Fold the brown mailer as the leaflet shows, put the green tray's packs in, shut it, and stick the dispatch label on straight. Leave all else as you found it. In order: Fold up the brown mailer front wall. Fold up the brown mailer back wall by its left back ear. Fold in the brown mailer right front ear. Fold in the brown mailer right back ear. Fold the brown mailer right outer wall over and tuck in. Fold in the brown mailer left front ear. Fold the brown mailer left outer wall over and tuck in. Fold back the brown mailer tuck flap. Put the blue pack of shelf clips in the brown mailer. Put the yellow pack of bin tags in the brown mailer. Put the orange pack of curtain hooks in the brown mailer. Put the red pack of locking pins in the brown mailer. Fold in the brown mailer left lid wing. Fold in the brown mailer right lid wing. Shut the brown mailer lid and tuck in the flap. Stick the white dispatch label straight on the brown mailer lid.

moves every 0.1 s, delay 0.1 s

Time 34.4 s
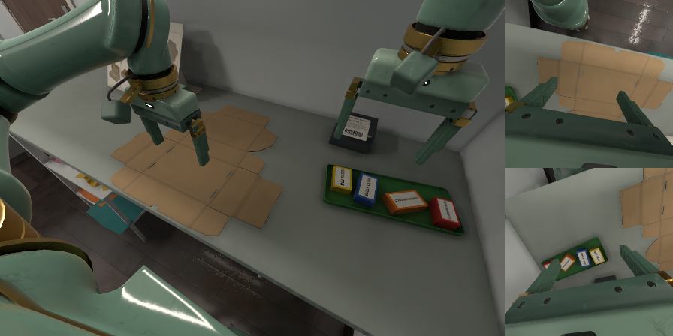C548 R548557310500600500414500551110e590504252 L461573325500600499414501551110e393540320 E530548

hold
B500502500
B499507500
R499500500 L499500500 B499514501
L498500500 B499522501
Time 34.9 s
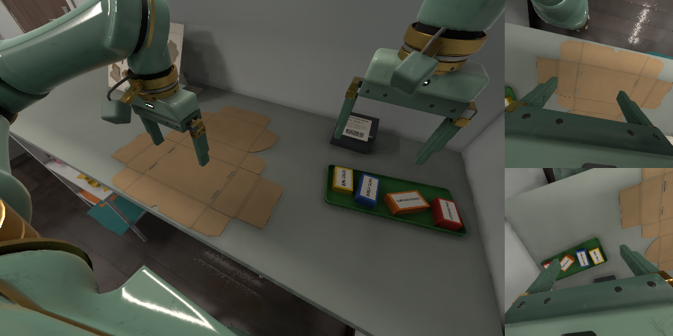C548 R548557310500600500414500551110e590504251 L461573325500600499414501551110e393540319 E530548

B498529501
B497534502
R499499499 B497539502
B497544502
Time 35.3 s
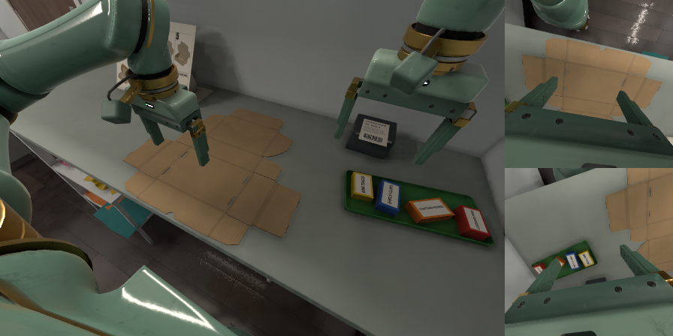C548 R548557310500600500414500551110e592504251 L461573325500600499414501551110e395540319 E530548

B496549502
B496551503
B496553503
B496553502
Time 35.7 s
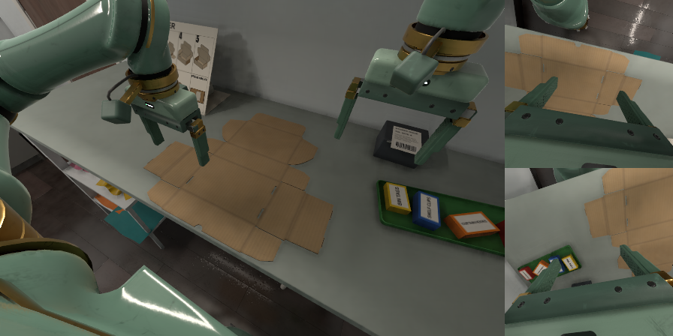C548 R548557310501600500414500551110e593504250 L461573325501600499414501551110e396540318 E530548

B496552502
B497551503
B497549502
B497544502
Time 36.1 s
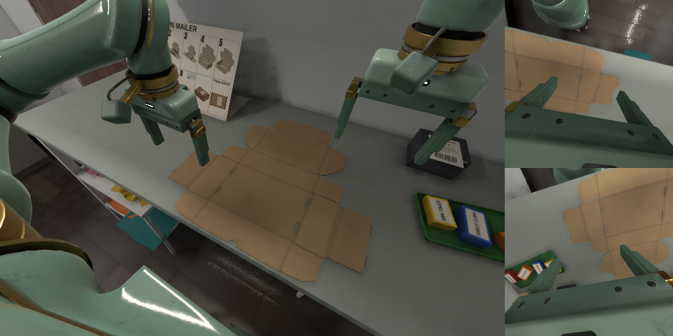C548 R548557310501600500414500551110e592504250 L461573325501600499414501551110e396540318 E530548

B497540502
B497535502
B498528501
B499521501
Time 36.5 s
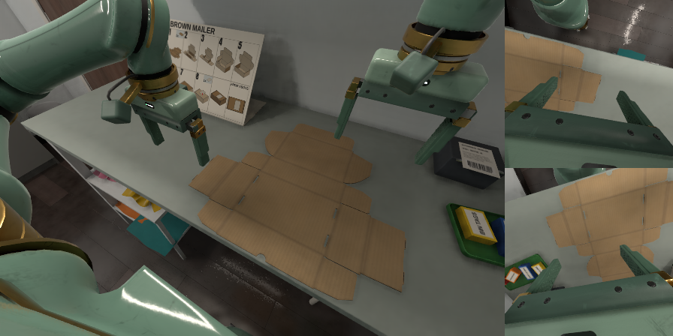C548 R548557310501600500414500551110e590504252 L461573325501600499414501551110e393540319 E530548

B499515501
hold
hold
hold
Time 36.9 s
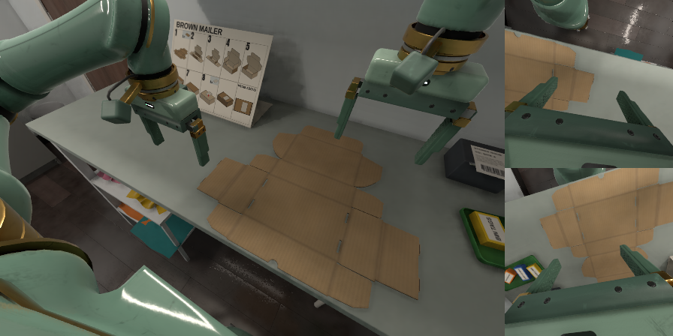C548 R548557310501600500414500551110e590504251 L461573325501600499414501551110e394540319 E530548

hold
hold
hold
hold
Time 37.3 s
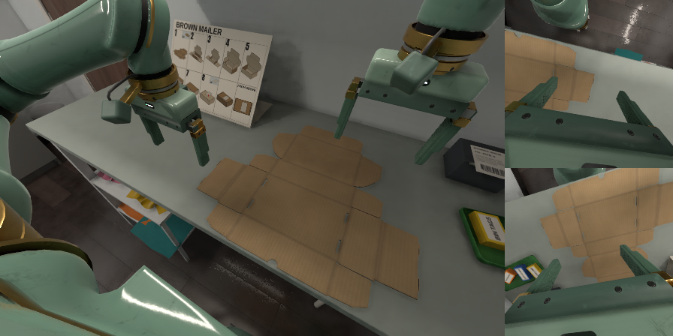C548 R548557310501600500414500551110e590504252 L461573325501600499414501551110e393540320 E530548

hold
hold
R497500499500501502500
R494501499500503504500e502501499
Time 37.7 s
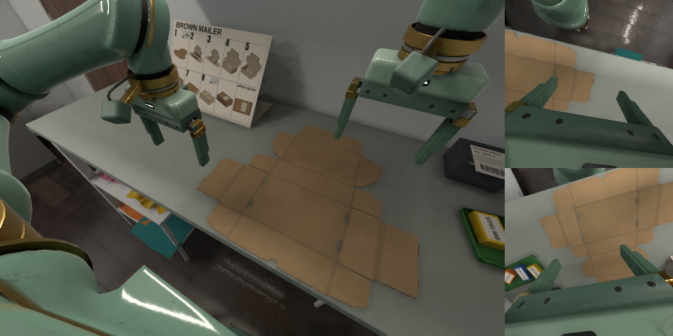C548 R548557310500600500414500551110e590504252 L461573325500600499414501551110e393540320 E530548

R490501499500505506500e502500498
R486501498501506509500e505503498
R482501497500508512500e507504497
R479500497499511515500e507504497
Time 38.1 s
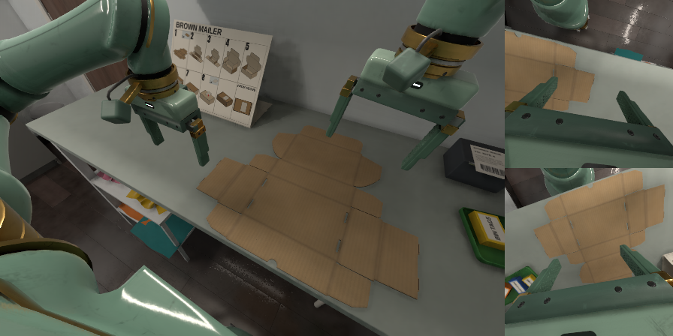C548 R543557310489599501419490558110e591505251 L461573325500600499414501551110e393540320 E530548

R475498497498514518500e508504496
R471496497497517520500e509506496
R468492497495520523500e511508495
R466486497492522527500e512508494
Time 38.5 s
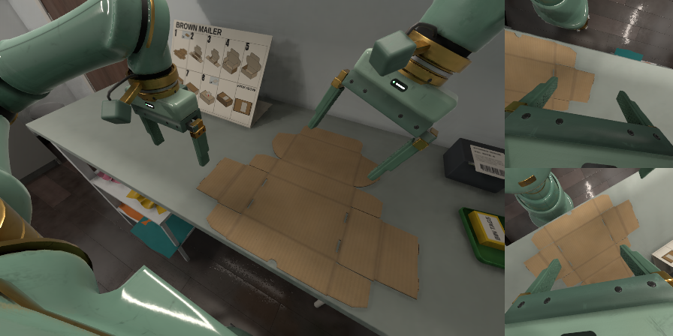C548 R531557309464593504439474575110e594507250 L461573325500600499414501551110e393540320 E530548

R465480498489525529500e513509493
R466475500485528531500e513510493
R469469502481530534500e514511492
R475463506476532536500e515511490
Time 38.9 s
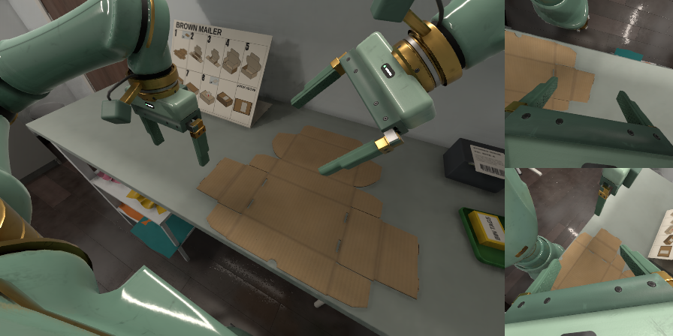C548 R518550309434575509478470593110e599510247 L461573325500600499414501551110e393540320 E530548

R482459511471533538500e515511489
R491458516467533540500e515514490
R501459521463534542500e516514489
R513463525459534543500e515513488
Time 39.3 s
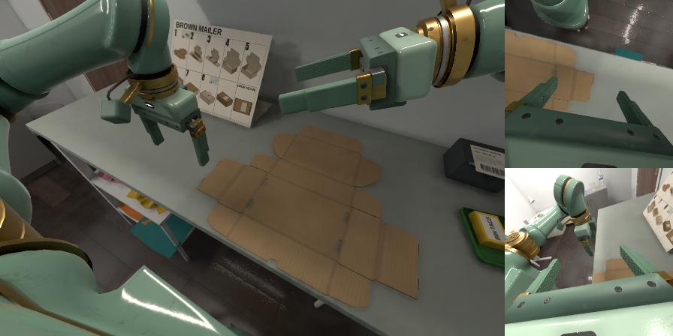C548 R510531314410532528536523590110e604514243 L461573325501600499414501551110e393541320 E530548

R524471529456534544500e516514486
R534483531454533545500e514516488
R543495530453533547500
R549508526452533547500
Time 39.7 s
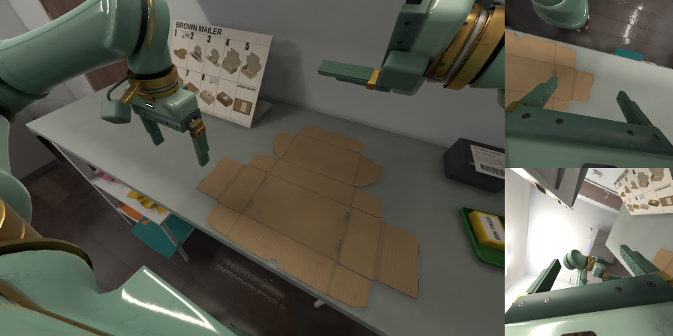C548 R519521324418505558534584541110e610519238 L461573325501600499414501551110e393540320 E530548

R552522520452532546500e512511485
R553535512453533545500e511513486
R552547503454533542500e510515487
R549555492455534539500e509513487
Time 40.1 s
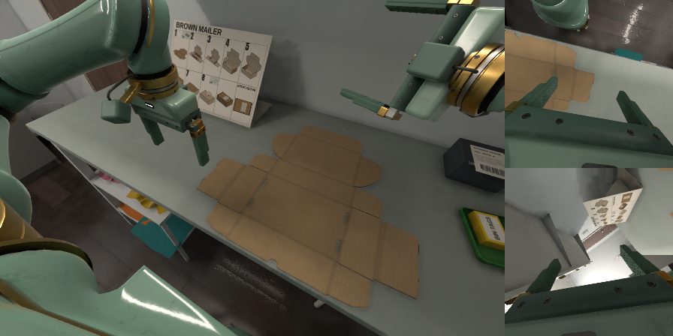C548 R540529333451510586470591472110e615524232 L461573325501600499414501551110e393540320 E530548

R544560480457534536500e508509486
R537561469460534531500e507506486
R532560460462533527500e506508487
R527556453463532523500e506507487
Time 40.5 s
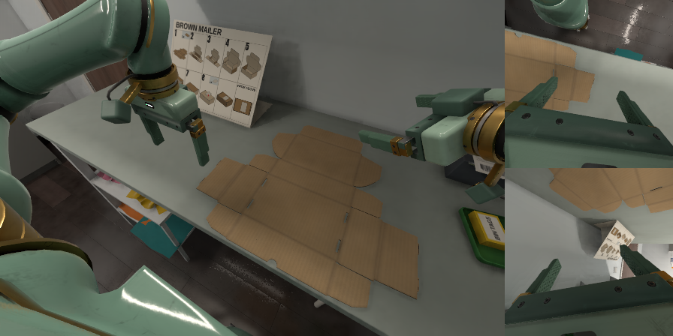C548 R561556324483551584410527465110e619529225 L461573325501600499414501551110e393541320 E530548

R523550448465531519500e505506488
R519543446468529514500e504504489
R515536445471526510500e503504490
R512529446473524507500e504505490
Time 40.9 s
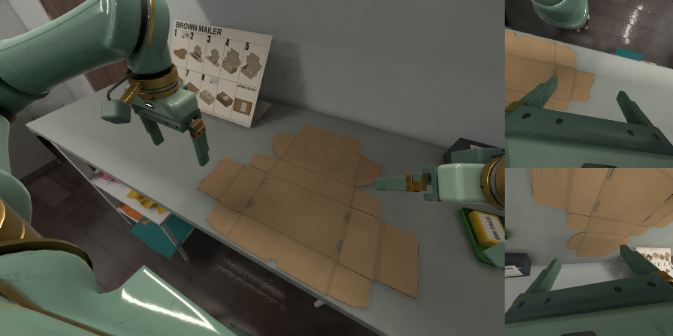C548 R570577302496582556400492505110e621532219 L461573325501600499414501551110e393541320 E530548

R510523450476521505500e502505493
R508518454479518503500e502503493
R507513459482515501500e502503494
R506510465484512500500e501503496
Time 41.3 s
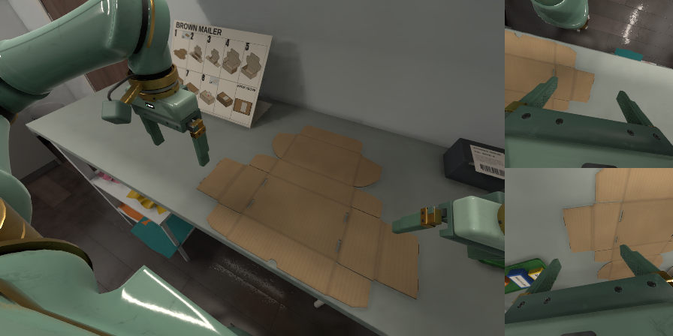C548 R574586281501596528407491536110e623535214 L461573325500600499414501551110e393540320 E530548

R505507471487509499500e501502497
R504504477490507499500e501501497
R503503483493505499500e501501497
R501501490496503499500e501500498
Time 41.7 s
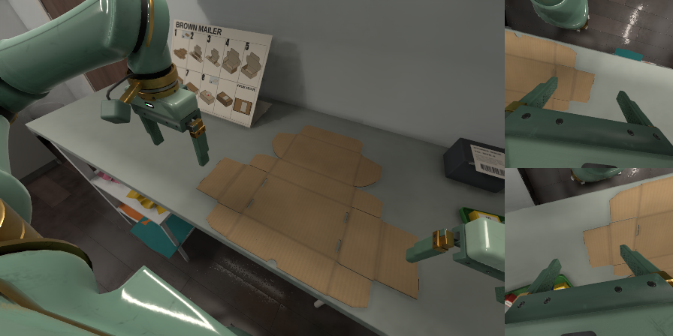C548 R576589270504599511413498549110e623536212 L461572325500600499414501551110e393540320 E530548

R500501495498502500500
R500500498499501500500
hold
hold
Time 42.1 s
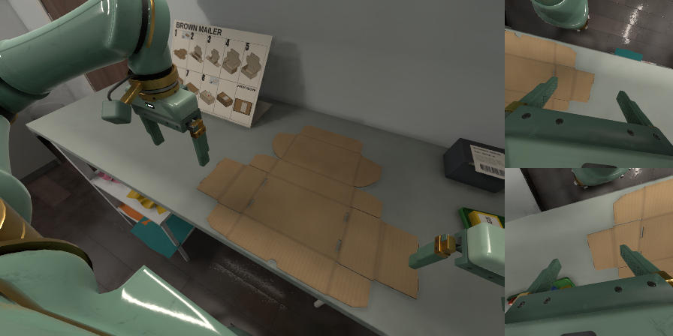C548 R576589268505600508414500551110e623536211 L461573325500600499414501551110e393541320 E530548

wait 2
R500499500 L500499500
R499493500e499489499 L500493499e498490498
R499485499e497476497 L499485498e497479496
R499477499e496468495 L499477498e498474495
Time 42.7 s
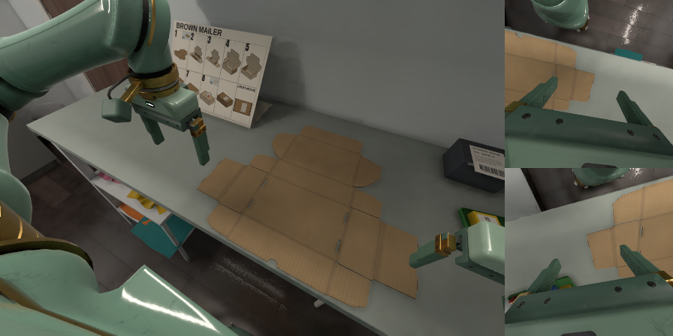C548 R576589268505600508414500551110e623536212 L461572326500600499414501551110e393540320 E530548

R499473499e495467495 L499473499e499472496
R500474499e495467495 L500474500e499471496
R500478500e496471496 L500478500e499474496
R500482500e496476497 L500482500e499478497
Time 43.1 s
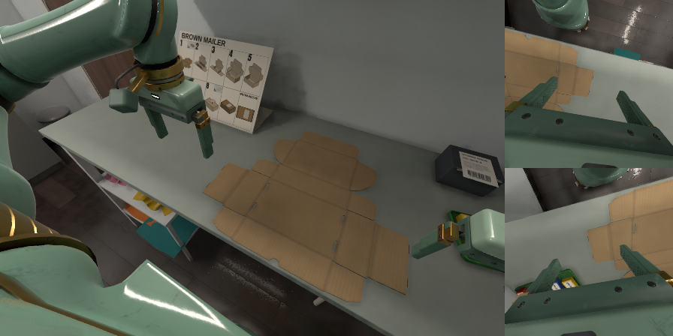C548 R578587272505600508414500551110e623531213 L463571329500600499414501551110e395538321 E530548

R500487500e497480498 L501487501e500482497
Re498486499 Le499487497
hold
R500501500
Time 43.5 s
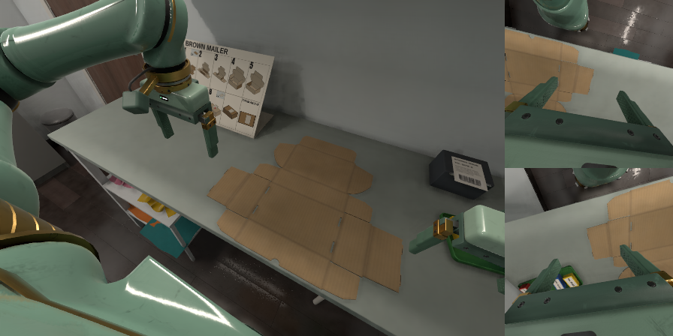C548 R579589274505600508414500551110e623529215 L465573331500600499414501551110e396536322 E530548

hold
hold
E497500
R500499499 E479502
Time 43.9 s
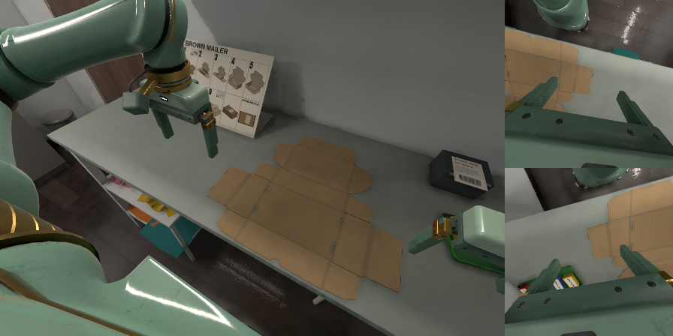C548 R579590274505600508414500551110e623529215 L465573331500600499414501551110e396536322 E530548

E449505
E415509
E391512
E385512
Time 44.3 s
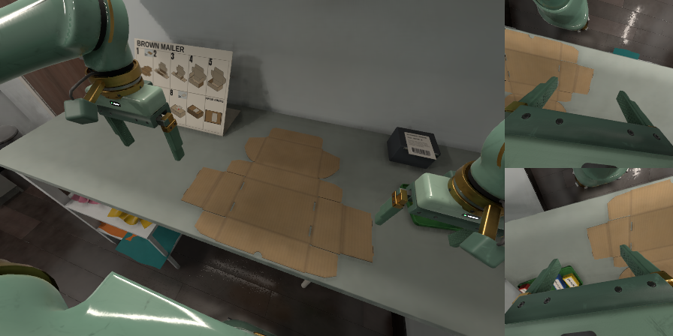C549 R567589292503600509405500530110e623528244 L442573322501600499405501530110e377536297 E516549

E398511
E428508
hold
hold
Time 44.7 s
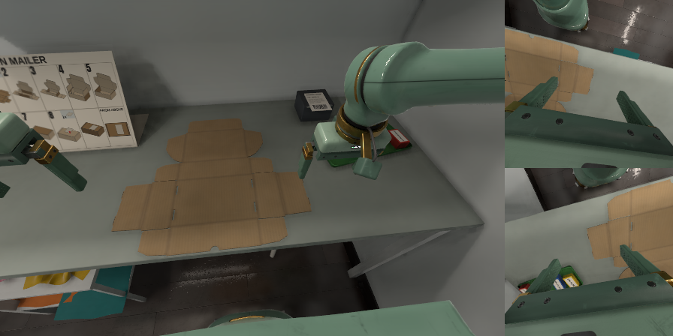C551 R536588316499600509401500489110e607527295 L410572293501600500401501490110e360535245 E493552

hold
hold
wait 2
R499502503500500500460 L500503503500500500470
R491515521 L497520520501500500500
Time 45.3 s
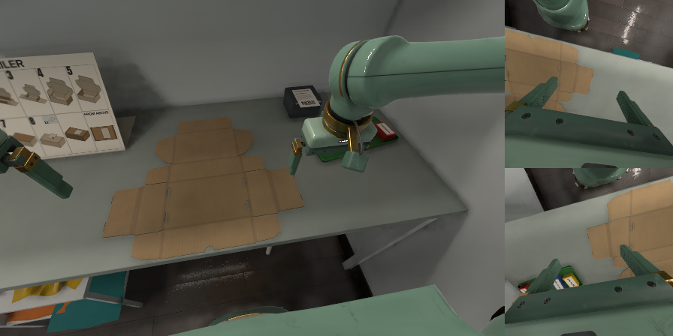C552 R534588318499600509401500486110e605527298 L408572290501600500401501486110e360535240 E491552

R483530541500500500460 L495538539503500500460
R479538552500500500460 L494549548503500501471
R479539554500500500460 L494551549504499501462
R481539550501499500467 L494550547505499501500
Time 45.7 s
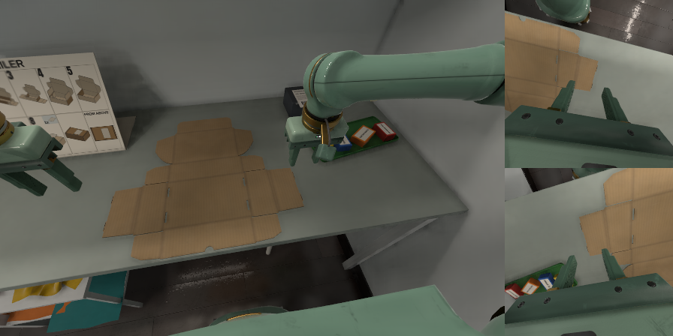C552 R528599332499600509401500486033e596534305 L407586304500600502401501487051e362541248 E491552

R483540545 L494550546505500500478
R485543539 L494549546504500500500
R488541532 L495549545504500501500
R494526518 L496546541
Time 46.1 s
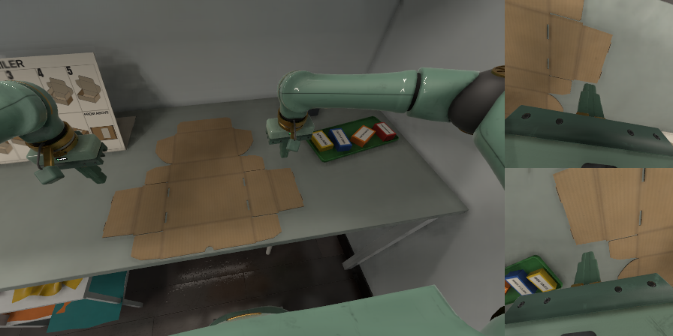C552 R521617352500600508401501485000e582546312 L405607324500600506401501486000e368553259 E491552

R498508506 L496541533
L497524519
L499508507
hold
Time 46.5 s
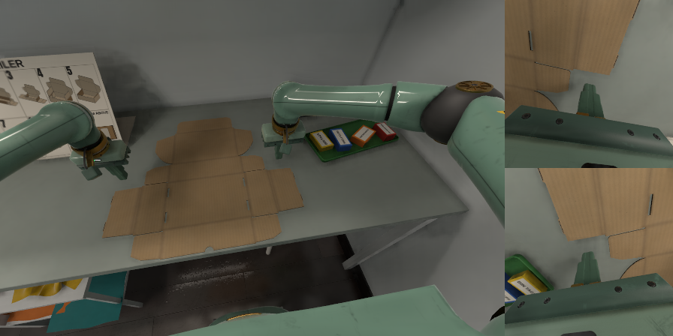C552 R519624357499600509401501485000e578551313 L403624338500600507401501486000e376562267 E491552

hold
hold
hold
R500500499 L500499499
L500498499
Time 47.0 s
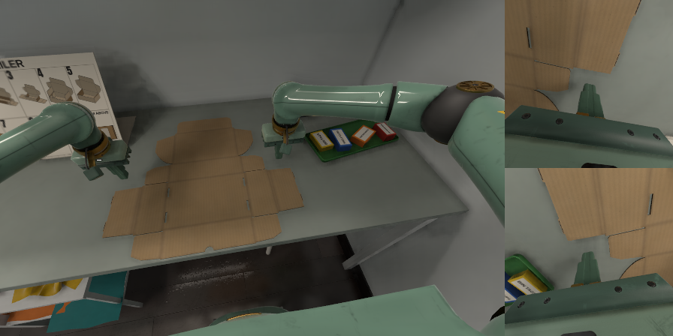C552 R519624357499600509401501485000e578551313 L403624338499600508401501486000e377562267 E491552

hold
hold
hold
R501512498 L500513500
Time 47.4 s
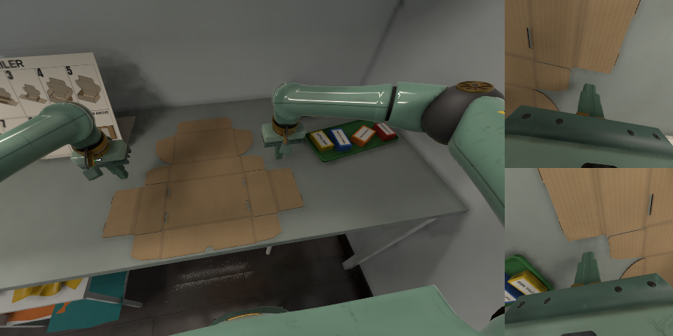C552 R519624357499600509401501485000e578551313 L403624338499600509401501486000e376562267 E491552

R501523496500501500500 L500525501
R501522495 L501523499
R501512495 L500513497
R501505493 L501504494
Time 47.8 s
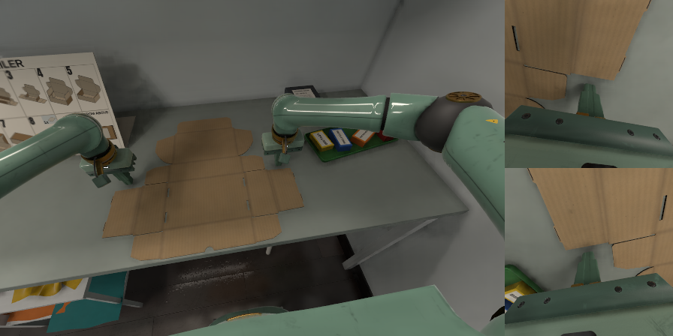C552 R519631355499600509401501486000e577555312 L403632338499600508401501486000e378565267 E491552

R502501491500500501500 L501501491
R503499488 L502500488
R504499485 L504500485
R503499483 L504499484500501500500
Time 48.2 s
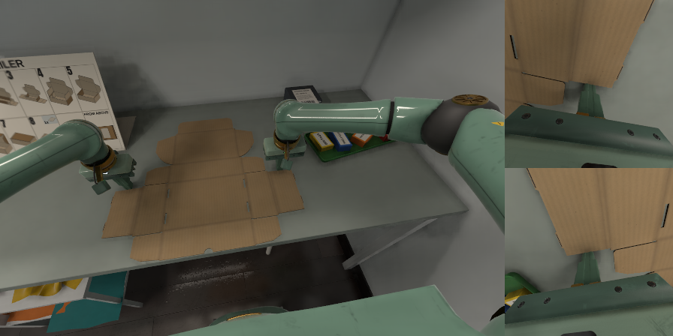C552 R520632351499600509401500486000e580555311 L404633334499600509401501486000e376566265 E491552

R503498484 L504498485
R502494491 L502494492
R499488496500499499514 L502489499499500500516
R491479484502489499513 L514484498497500499500
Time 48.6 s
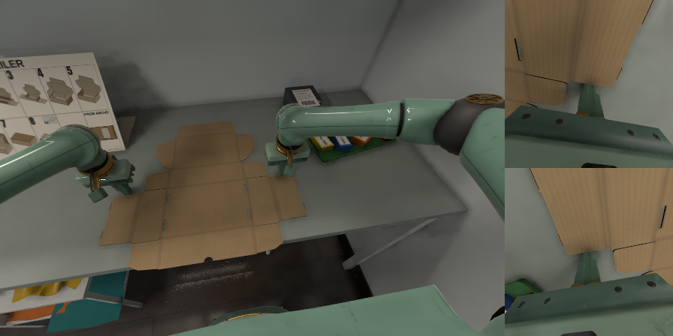C552 R521631346498600509401500486000e584554310 L405632330499600509401500487000e374565261 E491552

R483474466504478499518 L530482494495500499520
R479478458505470498500 L539482491494500499500
R478488459506466498518 L542485491495500499526
R477496459506464498500 L545491492
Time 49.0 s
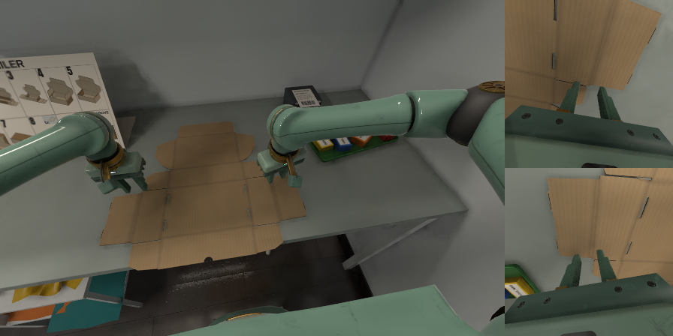C552 R513621333497599515412504454044e584550311 L418624327501600502401501487049e376563266 E491552

R476499458506464497518 L548496493498500500525
R476500457507463497500 L551499493
R476501457506463498517 L551501492500500500524
R476501457506463498500 L548504493
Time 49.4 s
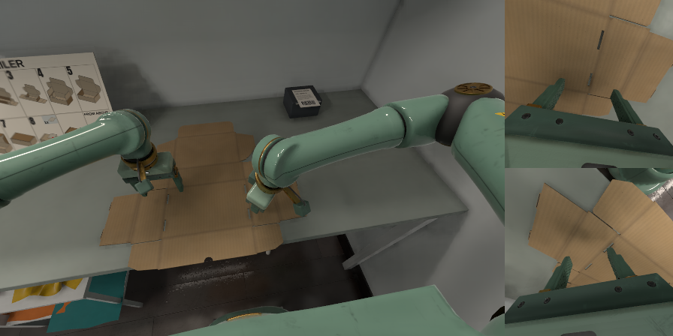C552 R502621315490597522449514415079e579551312 L439623324500600500401500487100e384563275 E491552

R476501457506464498518 L542508494
R475501457506464498500 L527514496
R477501460506466498500 L512517498
R486500474504479499500 L503512499
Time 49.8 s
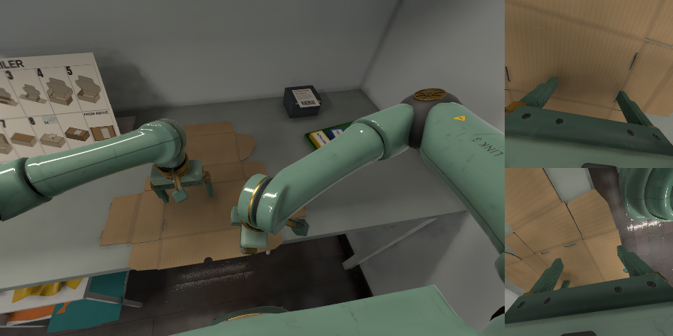C552 R491622296481596523501524403100e567554314 L453627321500600500401500486110e393566282 E491552

R495500490501493500500
hold
hold
R500512502 L499502501
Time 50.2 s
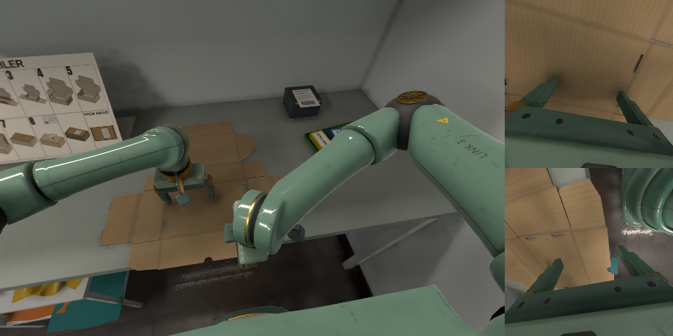C552 R489622292479595523513526404100e562556315 L454629321500600500401500487110e394568281 E491552

R499524504500501500500 L498505502
R498525507 L498507502500501500500
R498519509 L498507502
R499510510 L499507500
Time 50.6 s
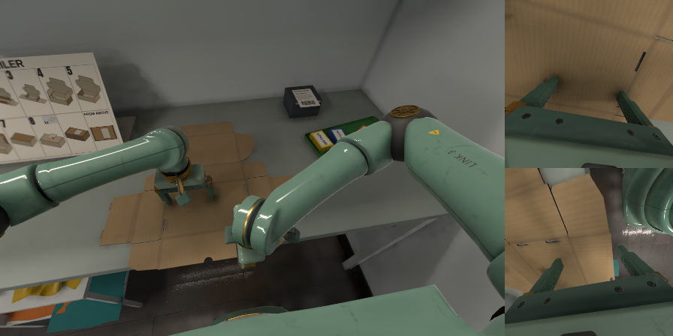C552 R488630294479595523512526404100e563561313 L453632322500600500401500487110e394569281 E491552

R499500510 L500507500
R499489508 L500506499
R498480509
R497475514
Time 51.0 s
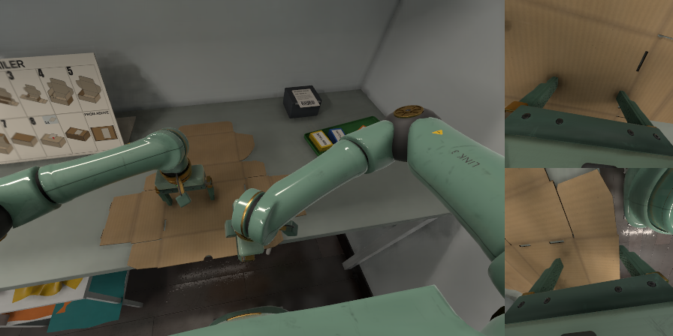C552 R488630297479595522513525404101e564561314 L453633323501600500401501487109e395570281 E491552

R496473519
R495474526
R494475533 L500506498499501500500
R493483538
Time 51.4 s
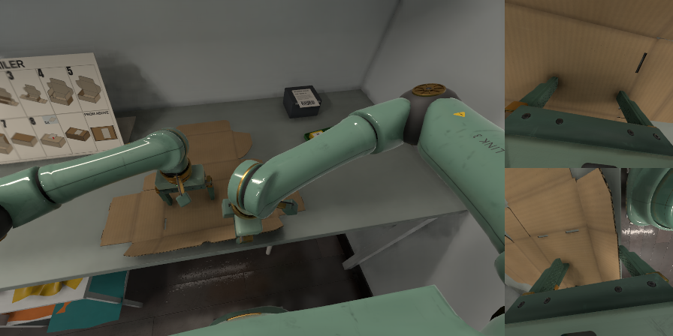C552 R487619305479595522513525404102e565553315 L453633323501600501401501487109e394570281 E491552

R493491541
R494502541
R496510535501501500476
R500509509498501500500
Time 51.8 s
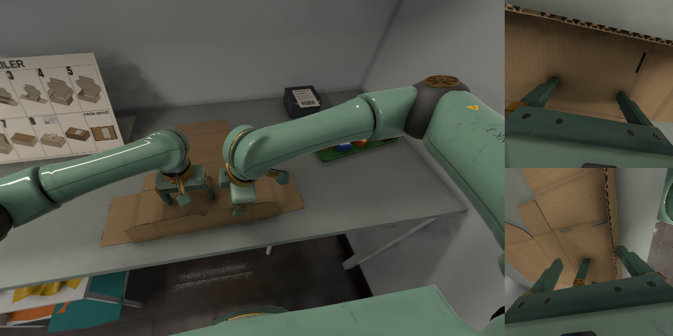C552 R485616319479595522513525404101e567550316 L453633323501600500401501487109e395570281 E491552

R503503483494500499469
R505502469492500499500
R505502468490500499471
R505506468488500498500
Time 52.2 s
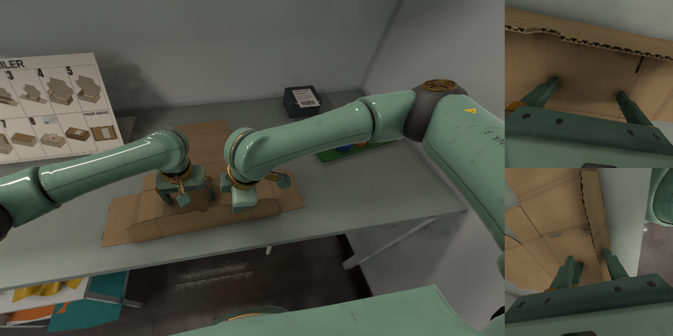C552 R486619314480597512512515402039e567551315 L453633323501600500401501487109e395570281 E491552

R504507472487500498500
R502505482491500498500
hold
hold
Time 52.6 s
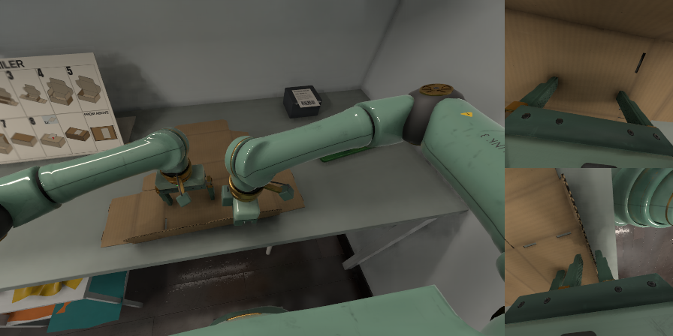C552 R487621304482598498513500401024e567553315 L453633323501600500401501487109e395570281 E491552

hold
R501500502500497501485
R502500503500495501476
R502500502500496500500
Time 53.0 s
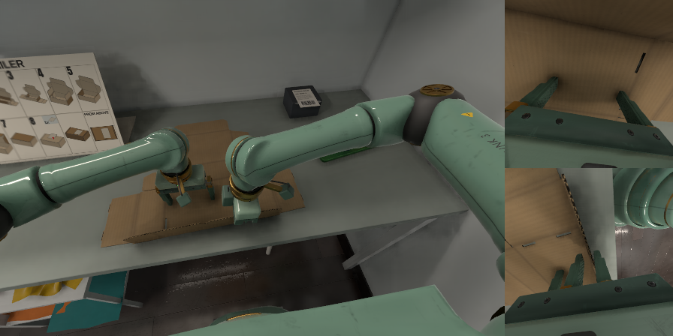C552 R487621304482598497516500401006e568553315 L453633323501600500401501487109e395570281 E491552

hold
hold
L499504499
L498492499
R502500500 L496478501500500499490
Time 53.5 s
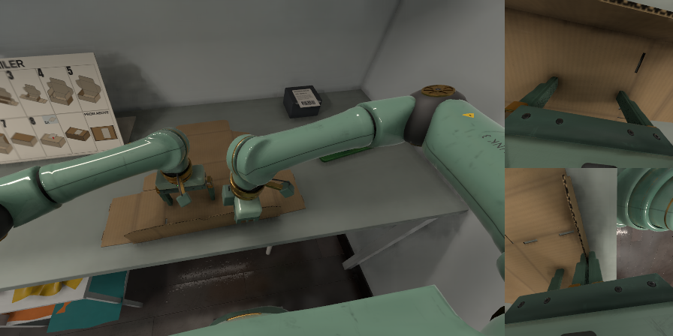C552 R487621305481598498518501402003e568553315 L453633322501600500401501487109e395570281 E491552

R501498503499501500500 L486468512502500495500
R500497505499501501500 L475467523504500492484
R500496506500501502500 L468468529505499490500
R500496506500502503500 L468469530506499489490
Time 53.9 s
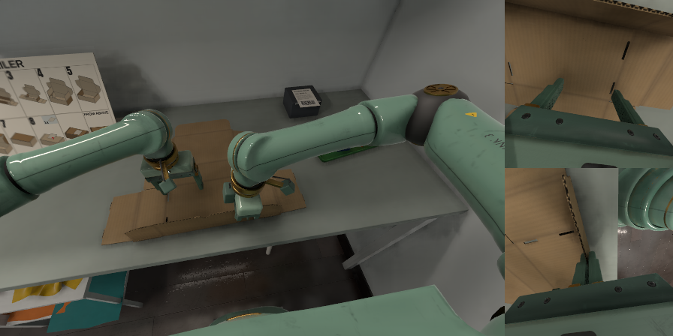C552 R488620306481598497517500402003e569553314 L447621327507600503401507487089e389564279 E491552

R500496505499502504500 L467474528506499488500
R500496505 L465480526505499488491
R500496506499501503500 L463491523504499487500
R500496507499501503500 L462501519504500485490
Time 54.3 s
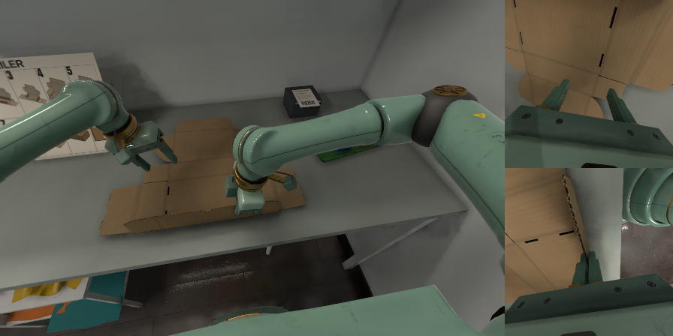C552 R488619308477597497515500401003e572553314 L433610340524596510404526487070e381561274 E491552

R500496506499501503500 L461509516503500484500
R500496506499502503500 L464511514503500485500
R500497504 L477508509502499491500
L492503503501499497500
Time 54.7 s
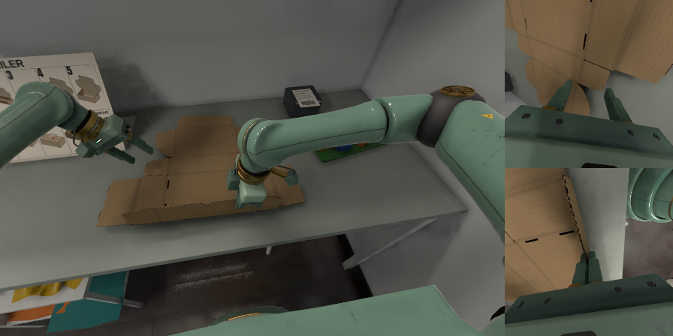C552 R488617311474596496514500401003e574553313 L417613348546588514413547489060e379564269 E491552

R500499499500500501500
hold
hold
hold
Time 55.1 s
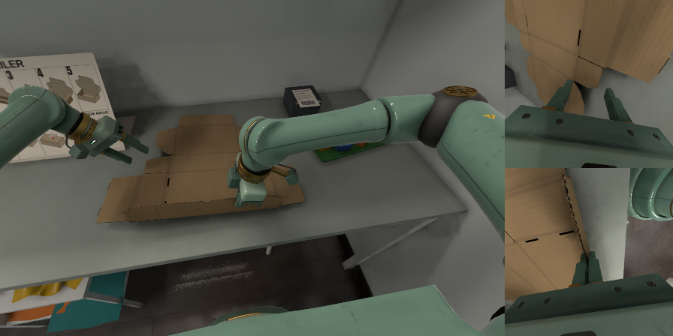C552 R488617312473596496513500401003e575553313 L415614349548586515414550488060e379565269 E491552

hold
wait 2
R499500498 L503513501500501499500
L507527502501502498500
R500500499 L514531503
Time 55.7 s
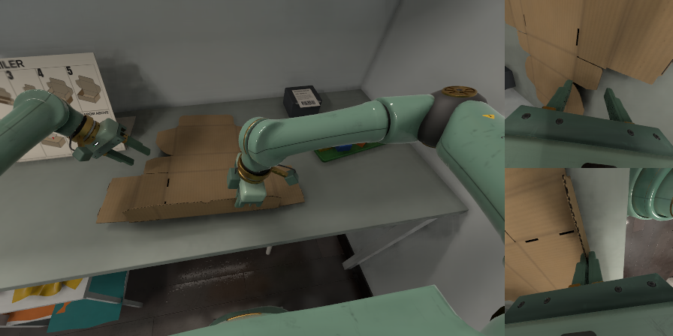C552 R488617311473596497513500401003e574553313 L416618349549586514414551489060e380566269 E491552

L518524503
L516512502
L512499501
L508485501
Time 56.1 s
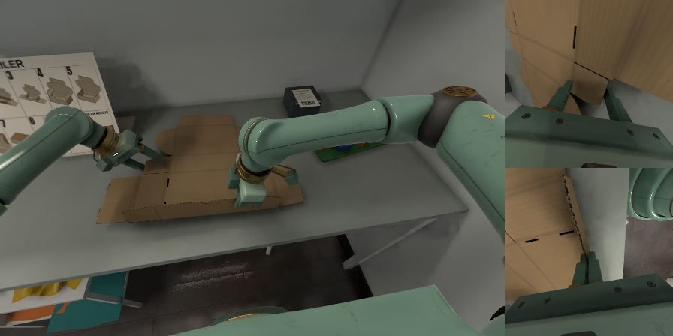C552 R488617311473596496513500401003e574553313 L422626350550585515415551490060e384571271 E491552

L507475501
R499501500500499500500 L512474501500500501500
R499503500500499498500 L516479501499500502500
R498504500500499497500 L520484502499500505500
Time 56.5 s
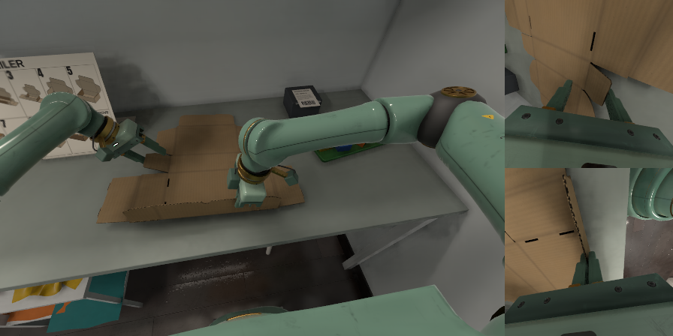C552 R488617312474596496513500401003e574553313 L427617351549586515414550490060e383568272 E491552

R498504499501500498500 L522488503499500507500
R499504499501500497500 L527494503499500509500
R499504499500499496500 L532501504499500509500
R499504499500499497500 L535511505499500509500
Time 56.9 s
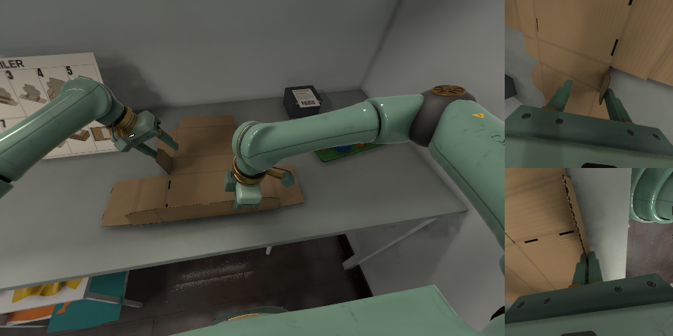C552 R487619312478597497513500401003e571553314 L437613352539591514409540489060e387565277 E491552

R499504499500499498500 L535519506498500509500
R499503499500499499500 L531525504499500508500
R499502499500500499500 L525528502499500506500
R499501499500500500500 L516525501499500505500
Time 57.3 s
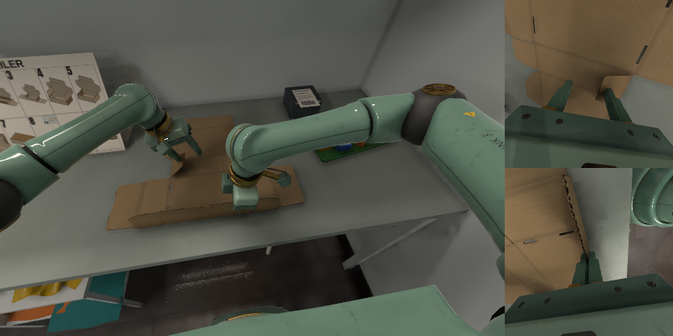C552 R486621311481598498513500401003e568553314 L451622354527596512405528489060e398566285 E491552

L506515501499500505496
L492497500497501504500
L480480499493502504494
L472477500491501506500
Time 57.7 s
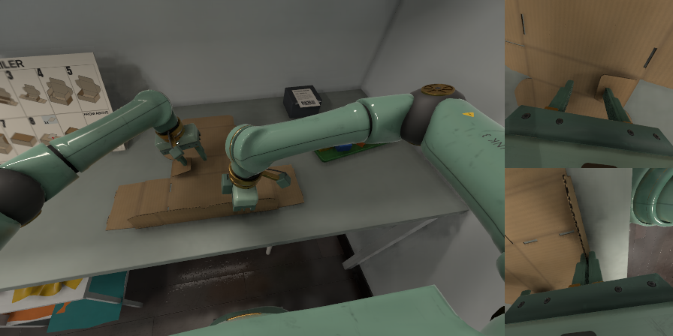C552 R486621311481598498513500401003e568553315 L451625354520598507403521488050e404567288 E491552

L469484501490501508492
L470495501489501509500
L472504500489501508492
L477514500490501507500
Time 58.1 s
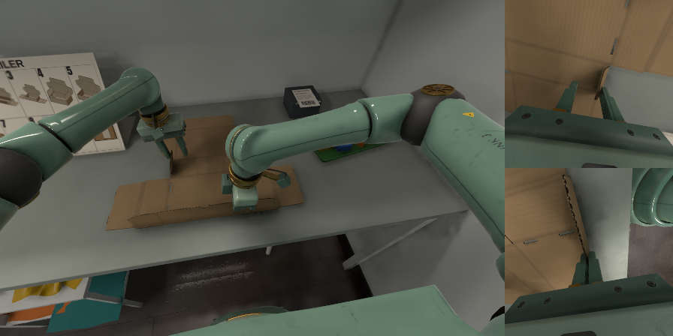C552 R486621311481598498513500401003e568553315 L438620355509599492401508488034e407560291 E491552

L481520500491501505500
L489515499
L496506499498500501500
hold
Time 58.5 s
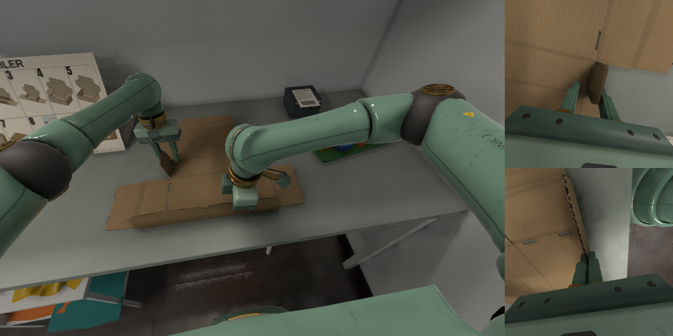C552 R486621311481598498513500401003e568553314 L432626355504598482401501488034e416560295 E491552

L500499500500500501466
hold
hold
hold
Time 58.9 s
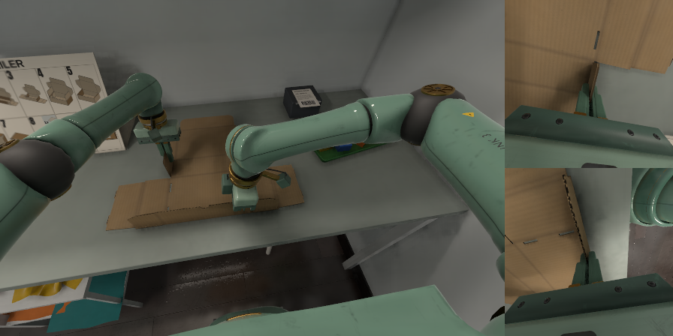C552 R486621311481598498513500401003e568553315 L432626355502598482401500488003e417560295 E491552

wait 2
R500500500500499500504 L501499498505500500504
L501497497510500501500
L501497496512500501500
R499500500 L501498498512500501500
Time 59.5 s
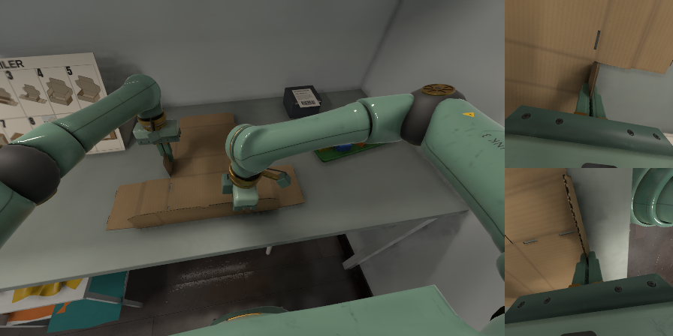C552 R486621311481598498513500401003e568553315 L432625355501599489401500488002e410561292 E491552

R498500507 L500500505
R498500514 L498501512504500499500
R498500512500500500500 L499500510506500500500
L500498503511500501500
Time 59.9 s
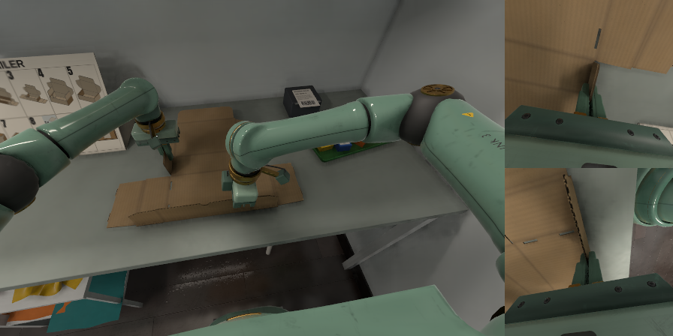C552 R486621314482598497514499401003e567553315 L431625357500600499401500488002e405562291 E491552

L501497497513501501500
L501497495514501501500
L501497493515500502500
L502496489516500502500
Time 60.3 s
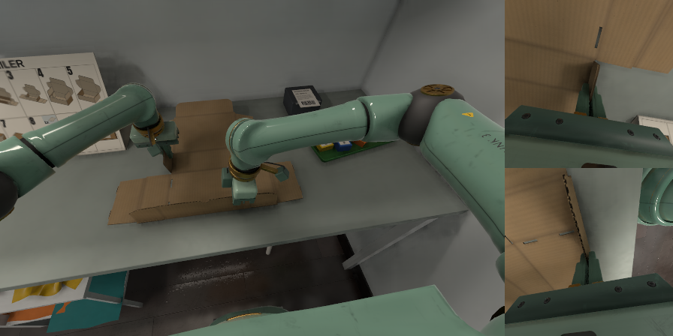C552 R486621315481598497513499401003e567553315 L432623357498599516401500488002e397563286 E491552

L503496485516501502500
L504497482515501501500
L505500478513502501500
L507503475511502500500
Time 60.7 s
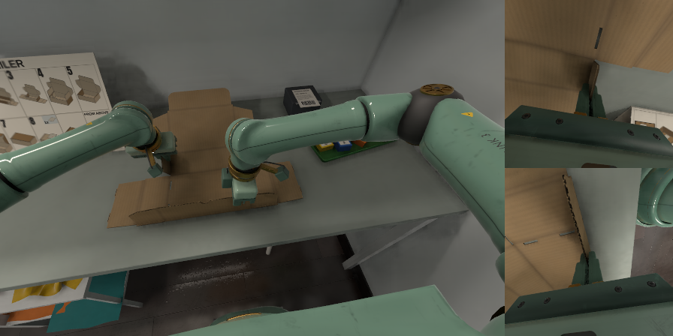C552 R486621315482598496514498401003e567553315 L431621352494592540401499487002e387565277 E491552

R498500503 L508508475510502500500
L508513477509502500504
L507518479509502501500
L507522483508503500500
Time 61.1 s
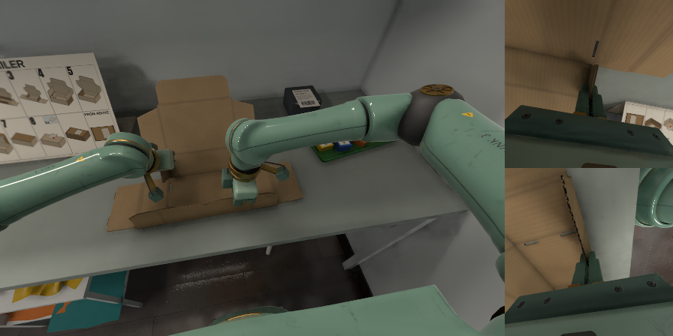C552 R486621315482598495515498401003e567553315 L432620344491582557401499486003e381569269 E491552

L505526490504503499500
L503529498
L502532501
L501525501
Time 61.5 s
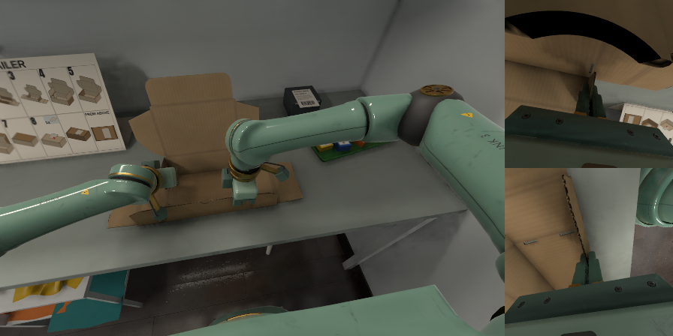C552 R486621316482598497514499401003e567553316 L433627341492575565401500488003e379574265 E491552

L500517500
L500511499
hold
L500508500498500500500
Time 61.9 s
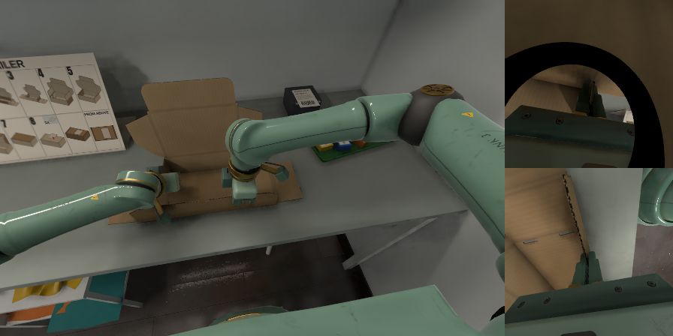C552 R486621316481598498513500401003e567553315 L434631341493576565401500488003e380576264 E491552

hold
hold
L500500501500500500500
hold
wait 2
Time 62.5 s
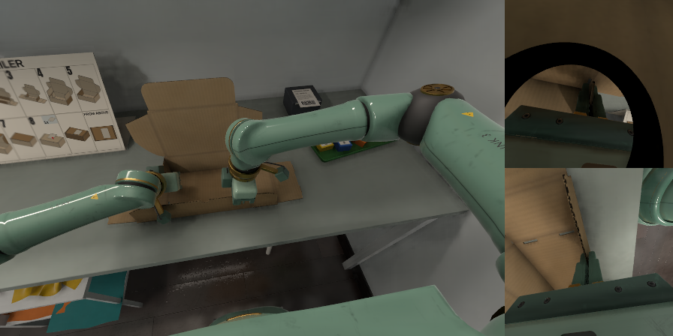C552 R486621315482598497513500401003e567553315 L434631340493576565401500488003e381576263 E491552

hold
L500500500500500500504
hold
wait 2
L500500500500500500527
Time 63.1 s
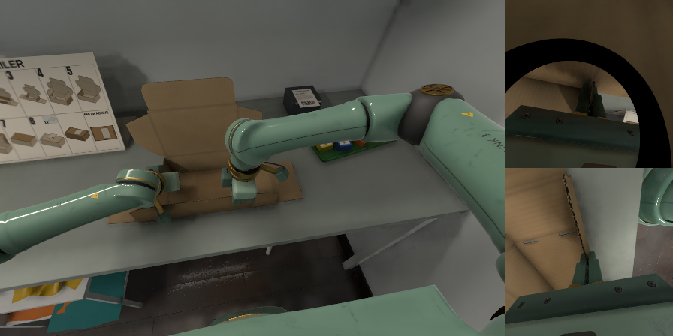C552 R486621315482598498513500401003e567553315 L434631341492576564401500488002e381576264 E491552

hold
hold
hold
L500498497
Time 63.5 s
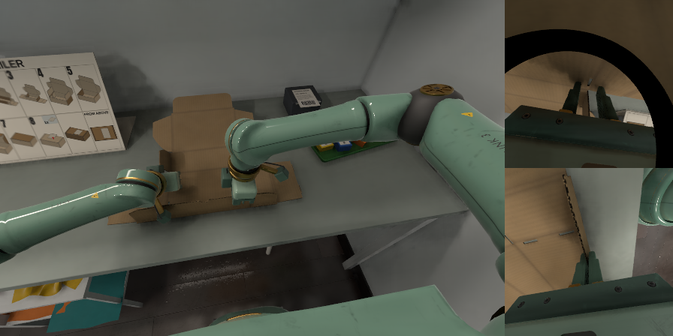C552 R486621315482598498513500401003e567553315 L434631341492576564401500488029e381576264 E491552

L501491488499500500500
L502482479
L502476481497500500504
L501474490495500499503
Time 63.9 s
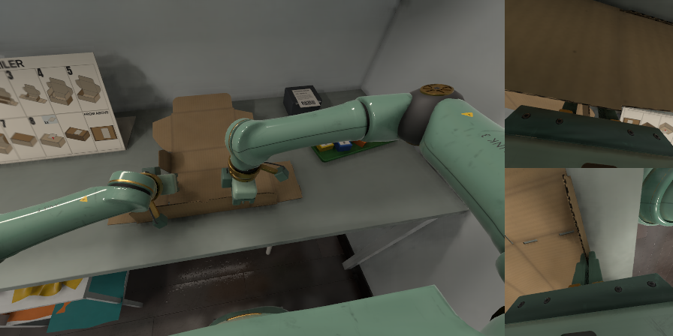C552 R486621315482598498513500401003e567553315 L434626335493577563401500488029e379575262 E491552

L499475506490500499500
L497478519485500498500
L496478526483500497500
L496478526483500497503
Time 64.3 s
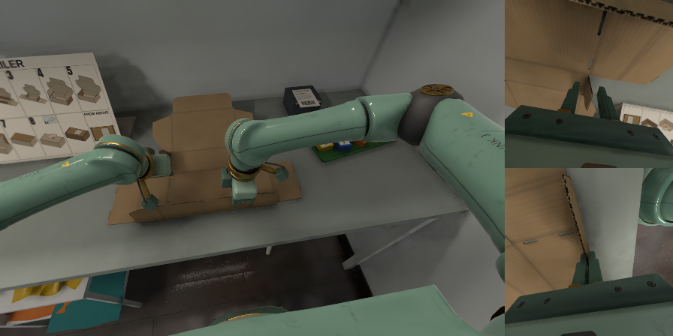C552 R486621315481598498514500401003e567553315 L433616339494587550401500488032e379568267 E491552

L496478526482501498500
L497479524484501498500
L498486514490500498500
L499495504
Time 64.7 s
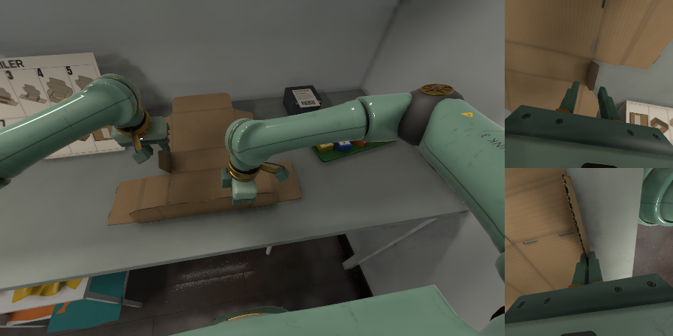C552 R486621315482598497514500401003e567553315 L432607349498596528401501489035e386559278 E491552

hold
hold
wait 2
L501500499
hold
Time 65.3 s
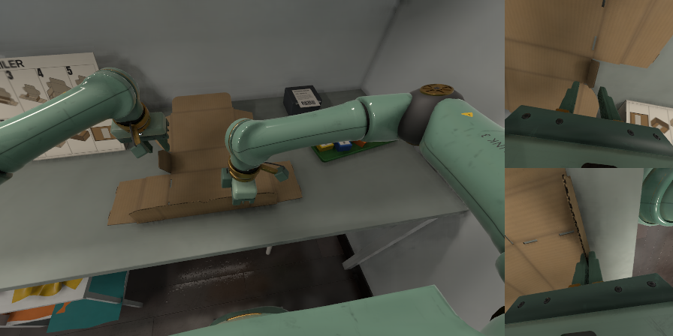C552 R486621315482598498514500401003e567553315 L432607349498596526401501489035e387558280 E491552

hold
hold
L499511503495500500500
L498521506491500499500
L498524508489499498500
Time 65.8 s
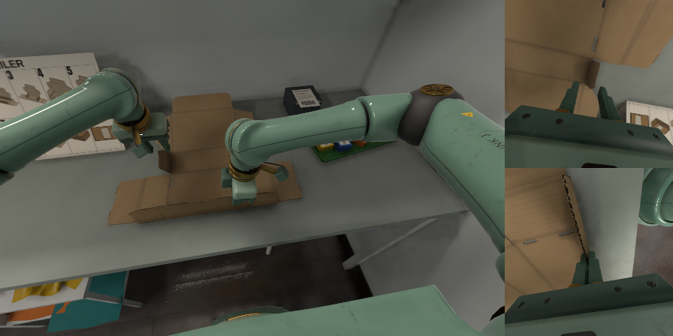C552 R486621316482598498514500401003e567553315 L432609350498597524401500489035e388559281 E491552

L498523508489499498500
L499523508490499499500
L499522507491500499482
L500513504494500499500
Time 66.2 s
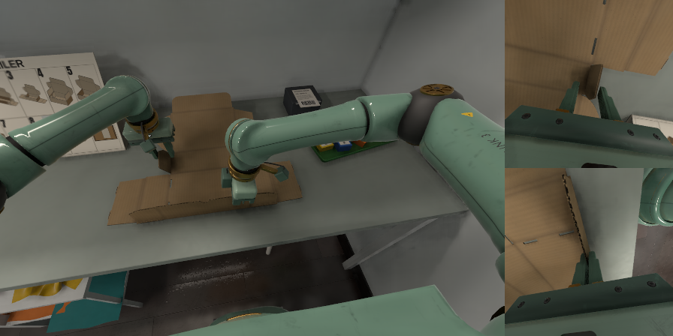C552 R486621315482598498514500401003e567553315 L431619353500600507401501487035e397562286 E491552

L501504501498500500464
L501499500
L502499500
hold
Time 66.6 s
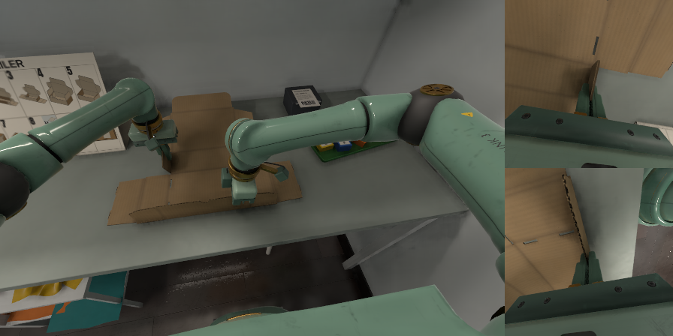C552 R486621315482598498514500401003e567553315 L431623355501600501401501487002e402563288 E491552

hold
hold
L501497496508500501500
L502495491516501502500
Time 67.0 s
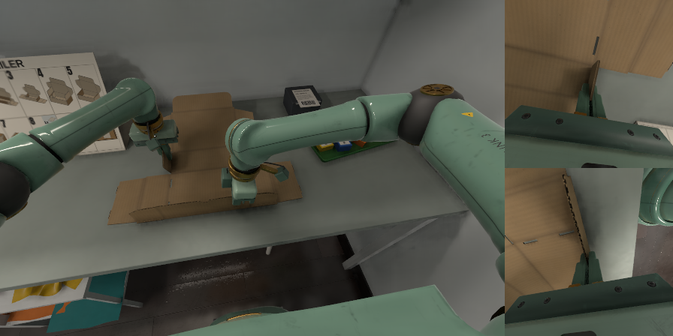C552 R486621315482598498513500401003e567553315 L432623355500600502401500487002e402563288 E491552

L502496486518501502500
L503498484517501502500
L504500482517501502500
L505503479516501502500
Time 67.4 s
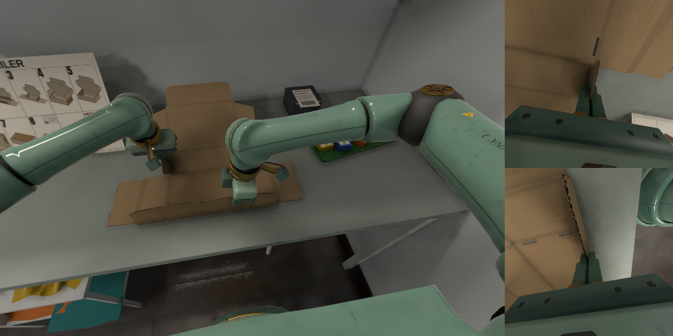C552 R486621315482598496514499401003e567553315 L432621351496596529401500487002e389565279 E491552

L506508478515502502500e483509477
L506512478514502502500
L506518480512502501500
L506522483510502501500
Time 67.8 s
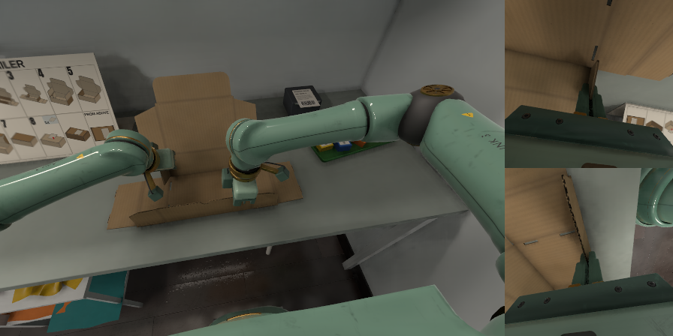C552 R486621315482598496514499401003e567553315 L432621344492583555401500486003e381569269 E491552

L504524491505502501500
R498500503501501500500 L503526499
L501527503
L500527502
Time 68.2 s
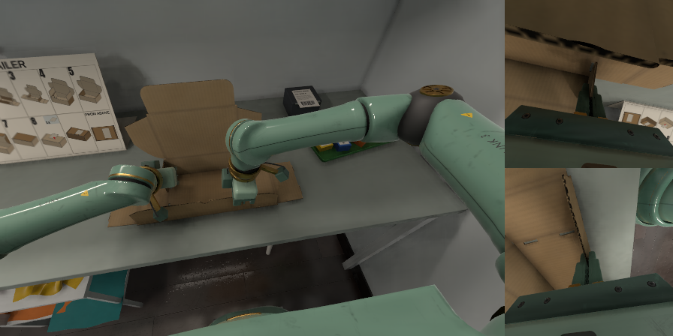C552 R486621316482598497513500401003e567553316 L434625341492574567401500487003e380575264 E491552

L499526501
L499525500
L499526500
hold
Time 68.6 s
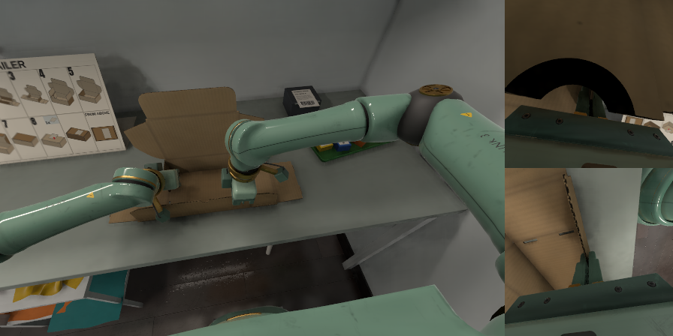C551 R486621316482598499513501401003e567553316 L434628341493575566401501488003e380576264 E491552

hold
L498514501497500500500
hold
hold
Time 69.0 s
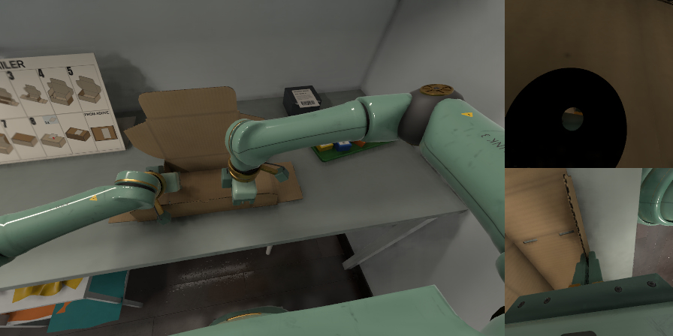C552 R486621316482598498513500401003e567553315 L434630341493575566401501489002e380576263 E491552

R500495498500501500519 L499512501
R502488496500503499512 L499511501
R508475496498507500500
R515469498497511500494
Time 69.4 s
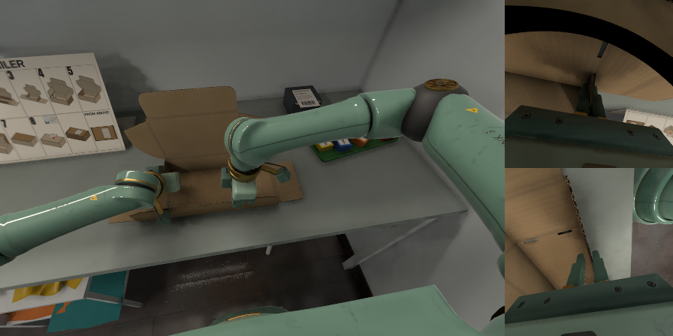C552 R486619314482598499510501401015e567551315 L434630340493575565401501489002e381576263 E491552

R528479495497515500500
R539494490496517499492
R545502487496518499500
R542506488496520499500
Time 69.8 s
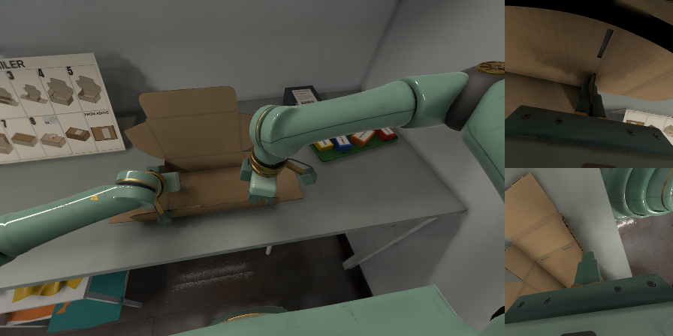C552 R500610311482598499487496401000e579544314 L434630340493575565401500488002e381577263 E491552

R525524491494529499500
R508539497493537499500
R501534510492539499500
R502519522492539499500
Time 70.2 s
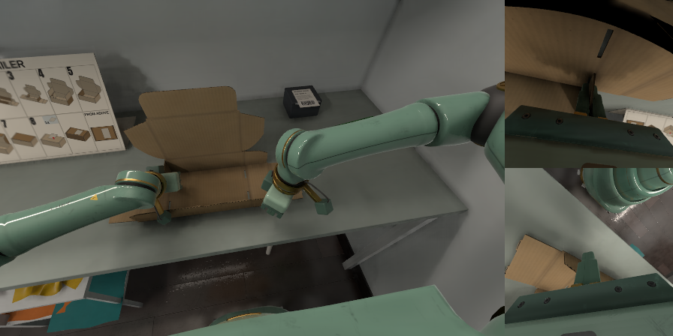C552 R509622308482598499444489418000e589548309 L434630340493575565401500488002e381576263 E491552

R499510533493539499500 L498510501
R492507538493539499500
R482508537493538500500
R472505530494534501500
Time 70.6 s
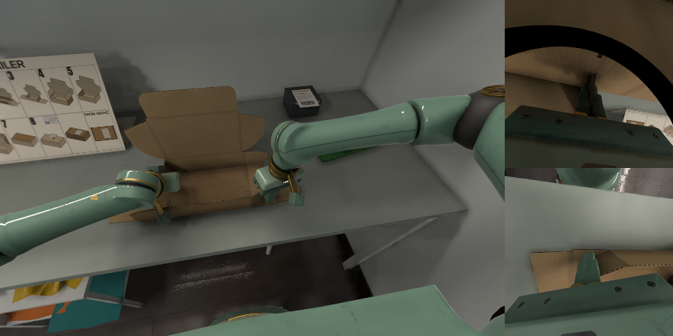C552 R508626322482598498408483464000e586551310 L434630340493575565401500488002e381576263 E491552

R464503518496521502500
R460502506498507504500
R461501494500501505500
R466501484500500505500
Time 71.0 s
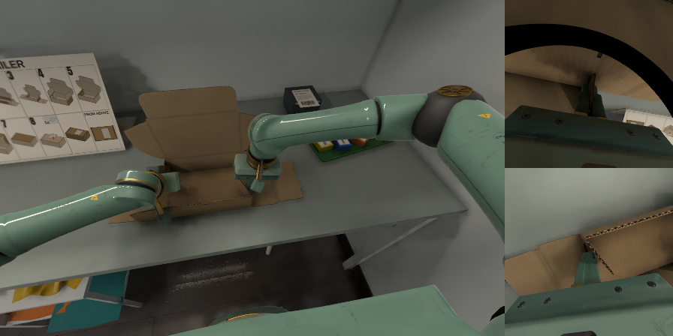C552 R493627327478597497403478489000e574553314 L434630340492575565401500488002e381577263 E491552

R477501480
R487500485501500502500
R494498508504501507500
R498496532506502512500
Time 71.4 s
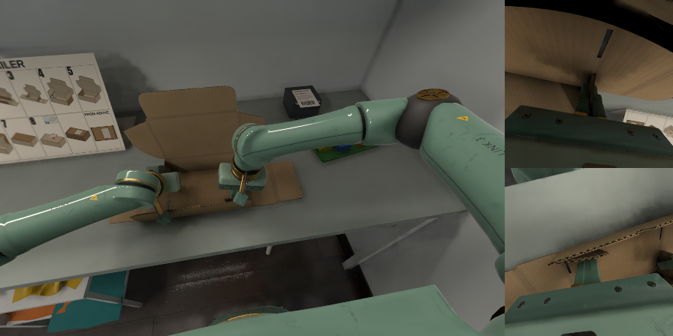C552 R484627321473596499404473489000e567555315 L434630340493575565401501489002e381576263 E491552

R508495543506503514500
R518495543506503514500
R529496535506503513500
R538497526504503512500
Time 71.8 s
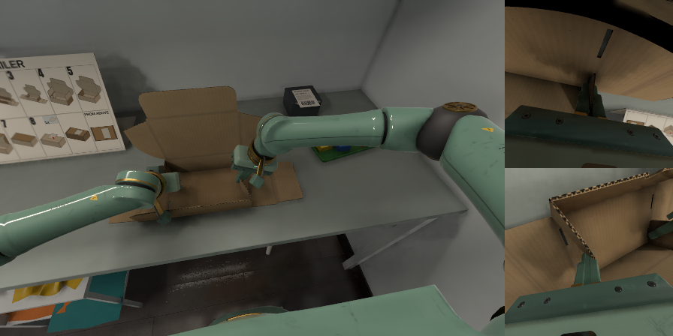C552 R489625338455589509411456490000e578558311 L434630340493575565401500489002e381576263 E491552

R542497520503503512500
R542498518502502512500
R540500520500501511500
R536501524499501509500
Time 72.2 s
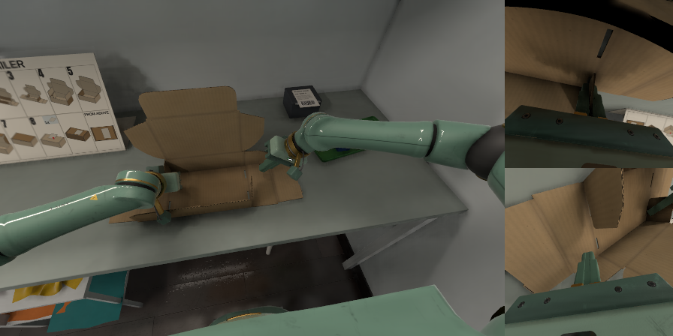C552 R508624346441579515419441491000e597561302 L434630340493575565401500489002e381576263 E491552

R521500532500501506500
R502500537501501502500
R483500527502501500500
R475501509503502500500
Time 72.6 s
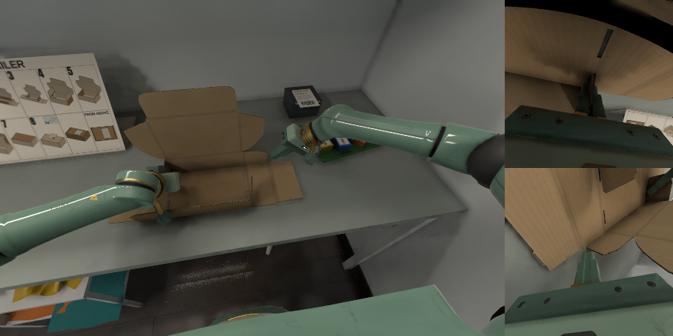C552 R515624357435574515424435492000e599564299 L434630340493575565401500488002e380576263 E491552

R482502485506505500500e503494501
R490502466508507499500e518492492
R483501458508506497500e511501493
R471502462506504494500
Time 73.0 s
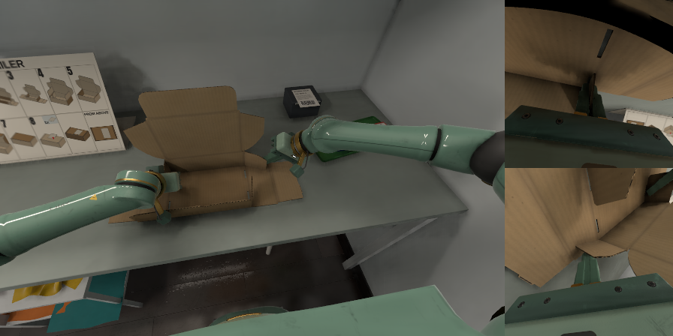C552 R508624353437573526423437492000e599562300 L434630340493575565401500489002e381576263 E491552

R462502474505502491500
R460503487504502489500
R460502498503501489500
R460503507503501489500
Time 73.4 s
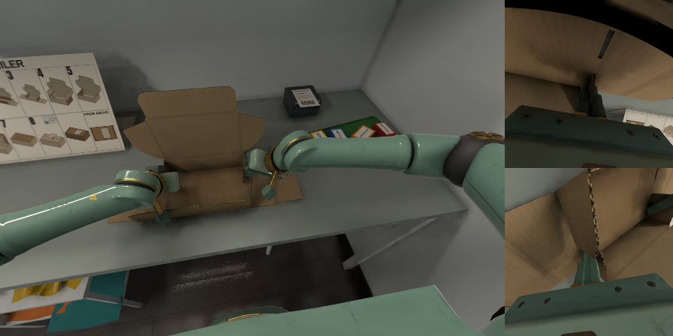C552 R492625341449579535415449491000e590567303 L434630340493576565401500488003e380576263 E491552

R471501515502501489500
R482499516501500491500
R497488509499499496500
R509477499497499500500
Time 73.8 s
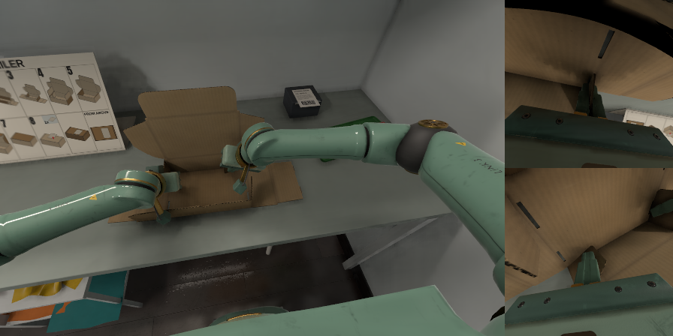C552 R481624346461584537408462490000e573566310 L434630340493576565401500488002e381576263 E491552

R517472495496498502500e523480500
R522471495496498503500e528478498
R527471495495498503500
R532473495494498502500
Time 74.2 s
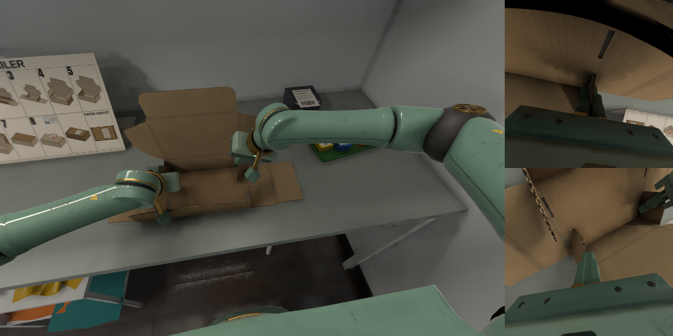C552 R489612344457585531410458490000e580559311 L434630340493576565401500488002e381576263 E491552

R543481499493497497500 L499508500497500498500
R554491503493497493500 L499507500496500496500
R559498505494497493500 L499505500496500495500
R557503506494497494500 L499504501496500494500
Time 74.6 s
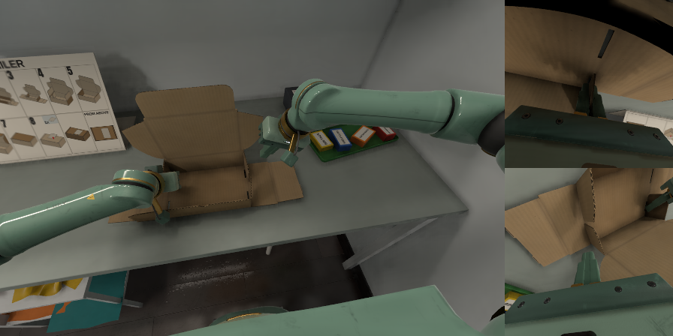C552 R509606343460589522408462490000e595551305 L434630340495576564401503489002e380576263 E491552

R551509506 L498502501496500494500
R546514506498500500500 L498501501496500493500
R544519506499500501500 L498501500496500492500
R541519506500500501500 L499501500497499493500
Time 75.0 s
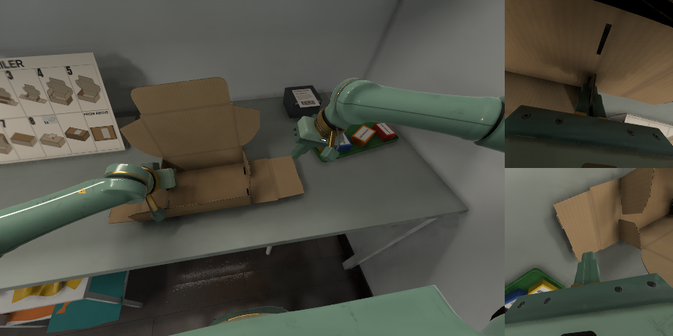C552 R530610345462591518407464490000e608550296 L433629340501579561401509489003e378574262 E491552

R525512503500500501500 L499502500498499495500
R509504501
hold
hold
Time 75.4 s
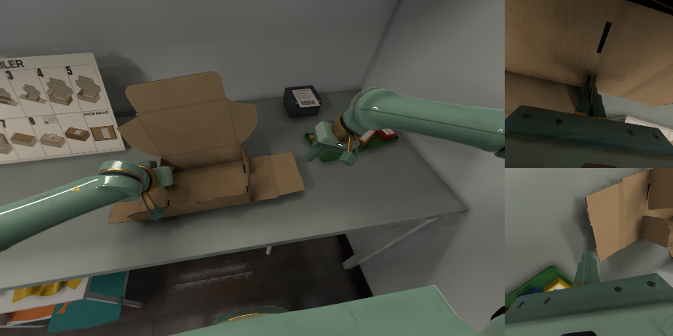C552 R539614346461590517408462490000e613551290 L433629340503579561401512489003e377573261 E491552

R500500500
R500503500
R501517503500500501500
R501531505500499502500
R498531503
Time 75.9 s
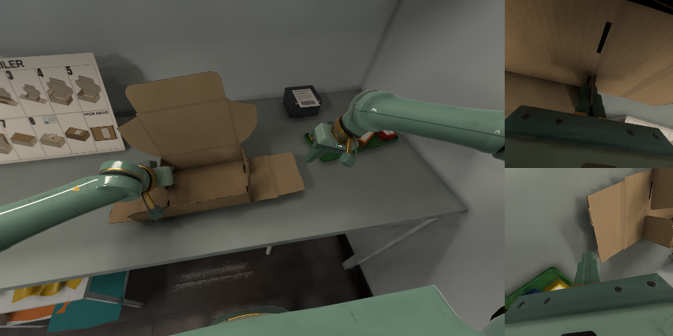C552 R539617347461590517408462490000e613553290 L433629340503579561401512489003e377573261 E491552

R491523500500500501500
R483511498500500502500
R478501496500500504500
R482485497500501506500
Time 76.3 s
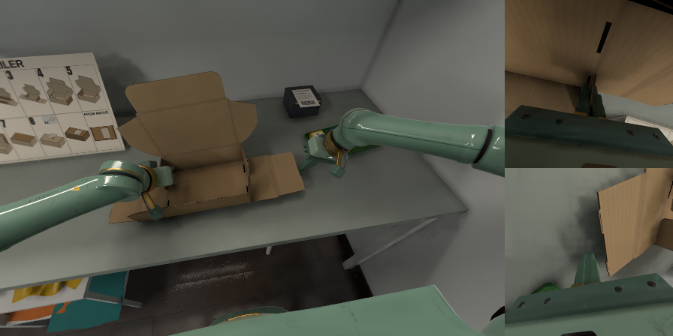C552 R535627347458589516409460489000e610558292 L433628340503579561401512489003e377573261 E491552

R488471497501501507500
R488464498502501505500e506485499 L500504500498499499500
R485464498503502504515 L500505500498499500500
R482471498503502504500 L500505500498500502500
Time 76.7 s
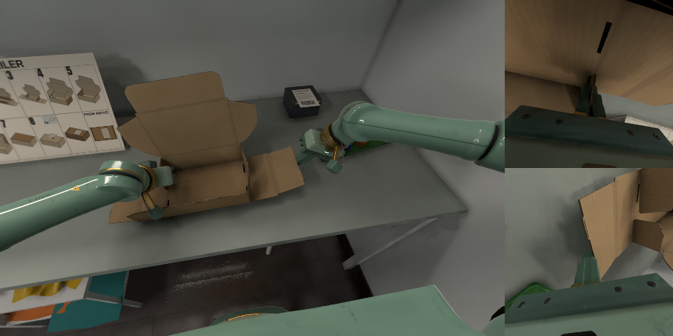C552 R529617346451585519413453489000e611555292 L433629340503580560401512489002e377573262 E491552

R481480497503502505531 L501504500498500503500
R480487497503502505500 L501504500498500503500
R479493497503502506526 L502503500499500503500e504499506
R477498496504503505500 L501503500500500504500
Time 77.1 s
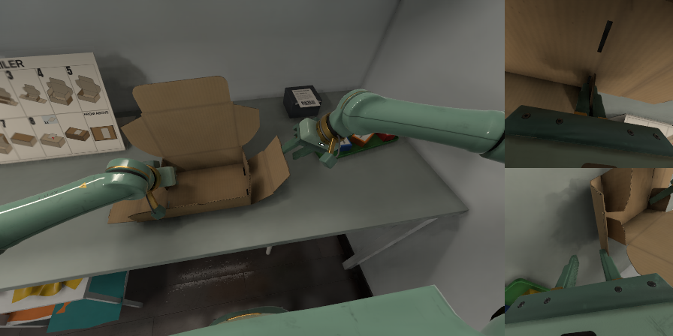C552 R522608345447581524415448490039e611553292 L433629340498581559401506488002e379574263 E491552

R475500496504503504510 L501502500500500503500
R471501496504503503500
R466502495503502502500 L500502500499500501500
R459504494503502500500
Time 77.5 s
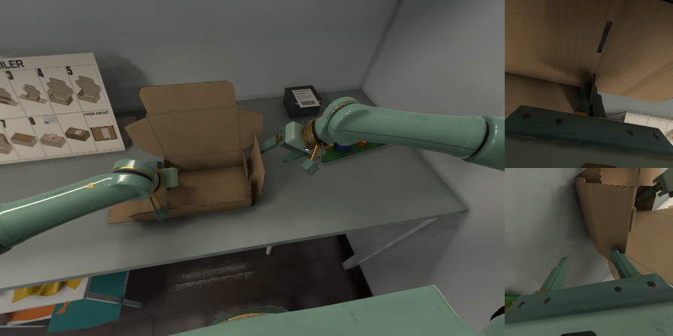C552 R511607344443576531418443490075e606557295 L434630340494581559401501489002e380573265 E491552

R455507494503502500497
R463511494502501499500
R474513495502501497494
R483513497502500493500 L500502501500499501500
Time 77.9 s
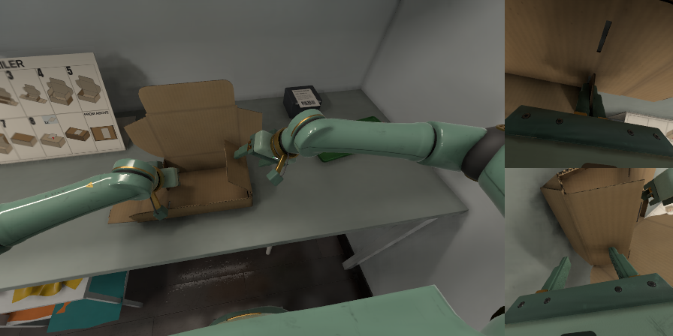C552 R494611342444575535418444490072e594563302 L434630340494581558401501489002e381573265 E491552

R488513498502500487494
R493513499503500482500
R498514499503500479494e466490516
R500517500504500478500e465490514
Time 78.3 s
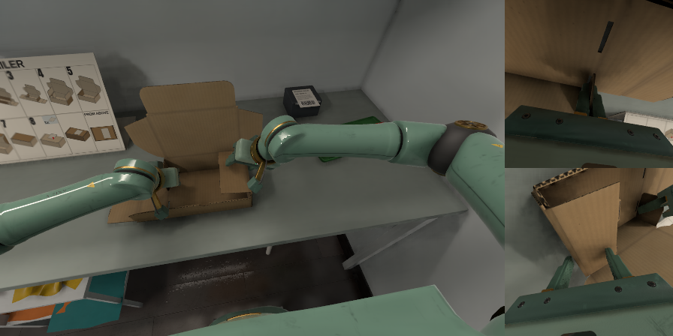C552 R488615341458582538410459489059e582564308 L434630340493581558401500488002e381574266 E491552

R501520500504500479494
R503520500504500482500
R503521500504500485490 L501502500
R505517501503500489490
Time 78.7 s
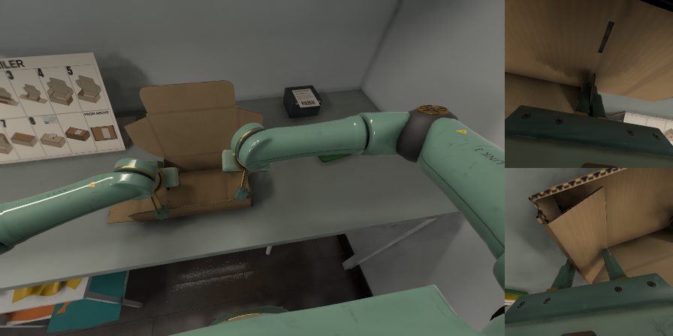C552 R489621341484588544401488488050e569561313 L434630340493581558401500488002e381574266 E491552

R506517501502500493490
R511515501501500496490
R516511502500500498490
R516509502499500498490
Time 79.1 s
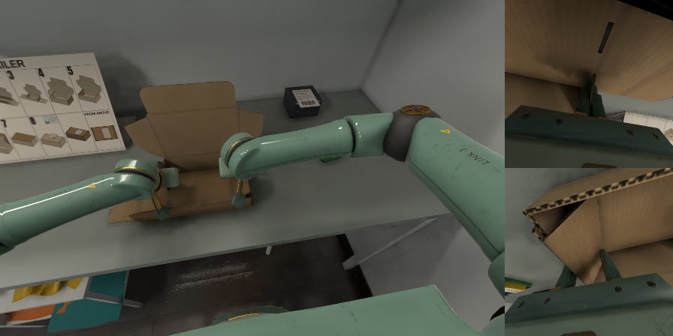C552 R490623342493587549401498488039e565561313 L434630340493581559401500488002e381574266 E491552

R512507502499501498490
R508506502500501497490 L495502502
R507506502500501497490
R507505502499501497490
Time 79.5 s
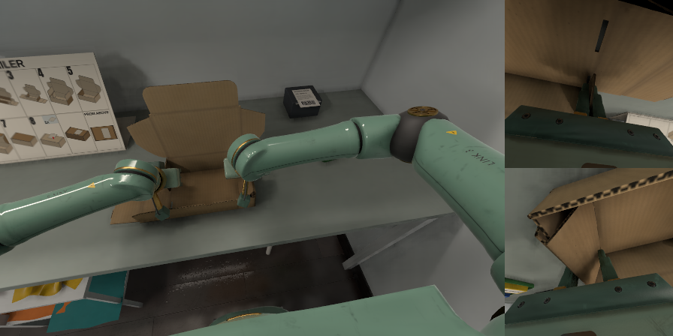C552 R492624342492587549401498487033e567561313 L435630340495581558401501490002e381574266 E491552

R507505502499501497490
R506505502500501497490
R506505502500501497490
R505505501500501498490
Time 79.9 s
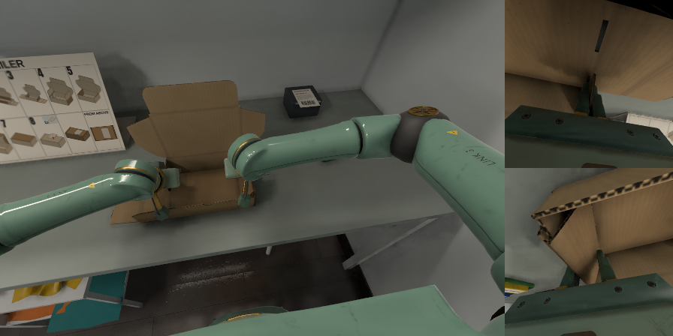C552 R493624342492587549401498487029e568561313 L435630340495581558401501490002e381574266 E491552

R505505501
hold
R504505501500501497490
hold
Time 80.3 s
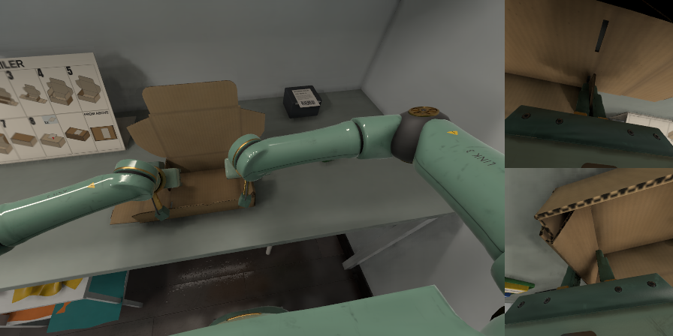C552 R493624342492587549401498487027e568561313 L435630340495581558401501490002e381574266 E491552

R504505501500501498490
R503505501499501498490
R503505501499501498490
R503504501500501498490
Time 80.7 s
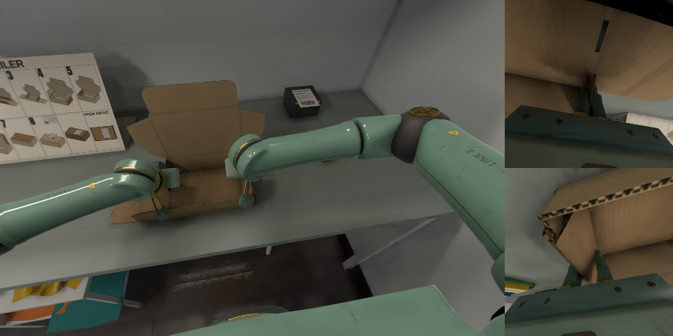C552 R493624342492587549401498488023e568561313 L435630340495581558401501489002e381574266 E491552

R503504501500501498490
R502504501500501498490
R502503500500501498490
R502503500500501498491
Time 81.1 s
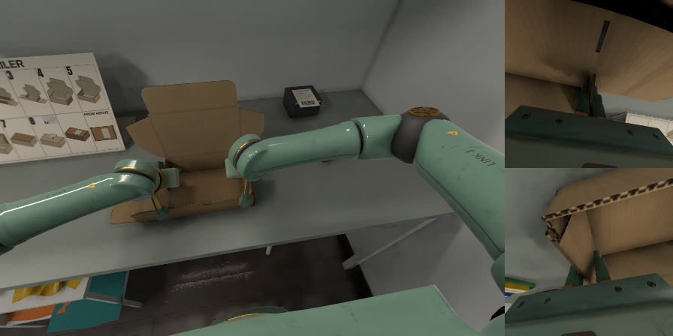C552 R493625342493587549401499488018e568562313 L434630340494581558401501489002e381574266 E491552

R502503501500500498491
R502503501500500499492
R502503500500501499492
hold
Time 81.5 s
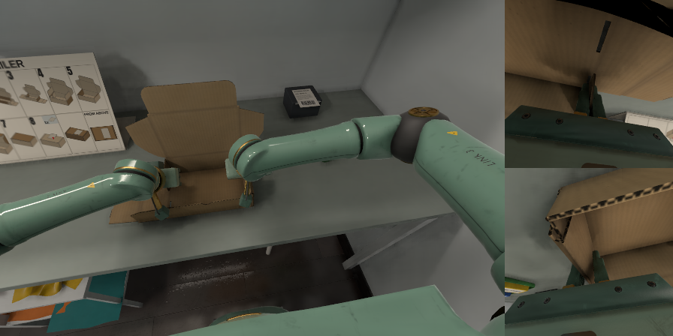C552 R494625342493587549401499487015e568562313 L434630340494581558401501489002e381574266 E491552

hold
hold
R501502500500500499494
R501502500500500499495
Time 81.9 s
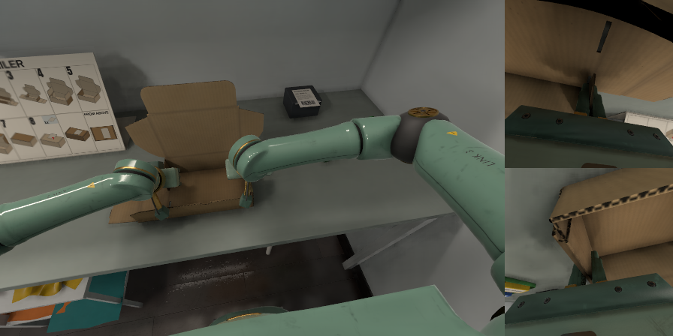C552 R494625342493587549401499488010e568562313 L434630340494581559401501488002e381574265 E491552

hold
hold
hold
R500504500499501500508
R500508500
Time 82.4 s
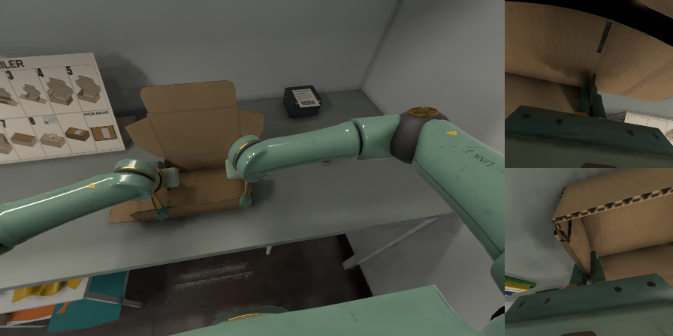C552 R494625342494587549401500488008e567562313 L434630340494581559401501488002e381574265 E491552

R500512500
R500515500
R500516500499500500508
R500516501
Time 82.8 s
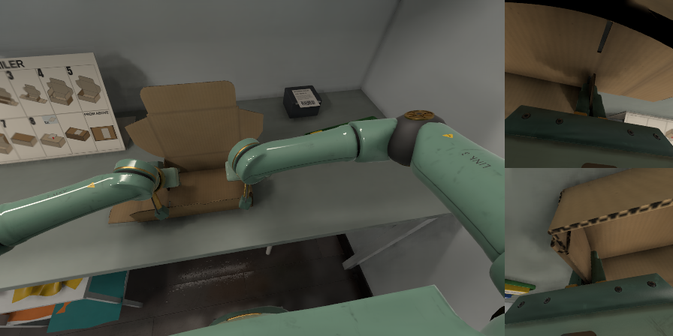C552 R494627342494587549401500488010e567563312 L434630340493581559401501488002e381574266 E491552

R501516501
R501518501
R501517501
hold
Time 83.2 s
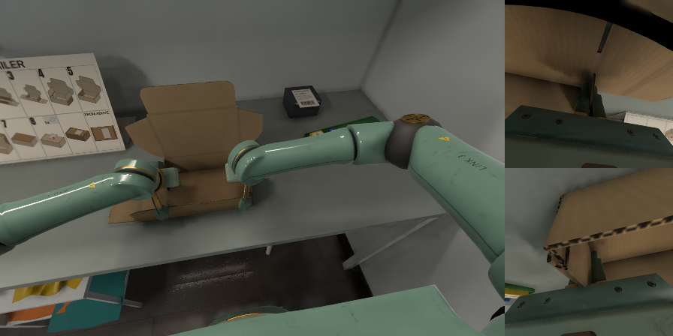C552 R493630342494588548401500488010e566565312 L434630341493581559401500488002e381574266 E491552

hold
hold
hold
hold
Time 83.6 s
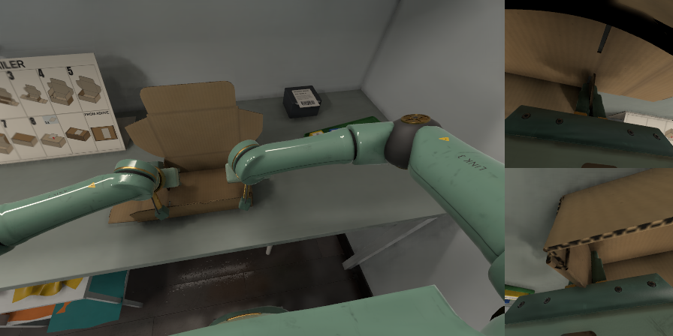C552 R493630342494588547401500488010e566565312 L434630341493581559401500488002e381574266 E491552

hold
hold
hold
R501516502
R500517502
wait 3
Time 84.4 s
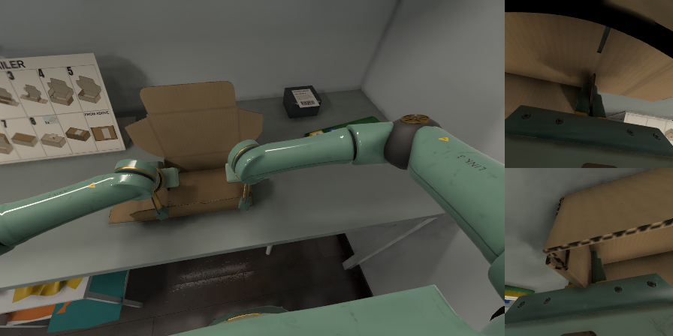C552 R493630342494588546401500488010e566565312 L434630341493581559401500488002e381574266 E491552

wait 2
R501510503503500500506
R502504503504500500500
R502503503
hold
R502507502e500501499
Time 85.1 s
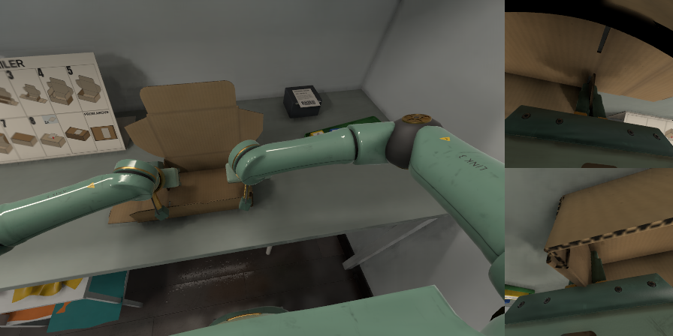C552 R494630342494588547401500488010e567564312 L434630340493581559401500488002e381574265 E491552

R501510502
R502513502
R502516501
hold
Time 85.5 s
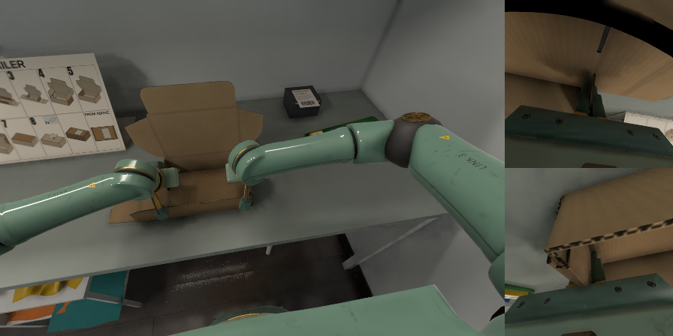C552 R494630342494588547401500488009e566564313 L434630341493581559401500488002e381574266 E491552

R502516501
hold
hold
hold
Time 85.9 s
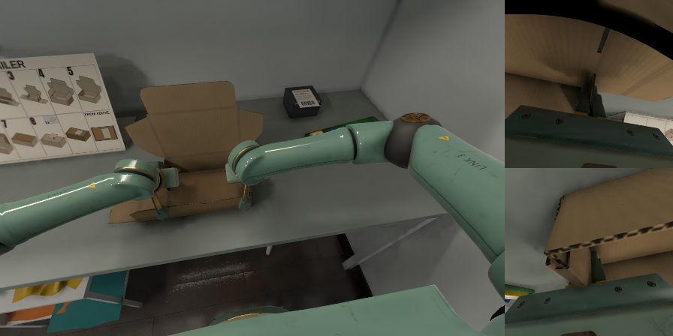C552 R494630342494588547401500488010e566564313 L434630341493581559401500488002e381574266 E491552

R502510501503500500490 L500500500499500500522
R501505500 L500495497
R501501500 L501482491
R502498500 L503470487
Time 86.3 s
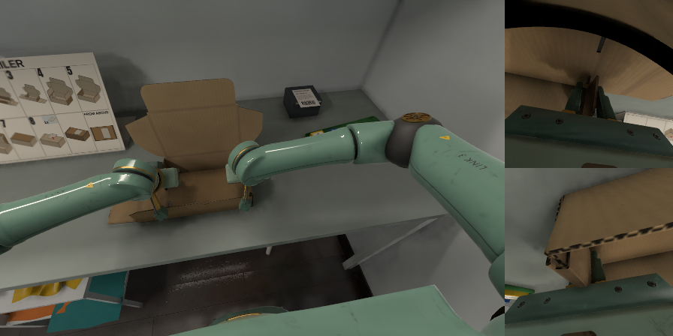C552 R494630341494588547401500488009e567564312 L434628339493581558401500488024e381573265 E491552

R509498504 L508466486
R516499508 L514467486498500499493
R522500511500499500500 L517474481490500494500
R526500513 L518482474482501489487e496481507
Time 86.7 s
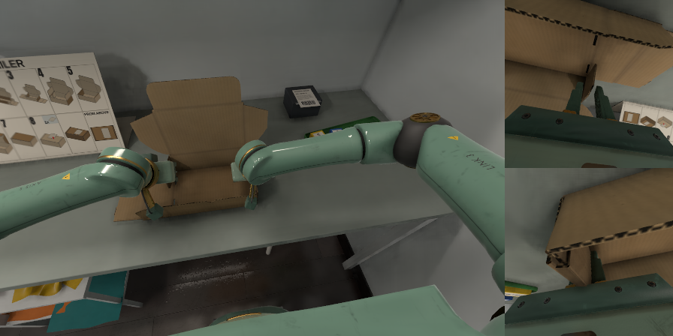C552 R498629343494587549401500488009e570564311 L438614332495583556401502488017e379569266 E491552

R527500514 L517487468477502486500
R526500513 L516490465476502485497
R523500511 L516496462478502489500
R519500509 L514503461481502494495
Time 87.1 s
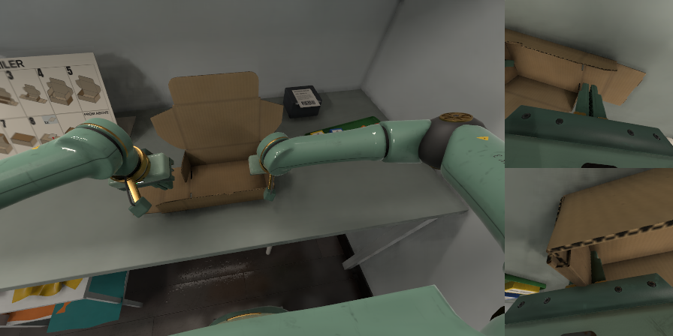C552 R508629348494587549401500487009e580562309 L444610320511595531402515488003e376562267 E491552

R511504505 L507512463484502497500
R504507502 L500520468487502498500
R501507500501499500500e500501500 L498529482490502498500
L499533497494501499500
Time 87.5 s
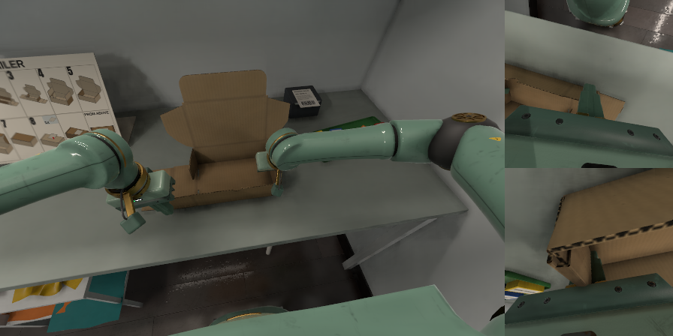C552 R513630351494588547401500487009e584561308 L447616304517598506403518487000e375562266 E491552

L496526514
L492515527
L492509536500500500500
L498507540
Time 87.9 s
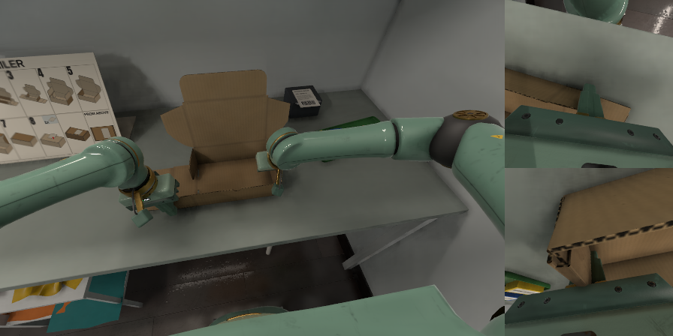C552 R513630351494588547401500487009e584560309 L445626311518598502403518487000e378567266 E491552

L508505540501500499500
L519503536501500498500
L530501526501500497500
L537500516502500496500
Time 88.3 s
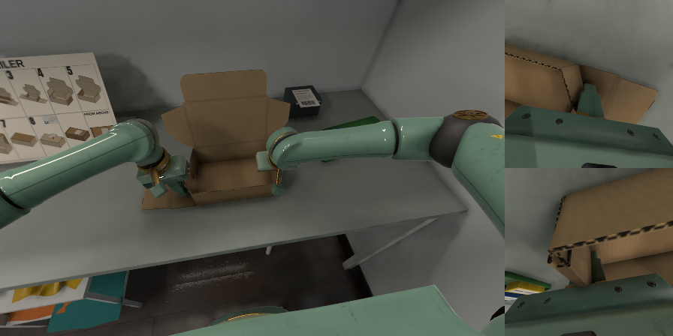C552 R513630351494588547401500488009e584560309 L450628327520598501403520487000e387569275 E491552

L539500503502500496500
L537501493501500496500
L529501487
L517498486501499498500
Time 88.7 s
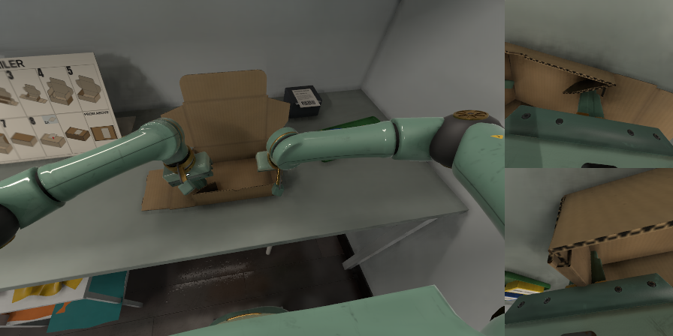C552 R513630351494588547401500487009e584560308 L466628327525597503404526488000e396572280 E491552

R501503500 L504486495503499497500
R501500500 L492473506506499496500
L482467513507498496500
L476467515506498496500
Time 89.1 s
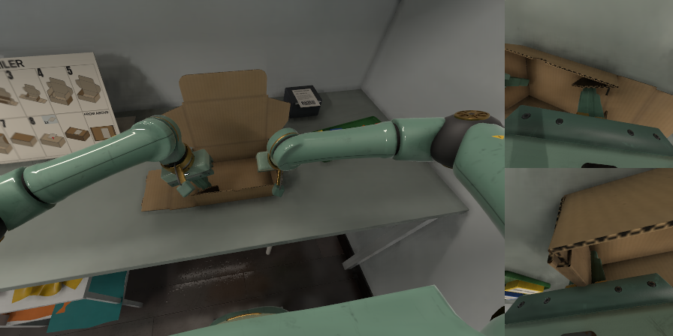C552 R513630351493588548401500487009e584560308 L467622326529595508405530488000e393571279 E491552

L471469515506498495500
L465472515506498496500
R500501500501500502500 L454481515505498499500e478493480
R500501500501500504500 L444490514505498501500
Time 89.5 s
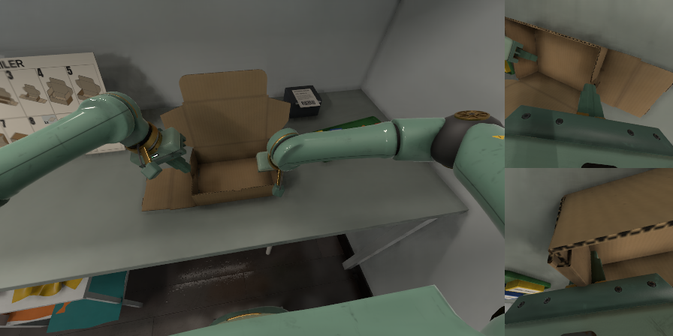C552 R513630351493587548401500487009e584560308 L452608334535592519408537488000e383565274 E491552

R500501500501500505500 L441498510504499502500
R500501500501500505500 L442503507503499503500
R500502500501500505500 L448509502502499501500
R500502500501500505500 L453514497501499499500
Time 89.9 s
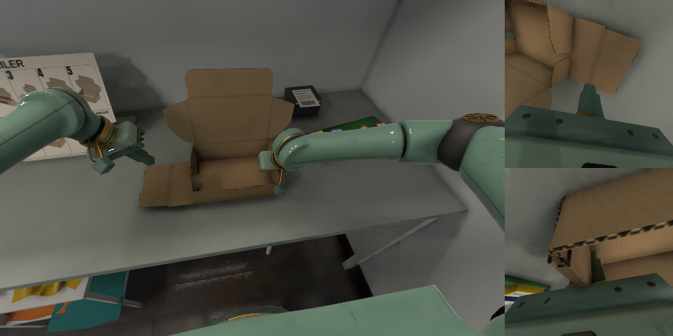C552 R514630351488587548401493487009e587561307 L427608338532592524407535488000e374563264 E491552

R500502500501500505500 L455519494
R500502500501500505500 L459519493500500499500
L475512495
L491504498
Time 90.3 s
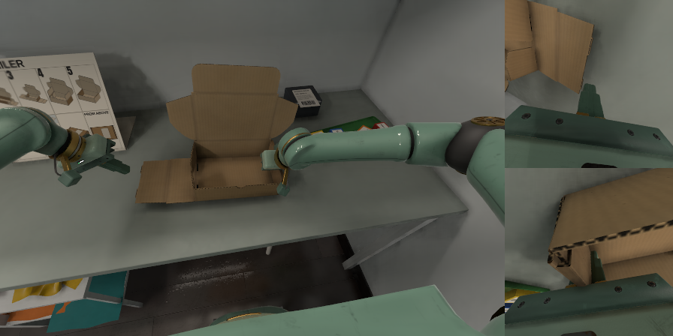C552 R514630351482587547402487487009e590561305 L409615336534591525408538488000e369563254 E491552

L500500500501500500500
hold
hold
L502514503500500499500
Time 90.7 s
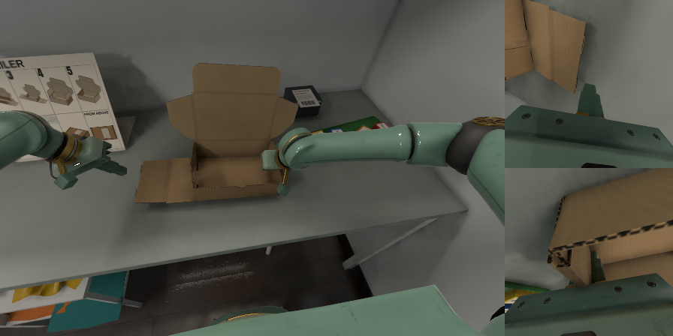C552 R514630351482587547402487487009e590561305 L408615336534590526408538489000e368563253 E491552

L504527505500501499500
L506528504
L510520503500500499500
L517511502500500498500
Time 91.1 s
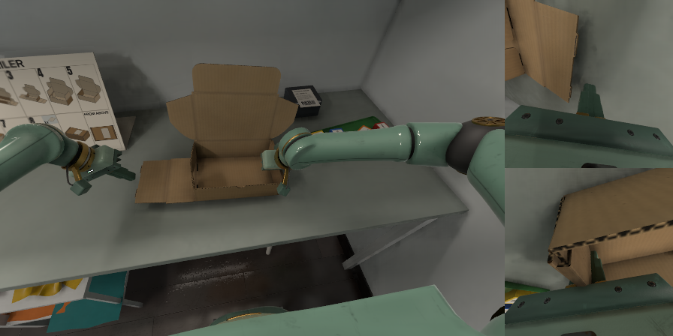C552 R514630351482587547402487487009e590561305 L410625337535590525409539489000e371567254 E491552

L522502503501500496500
L518486503502500495500
L513471502503499494500
R499502500502500500500 L513464502503499495500
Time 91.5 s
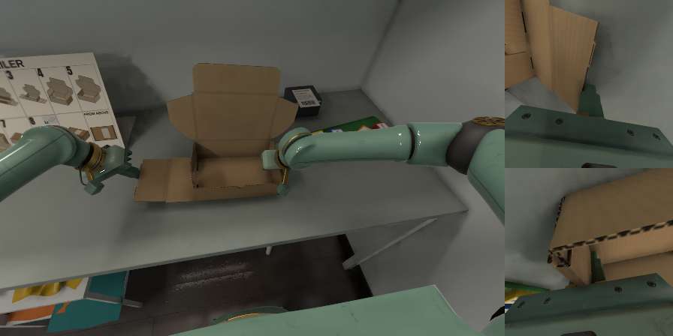C552 R514630351482587546402487487009e590561305 L417625339540588526411544490000e373569256 E491552

R499502500502500499500 L516466502504498497515
R499503500502500497500 L518472503505498497500
R499503500502500495500 L518480502505498496540
R499503500503500494500 L519489503505498495500
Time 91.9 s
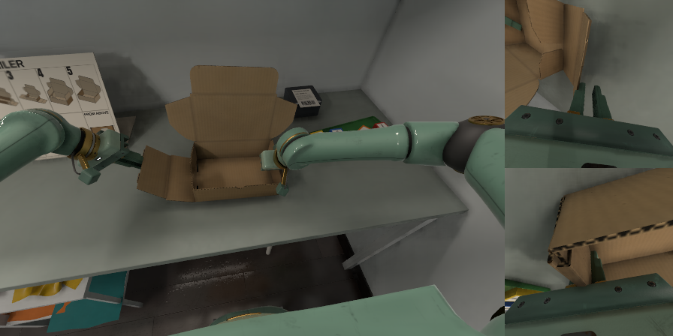C552 R514630351485587547401490487009e589561306 L424610340545583533414550490029e371566255 E491552

R499502500503500495500 L520496503504498495525
R499503500503500496500 L522500503504498496500
R499503500503500497500 L524502503505497497510
R499503500503500498500 L529503503505497498500
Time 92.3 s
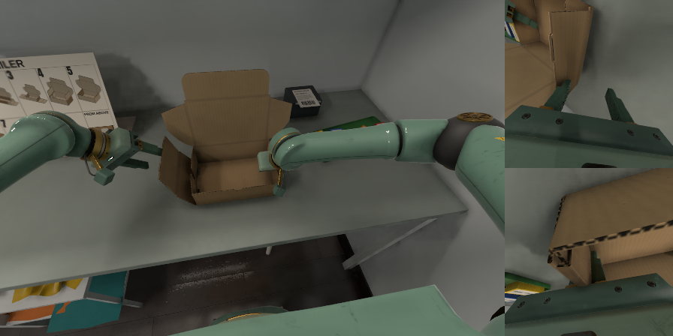C552 R514630351492588547401498487009e585561308 L433608341548578540418556491074e372568256 E491552

L534503504504498499500
L542504506503498500500
L546506507502498501500
L538510505502499502500
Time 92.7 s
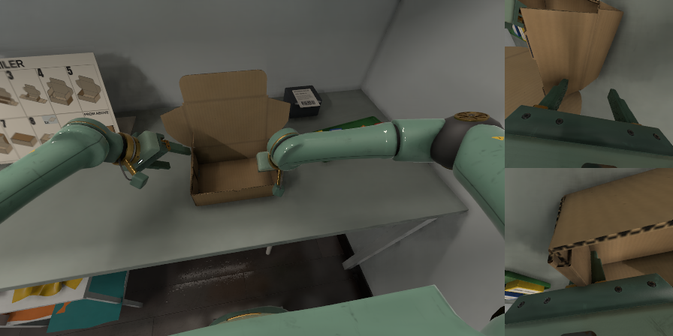C552 R513630351493588548401499486009e584561308 L449610343548575546419558490074e377573260 E491552

L527513503501500503491
L518514502500500508500
L512513502498500513495
L507512501497500518500
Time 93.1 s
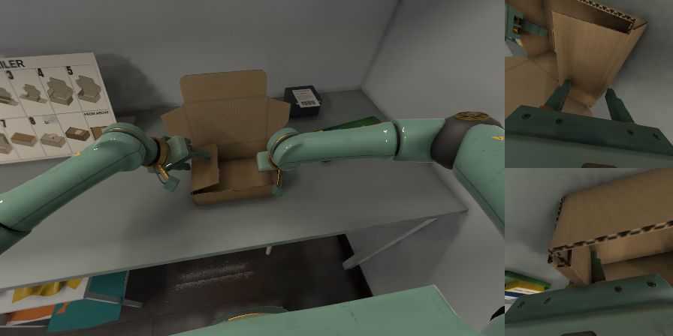C552 R514630351494588547401500487009e584561308 L460615344541578547414551490060e385578267 E491552

L504515500497500521493
L501519500498500522500
L501521500498500520494
L499522500499500518500
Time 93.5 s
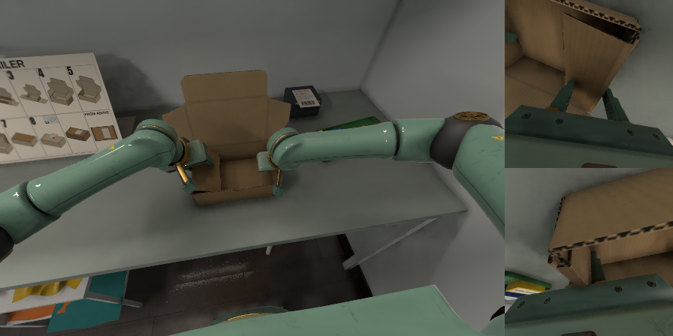C552 R514630351494588547401500487009e584561308 L460620344514588546403522489050e393576276 E491552

L499522499499500515490
L497516499500500511500
L497512499500500506490
L492506499501500503460
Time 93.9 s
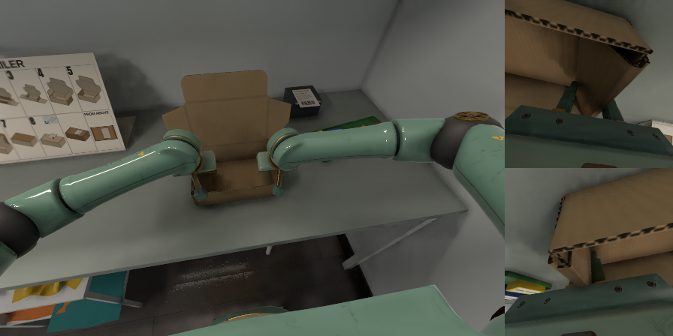C552 R514630351494588547401500487009e584561308 L458626344496588547401501488034e400578280 E491552

L489503499
L491502499
R497502500 L493501499500501501500
hold
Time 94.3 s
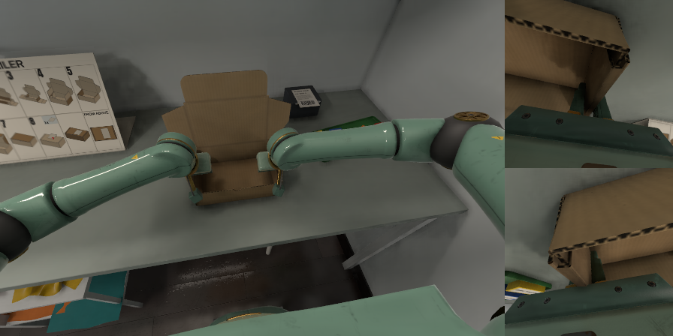C552 R514630351494588547401500487009e584561308 L455626344496588548401502488010e398578278 E491552

L500502500500500501500
L500502500
hold
L499502500500501500506
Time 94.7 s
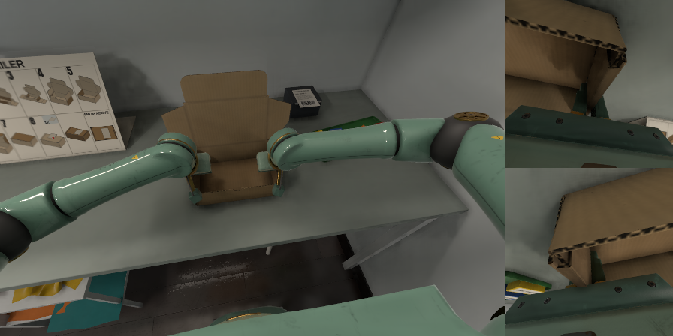C552 R514630351494588547401500487009e584561308 L455626344494588548401500488009e398578278 E491552

L499505500501501500500
L498508499
L498512499
L498517498500500500506
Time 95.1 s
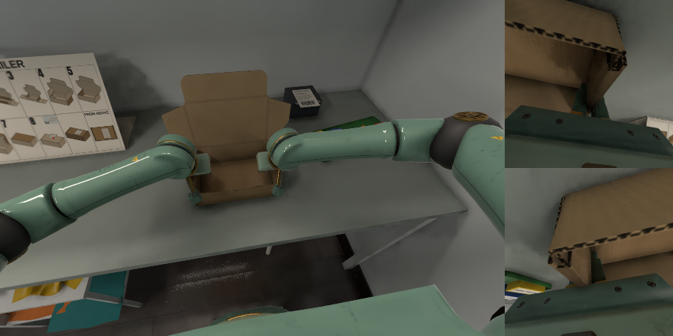C552 R514630351494588547401500487009e584561308 L454627344494587549401500488009e397578278 E491552

L498518499
L498517499499501500500
L498517499
L498519499
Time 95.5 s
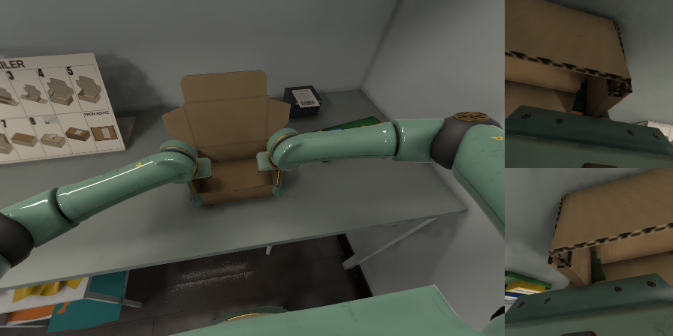C552 R514630351494588547401500487009e584561309 L454630344495587549401501488010e398580277 E491552

L498518500
hold
R498502501503499500500
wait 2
R499501500 L499507500502501501526
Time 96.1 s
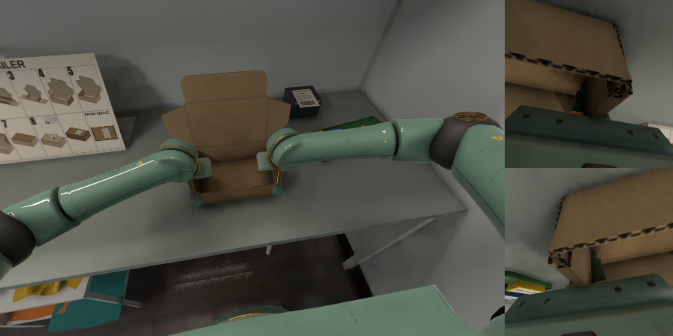C552 R514630351494588547401500487009e584561309 L454631344495588547401501488009e398580278 E491552

R499500499 L501495499e497496501
R500500499 L502472496502500500500
L500449494502501500500
L496440498502509499500
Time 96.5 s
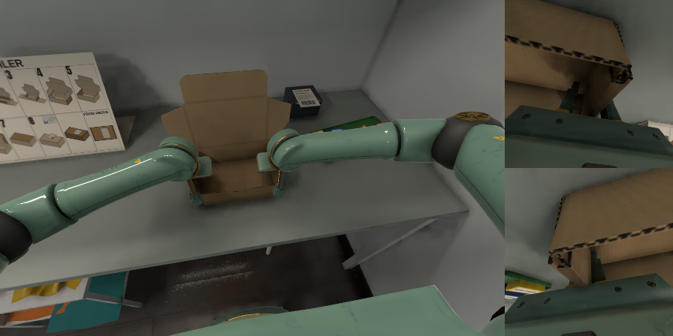C552 R514629350494587548401500487009e585561308 L455626342495588547401501488035e397577278 E491552

L493439505503519497507
L488440512503530494500
L484439516504539493506
L482438518505544492500
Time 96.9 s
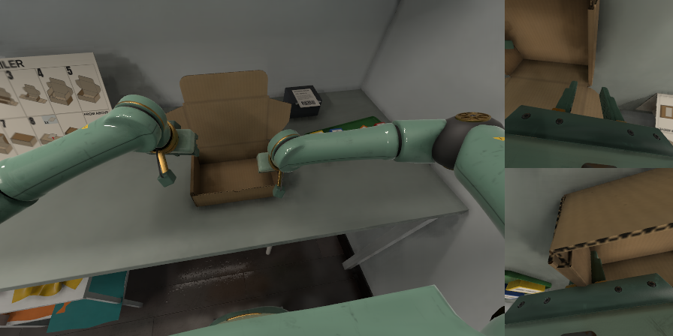C552 R514630350493587548401500487009e585561308 L453601344512586549401505514042e388566277 E491552

L484440518506544491500
L491448521506544490500
L500460523506543491500
L507473523506540492500
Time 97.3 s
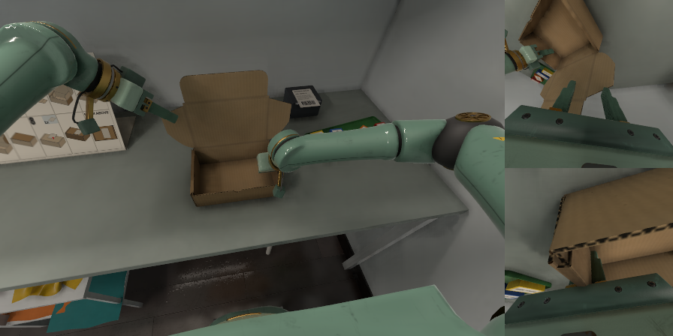C552 R514630350493587549401500487009e585561308 L447577352551579534431513571048e382557276 E491552

L511482522505537493493
L519490519504529494500
L531497515503519496488
L541504511502510498500
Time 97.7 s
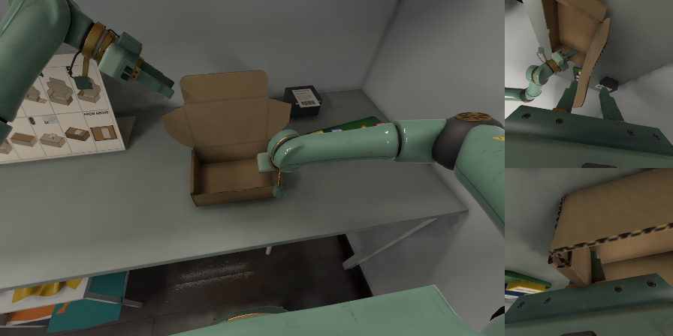C552 R514630350494587548401500487009e585561308 L451568361570571508475513596041e399551290 E491552

L546508508
L535508504
L517505501
hold
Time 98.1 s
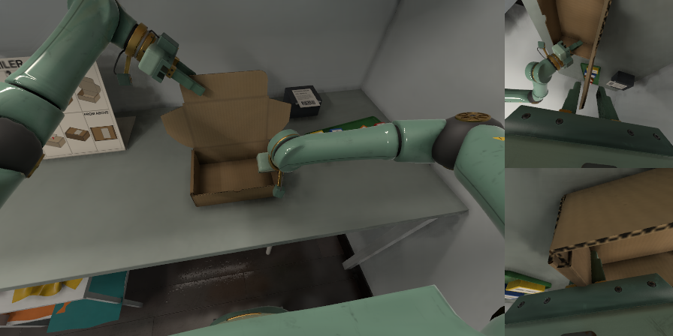C552 R514630350493587548401500487009e584561308 L470570365573569499490512599030e413550296 E491552

L499500500
L499500500500500501470
hold
L499499500
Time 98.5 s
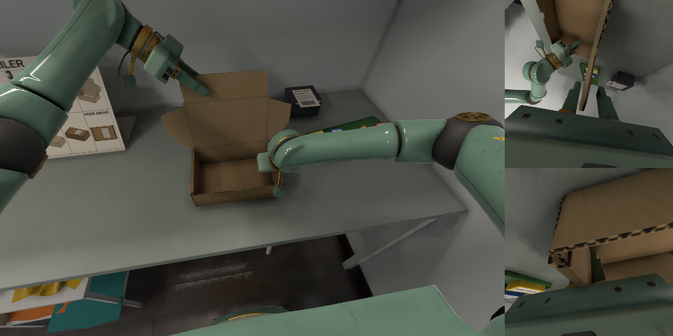C552 R514630350493587548401500487009e585561308 L470571365572569500489511599030e413550296 E491552

L499500498509499501500
L499500494522500503500
L500501491531501504500
L500502490538501505500
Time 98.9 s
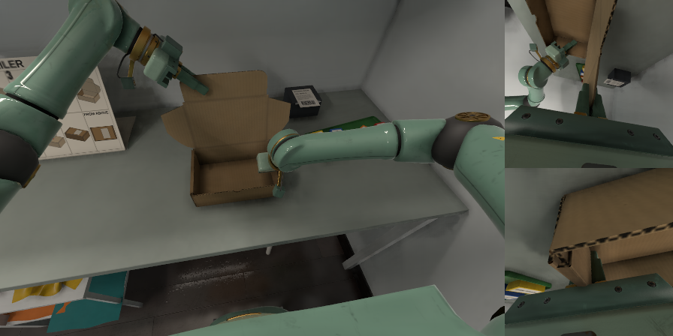C552 R514630350494588548401500487009e584561308 L470571364570570511488497599002e407555293 E491552

L500503490541501505500
L500505490543501505500
L500506491543501505500e492551463
L500508492542501506500
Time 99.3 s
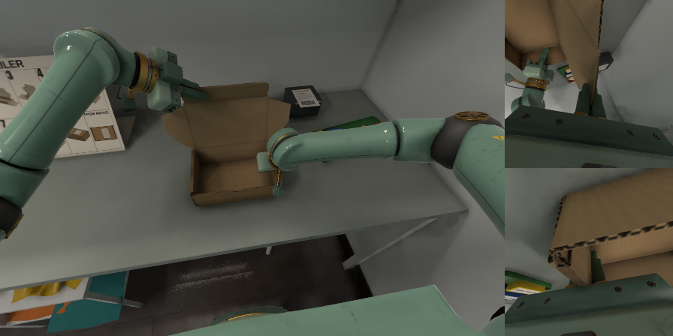C552 R514630350494588547401500487009e584561308 L471572360566557549490442581002e396572280 E491552

L500509494542501506500
L500510495542501506500
L500511496542500506500
L499511498542500505500
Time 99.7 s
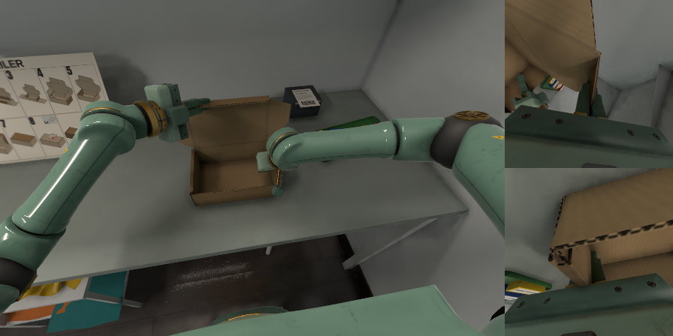C552 R514630350494589546401500487009e584561308 L471575357563522574497405531002e396592263 E491552

L499509500531500504500
L498501500499499500500
R500500500504499501526 L498494499471500496528
R501499500 L499490498459500494500
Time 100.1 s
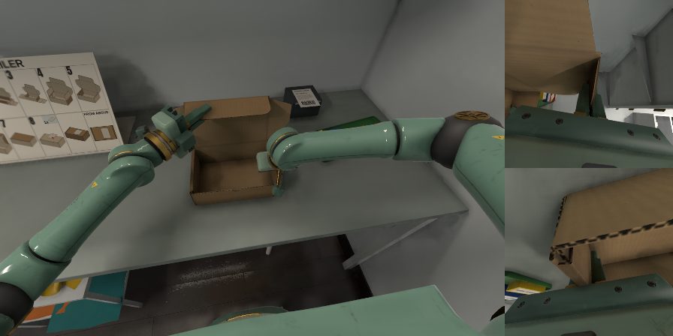C552 R514630350494588547401500487009e584561308 L472577357563498578501400496002e397597256 E491552

R501492499501499500500 L494486497457500494540e492470533
R501473495497500500500 L478480492458500494519
R503454491493500499500e507469505 L463477487462500495508
R507449488492500498500e509464504 L458482489472500496500
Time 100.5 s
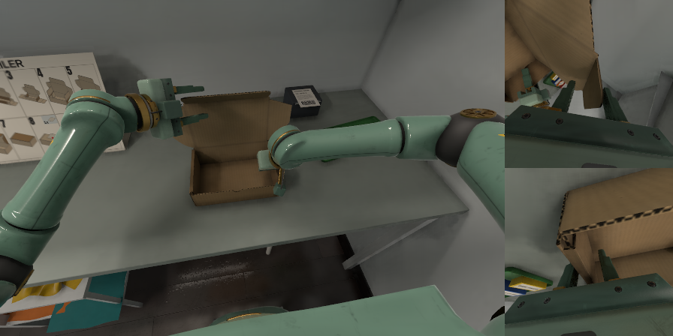C552 R514627349494588547401500487035e586558308 L469573356564534569494413548050e393586267 E491552

R517457488491500498509 L460489495481501497505
R540476488490500498500 L462493499485501498500
R559491488490500499508 L467493499487501499500
R568498488491500499500 L482495498
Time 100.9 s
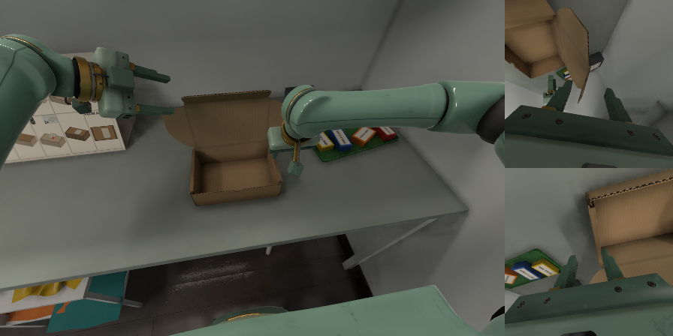C552 R523608344496594535401501487044e595546306 L450566353566555551490439579060e383571269 E491552

R570499488491499498508 L495498499498500500500
R570500488490499498500
R561500489491500499500
R535499493495500499500
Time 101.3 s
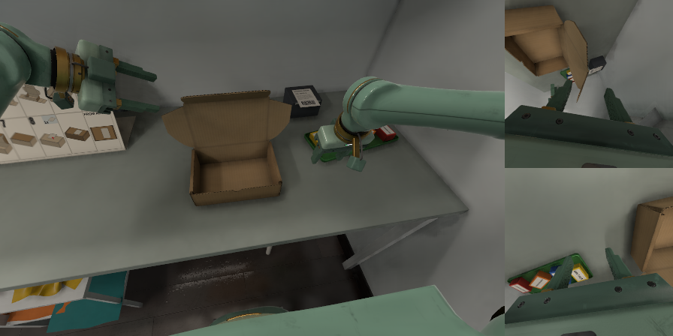C552 R552607339497597522401500486060e615543289 L445565353567558547491445583060e380568269 E491552

R512499497
hold
hold
hold
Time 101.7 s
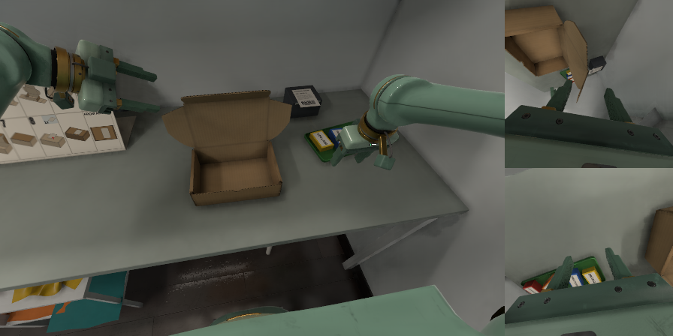C552 R561607337497598518401500486060e620543284 L445565353566558547491445583060e381567269 E491552

hold
R501500500 L500499499
R501500501
hold
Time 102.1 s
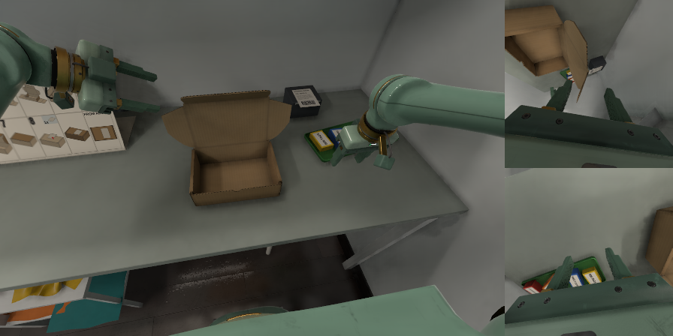C552 R561607337498598518401500486060e619543284 L445565353566558547491445583060e380567269 E491552

hold
R500499499
B501498507
B503494522
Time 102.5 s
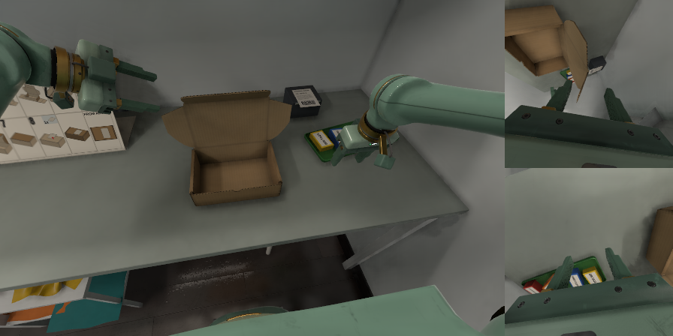C552 R561607337498598518401500486060e619543284 L445565353566558547491445583060e380567269 E491552

B506488539
B508484553
B508483559
B508483558
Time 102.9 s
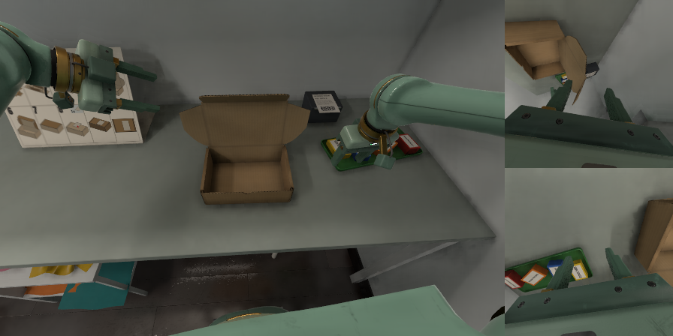C552 R561607337498598518401500486060e619543284 L445565353566558547491445583060e380567269 E491552

B507486549
B505490534
B502495516
hold
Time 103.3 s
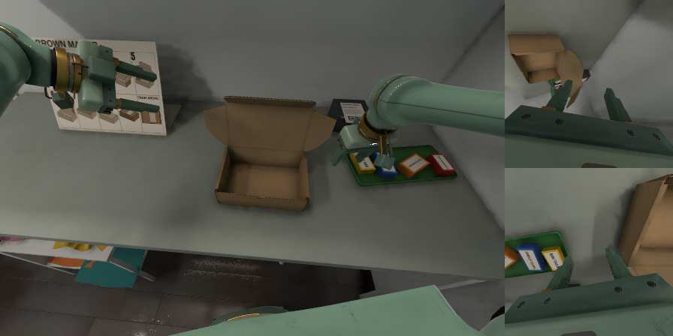C552 R561607337498598518401500486060e620543283 L445565353566558547491445583060e380567269 E491552

hold
hold
hold
hold
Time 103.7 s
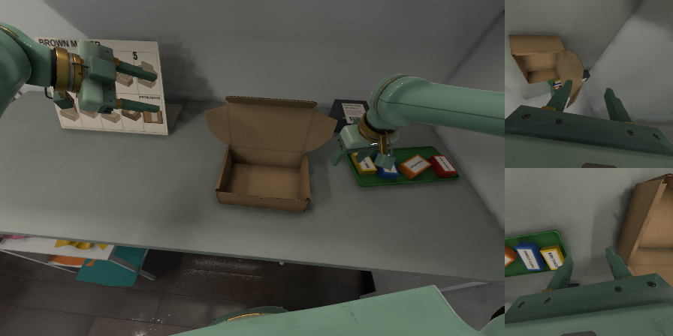C552 R561607337498598518401500486060e619543284 L445565353566558547491445583060e380567269 E491552

hold
R521500506501482501512
R542502513501464501525
R552503515502457502500
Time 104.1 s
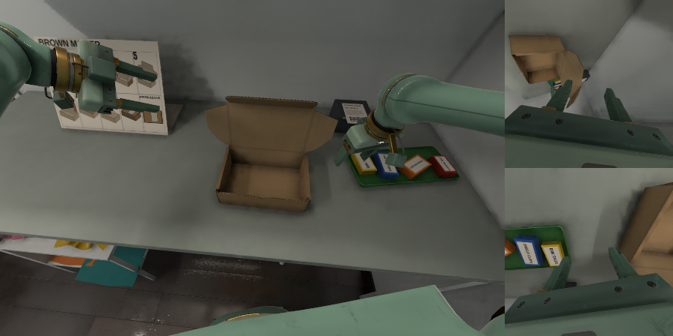C552 R567607339494598518405500469084e622543281 L445565353566558547491445583060e381567269 E491552

R552502516502456502512
R551501515502456502500
R550502514502456501513
R551502514503456501500
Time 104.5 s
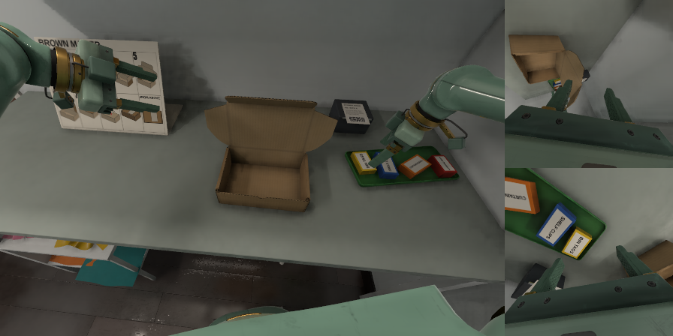C552 R586608345482598513437498422097e626543273 L445565353566558547491445583060e380567269 E491552

R548502513503459501500
R529501508502474501500
R510500503
hold
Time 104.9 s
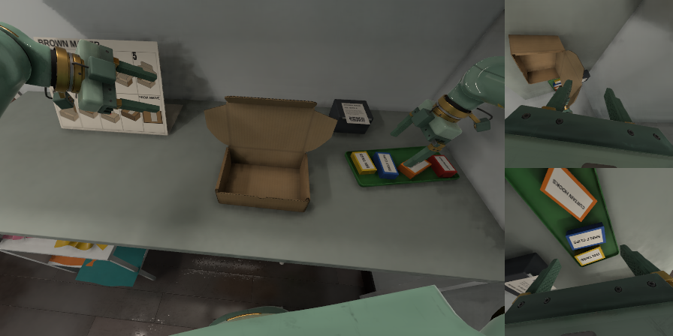C552 R604609349474597504486500401110e624545275 L445565353566559547491445583060e380567269 E491552

R499499499500500499500
hold
R500500500
R500503500
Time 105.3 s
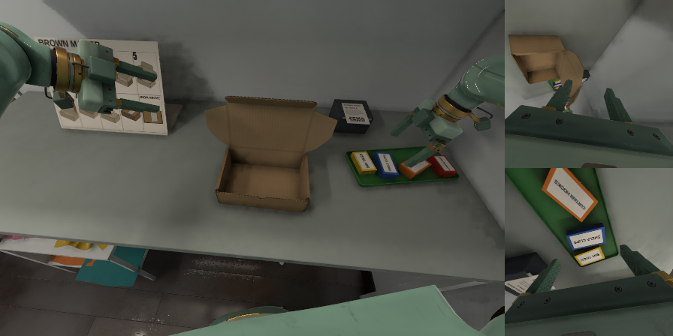C552 R605609349475597503488500401110e624545276 L445565353566558547491445583060e380567269 E491552

R500515500
R500529500
R500532501
R500529501
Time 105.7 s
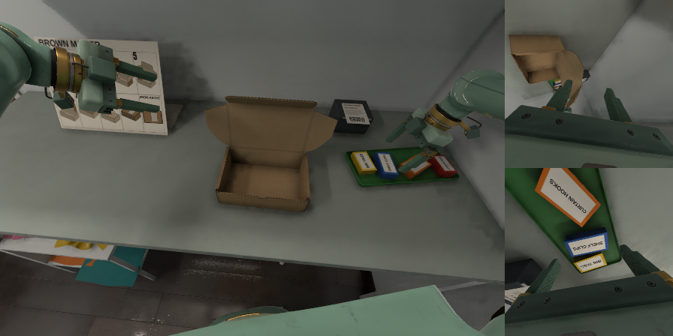C552 R605618350475597503488500401110e623547277 L445565353566558547491445583060e380567269 E491552

R500525500e496505505
R500521499500500499473
R500512500
hold
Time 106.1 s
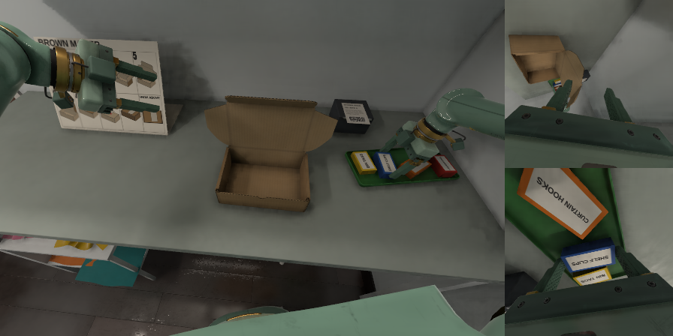C552 R605627350475597503488500401089e621550280 L445565353566558547491445583060e380567269 E491552

hold
R500501499
R500490500
R500476500500500500490
R500467500
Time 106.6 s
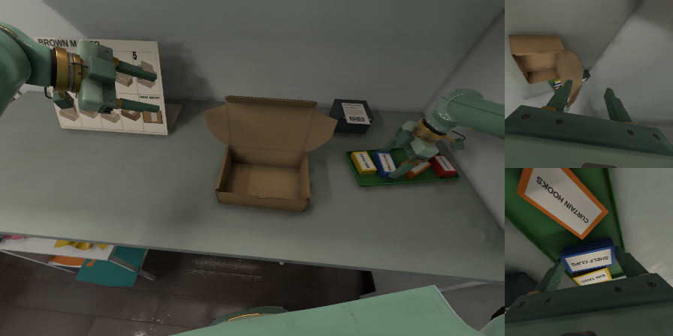C552 R605626350476597503488500401089e621550279 L445565353566558547491445583060e380567269 E491552

R500468499
R500480500
hold
R500499500
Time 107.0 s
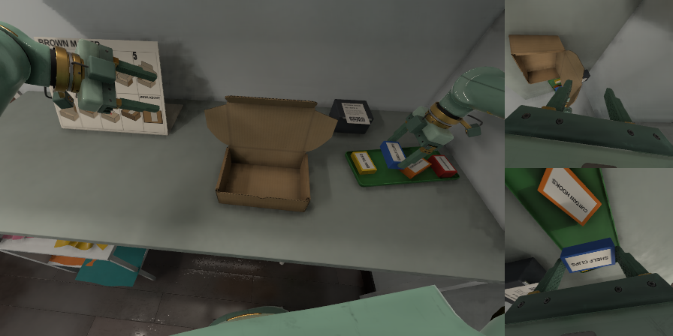C552 R605615350476597503488500401089e623546277 L445565353566558547491445583060e380567269 E491552

hold
hold
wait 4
R499499500
hold
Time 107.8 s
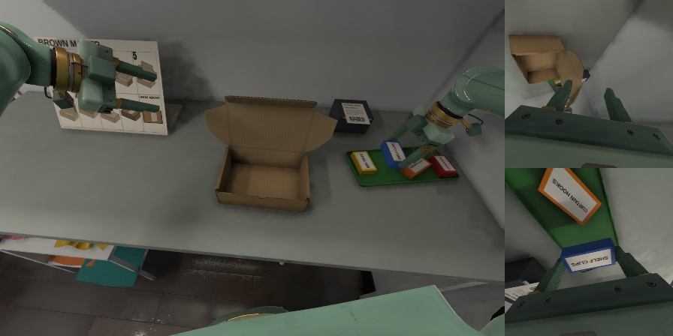C552 R605614350476597503488500401089e623546277 L445565353566558547491445583060e380567269 E491552

hold
hold
R475495487
R451491475
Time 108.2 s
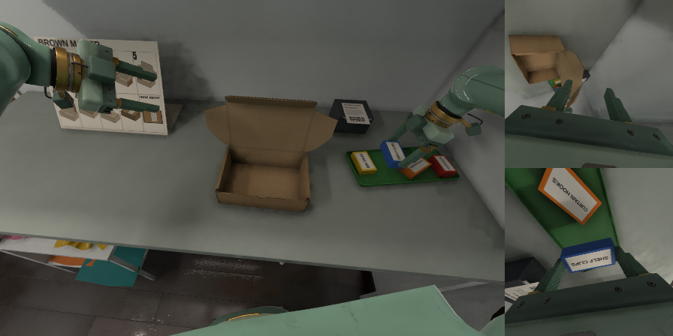C552 R604614350476597503487500401089e623546278 L445565353566558547491445583060e380567269 E491552

R441489468
R440489468500500501500
R440490468
R440490470
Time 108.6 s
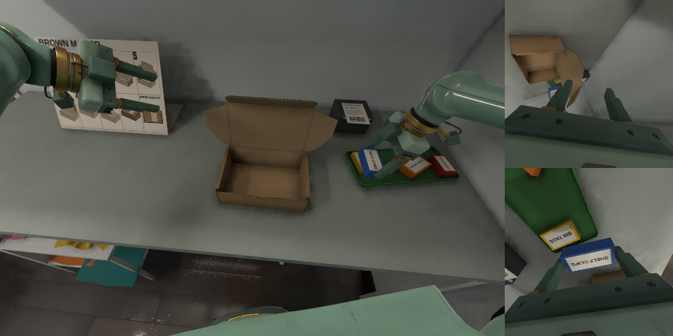C552 R578610337476597504487501401089e626545273 L445565353566558547491445583060e380567269 E491552

R439490473e492498515
R438491477
R437492484
R436494491
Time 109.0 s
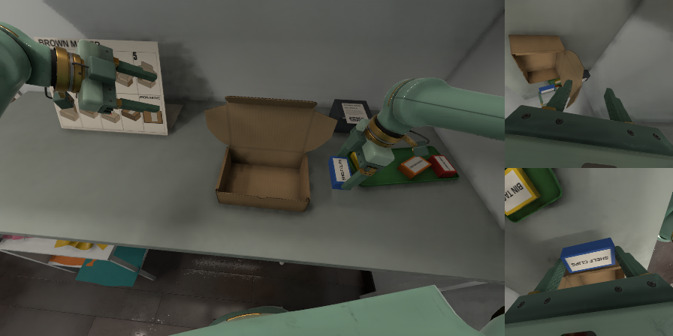C552 R555607328476597504487501401089e623544279 L445565353566558547491445583060e380567269 E491552

R435496498500501501500
R434498502
R434498506
R434498509
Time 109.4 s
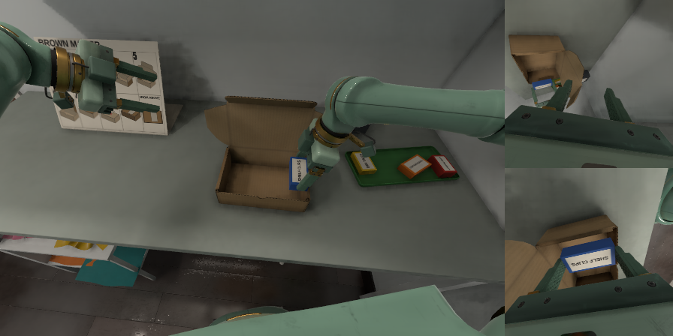C552 R524605327476597503487500401089e607547297 L445565353566559547491445583060e380567269 E491552

R435500511e442499532
R440505510
R456519509
R476533508
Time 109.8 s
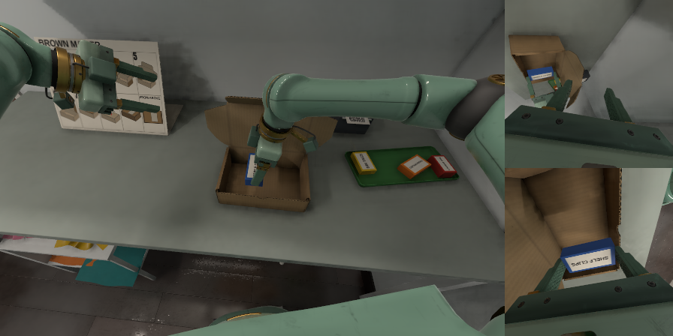C552 R497607332476597503487500401089e583548311 L445565353566558547491445583060e381568269 E491552

R491542508
R497545507
R500535504
R501521502501500500514
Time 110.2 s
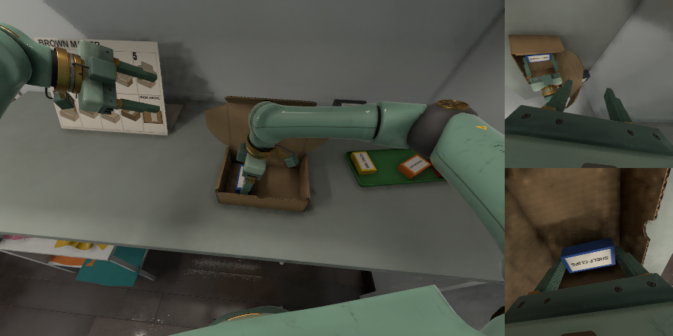C552 R493623335475597503487500401089e575558312 L445565353566559547491445583060e380568269 E491552

R501509501
R501503500
hold
R501496499
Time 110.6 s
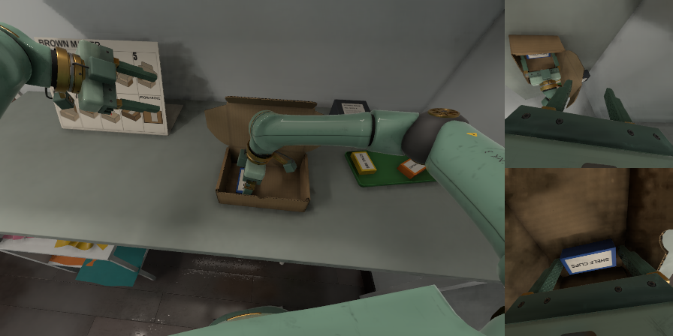C552 R493629336475597504487500401103e574561311 L445565353566558547491445583060e380568269 E491552

R500475496
R500454492500501500500
R507448487500504500500
R518452483500508500500
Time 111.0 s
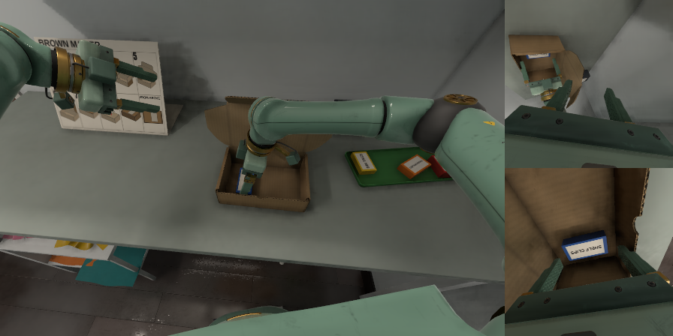C552 R493616333475597505485501401103e576556312 L445565353566558547491445583060e380568269 E491552

R534463479499515500500
R549474478499522499500
R558484486499525499500
R562491499499525500503
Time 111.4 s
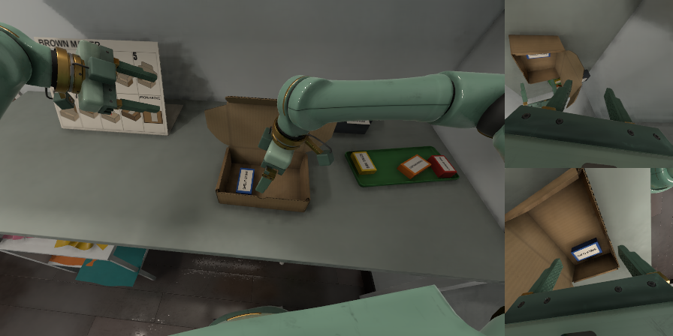C552 R509602325477597511461501408103e590544308 L445565353567558547491445583060e380568269 E491552

R566498513499525500500
R570503522499525500489
R566507525499525499500
R559508524499525499493
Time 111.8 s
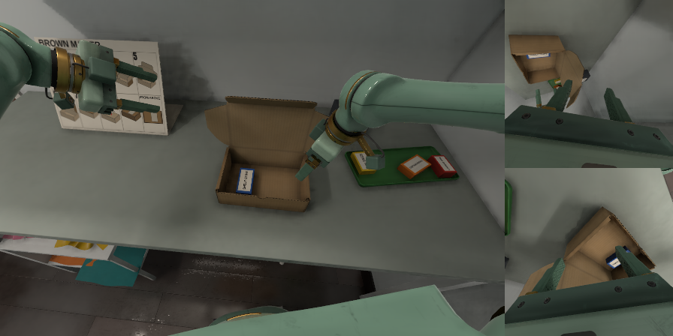C552 R538601331481597518430500428094e611542293 L445565353566558547491445583060e380568269 E491552

R557510525500526499500
R559511527500526499492
R561511528500525500500
R562510529500525500493
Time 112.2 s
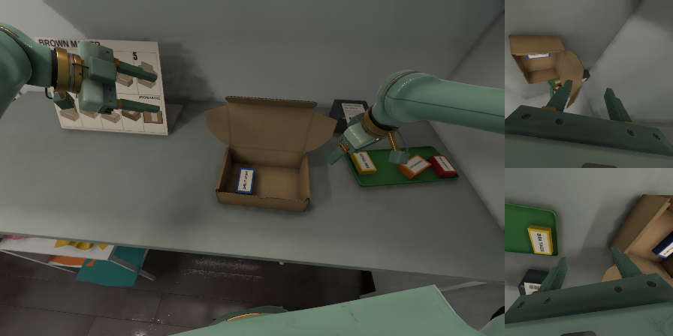C552 R563606342490597523409500459079e621542282 L445565353566558547491445583060e380568269 E491552

R562510530500525499500
R557509528501523499500
R536505517501515500500
hold
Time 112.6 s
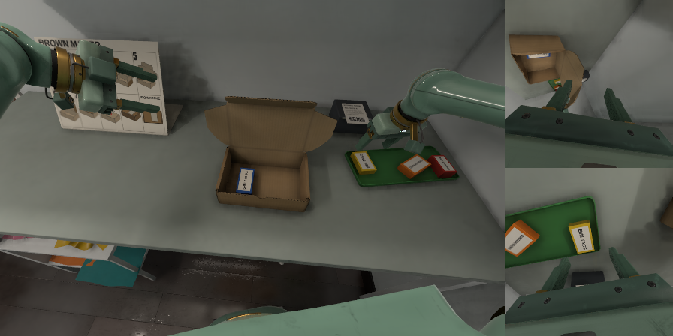C552 R588610353498597525400500492072e623543277 L445565353566558547491445583060e380568269 E491552

R501499500
hold
R500502500
R499514500e498499504
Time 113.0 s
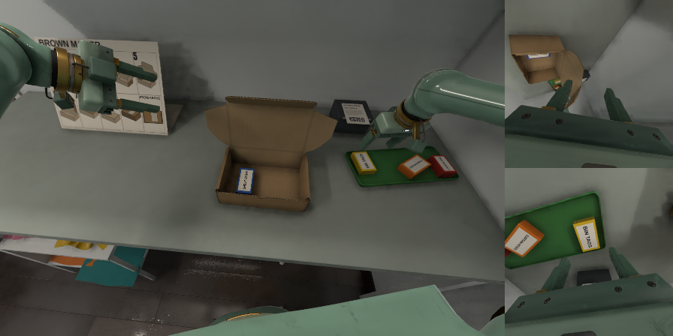C552 R589610354498597525400500494072e624543277 L445565353566558547491445583060e380568269 E491552

R498527499e496505506
R499531499500500499500e496509505
R499530498
R499526499
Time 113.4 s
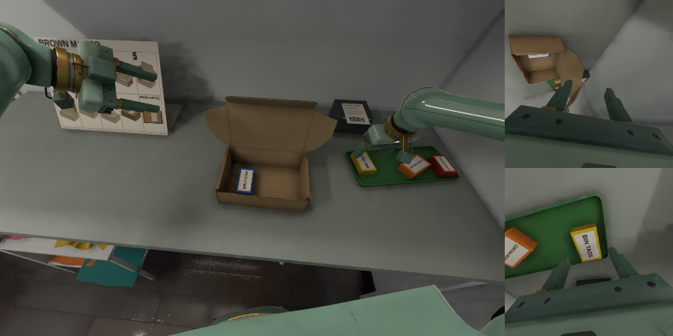C552 R589621354499597525400500494072e622545279 L445565353566558547491445583060e380567269 E491552

R500521499500500500469
R499511499
R500503500
hold
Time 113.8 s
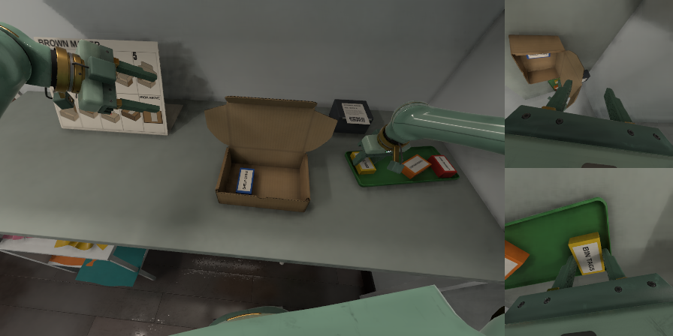C552 R588629353499597524400501494047e621548281 L445565353566558547491445583060e380567269 E491552

R500497500
R500486499500500500492
R500474499
R500467500
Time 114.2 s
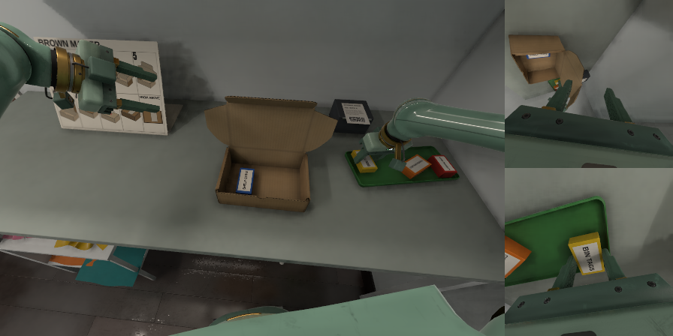C552 R588626353499597525400500494047e621548280 L445565353566558547491445583060e380567269 E491552

R499469500
R500481500
R500494500500500500500
R500499500
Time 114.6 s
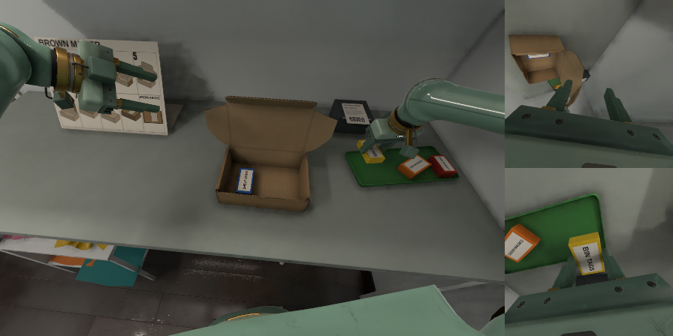C552 R588615354499597525400500494046e623544278 L445565353566558547491445583060e380567269 E491552

hold
R496498496
R477494481500502500500
R457489464500504500500
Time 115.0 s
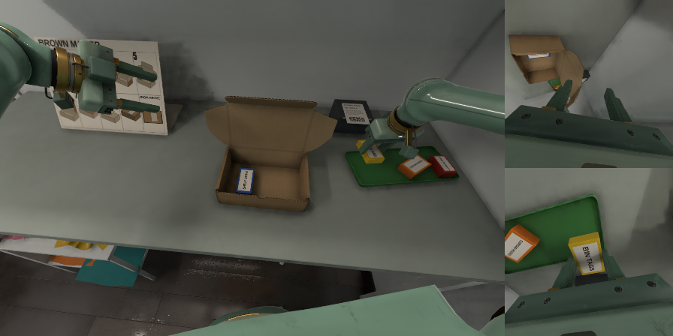C552 R588614353499597525400500494046e623544278 L445565353566558547491445583060e380567269 E491552

R448486456500505500500
R446485455499505501500e495494509
R446487460499505501500
R445489467499504500500
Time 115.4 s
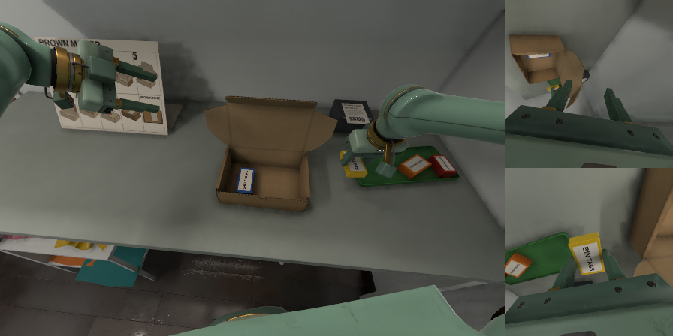C552 R564608335501597525400500502046e623542279 L445565353566558547491445583060e380567269 E491552

R441491478499504500500
R435494488500505500500
R433498501500505500500
R435503510500504501500
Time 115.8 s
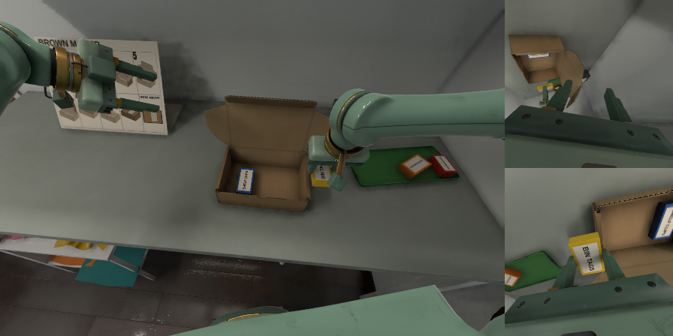C552 R538605328503597525400501509046e609541296 L445565353566558547491445583060e380567269 E491552

R451516510500503501500
R469531507500502501500
R485543505
R494548505
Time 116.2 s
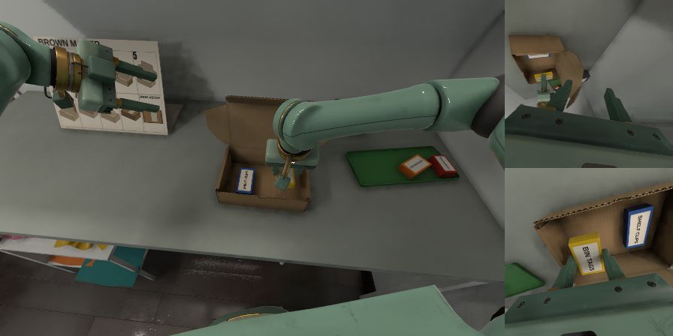C552 R520614332504597524401501514046e589544309 L445565353566558547491445583060e380567269 E491552

R499538503
R501523501501500501515
R502509500
hold
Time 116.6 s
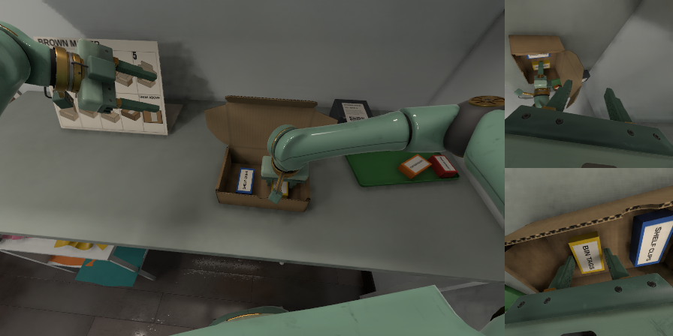C552 R519628333504597524401500514062e585555309 L445565353566558547491445583060e380567269 E491552

R501500500
R500496499
R500474498
R502452498
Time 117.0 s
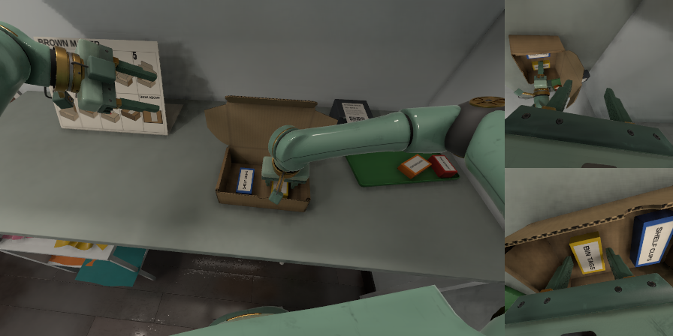C552 R519628333503597525401500514061e586555309 L445565353566558547491445583060e380567269 E491552

R513451499500498499505
R527463502500495499508
R546480506499492500500
R561494509499490500506
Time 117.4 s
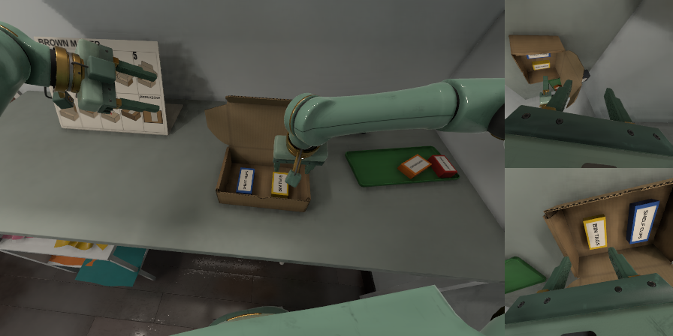C552 R527609333502597525400500508069e593544307 L445565353567558547491445583060e381567269 E491552

R568501511500489500500
R568501512500489500505
R568502511500489499500
R568502511500489499506
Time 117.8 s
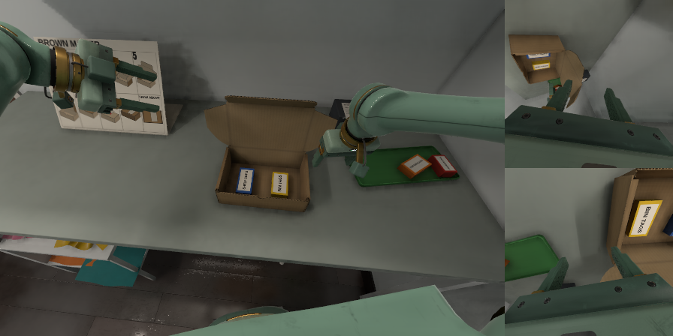C552 R555609338498597525400499492080e615544289 L445565353566558547491445583060e380567269 E491552

R569501511500488499500
R568501511500488500506
R567501511501489500500
R567501511500489499506
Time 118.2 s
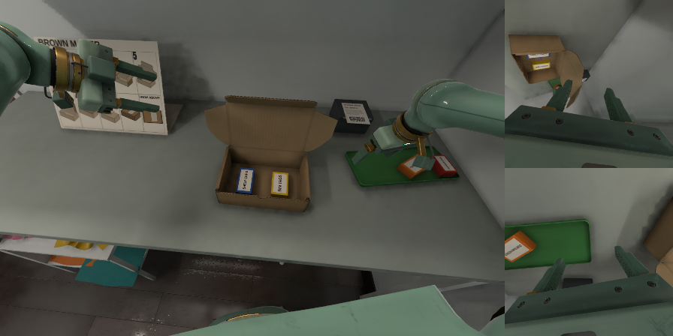C552 R585610342493597524403499475092e627543271 L445565353566558547491445583060e380567269 E491552

R568500511500489499500
R569501510500488499505
R568501511501488499500
R563501511501489499500
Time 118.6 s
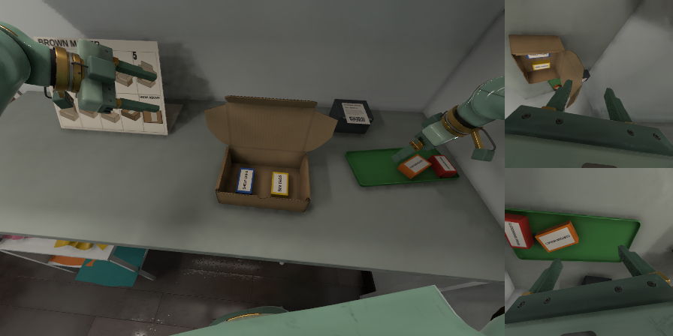C552 R614610346490597522409500459103e630542264 L445565353566558547491445583060e380567269 E491552

R538500507e498498507
R513500502500498499500
hold
hold
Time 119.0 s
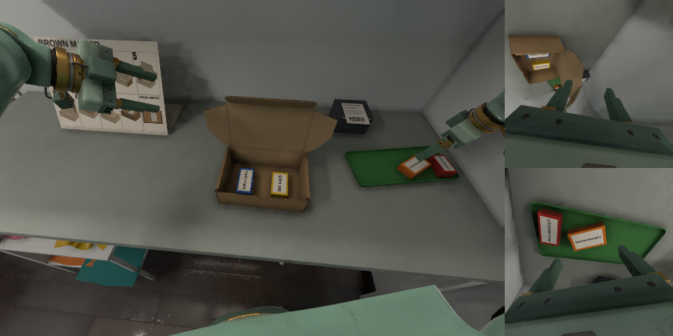C552 R628611349488597522412500452103e629542266 L445565353566558547491445583060e380567269 E491552

hold
hold
R500515500500500500503
R500529500
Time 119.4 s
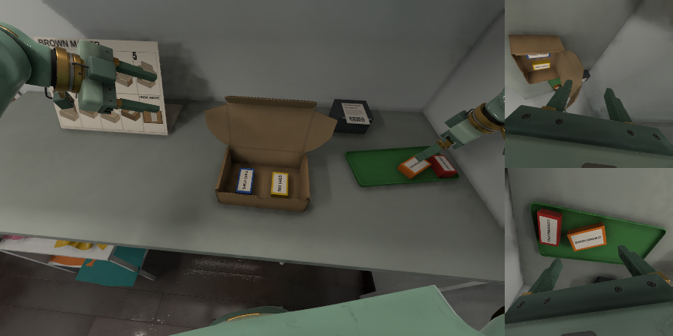C552 R628611349488597522412500452103e629542266 L445565353566558547491445583060e380567269 E491552

R500533500500500500496
R500529500
R499524499
R500520498500500500476
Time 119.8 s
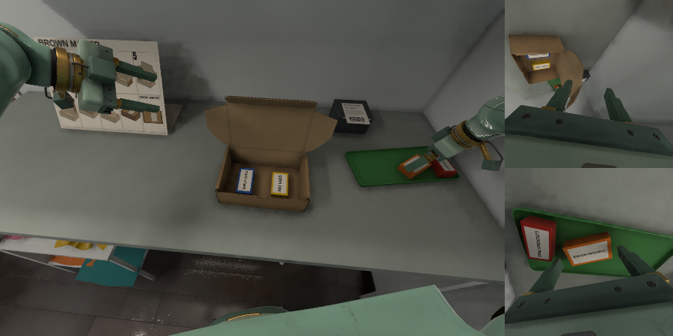C552 R628625349488597522412500452102e627545269 L445565353566558547491445583060e380567269 E491552

R500513498
hold
hold
R500505499499500500492
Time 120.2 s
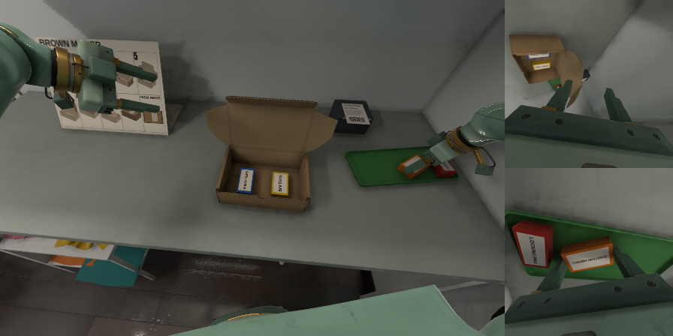C552 R628628349488597522412500452083e627547270 L445565353566558547491445583060e381568269 E491552

R500494499
R500480499499500500504
R500469499500500500500
R499468498
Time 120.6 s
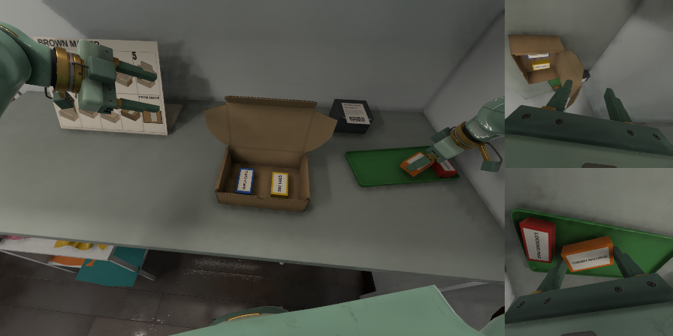C552 R627622348488597522412500452083e627545268 L445565353566559547491445583060e380567269 E491552

R499480499
hold
hold
hold
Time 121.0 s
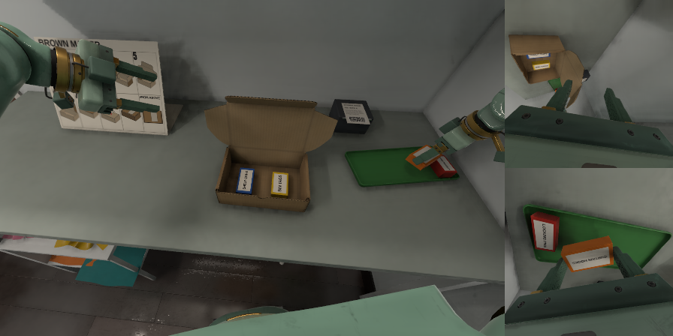C552 R627616348488597522412500452083e629543266 L445565353566558547491445583060e380567269 E491552

hold
hold
hold
R471496491500494500500
R443492481500488500500
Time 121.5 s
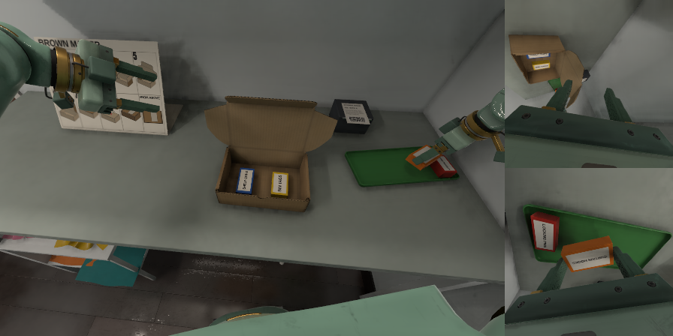C552 R627616348488597522412500452083e629543266 L445565353566558547491445583060e380567269 E491552

R432489476500486500500
R432490475500486501500
R431492476499485501500
R429492477499485501500
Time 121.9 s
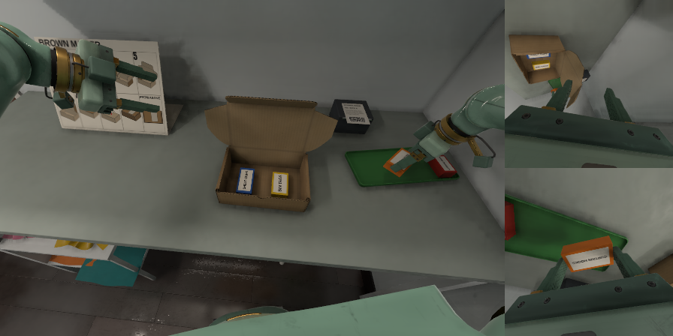C552 R601612340485597520422501437083e630542262 L445565353566558547491445583060e380567269 E491552

R429491477500485500500e494500517
R430491476500485500500
R430491480500485501500
R430492484499486501500
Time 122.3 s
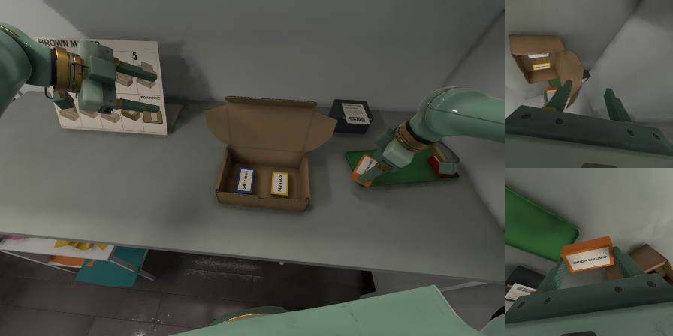C552 R571609331482597516438501422083e628542268 L445565353566558547491445583060e380567269 E491552

R429493490499486500500
R429495495500485500500e463502551
R428497500500485501500
R429498504500486501500
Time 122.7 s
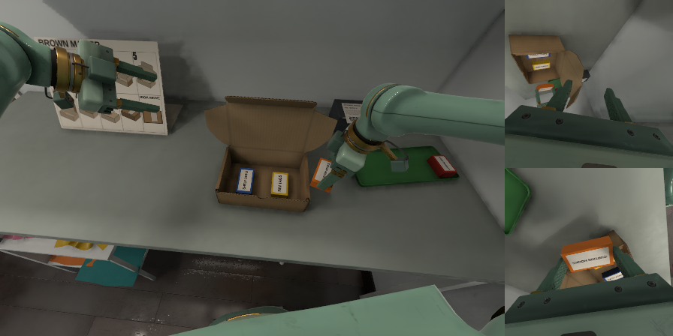C552 R541606327479597511456501410083e616544288 L445565353566559547491445583060e380567269 E491552

R428499507500486501500
R429501508500486501500
R435506509501487501500
R444513510501489501500
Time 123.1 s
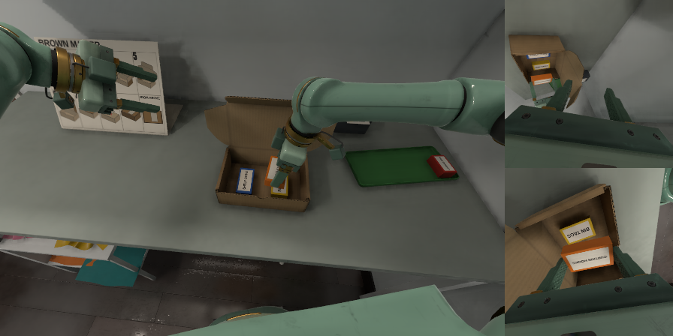C552 R510606330477597505476500403083e592546307 L445565353566559547491445583060e380567269 E491552

R464527511501493501500
R484539511
R497535507
R501522503501501500515
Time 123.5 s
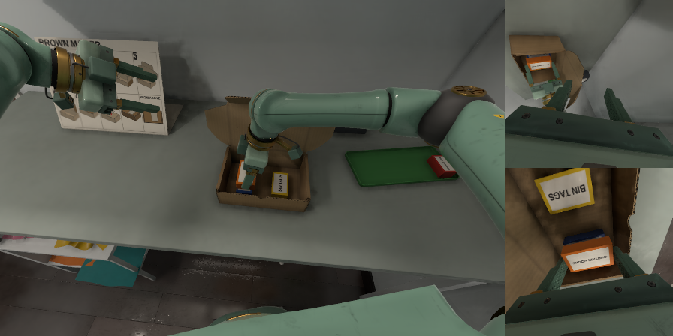C552 R493617334476597503487500401083e576554313 L445565353566558547491445583060e381567269 E491552

R501510500
R500505500500500500500
hold
R501495499
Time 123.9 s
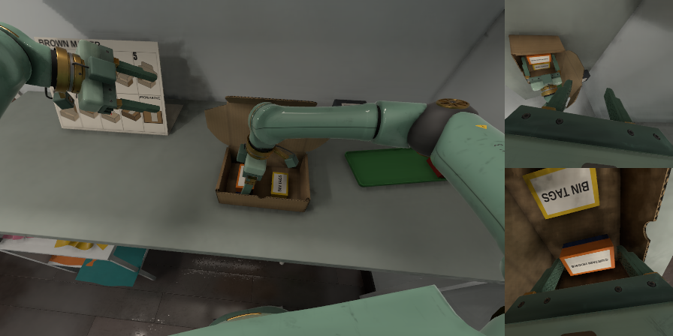C552 R493623335476597503487500401098e575558312 L445565353566558547491445583060e380567269 E491552

R502474494
R507455490500501500500
R528459489500507500500
R551475489499514499500
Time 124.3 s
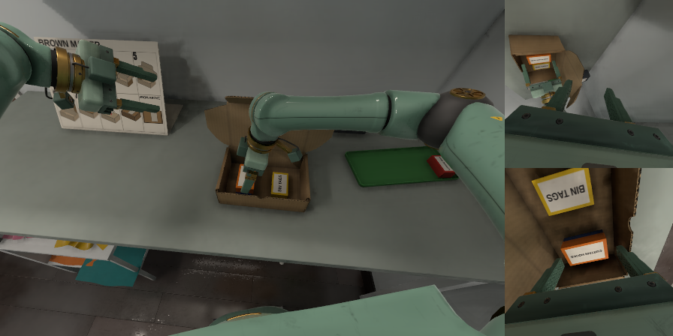C552 R494613333476597504486500401098e578552312 L445565353566558547491445583060e381568269 E491552

R567487490498518499500
R573493492498520499503
R574497496498520498500
R574499500498519498491
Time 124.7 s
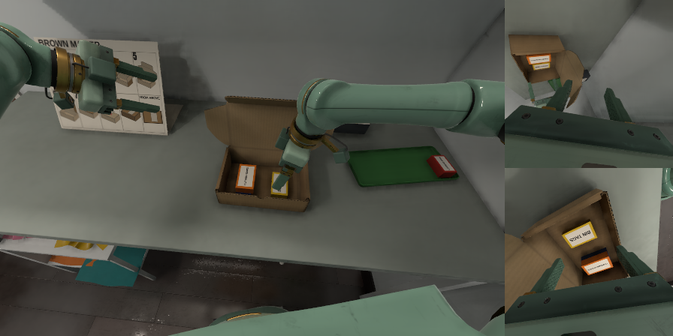C552 R520606329478597509462500407101e601545302 L445565353566558547491445583060e380568269 E491552

R573500505498519498500
R573501509498520498487
R573503512498520498500
R574503514498520498496
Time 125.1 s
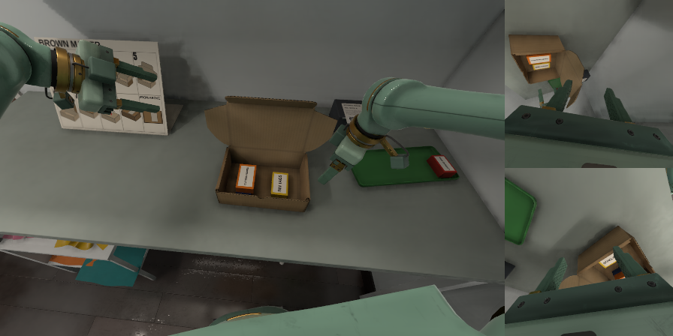C552 R551606330483598512438499422086e620543283 L445565353566558547491445583060e380568269 E491552

R574502515498520498500
R575502515498520498495
R575502515499519498500
R575502515499519498496
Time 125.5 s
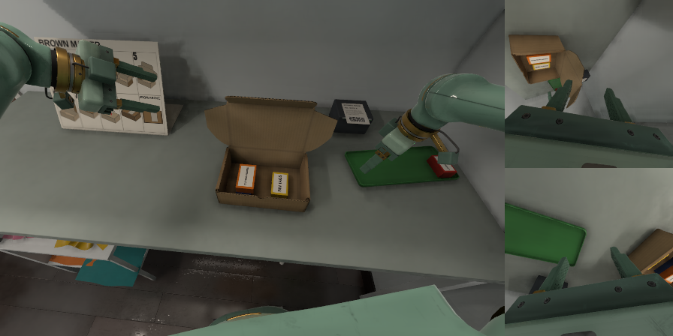C552 R583607336488598513418498443077e628542269 L445565353566558547491445583060e380568269 E491552

R574502515499520498500
R573502514499520498495
R574502514499520498500
R574502514499520498495
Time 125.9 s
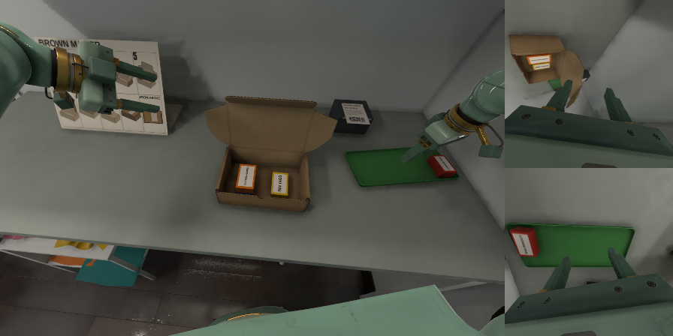C552 R615608342493599514405498469068e630541264 L445565353566558547491445583060e380568269 E491552

R573502514499519498500e493500518
R568502513499518498500
R543500508500512497500
R515500502
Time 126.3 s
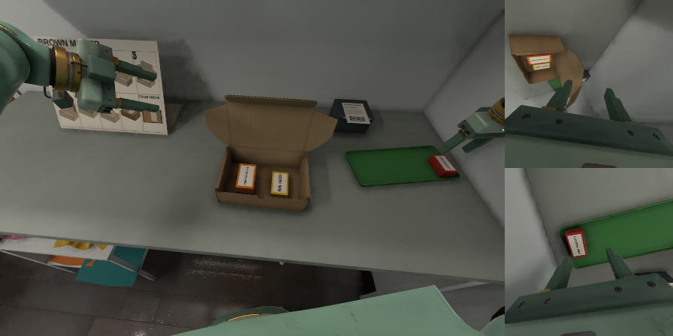C552 R642608347498599513400498494063e627541271 L445564352566558547491445583060e380567269 E491552

hold
R500499500
R500503500
R500516501
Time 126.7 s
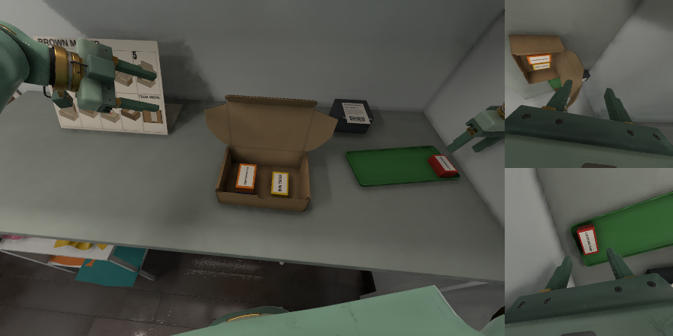C552 R650608348501599513400501501063e626542273 L445564352566558547491445583060e380567269 E491552

R499529501
R499532500
R500528500
R500524500
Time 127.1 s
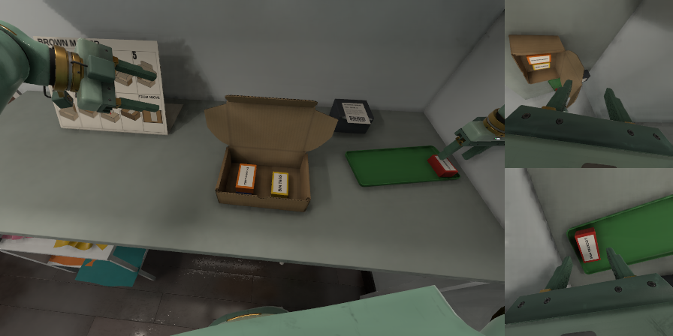C552 R649619348501599512400501501063e624545275 L445564352566558547491445583060e380567269 E491552

R500521500501500500469
R500512499
hold
R500500499
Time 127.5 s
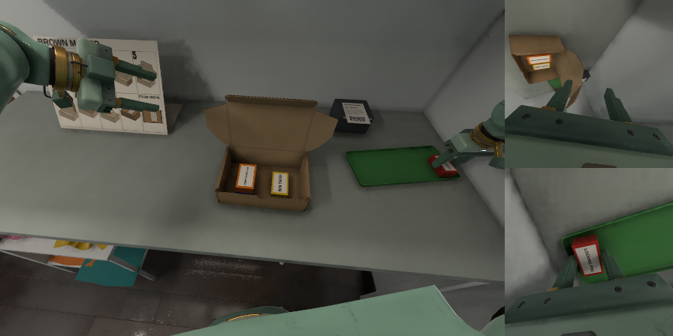C552 R649627348501599513400501501039e623549277 L445564352566558547491445583060e380567269 E491552

R500498500
R500487500
R500474500500500500490
R500467499
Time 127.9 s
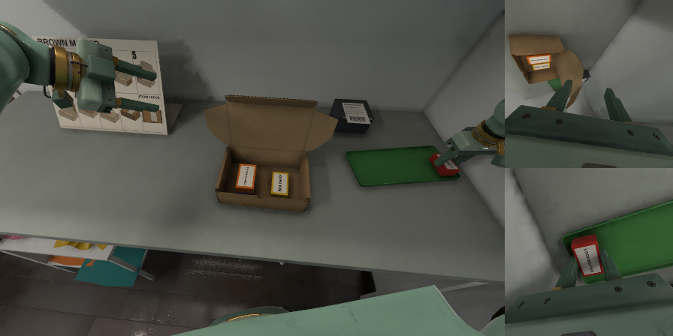C552 R649624348501599513400501501039e623548277 L445564352566558547491445583060e380567269 E491552

R500468499
R500481500
R500493500
R500499500
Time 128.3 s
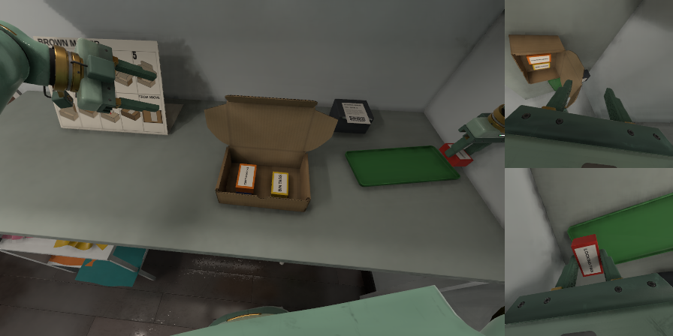C552 R649614348501599513400501501039e625544274 L445564352566558547491445583060e380567269 E491552

hold
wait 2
R470498495500501500500
R441496490
R428493487500502500500
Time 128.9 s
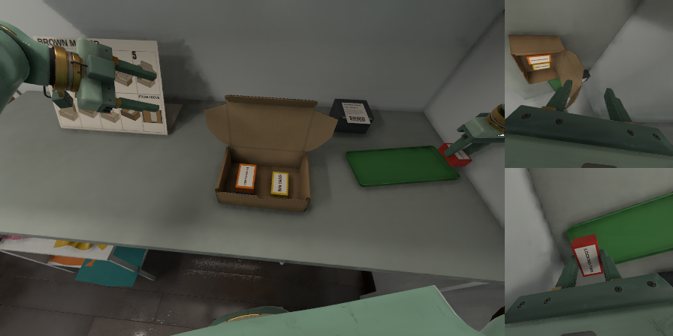C552 R645614347501599513400501501039e626543271 L445564352566559547491445583060e380567269 E491552

R428493487e504493491
R428494488499502502500
R430494487499502502500
R429495487500502501500
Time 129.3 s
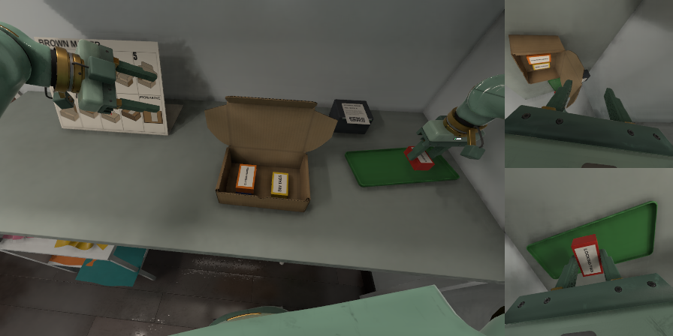C552 R615612343502599513400501504039e629541267 L445565353566558547491445583060e380568269 E491552

R429495488500502500500
R428496488499502501500
R428495488499502501500e483499531
R430495487500502501500e478497535
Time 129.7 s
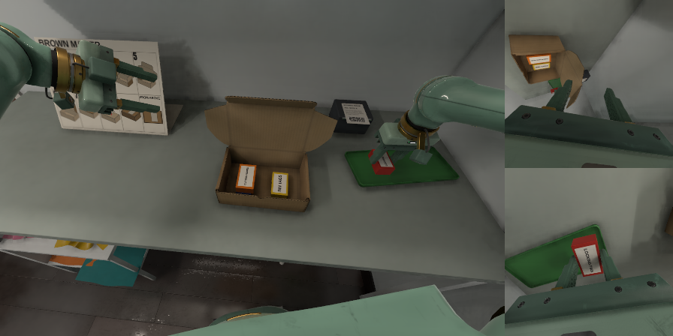C552 R588610339502599513400501507039e625542274 L445565353566558547491445583060e380568269 E491552

R430495488500502500500
R431495488
R430494488500502501500
R430493487500502501500
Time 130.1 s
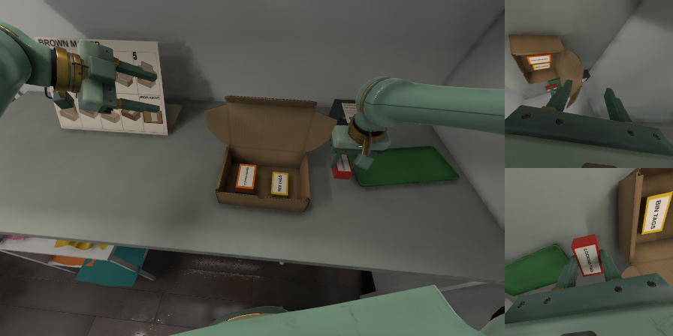C552 R554608334503599513401501510039e614541291 L445565353566558547491445583060e380567269 E491552

R432495487500502501500
R440502490
R452512495500501501500
R472528502
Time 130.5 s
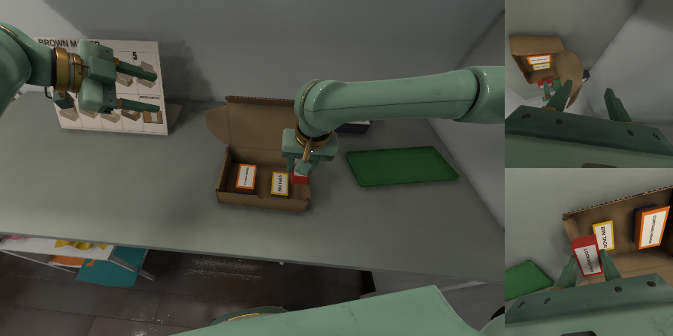C552 R526607330503599513401501513039e594540307 L445565353566558547491445583060e381567269 E491552

R489540507
R498534506
R501521503501500500514
R502510500
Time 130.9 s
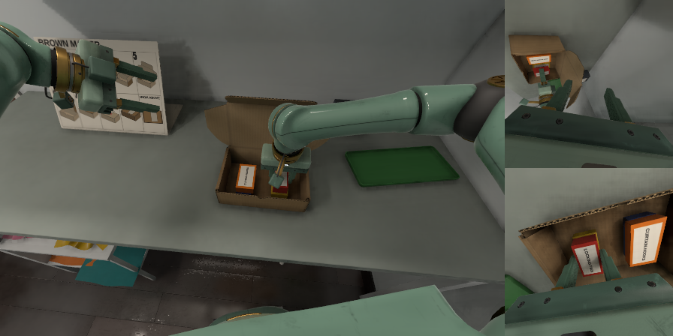C552 R518621332502599512401500514039e585548310 L445565353566559547491445583060e380567269 E491552

hold
hold
R500496500
R500478496
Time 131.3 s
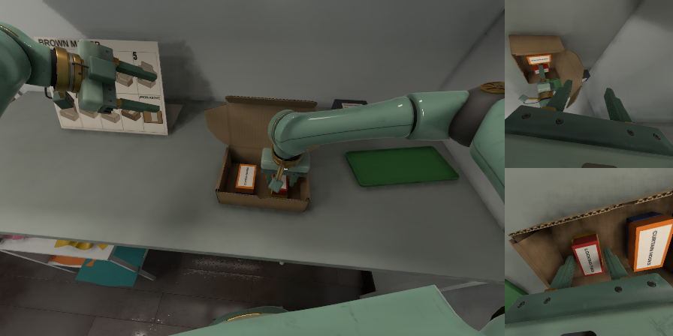C552 R518623332502599513401500514053e585550310 L445565353566558547491445583060e380567269 E491552

R499459492
R497448493500497500504
R494444496501492500500
R491441499502489500500
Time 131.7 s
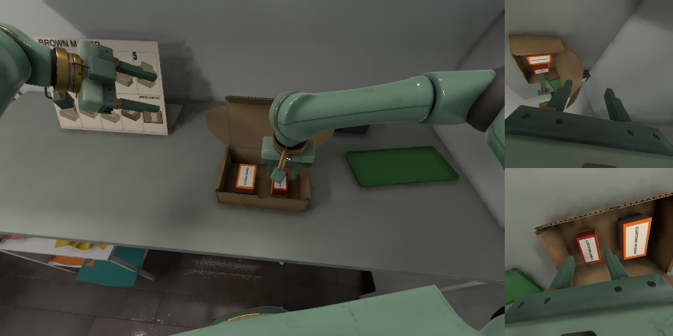C552 R518609330502599513401500512055e586541311 L445565353566558547491445583060e380567269 E491552

R490441501502487500503
R490440501502486500500
R490444501502486499500
R494465500502491499500
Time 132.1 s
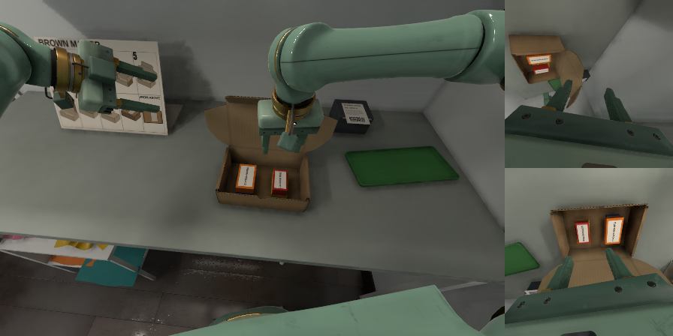C552 R514587330499599516400500497060e586526310 L445565353566558547491445583060e380567269 E491552

R498488500
R500499500
hold
B500500499
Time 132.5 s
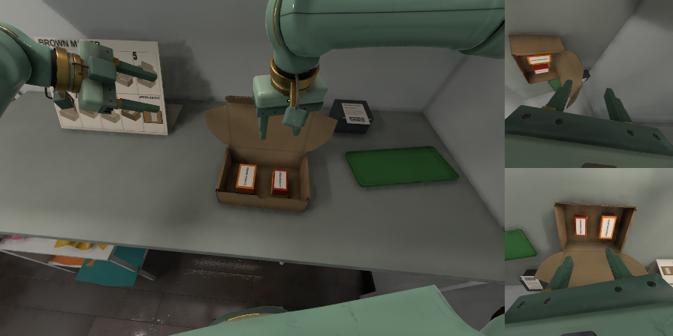C552 R512575330498598518401501486060e584521309 L445565353566558547491445583060e380567269 E491552

B499502490
B496505473
B494508456
B493511445
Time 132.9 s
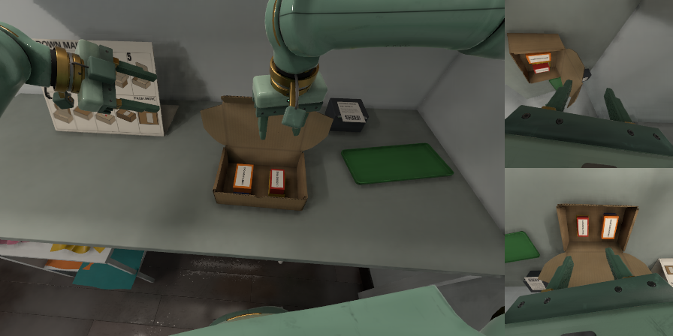C552 R512575330498598518401501486060e586521307 L445565353566558547491445583060e381567270 E491552

B492512441
B492511444
B494509454
B496506470
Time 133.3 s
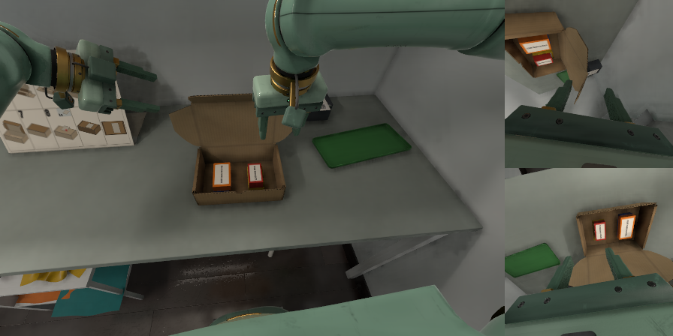C552 R512575330498598518401501486060e584521309 L445565353566558547491445583060e380567269 E491552

hold
hold
hold
hold
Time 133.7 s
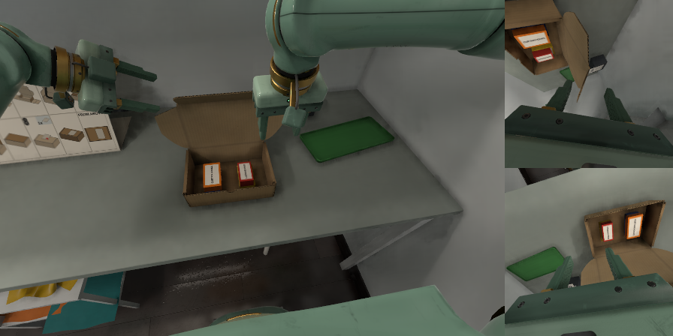C552 R512575330498598518401501486060e584521309 L445565353566558547491445583060e380567269 E491552

R511522509500490501500 L496505501488488502500
R521542520499479503500 L492510503477477505500
R525541527499475504500 L492511504472473506500
R520525531500476503500 L493511503472472506500
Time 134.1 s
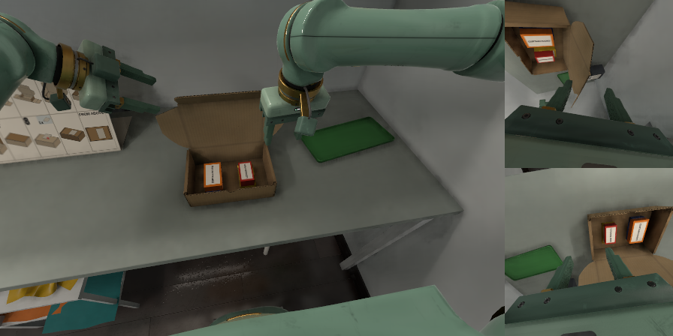C552 R516584334494598517404499472060e590530309 L443567353557568546478458588060e380563271 E491552

R512505536500476503500 L491510501472471506500
R506487541500477503500 L491509500472472505500
R502471546500477503500 L493509500472472505500
R498464548501478503500 L496508502473473506500
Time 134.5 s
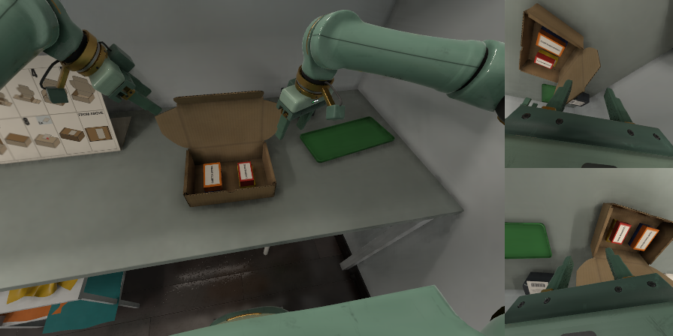C552 R522587349484598511420494440060e593539307 L440572354533589532444492582060e385550280 E491552

R489472545501484502500 L500508512481481505500
R483485539501490501500 L504509520489489502500
R486495524 L504507515495495501500
R494498508501499500500
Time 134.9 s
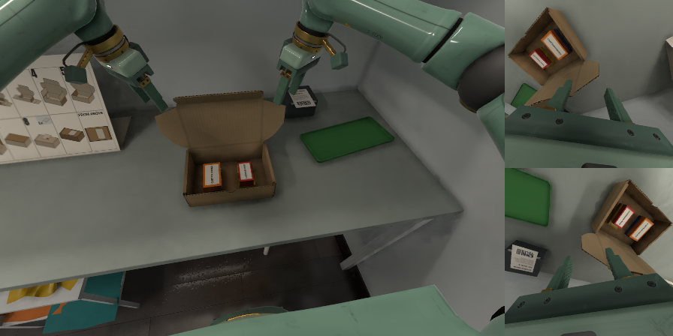C552 R518577368478597506438491422060e579536313 L439576359520597511422509562060e397541290 E491552

L501499499
hold
R500500500
hold
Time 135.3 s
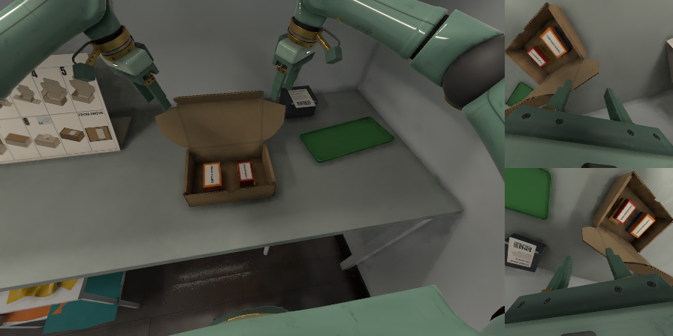C552 R517576371478597507439491422060e577536314 L440577360519598510421509561060e399541291 E491552

L500500500
L500500500
hold
hold
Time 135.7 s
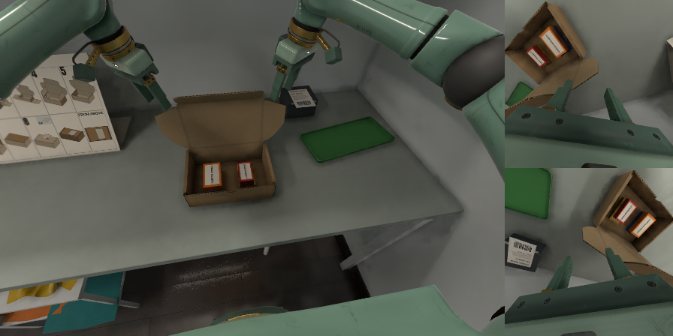C552 R517576371478597507438492422060e577536314 L440577360520598511422509561060e399541291 E491552

hold
L500499500
R498504497501500500500 L502504499501500500500
R495513494503500501500 L505513496503500500500
R495523492503501501490 L505522495503501500490
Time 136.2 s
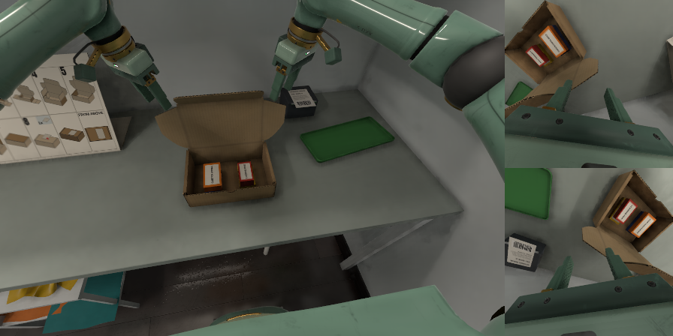C552 R516577370478597507438492422060e577536314 L440578361520597511422509561060e399541291 E491552

R497529494 L503528496
R499525496500500500476 L502524497501500500474
R500512498 L501512498
hold
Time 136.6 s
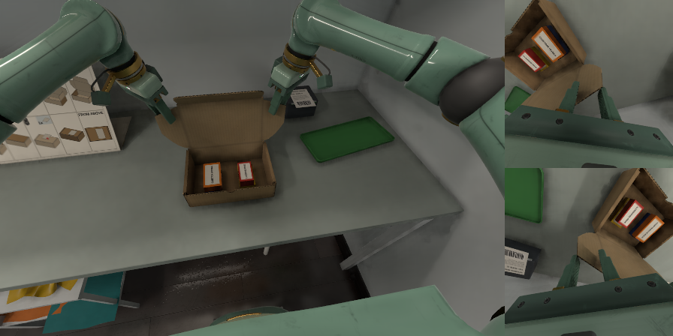C552 R515588368478597510438494422027e580543313 L442588359520597514422507562027e396548289 E491552

hold
R500499496500508499490 L501500496500492501490
R500498488500523498490 L503499489499477502490
R498498482501534497493 L507499483500465503494
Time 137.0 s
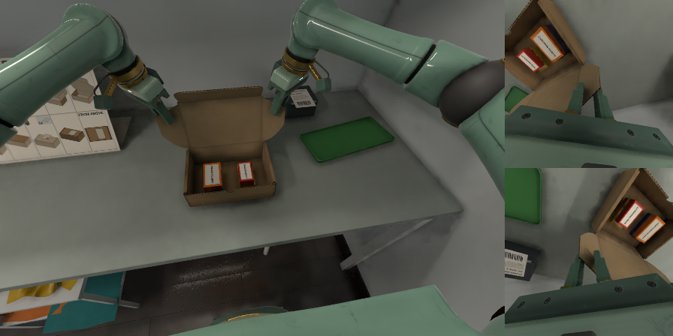C552 R515588367478597511435494425019e580543313 L442589358519597515419506559019e396548288 E491552

R495498481502538497500 L511499483501461503500
R490499480504540498491 L515500484503460503491
R484501479506541499500 L520502485505459504500
R484504479511530500483 L519505484511470503495
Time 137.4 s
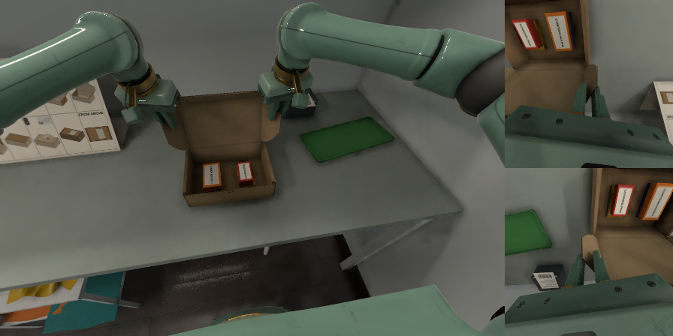C552 R513588360491597523405499469017e581536313 L446588351505597524400503509009e393544288 E491552

R489508479518513502500 L516508482517487503495e496505497
R498512478523502502500 L509512480522498504500
R503515477527500503500 L505516478526500505500
R503518477528500503500 L503520478528499505500
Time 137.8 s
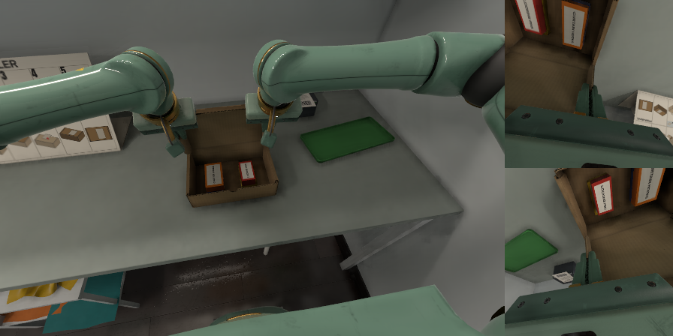C552 R508590350496587548400499494002e581534313 L453591344494588548401502484003e392544286 E491552

R503520479528500503500 L502522480528499504500
R502516484521500503516 L502519485521500502500
R501508492509500502500 L501511493509500501500
R503496491
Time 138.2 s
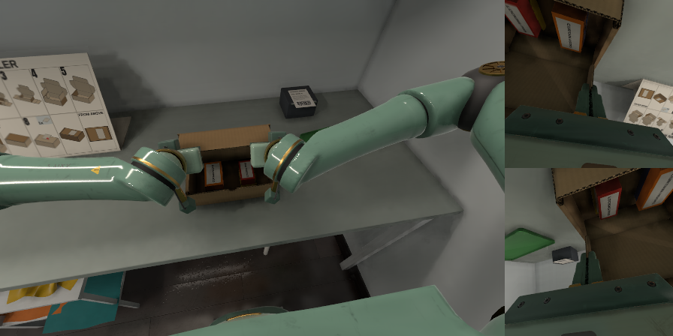C552 R509598341492561579400497493002e581545312 L454598335491561579401504485002e389557282 E491552

R506484480496500499500
R515482478493494498500 L499502500
R529489489490483497500
R533485498485477493513
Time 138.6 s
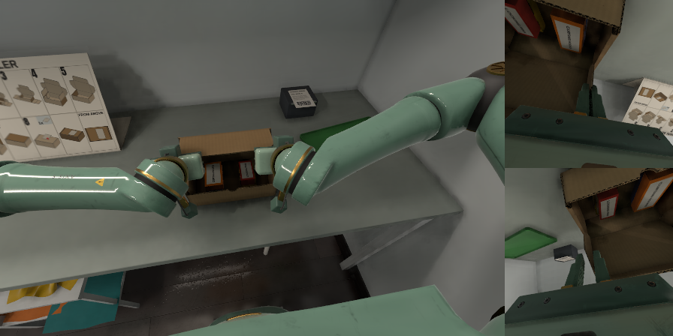C552 R512593335490563577401497489018e586542311 L455599335490559580401503486002e390558282 E491552

R522467501480476487500
R502454500479473484514
R485452499483468483500
R474464500490463486507
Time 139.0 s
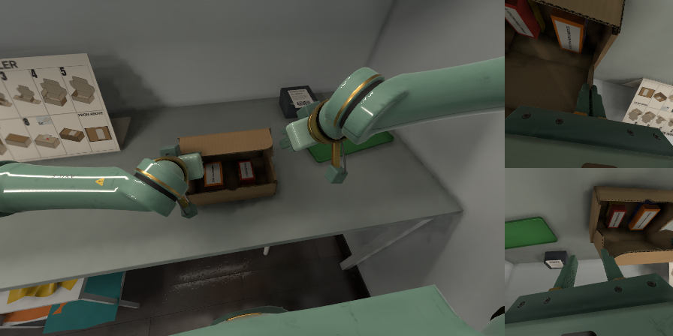C552 R520582334479583552411505455045e603527300 L455599335490559580401503485002e389558282 E491552

R463482502497460490500
R456496504501458494507
R452504506502457495500
R451508506502458495507
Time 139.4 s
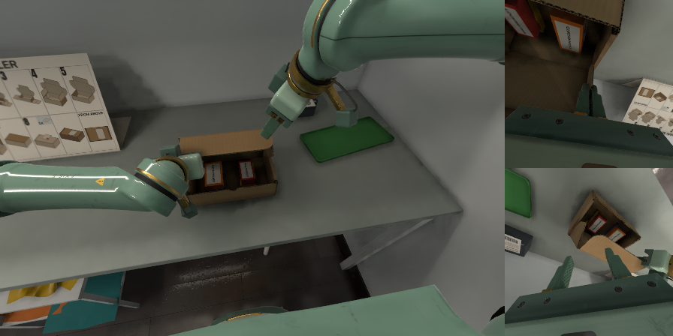C552 R506572335470591530452513413059e593523305 L455599335490560580401503485002e389558282 E491552

R451509506503459495500
R462507504503468497500
R481503502501484500500
hold
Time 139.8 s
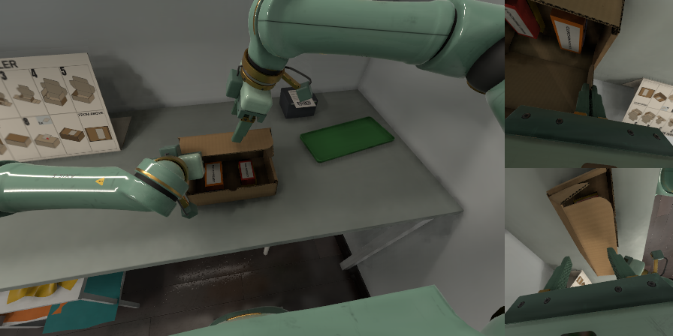C552 R487576337464593513508517402066e577529313 L455599335490560580401503486002e390558282 E491552

hold
R500500500501500500500
hold
hold
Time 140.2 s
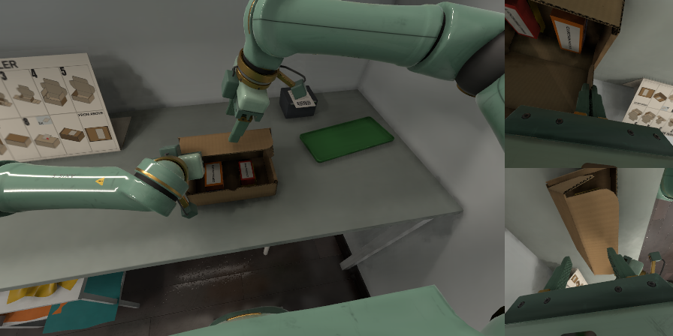C552 R486576338463592512512517402066e576530314 L455599335490560580401503485002e389558282 E491552

R502508499 L498502500499499500516
R504514498500499500500 L497500497
R503511499 L498490486498500499500
L498481475496500499500
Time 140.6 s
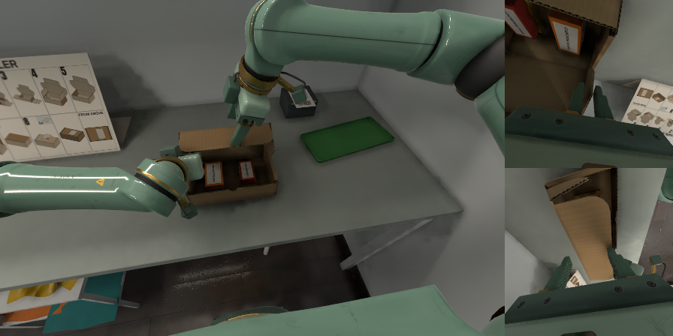C552 R486579337463592512512518402066e577532314 L454599334490560579401503485018e389558282 E491552

L484483476492500499500
R501502498 L468490486488500499514
R501511492 L467486502480501499500
R502521485 L478479516474503498517
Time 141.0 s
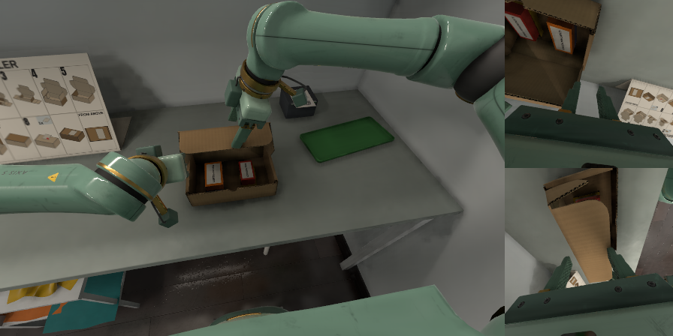C552 R487580337463592512513518402066e577533314 L447593326491569572401503485032e381553276 E491552

R503523484 L491485534475502497500
R503520487 L499498547479500496520
R502513493 L512509549483499497500
R501507497 L525515544485500498521
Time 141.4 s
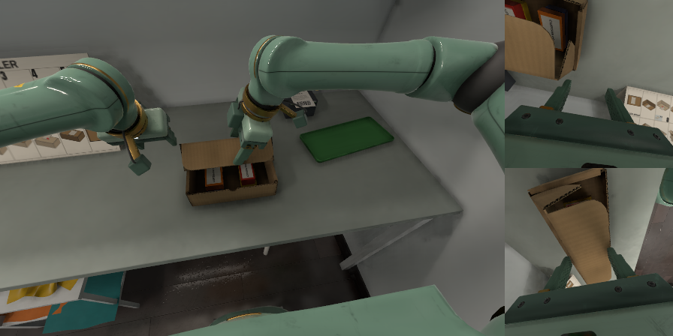C552 R487589331463592512513518402066e579537313 L442588339495590544401501486069e382543279 E491552

R501503498 L536519540486501498500
R501503498 L541522538486501498519
L539524534488501499500
R501502499 L536524529489501499500
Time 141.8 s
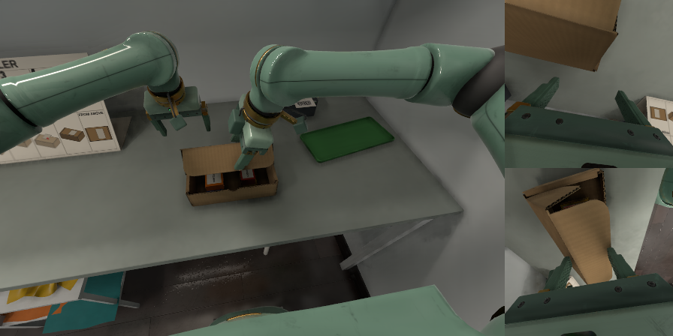C552 R488591330463592512513518402066e580538313 L456596357499598522401501487110e406545294 E491552

R500502499 L526530517493500499500
R500503499 L515538504498500500500
R500503499 L506540496
R500503499500500500496 L502536493
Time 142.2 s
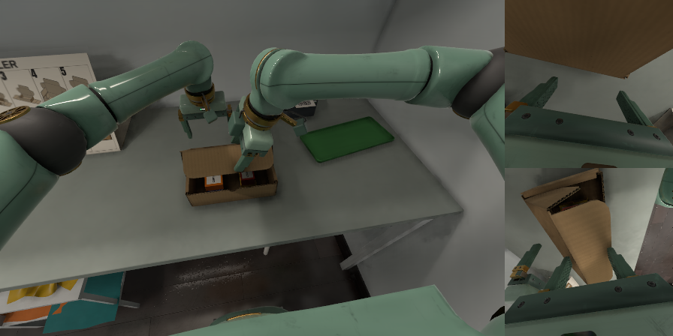C552 R488591330463592512513518402067e579539313 L467609364500600509401501487109e427551299 E491552

R500504500 L501523494
R500505501499500500495 L501509497
R500507502
R500508503500500499495
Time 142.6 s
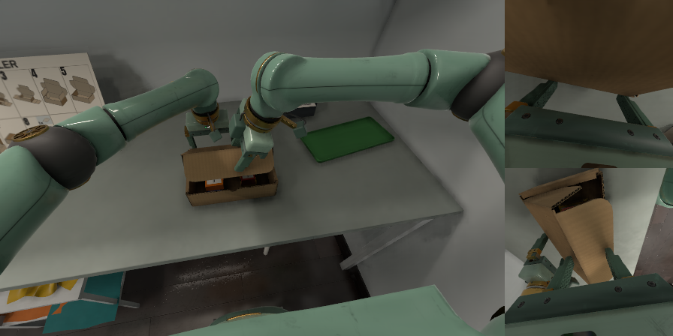C552 R488593330463592512513517402059e580540313 L468619362500599511401501487109e427556298 E491552

R500507504504500500500 L500501499
R500506504510500501495
R500506503515500502500
R500507502519500503500
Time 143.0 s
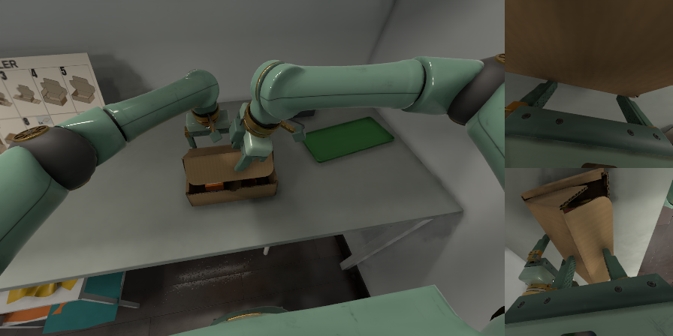C552 R488596331463591518513524404050e580542313 L468619362500599511401501487110e427557298 E491552

R501510500520500503500
R501513497519500503500
R501515496517500502500
R501515496515500502500
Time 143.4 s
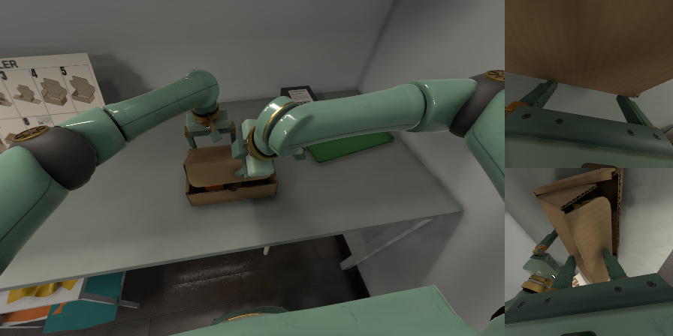C552 R488600331459582541511549414050e582547312 L468619362500599511401501487110e427557298 E491552

R501515496514500502500
R501516496513500502500
R500512497510500502500
hold
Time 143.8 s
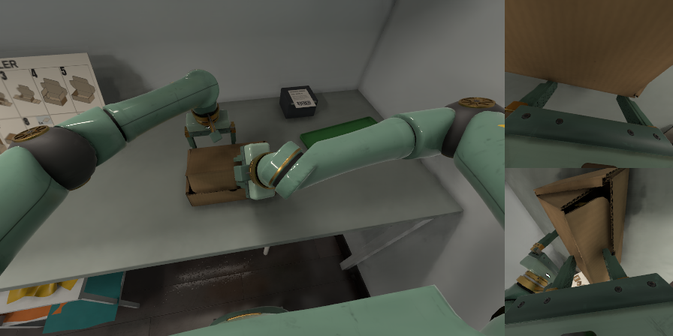C552 R488606328457571556510565425050e582557310 L468619362500599511401501487110e427557298 E491552

hold
R499501501490500498500 L482485502501500501486
R498502501478500496503 L465470503502500501466
R497501500473500495500 L461464497
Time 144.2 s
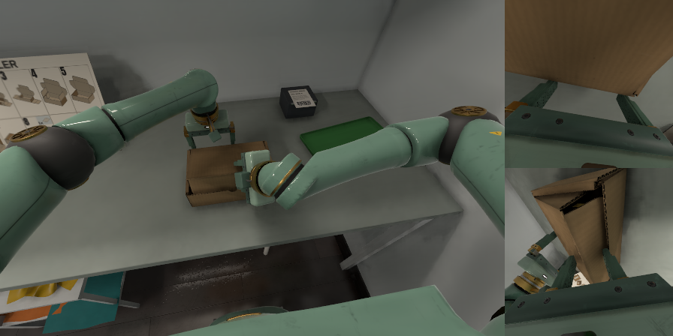C552 R488608328457572555510564424049e582558310 L465617362499599511401501487105e424556298 E491552

R497501498473500496489 L469468487501501500477e460482491
R500504497470500496500 L476471476
R501507498468500495490 L480474468500500501477
R500509500472501496494 L481475466
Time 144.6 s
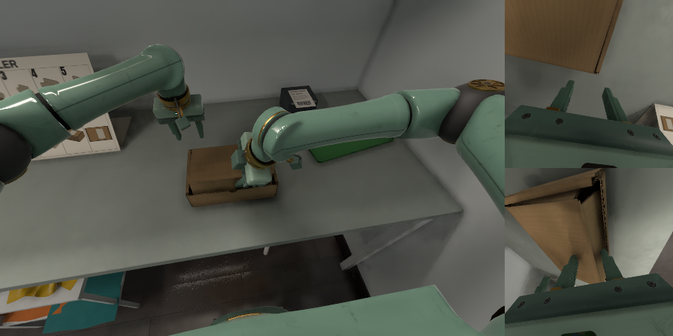C552 R488609328462590521513527405042e580549312 L452604358499599514401501488053e407548294 E491552

R499509501478500497500 L483477468
R499508501488500498500 L489486479
R500502501 L496494492
R501484501504500501500
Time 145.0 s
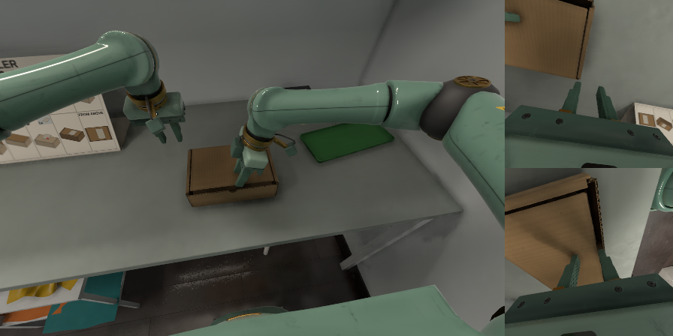C552 R487612328466594491513495401036e575549314 L445595346499599515401501487030e394543288 E491552

R504465505509500502500
R514464515513500502500
R524476527516499503500
R533491539517499504500
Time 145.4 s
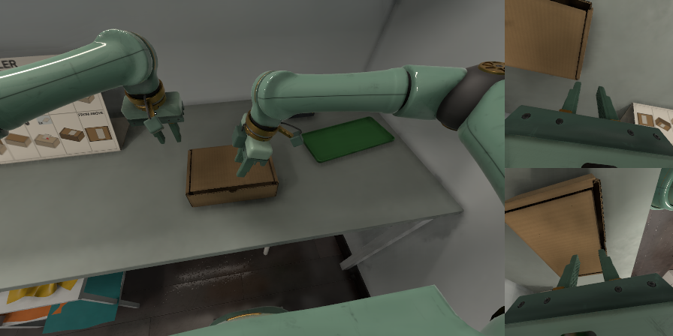C552 R489603330465594499513504401036e580543313 L445595346498599514401500487030e394543288 E491552

R540501548518499504500 L504500500500500500503
R543505550519499505500 L519500503
R544505550519499505500e534511480 L536501506500500500495
R544505550519499504500 L545501508
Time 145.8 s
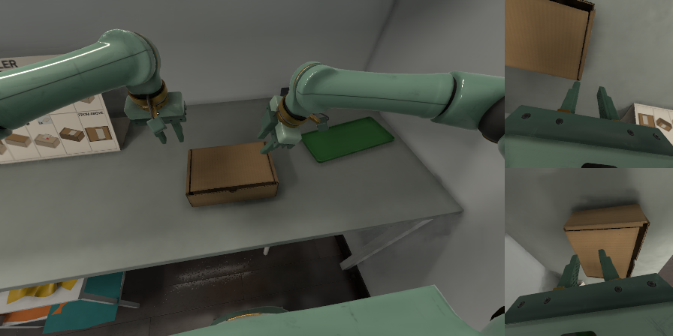C552 R506601349459588525514533407036e595546306 L448595346499599514401500487033e397543289 E491552

R544505550519499504500 L546500509
R542504550519499505500 L545500508
R542504549520500505500 L545501508
R543504550520500505500 L546501509
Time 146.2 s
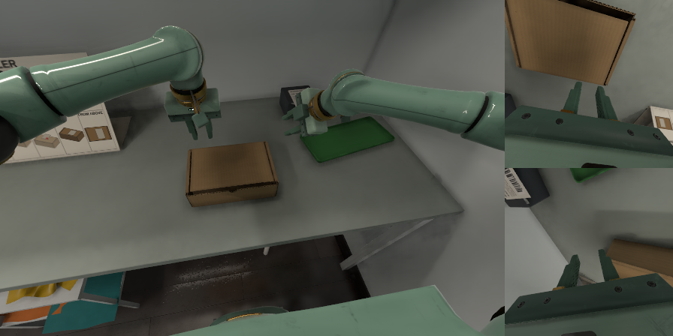C552 R525602370453575546513558419036e605551298 L467595349498599513401500487027e413542297 E491552

R543503549519499505500 L542501508501500500503
R541502547518499505500 L526501504
R538502544518500504500e492528496 L509500501501500499495
R526502529513501503500
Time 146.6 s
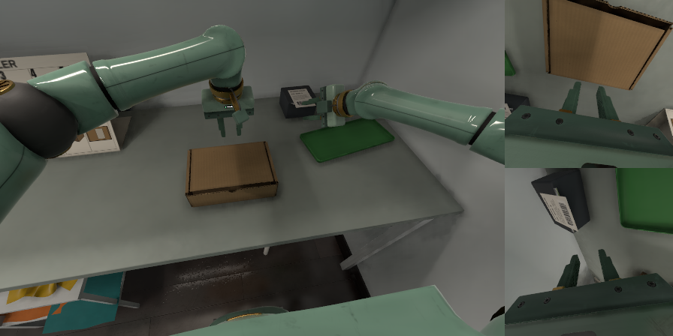C552 R543604391448557564509578438036e607557294 L484596352498599513401500487030e429542300 E491552

R512503511
hold
hold
hold
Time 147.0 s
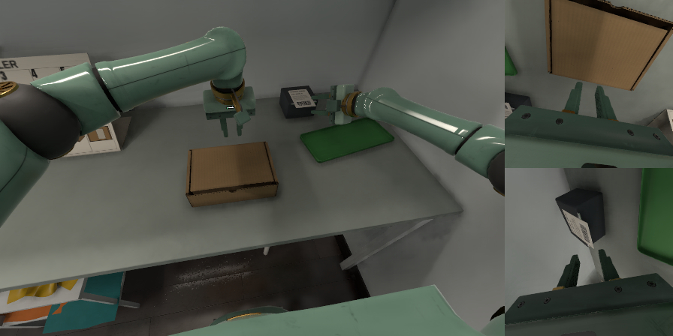C552 R551605398447548570507585447036e605564294 L484596352499599514401501487025e429542300 E491552

hold
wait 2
L499499499
hold
L500499499
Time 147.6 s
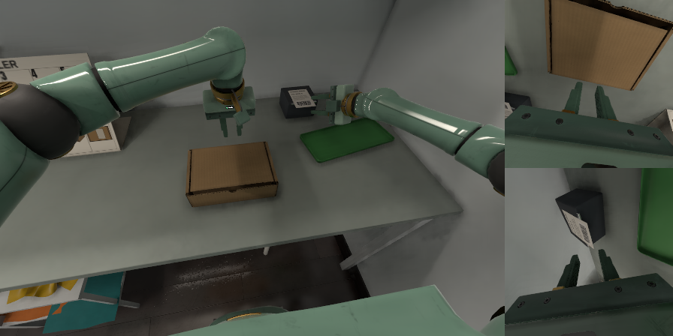C552 R550605398447548570507585447036e605564294 L484596352499599514401501487025e429542300 E491552

hold
hold
R499509506507499501500
R497518513513499502503
R497520517513500502500
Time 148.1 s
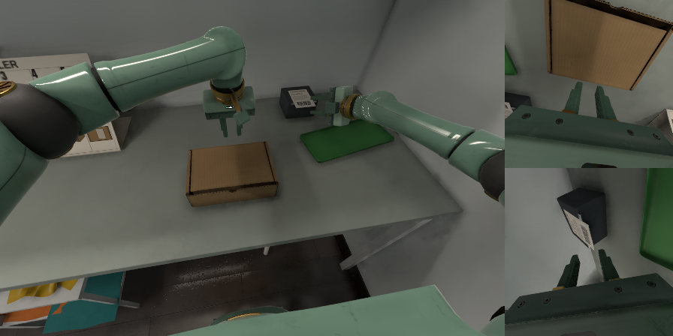C552 R550606399446545571507587451036e604567294 L484596352499599514401501487025e429542300 E491552

R499515519510501501496
R498511522507501501500
R496507522505501501461
R496504514
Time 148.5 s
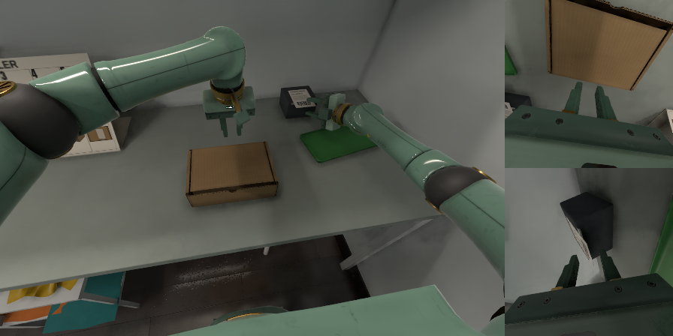C552 R550613408445533577505593464039e590580296 L484596352499599514401501487025e429542300 E491552

hold
hold
hold
hold
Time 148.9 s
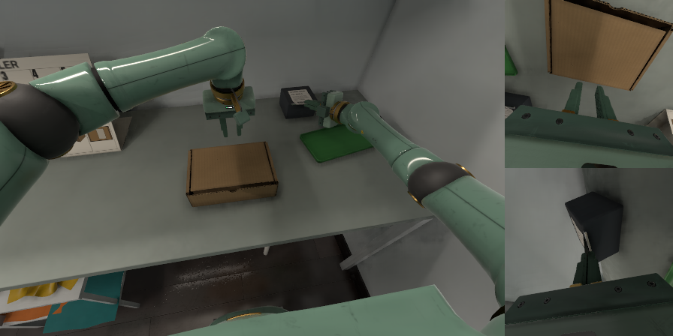C552 R549612412445529579504595468000e583581299 L484596353499599514401501487025e429542300 E491552

R500506498
R500497498
R500485497
R501470495
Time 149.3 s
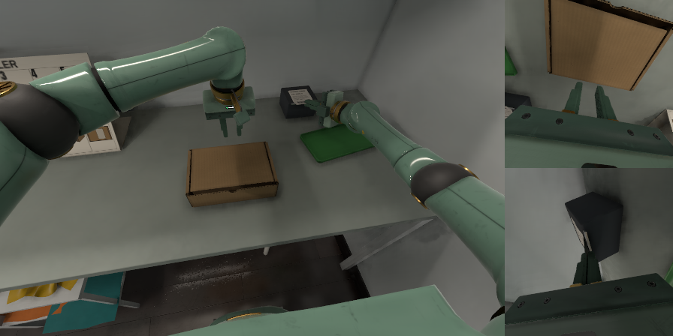C552 R549611411446530579504594467000e584580298 L484596352499599514401501487025e429542299 E491552

R500463490e533477496
R495466479500500500500e541471491
R489475468501500499500
R487484467501499500500
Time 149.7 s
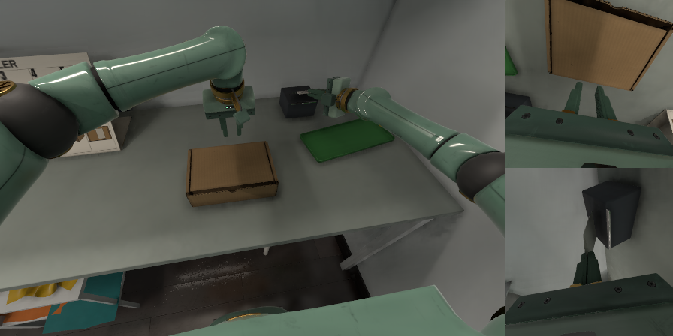C552 R547597405447531579505594467000e598571295 L484596352499599514401501487025e429542300 E491552

R486492471
R486496476500499501500e509512486
R488496479e506520484
R490495480e504518485
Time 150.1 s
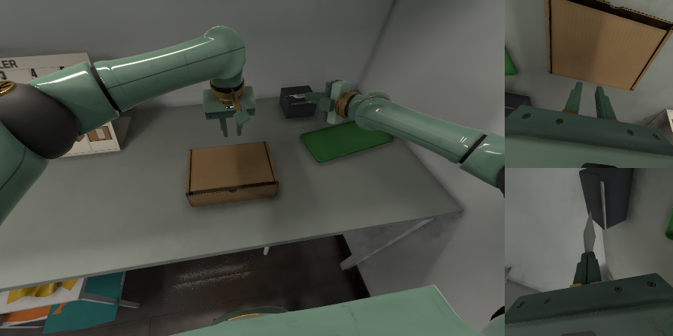C552 R542594394446530579505594467000e608565290 L484596352499599514401501487025e429542300 E491552

R490495480501500500500e503516486
R483496474e501521484
R475499465502500501500
R468501460
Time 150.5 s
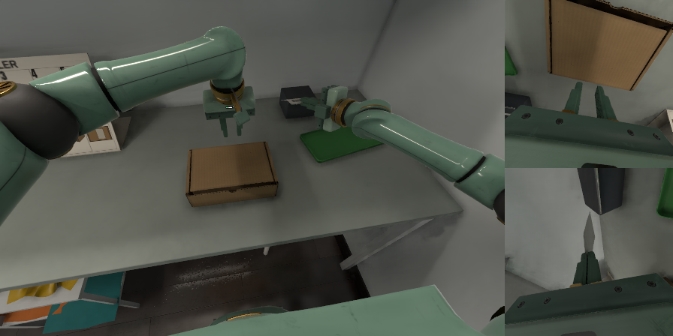C552 R536593384446529579505595468000e609573284 L484596352499599514401501487025e429542300 E491552

R465502459502500500500
R462503458502500500500
R461505458502500501500
R460506458502500501500
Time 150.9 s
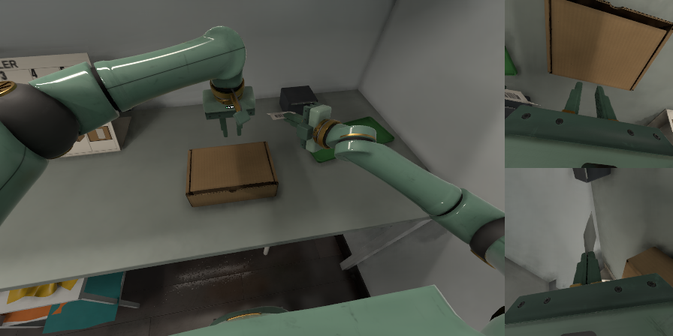C552 R520594366446527580504596471000e604588275 L484596352499599514401501487025e429542300 E491552

R459506456502501500500
R458505456502501500500
R458506456502500501500
R459507456502500501500
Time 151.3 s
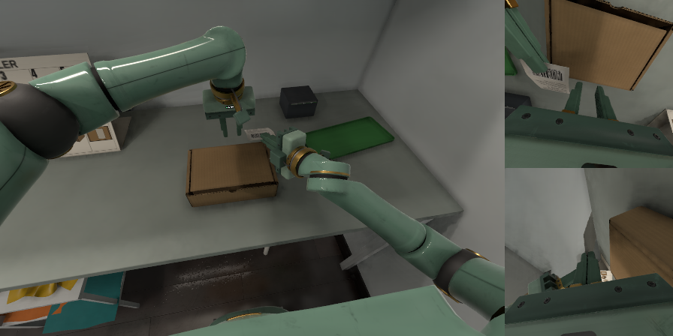C552 R503597348447524581503596474000e591603266 L484596352499599514401501487025e429542300 E491552

R460506457502500500500
R470504468
R486502485
R497501496
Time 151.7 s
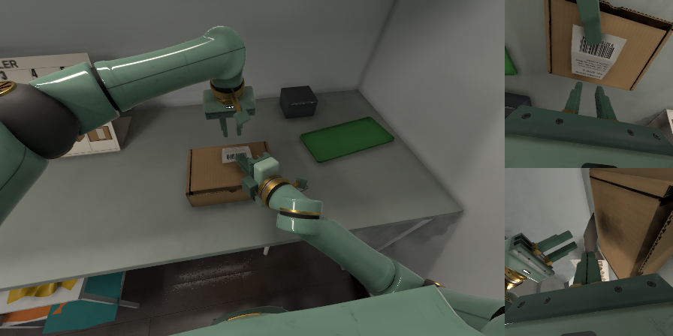C552 R488599333447522582503597476000e576613254 L484596352499599514401501487025e429542300 E491552

hold
hold
hold
R499505505 L500509499
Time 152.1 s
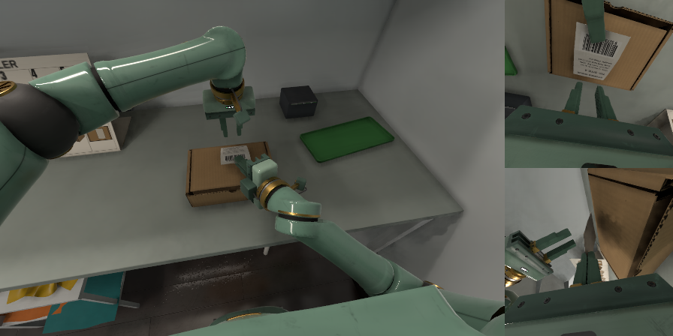C552 R488599333447522582503597476000e575613253 L484596352499599514401501487025e429542300 E491552

R499512508501500500500 L501519499
R500517505 L501524499499501500500
R501519499 L501524499
R501519495 L501523499
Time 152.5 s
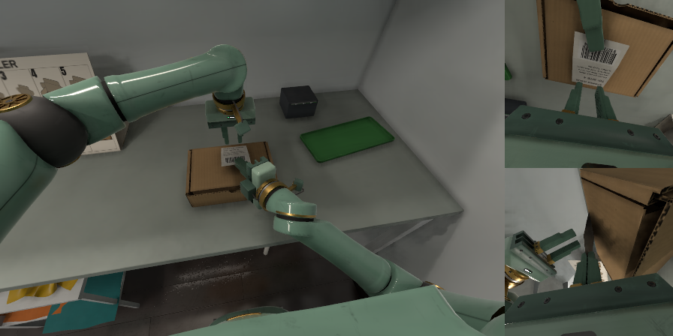C552 R488605335447521582503597477000e576613253 L484604352499599513401501488025e429546299 E491552

R501517494 L501522499
R501510497 L501518499501501500500
R500503499 L500514499
L500510499
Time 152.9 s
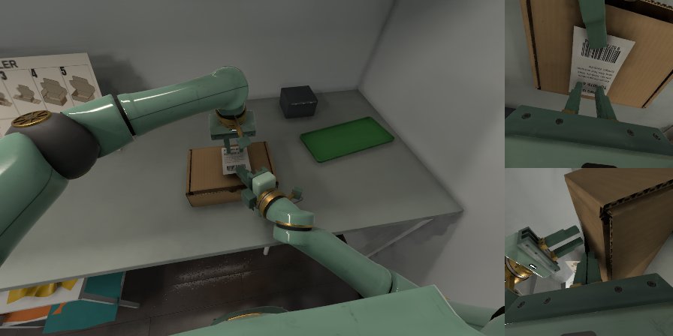C552 R488611333446521582503597476000e576613249 L485613352499599514401501489025e430552299 E491552

R500499500500500500514 L500507500
R500500500500500500509 L500506500
R500500498
R502497490500500500503
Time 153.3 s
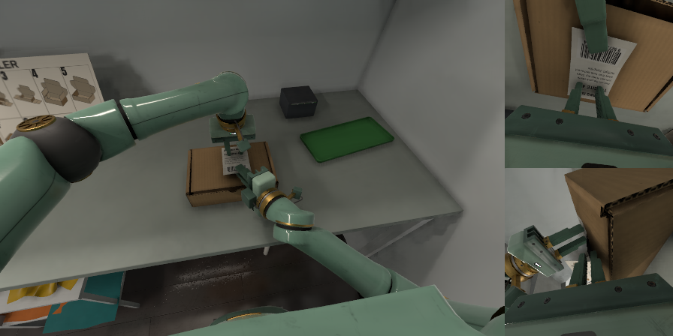C552 R488611334446521582503597477008e576613250 L485614352499599514401501489025e430553299 E491552

R503494480
R503495473498500500500
R502498470496501500496
R502500469495501500500
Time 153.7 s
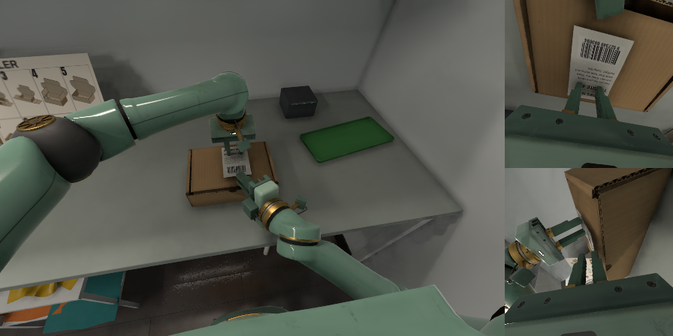C552 R489609324447523581503597475009e578614244 L485614352499599514401501489025e430553299 E491552

R503504470494500499495
R502516482490500498500
R500527497486500498500
R498524508488500499500
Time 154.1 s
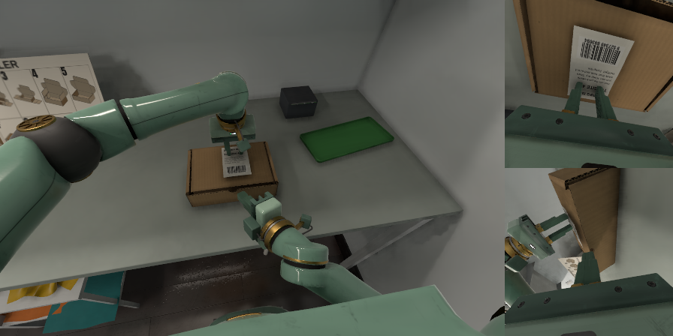C552 R490613314447534578504593463000e578614235 L485614352499599514401501489025e430553299 E491552

R498515511492500499500
R499506508
hold
hold
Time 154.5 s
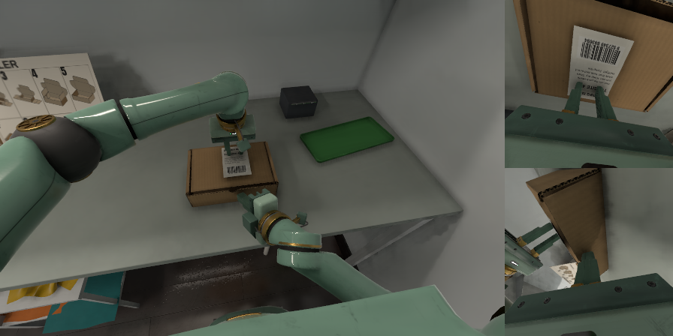C552 R489619318448542574505589454000e577614239 L485614352499599514401501489025e430553299 E491552

hold
hold
hold
R501501501
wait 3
L502499502500499500500
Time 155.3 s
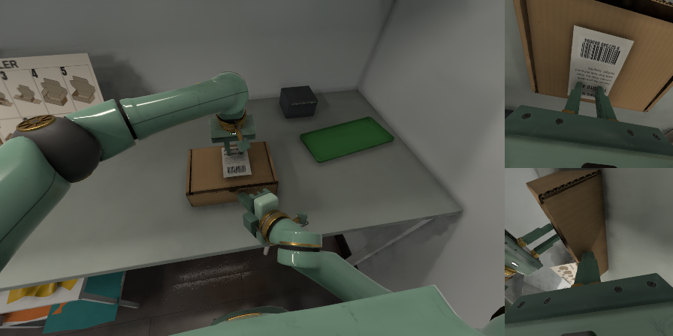C552 R489619318448542574505589454000e577614239 L485614352499599514401501489025e430553299 E491552

L503494505
L502493512
L499496517
L499504513
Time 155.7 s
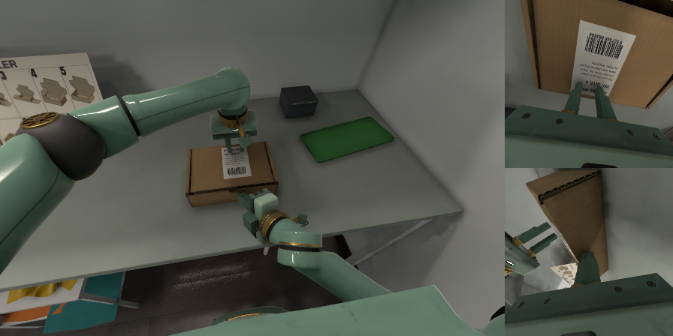C552 R489619318448542574505589454000e577614239 L485613354499599514401500488025e433552299 E491552

L499509505
L500507498
L500504494
L501505489
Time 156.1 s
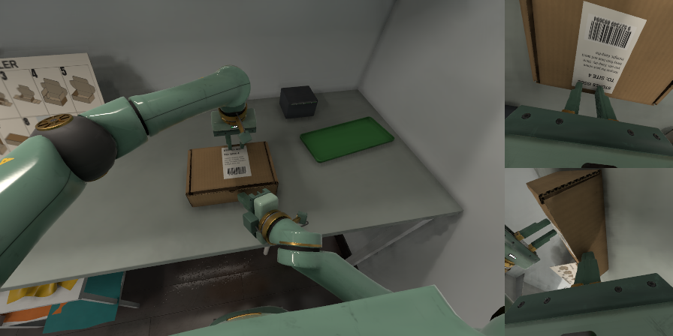C552 R489619318448542574505589454000e577614239 L485614358499599514401501488025e436553299 E491552

L501505484
L502505480
L502505480
L503506480
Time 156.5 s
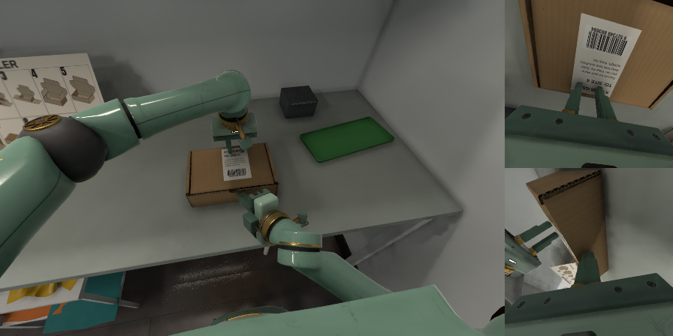C552 R489619318448542574505589454000e577614239 L486614353499599515401501488025e431553299 E491552

L502506481
L502506480
L502506480
L503506479
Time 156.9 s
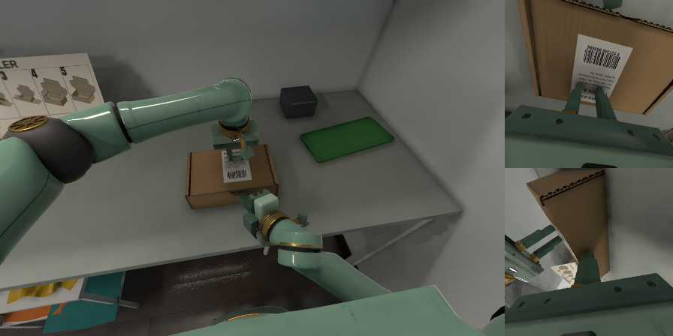C552 R489619317448542574505589454000e577614239 L486614347499599515401501488025e427553299 E491552

L503507479
L503507480
L503507479
L503507478
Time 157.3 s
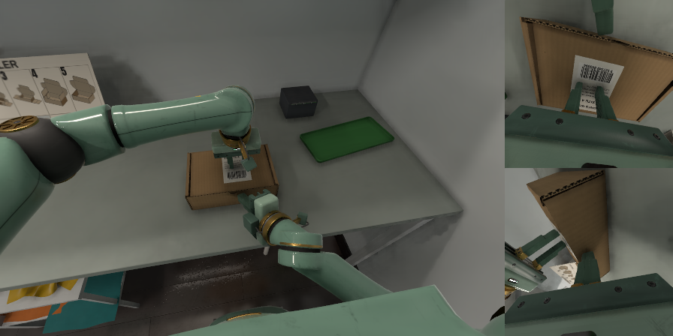C552 R489619317448542574506588454000e577614239 L487615339499599516401501488025e424553298 E491552

L503507479
L503507479
L503506479
L502501485
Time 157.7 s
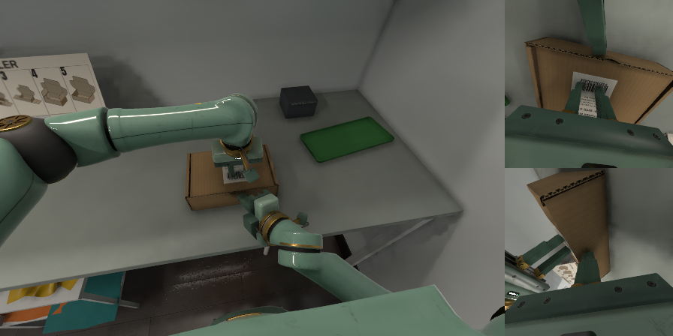C552 R489619317448542574506588454000e577614239 L488615332499599516401501488025e423552298 E491552

L501495492
L500494497
L500496499
hold
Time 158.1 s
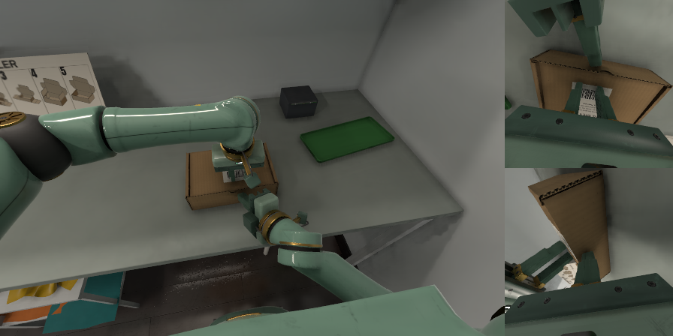C552 R489619318448542574505589454000e577614239 L489614328499599514401501488025e422551298 E491552

hold
R516491497 L498480500
R532482497499500500525 L493462499500500500512
R540477508498500500500 L479460497
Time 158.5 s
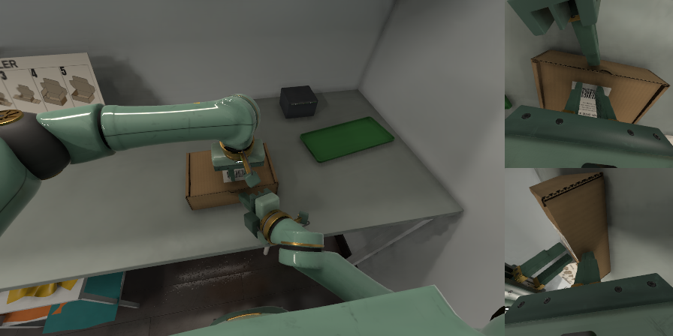C552 R492618317448542574505589454000e580613238 L489610328499599514401501488025e422549298 E491552

R542475524496500499540 L463468495501499501514
R545474535495499498528 L449473495502499501500
R551473539495499498540 L442476494502499500515e449487478
R558473532494500498500 L440478493502499500500e447492472
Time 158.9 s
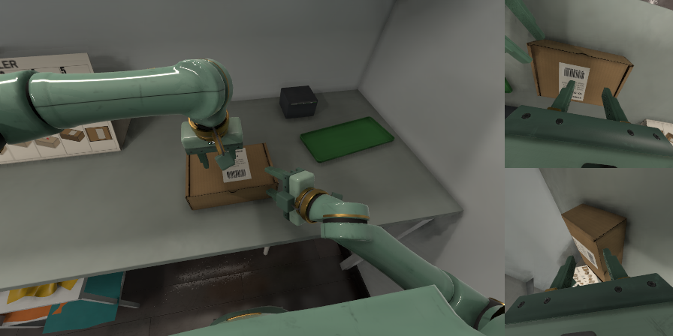C552 R510607325448546572507586449053e596605248 L474596327499599516401501487051e408538295 E491552

R558474523495500499500 L439479493502499501514e450492468
R536483511497500499500 L441480493502499501500e456492466
R512494503 L445480493501499501500e462493466
L464488495
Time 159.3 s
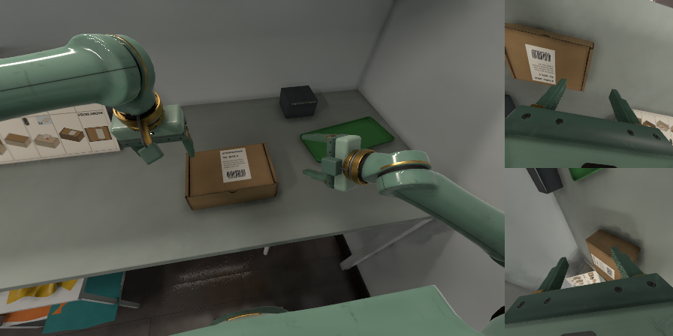C552 R532598335449552568508582444080e617584256 L449586325499598520401501486080e385535282 E491552

L487496498500500501500
hold
R501500500
hold
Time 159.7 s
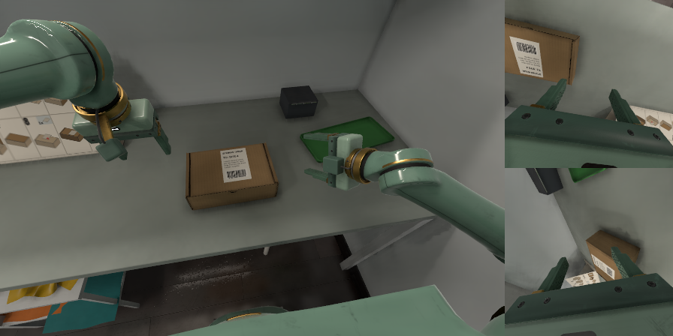C552 R532598335449552568508582443080e617584256 L440583324498598520401501486080e380534276 E491552

hold
L499500500
R500500499 L499500500
hold
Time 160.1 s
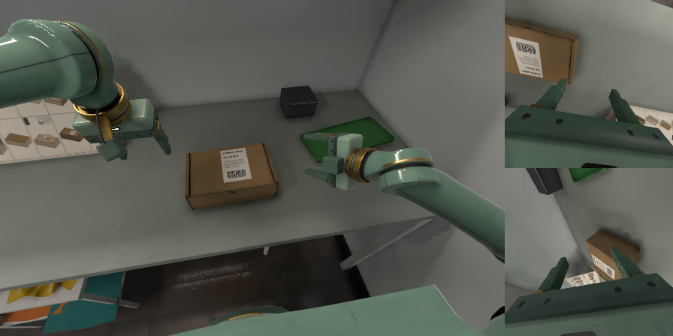C552 R532598336449552568508582443080e617584256 L440583324498598520401501486080e380534276 E491552

hold
hold
R500499499
hold
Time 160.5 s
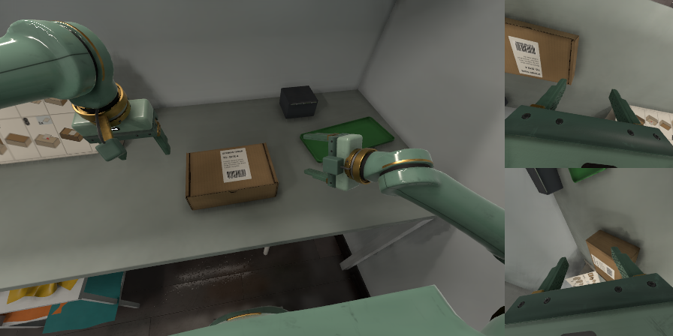C552 R532598335449552568508582443080e617584256 L440584324498598520401501486080e380534276 E491552

hold
hold
R500500500
hold
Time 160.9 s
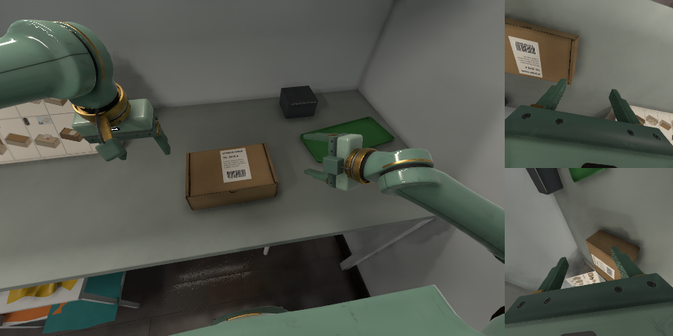C552 R532597335449552568508582443080e617584256 L440584324498598520401501486080e380534276 E491552

hold
hold
hold
hold
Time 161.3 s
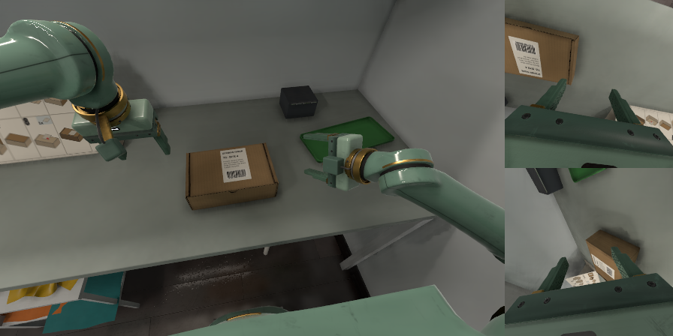C552 R532597335449552568508582443080e617584256 L440584324498598520401501486080e380534276 E491552

done
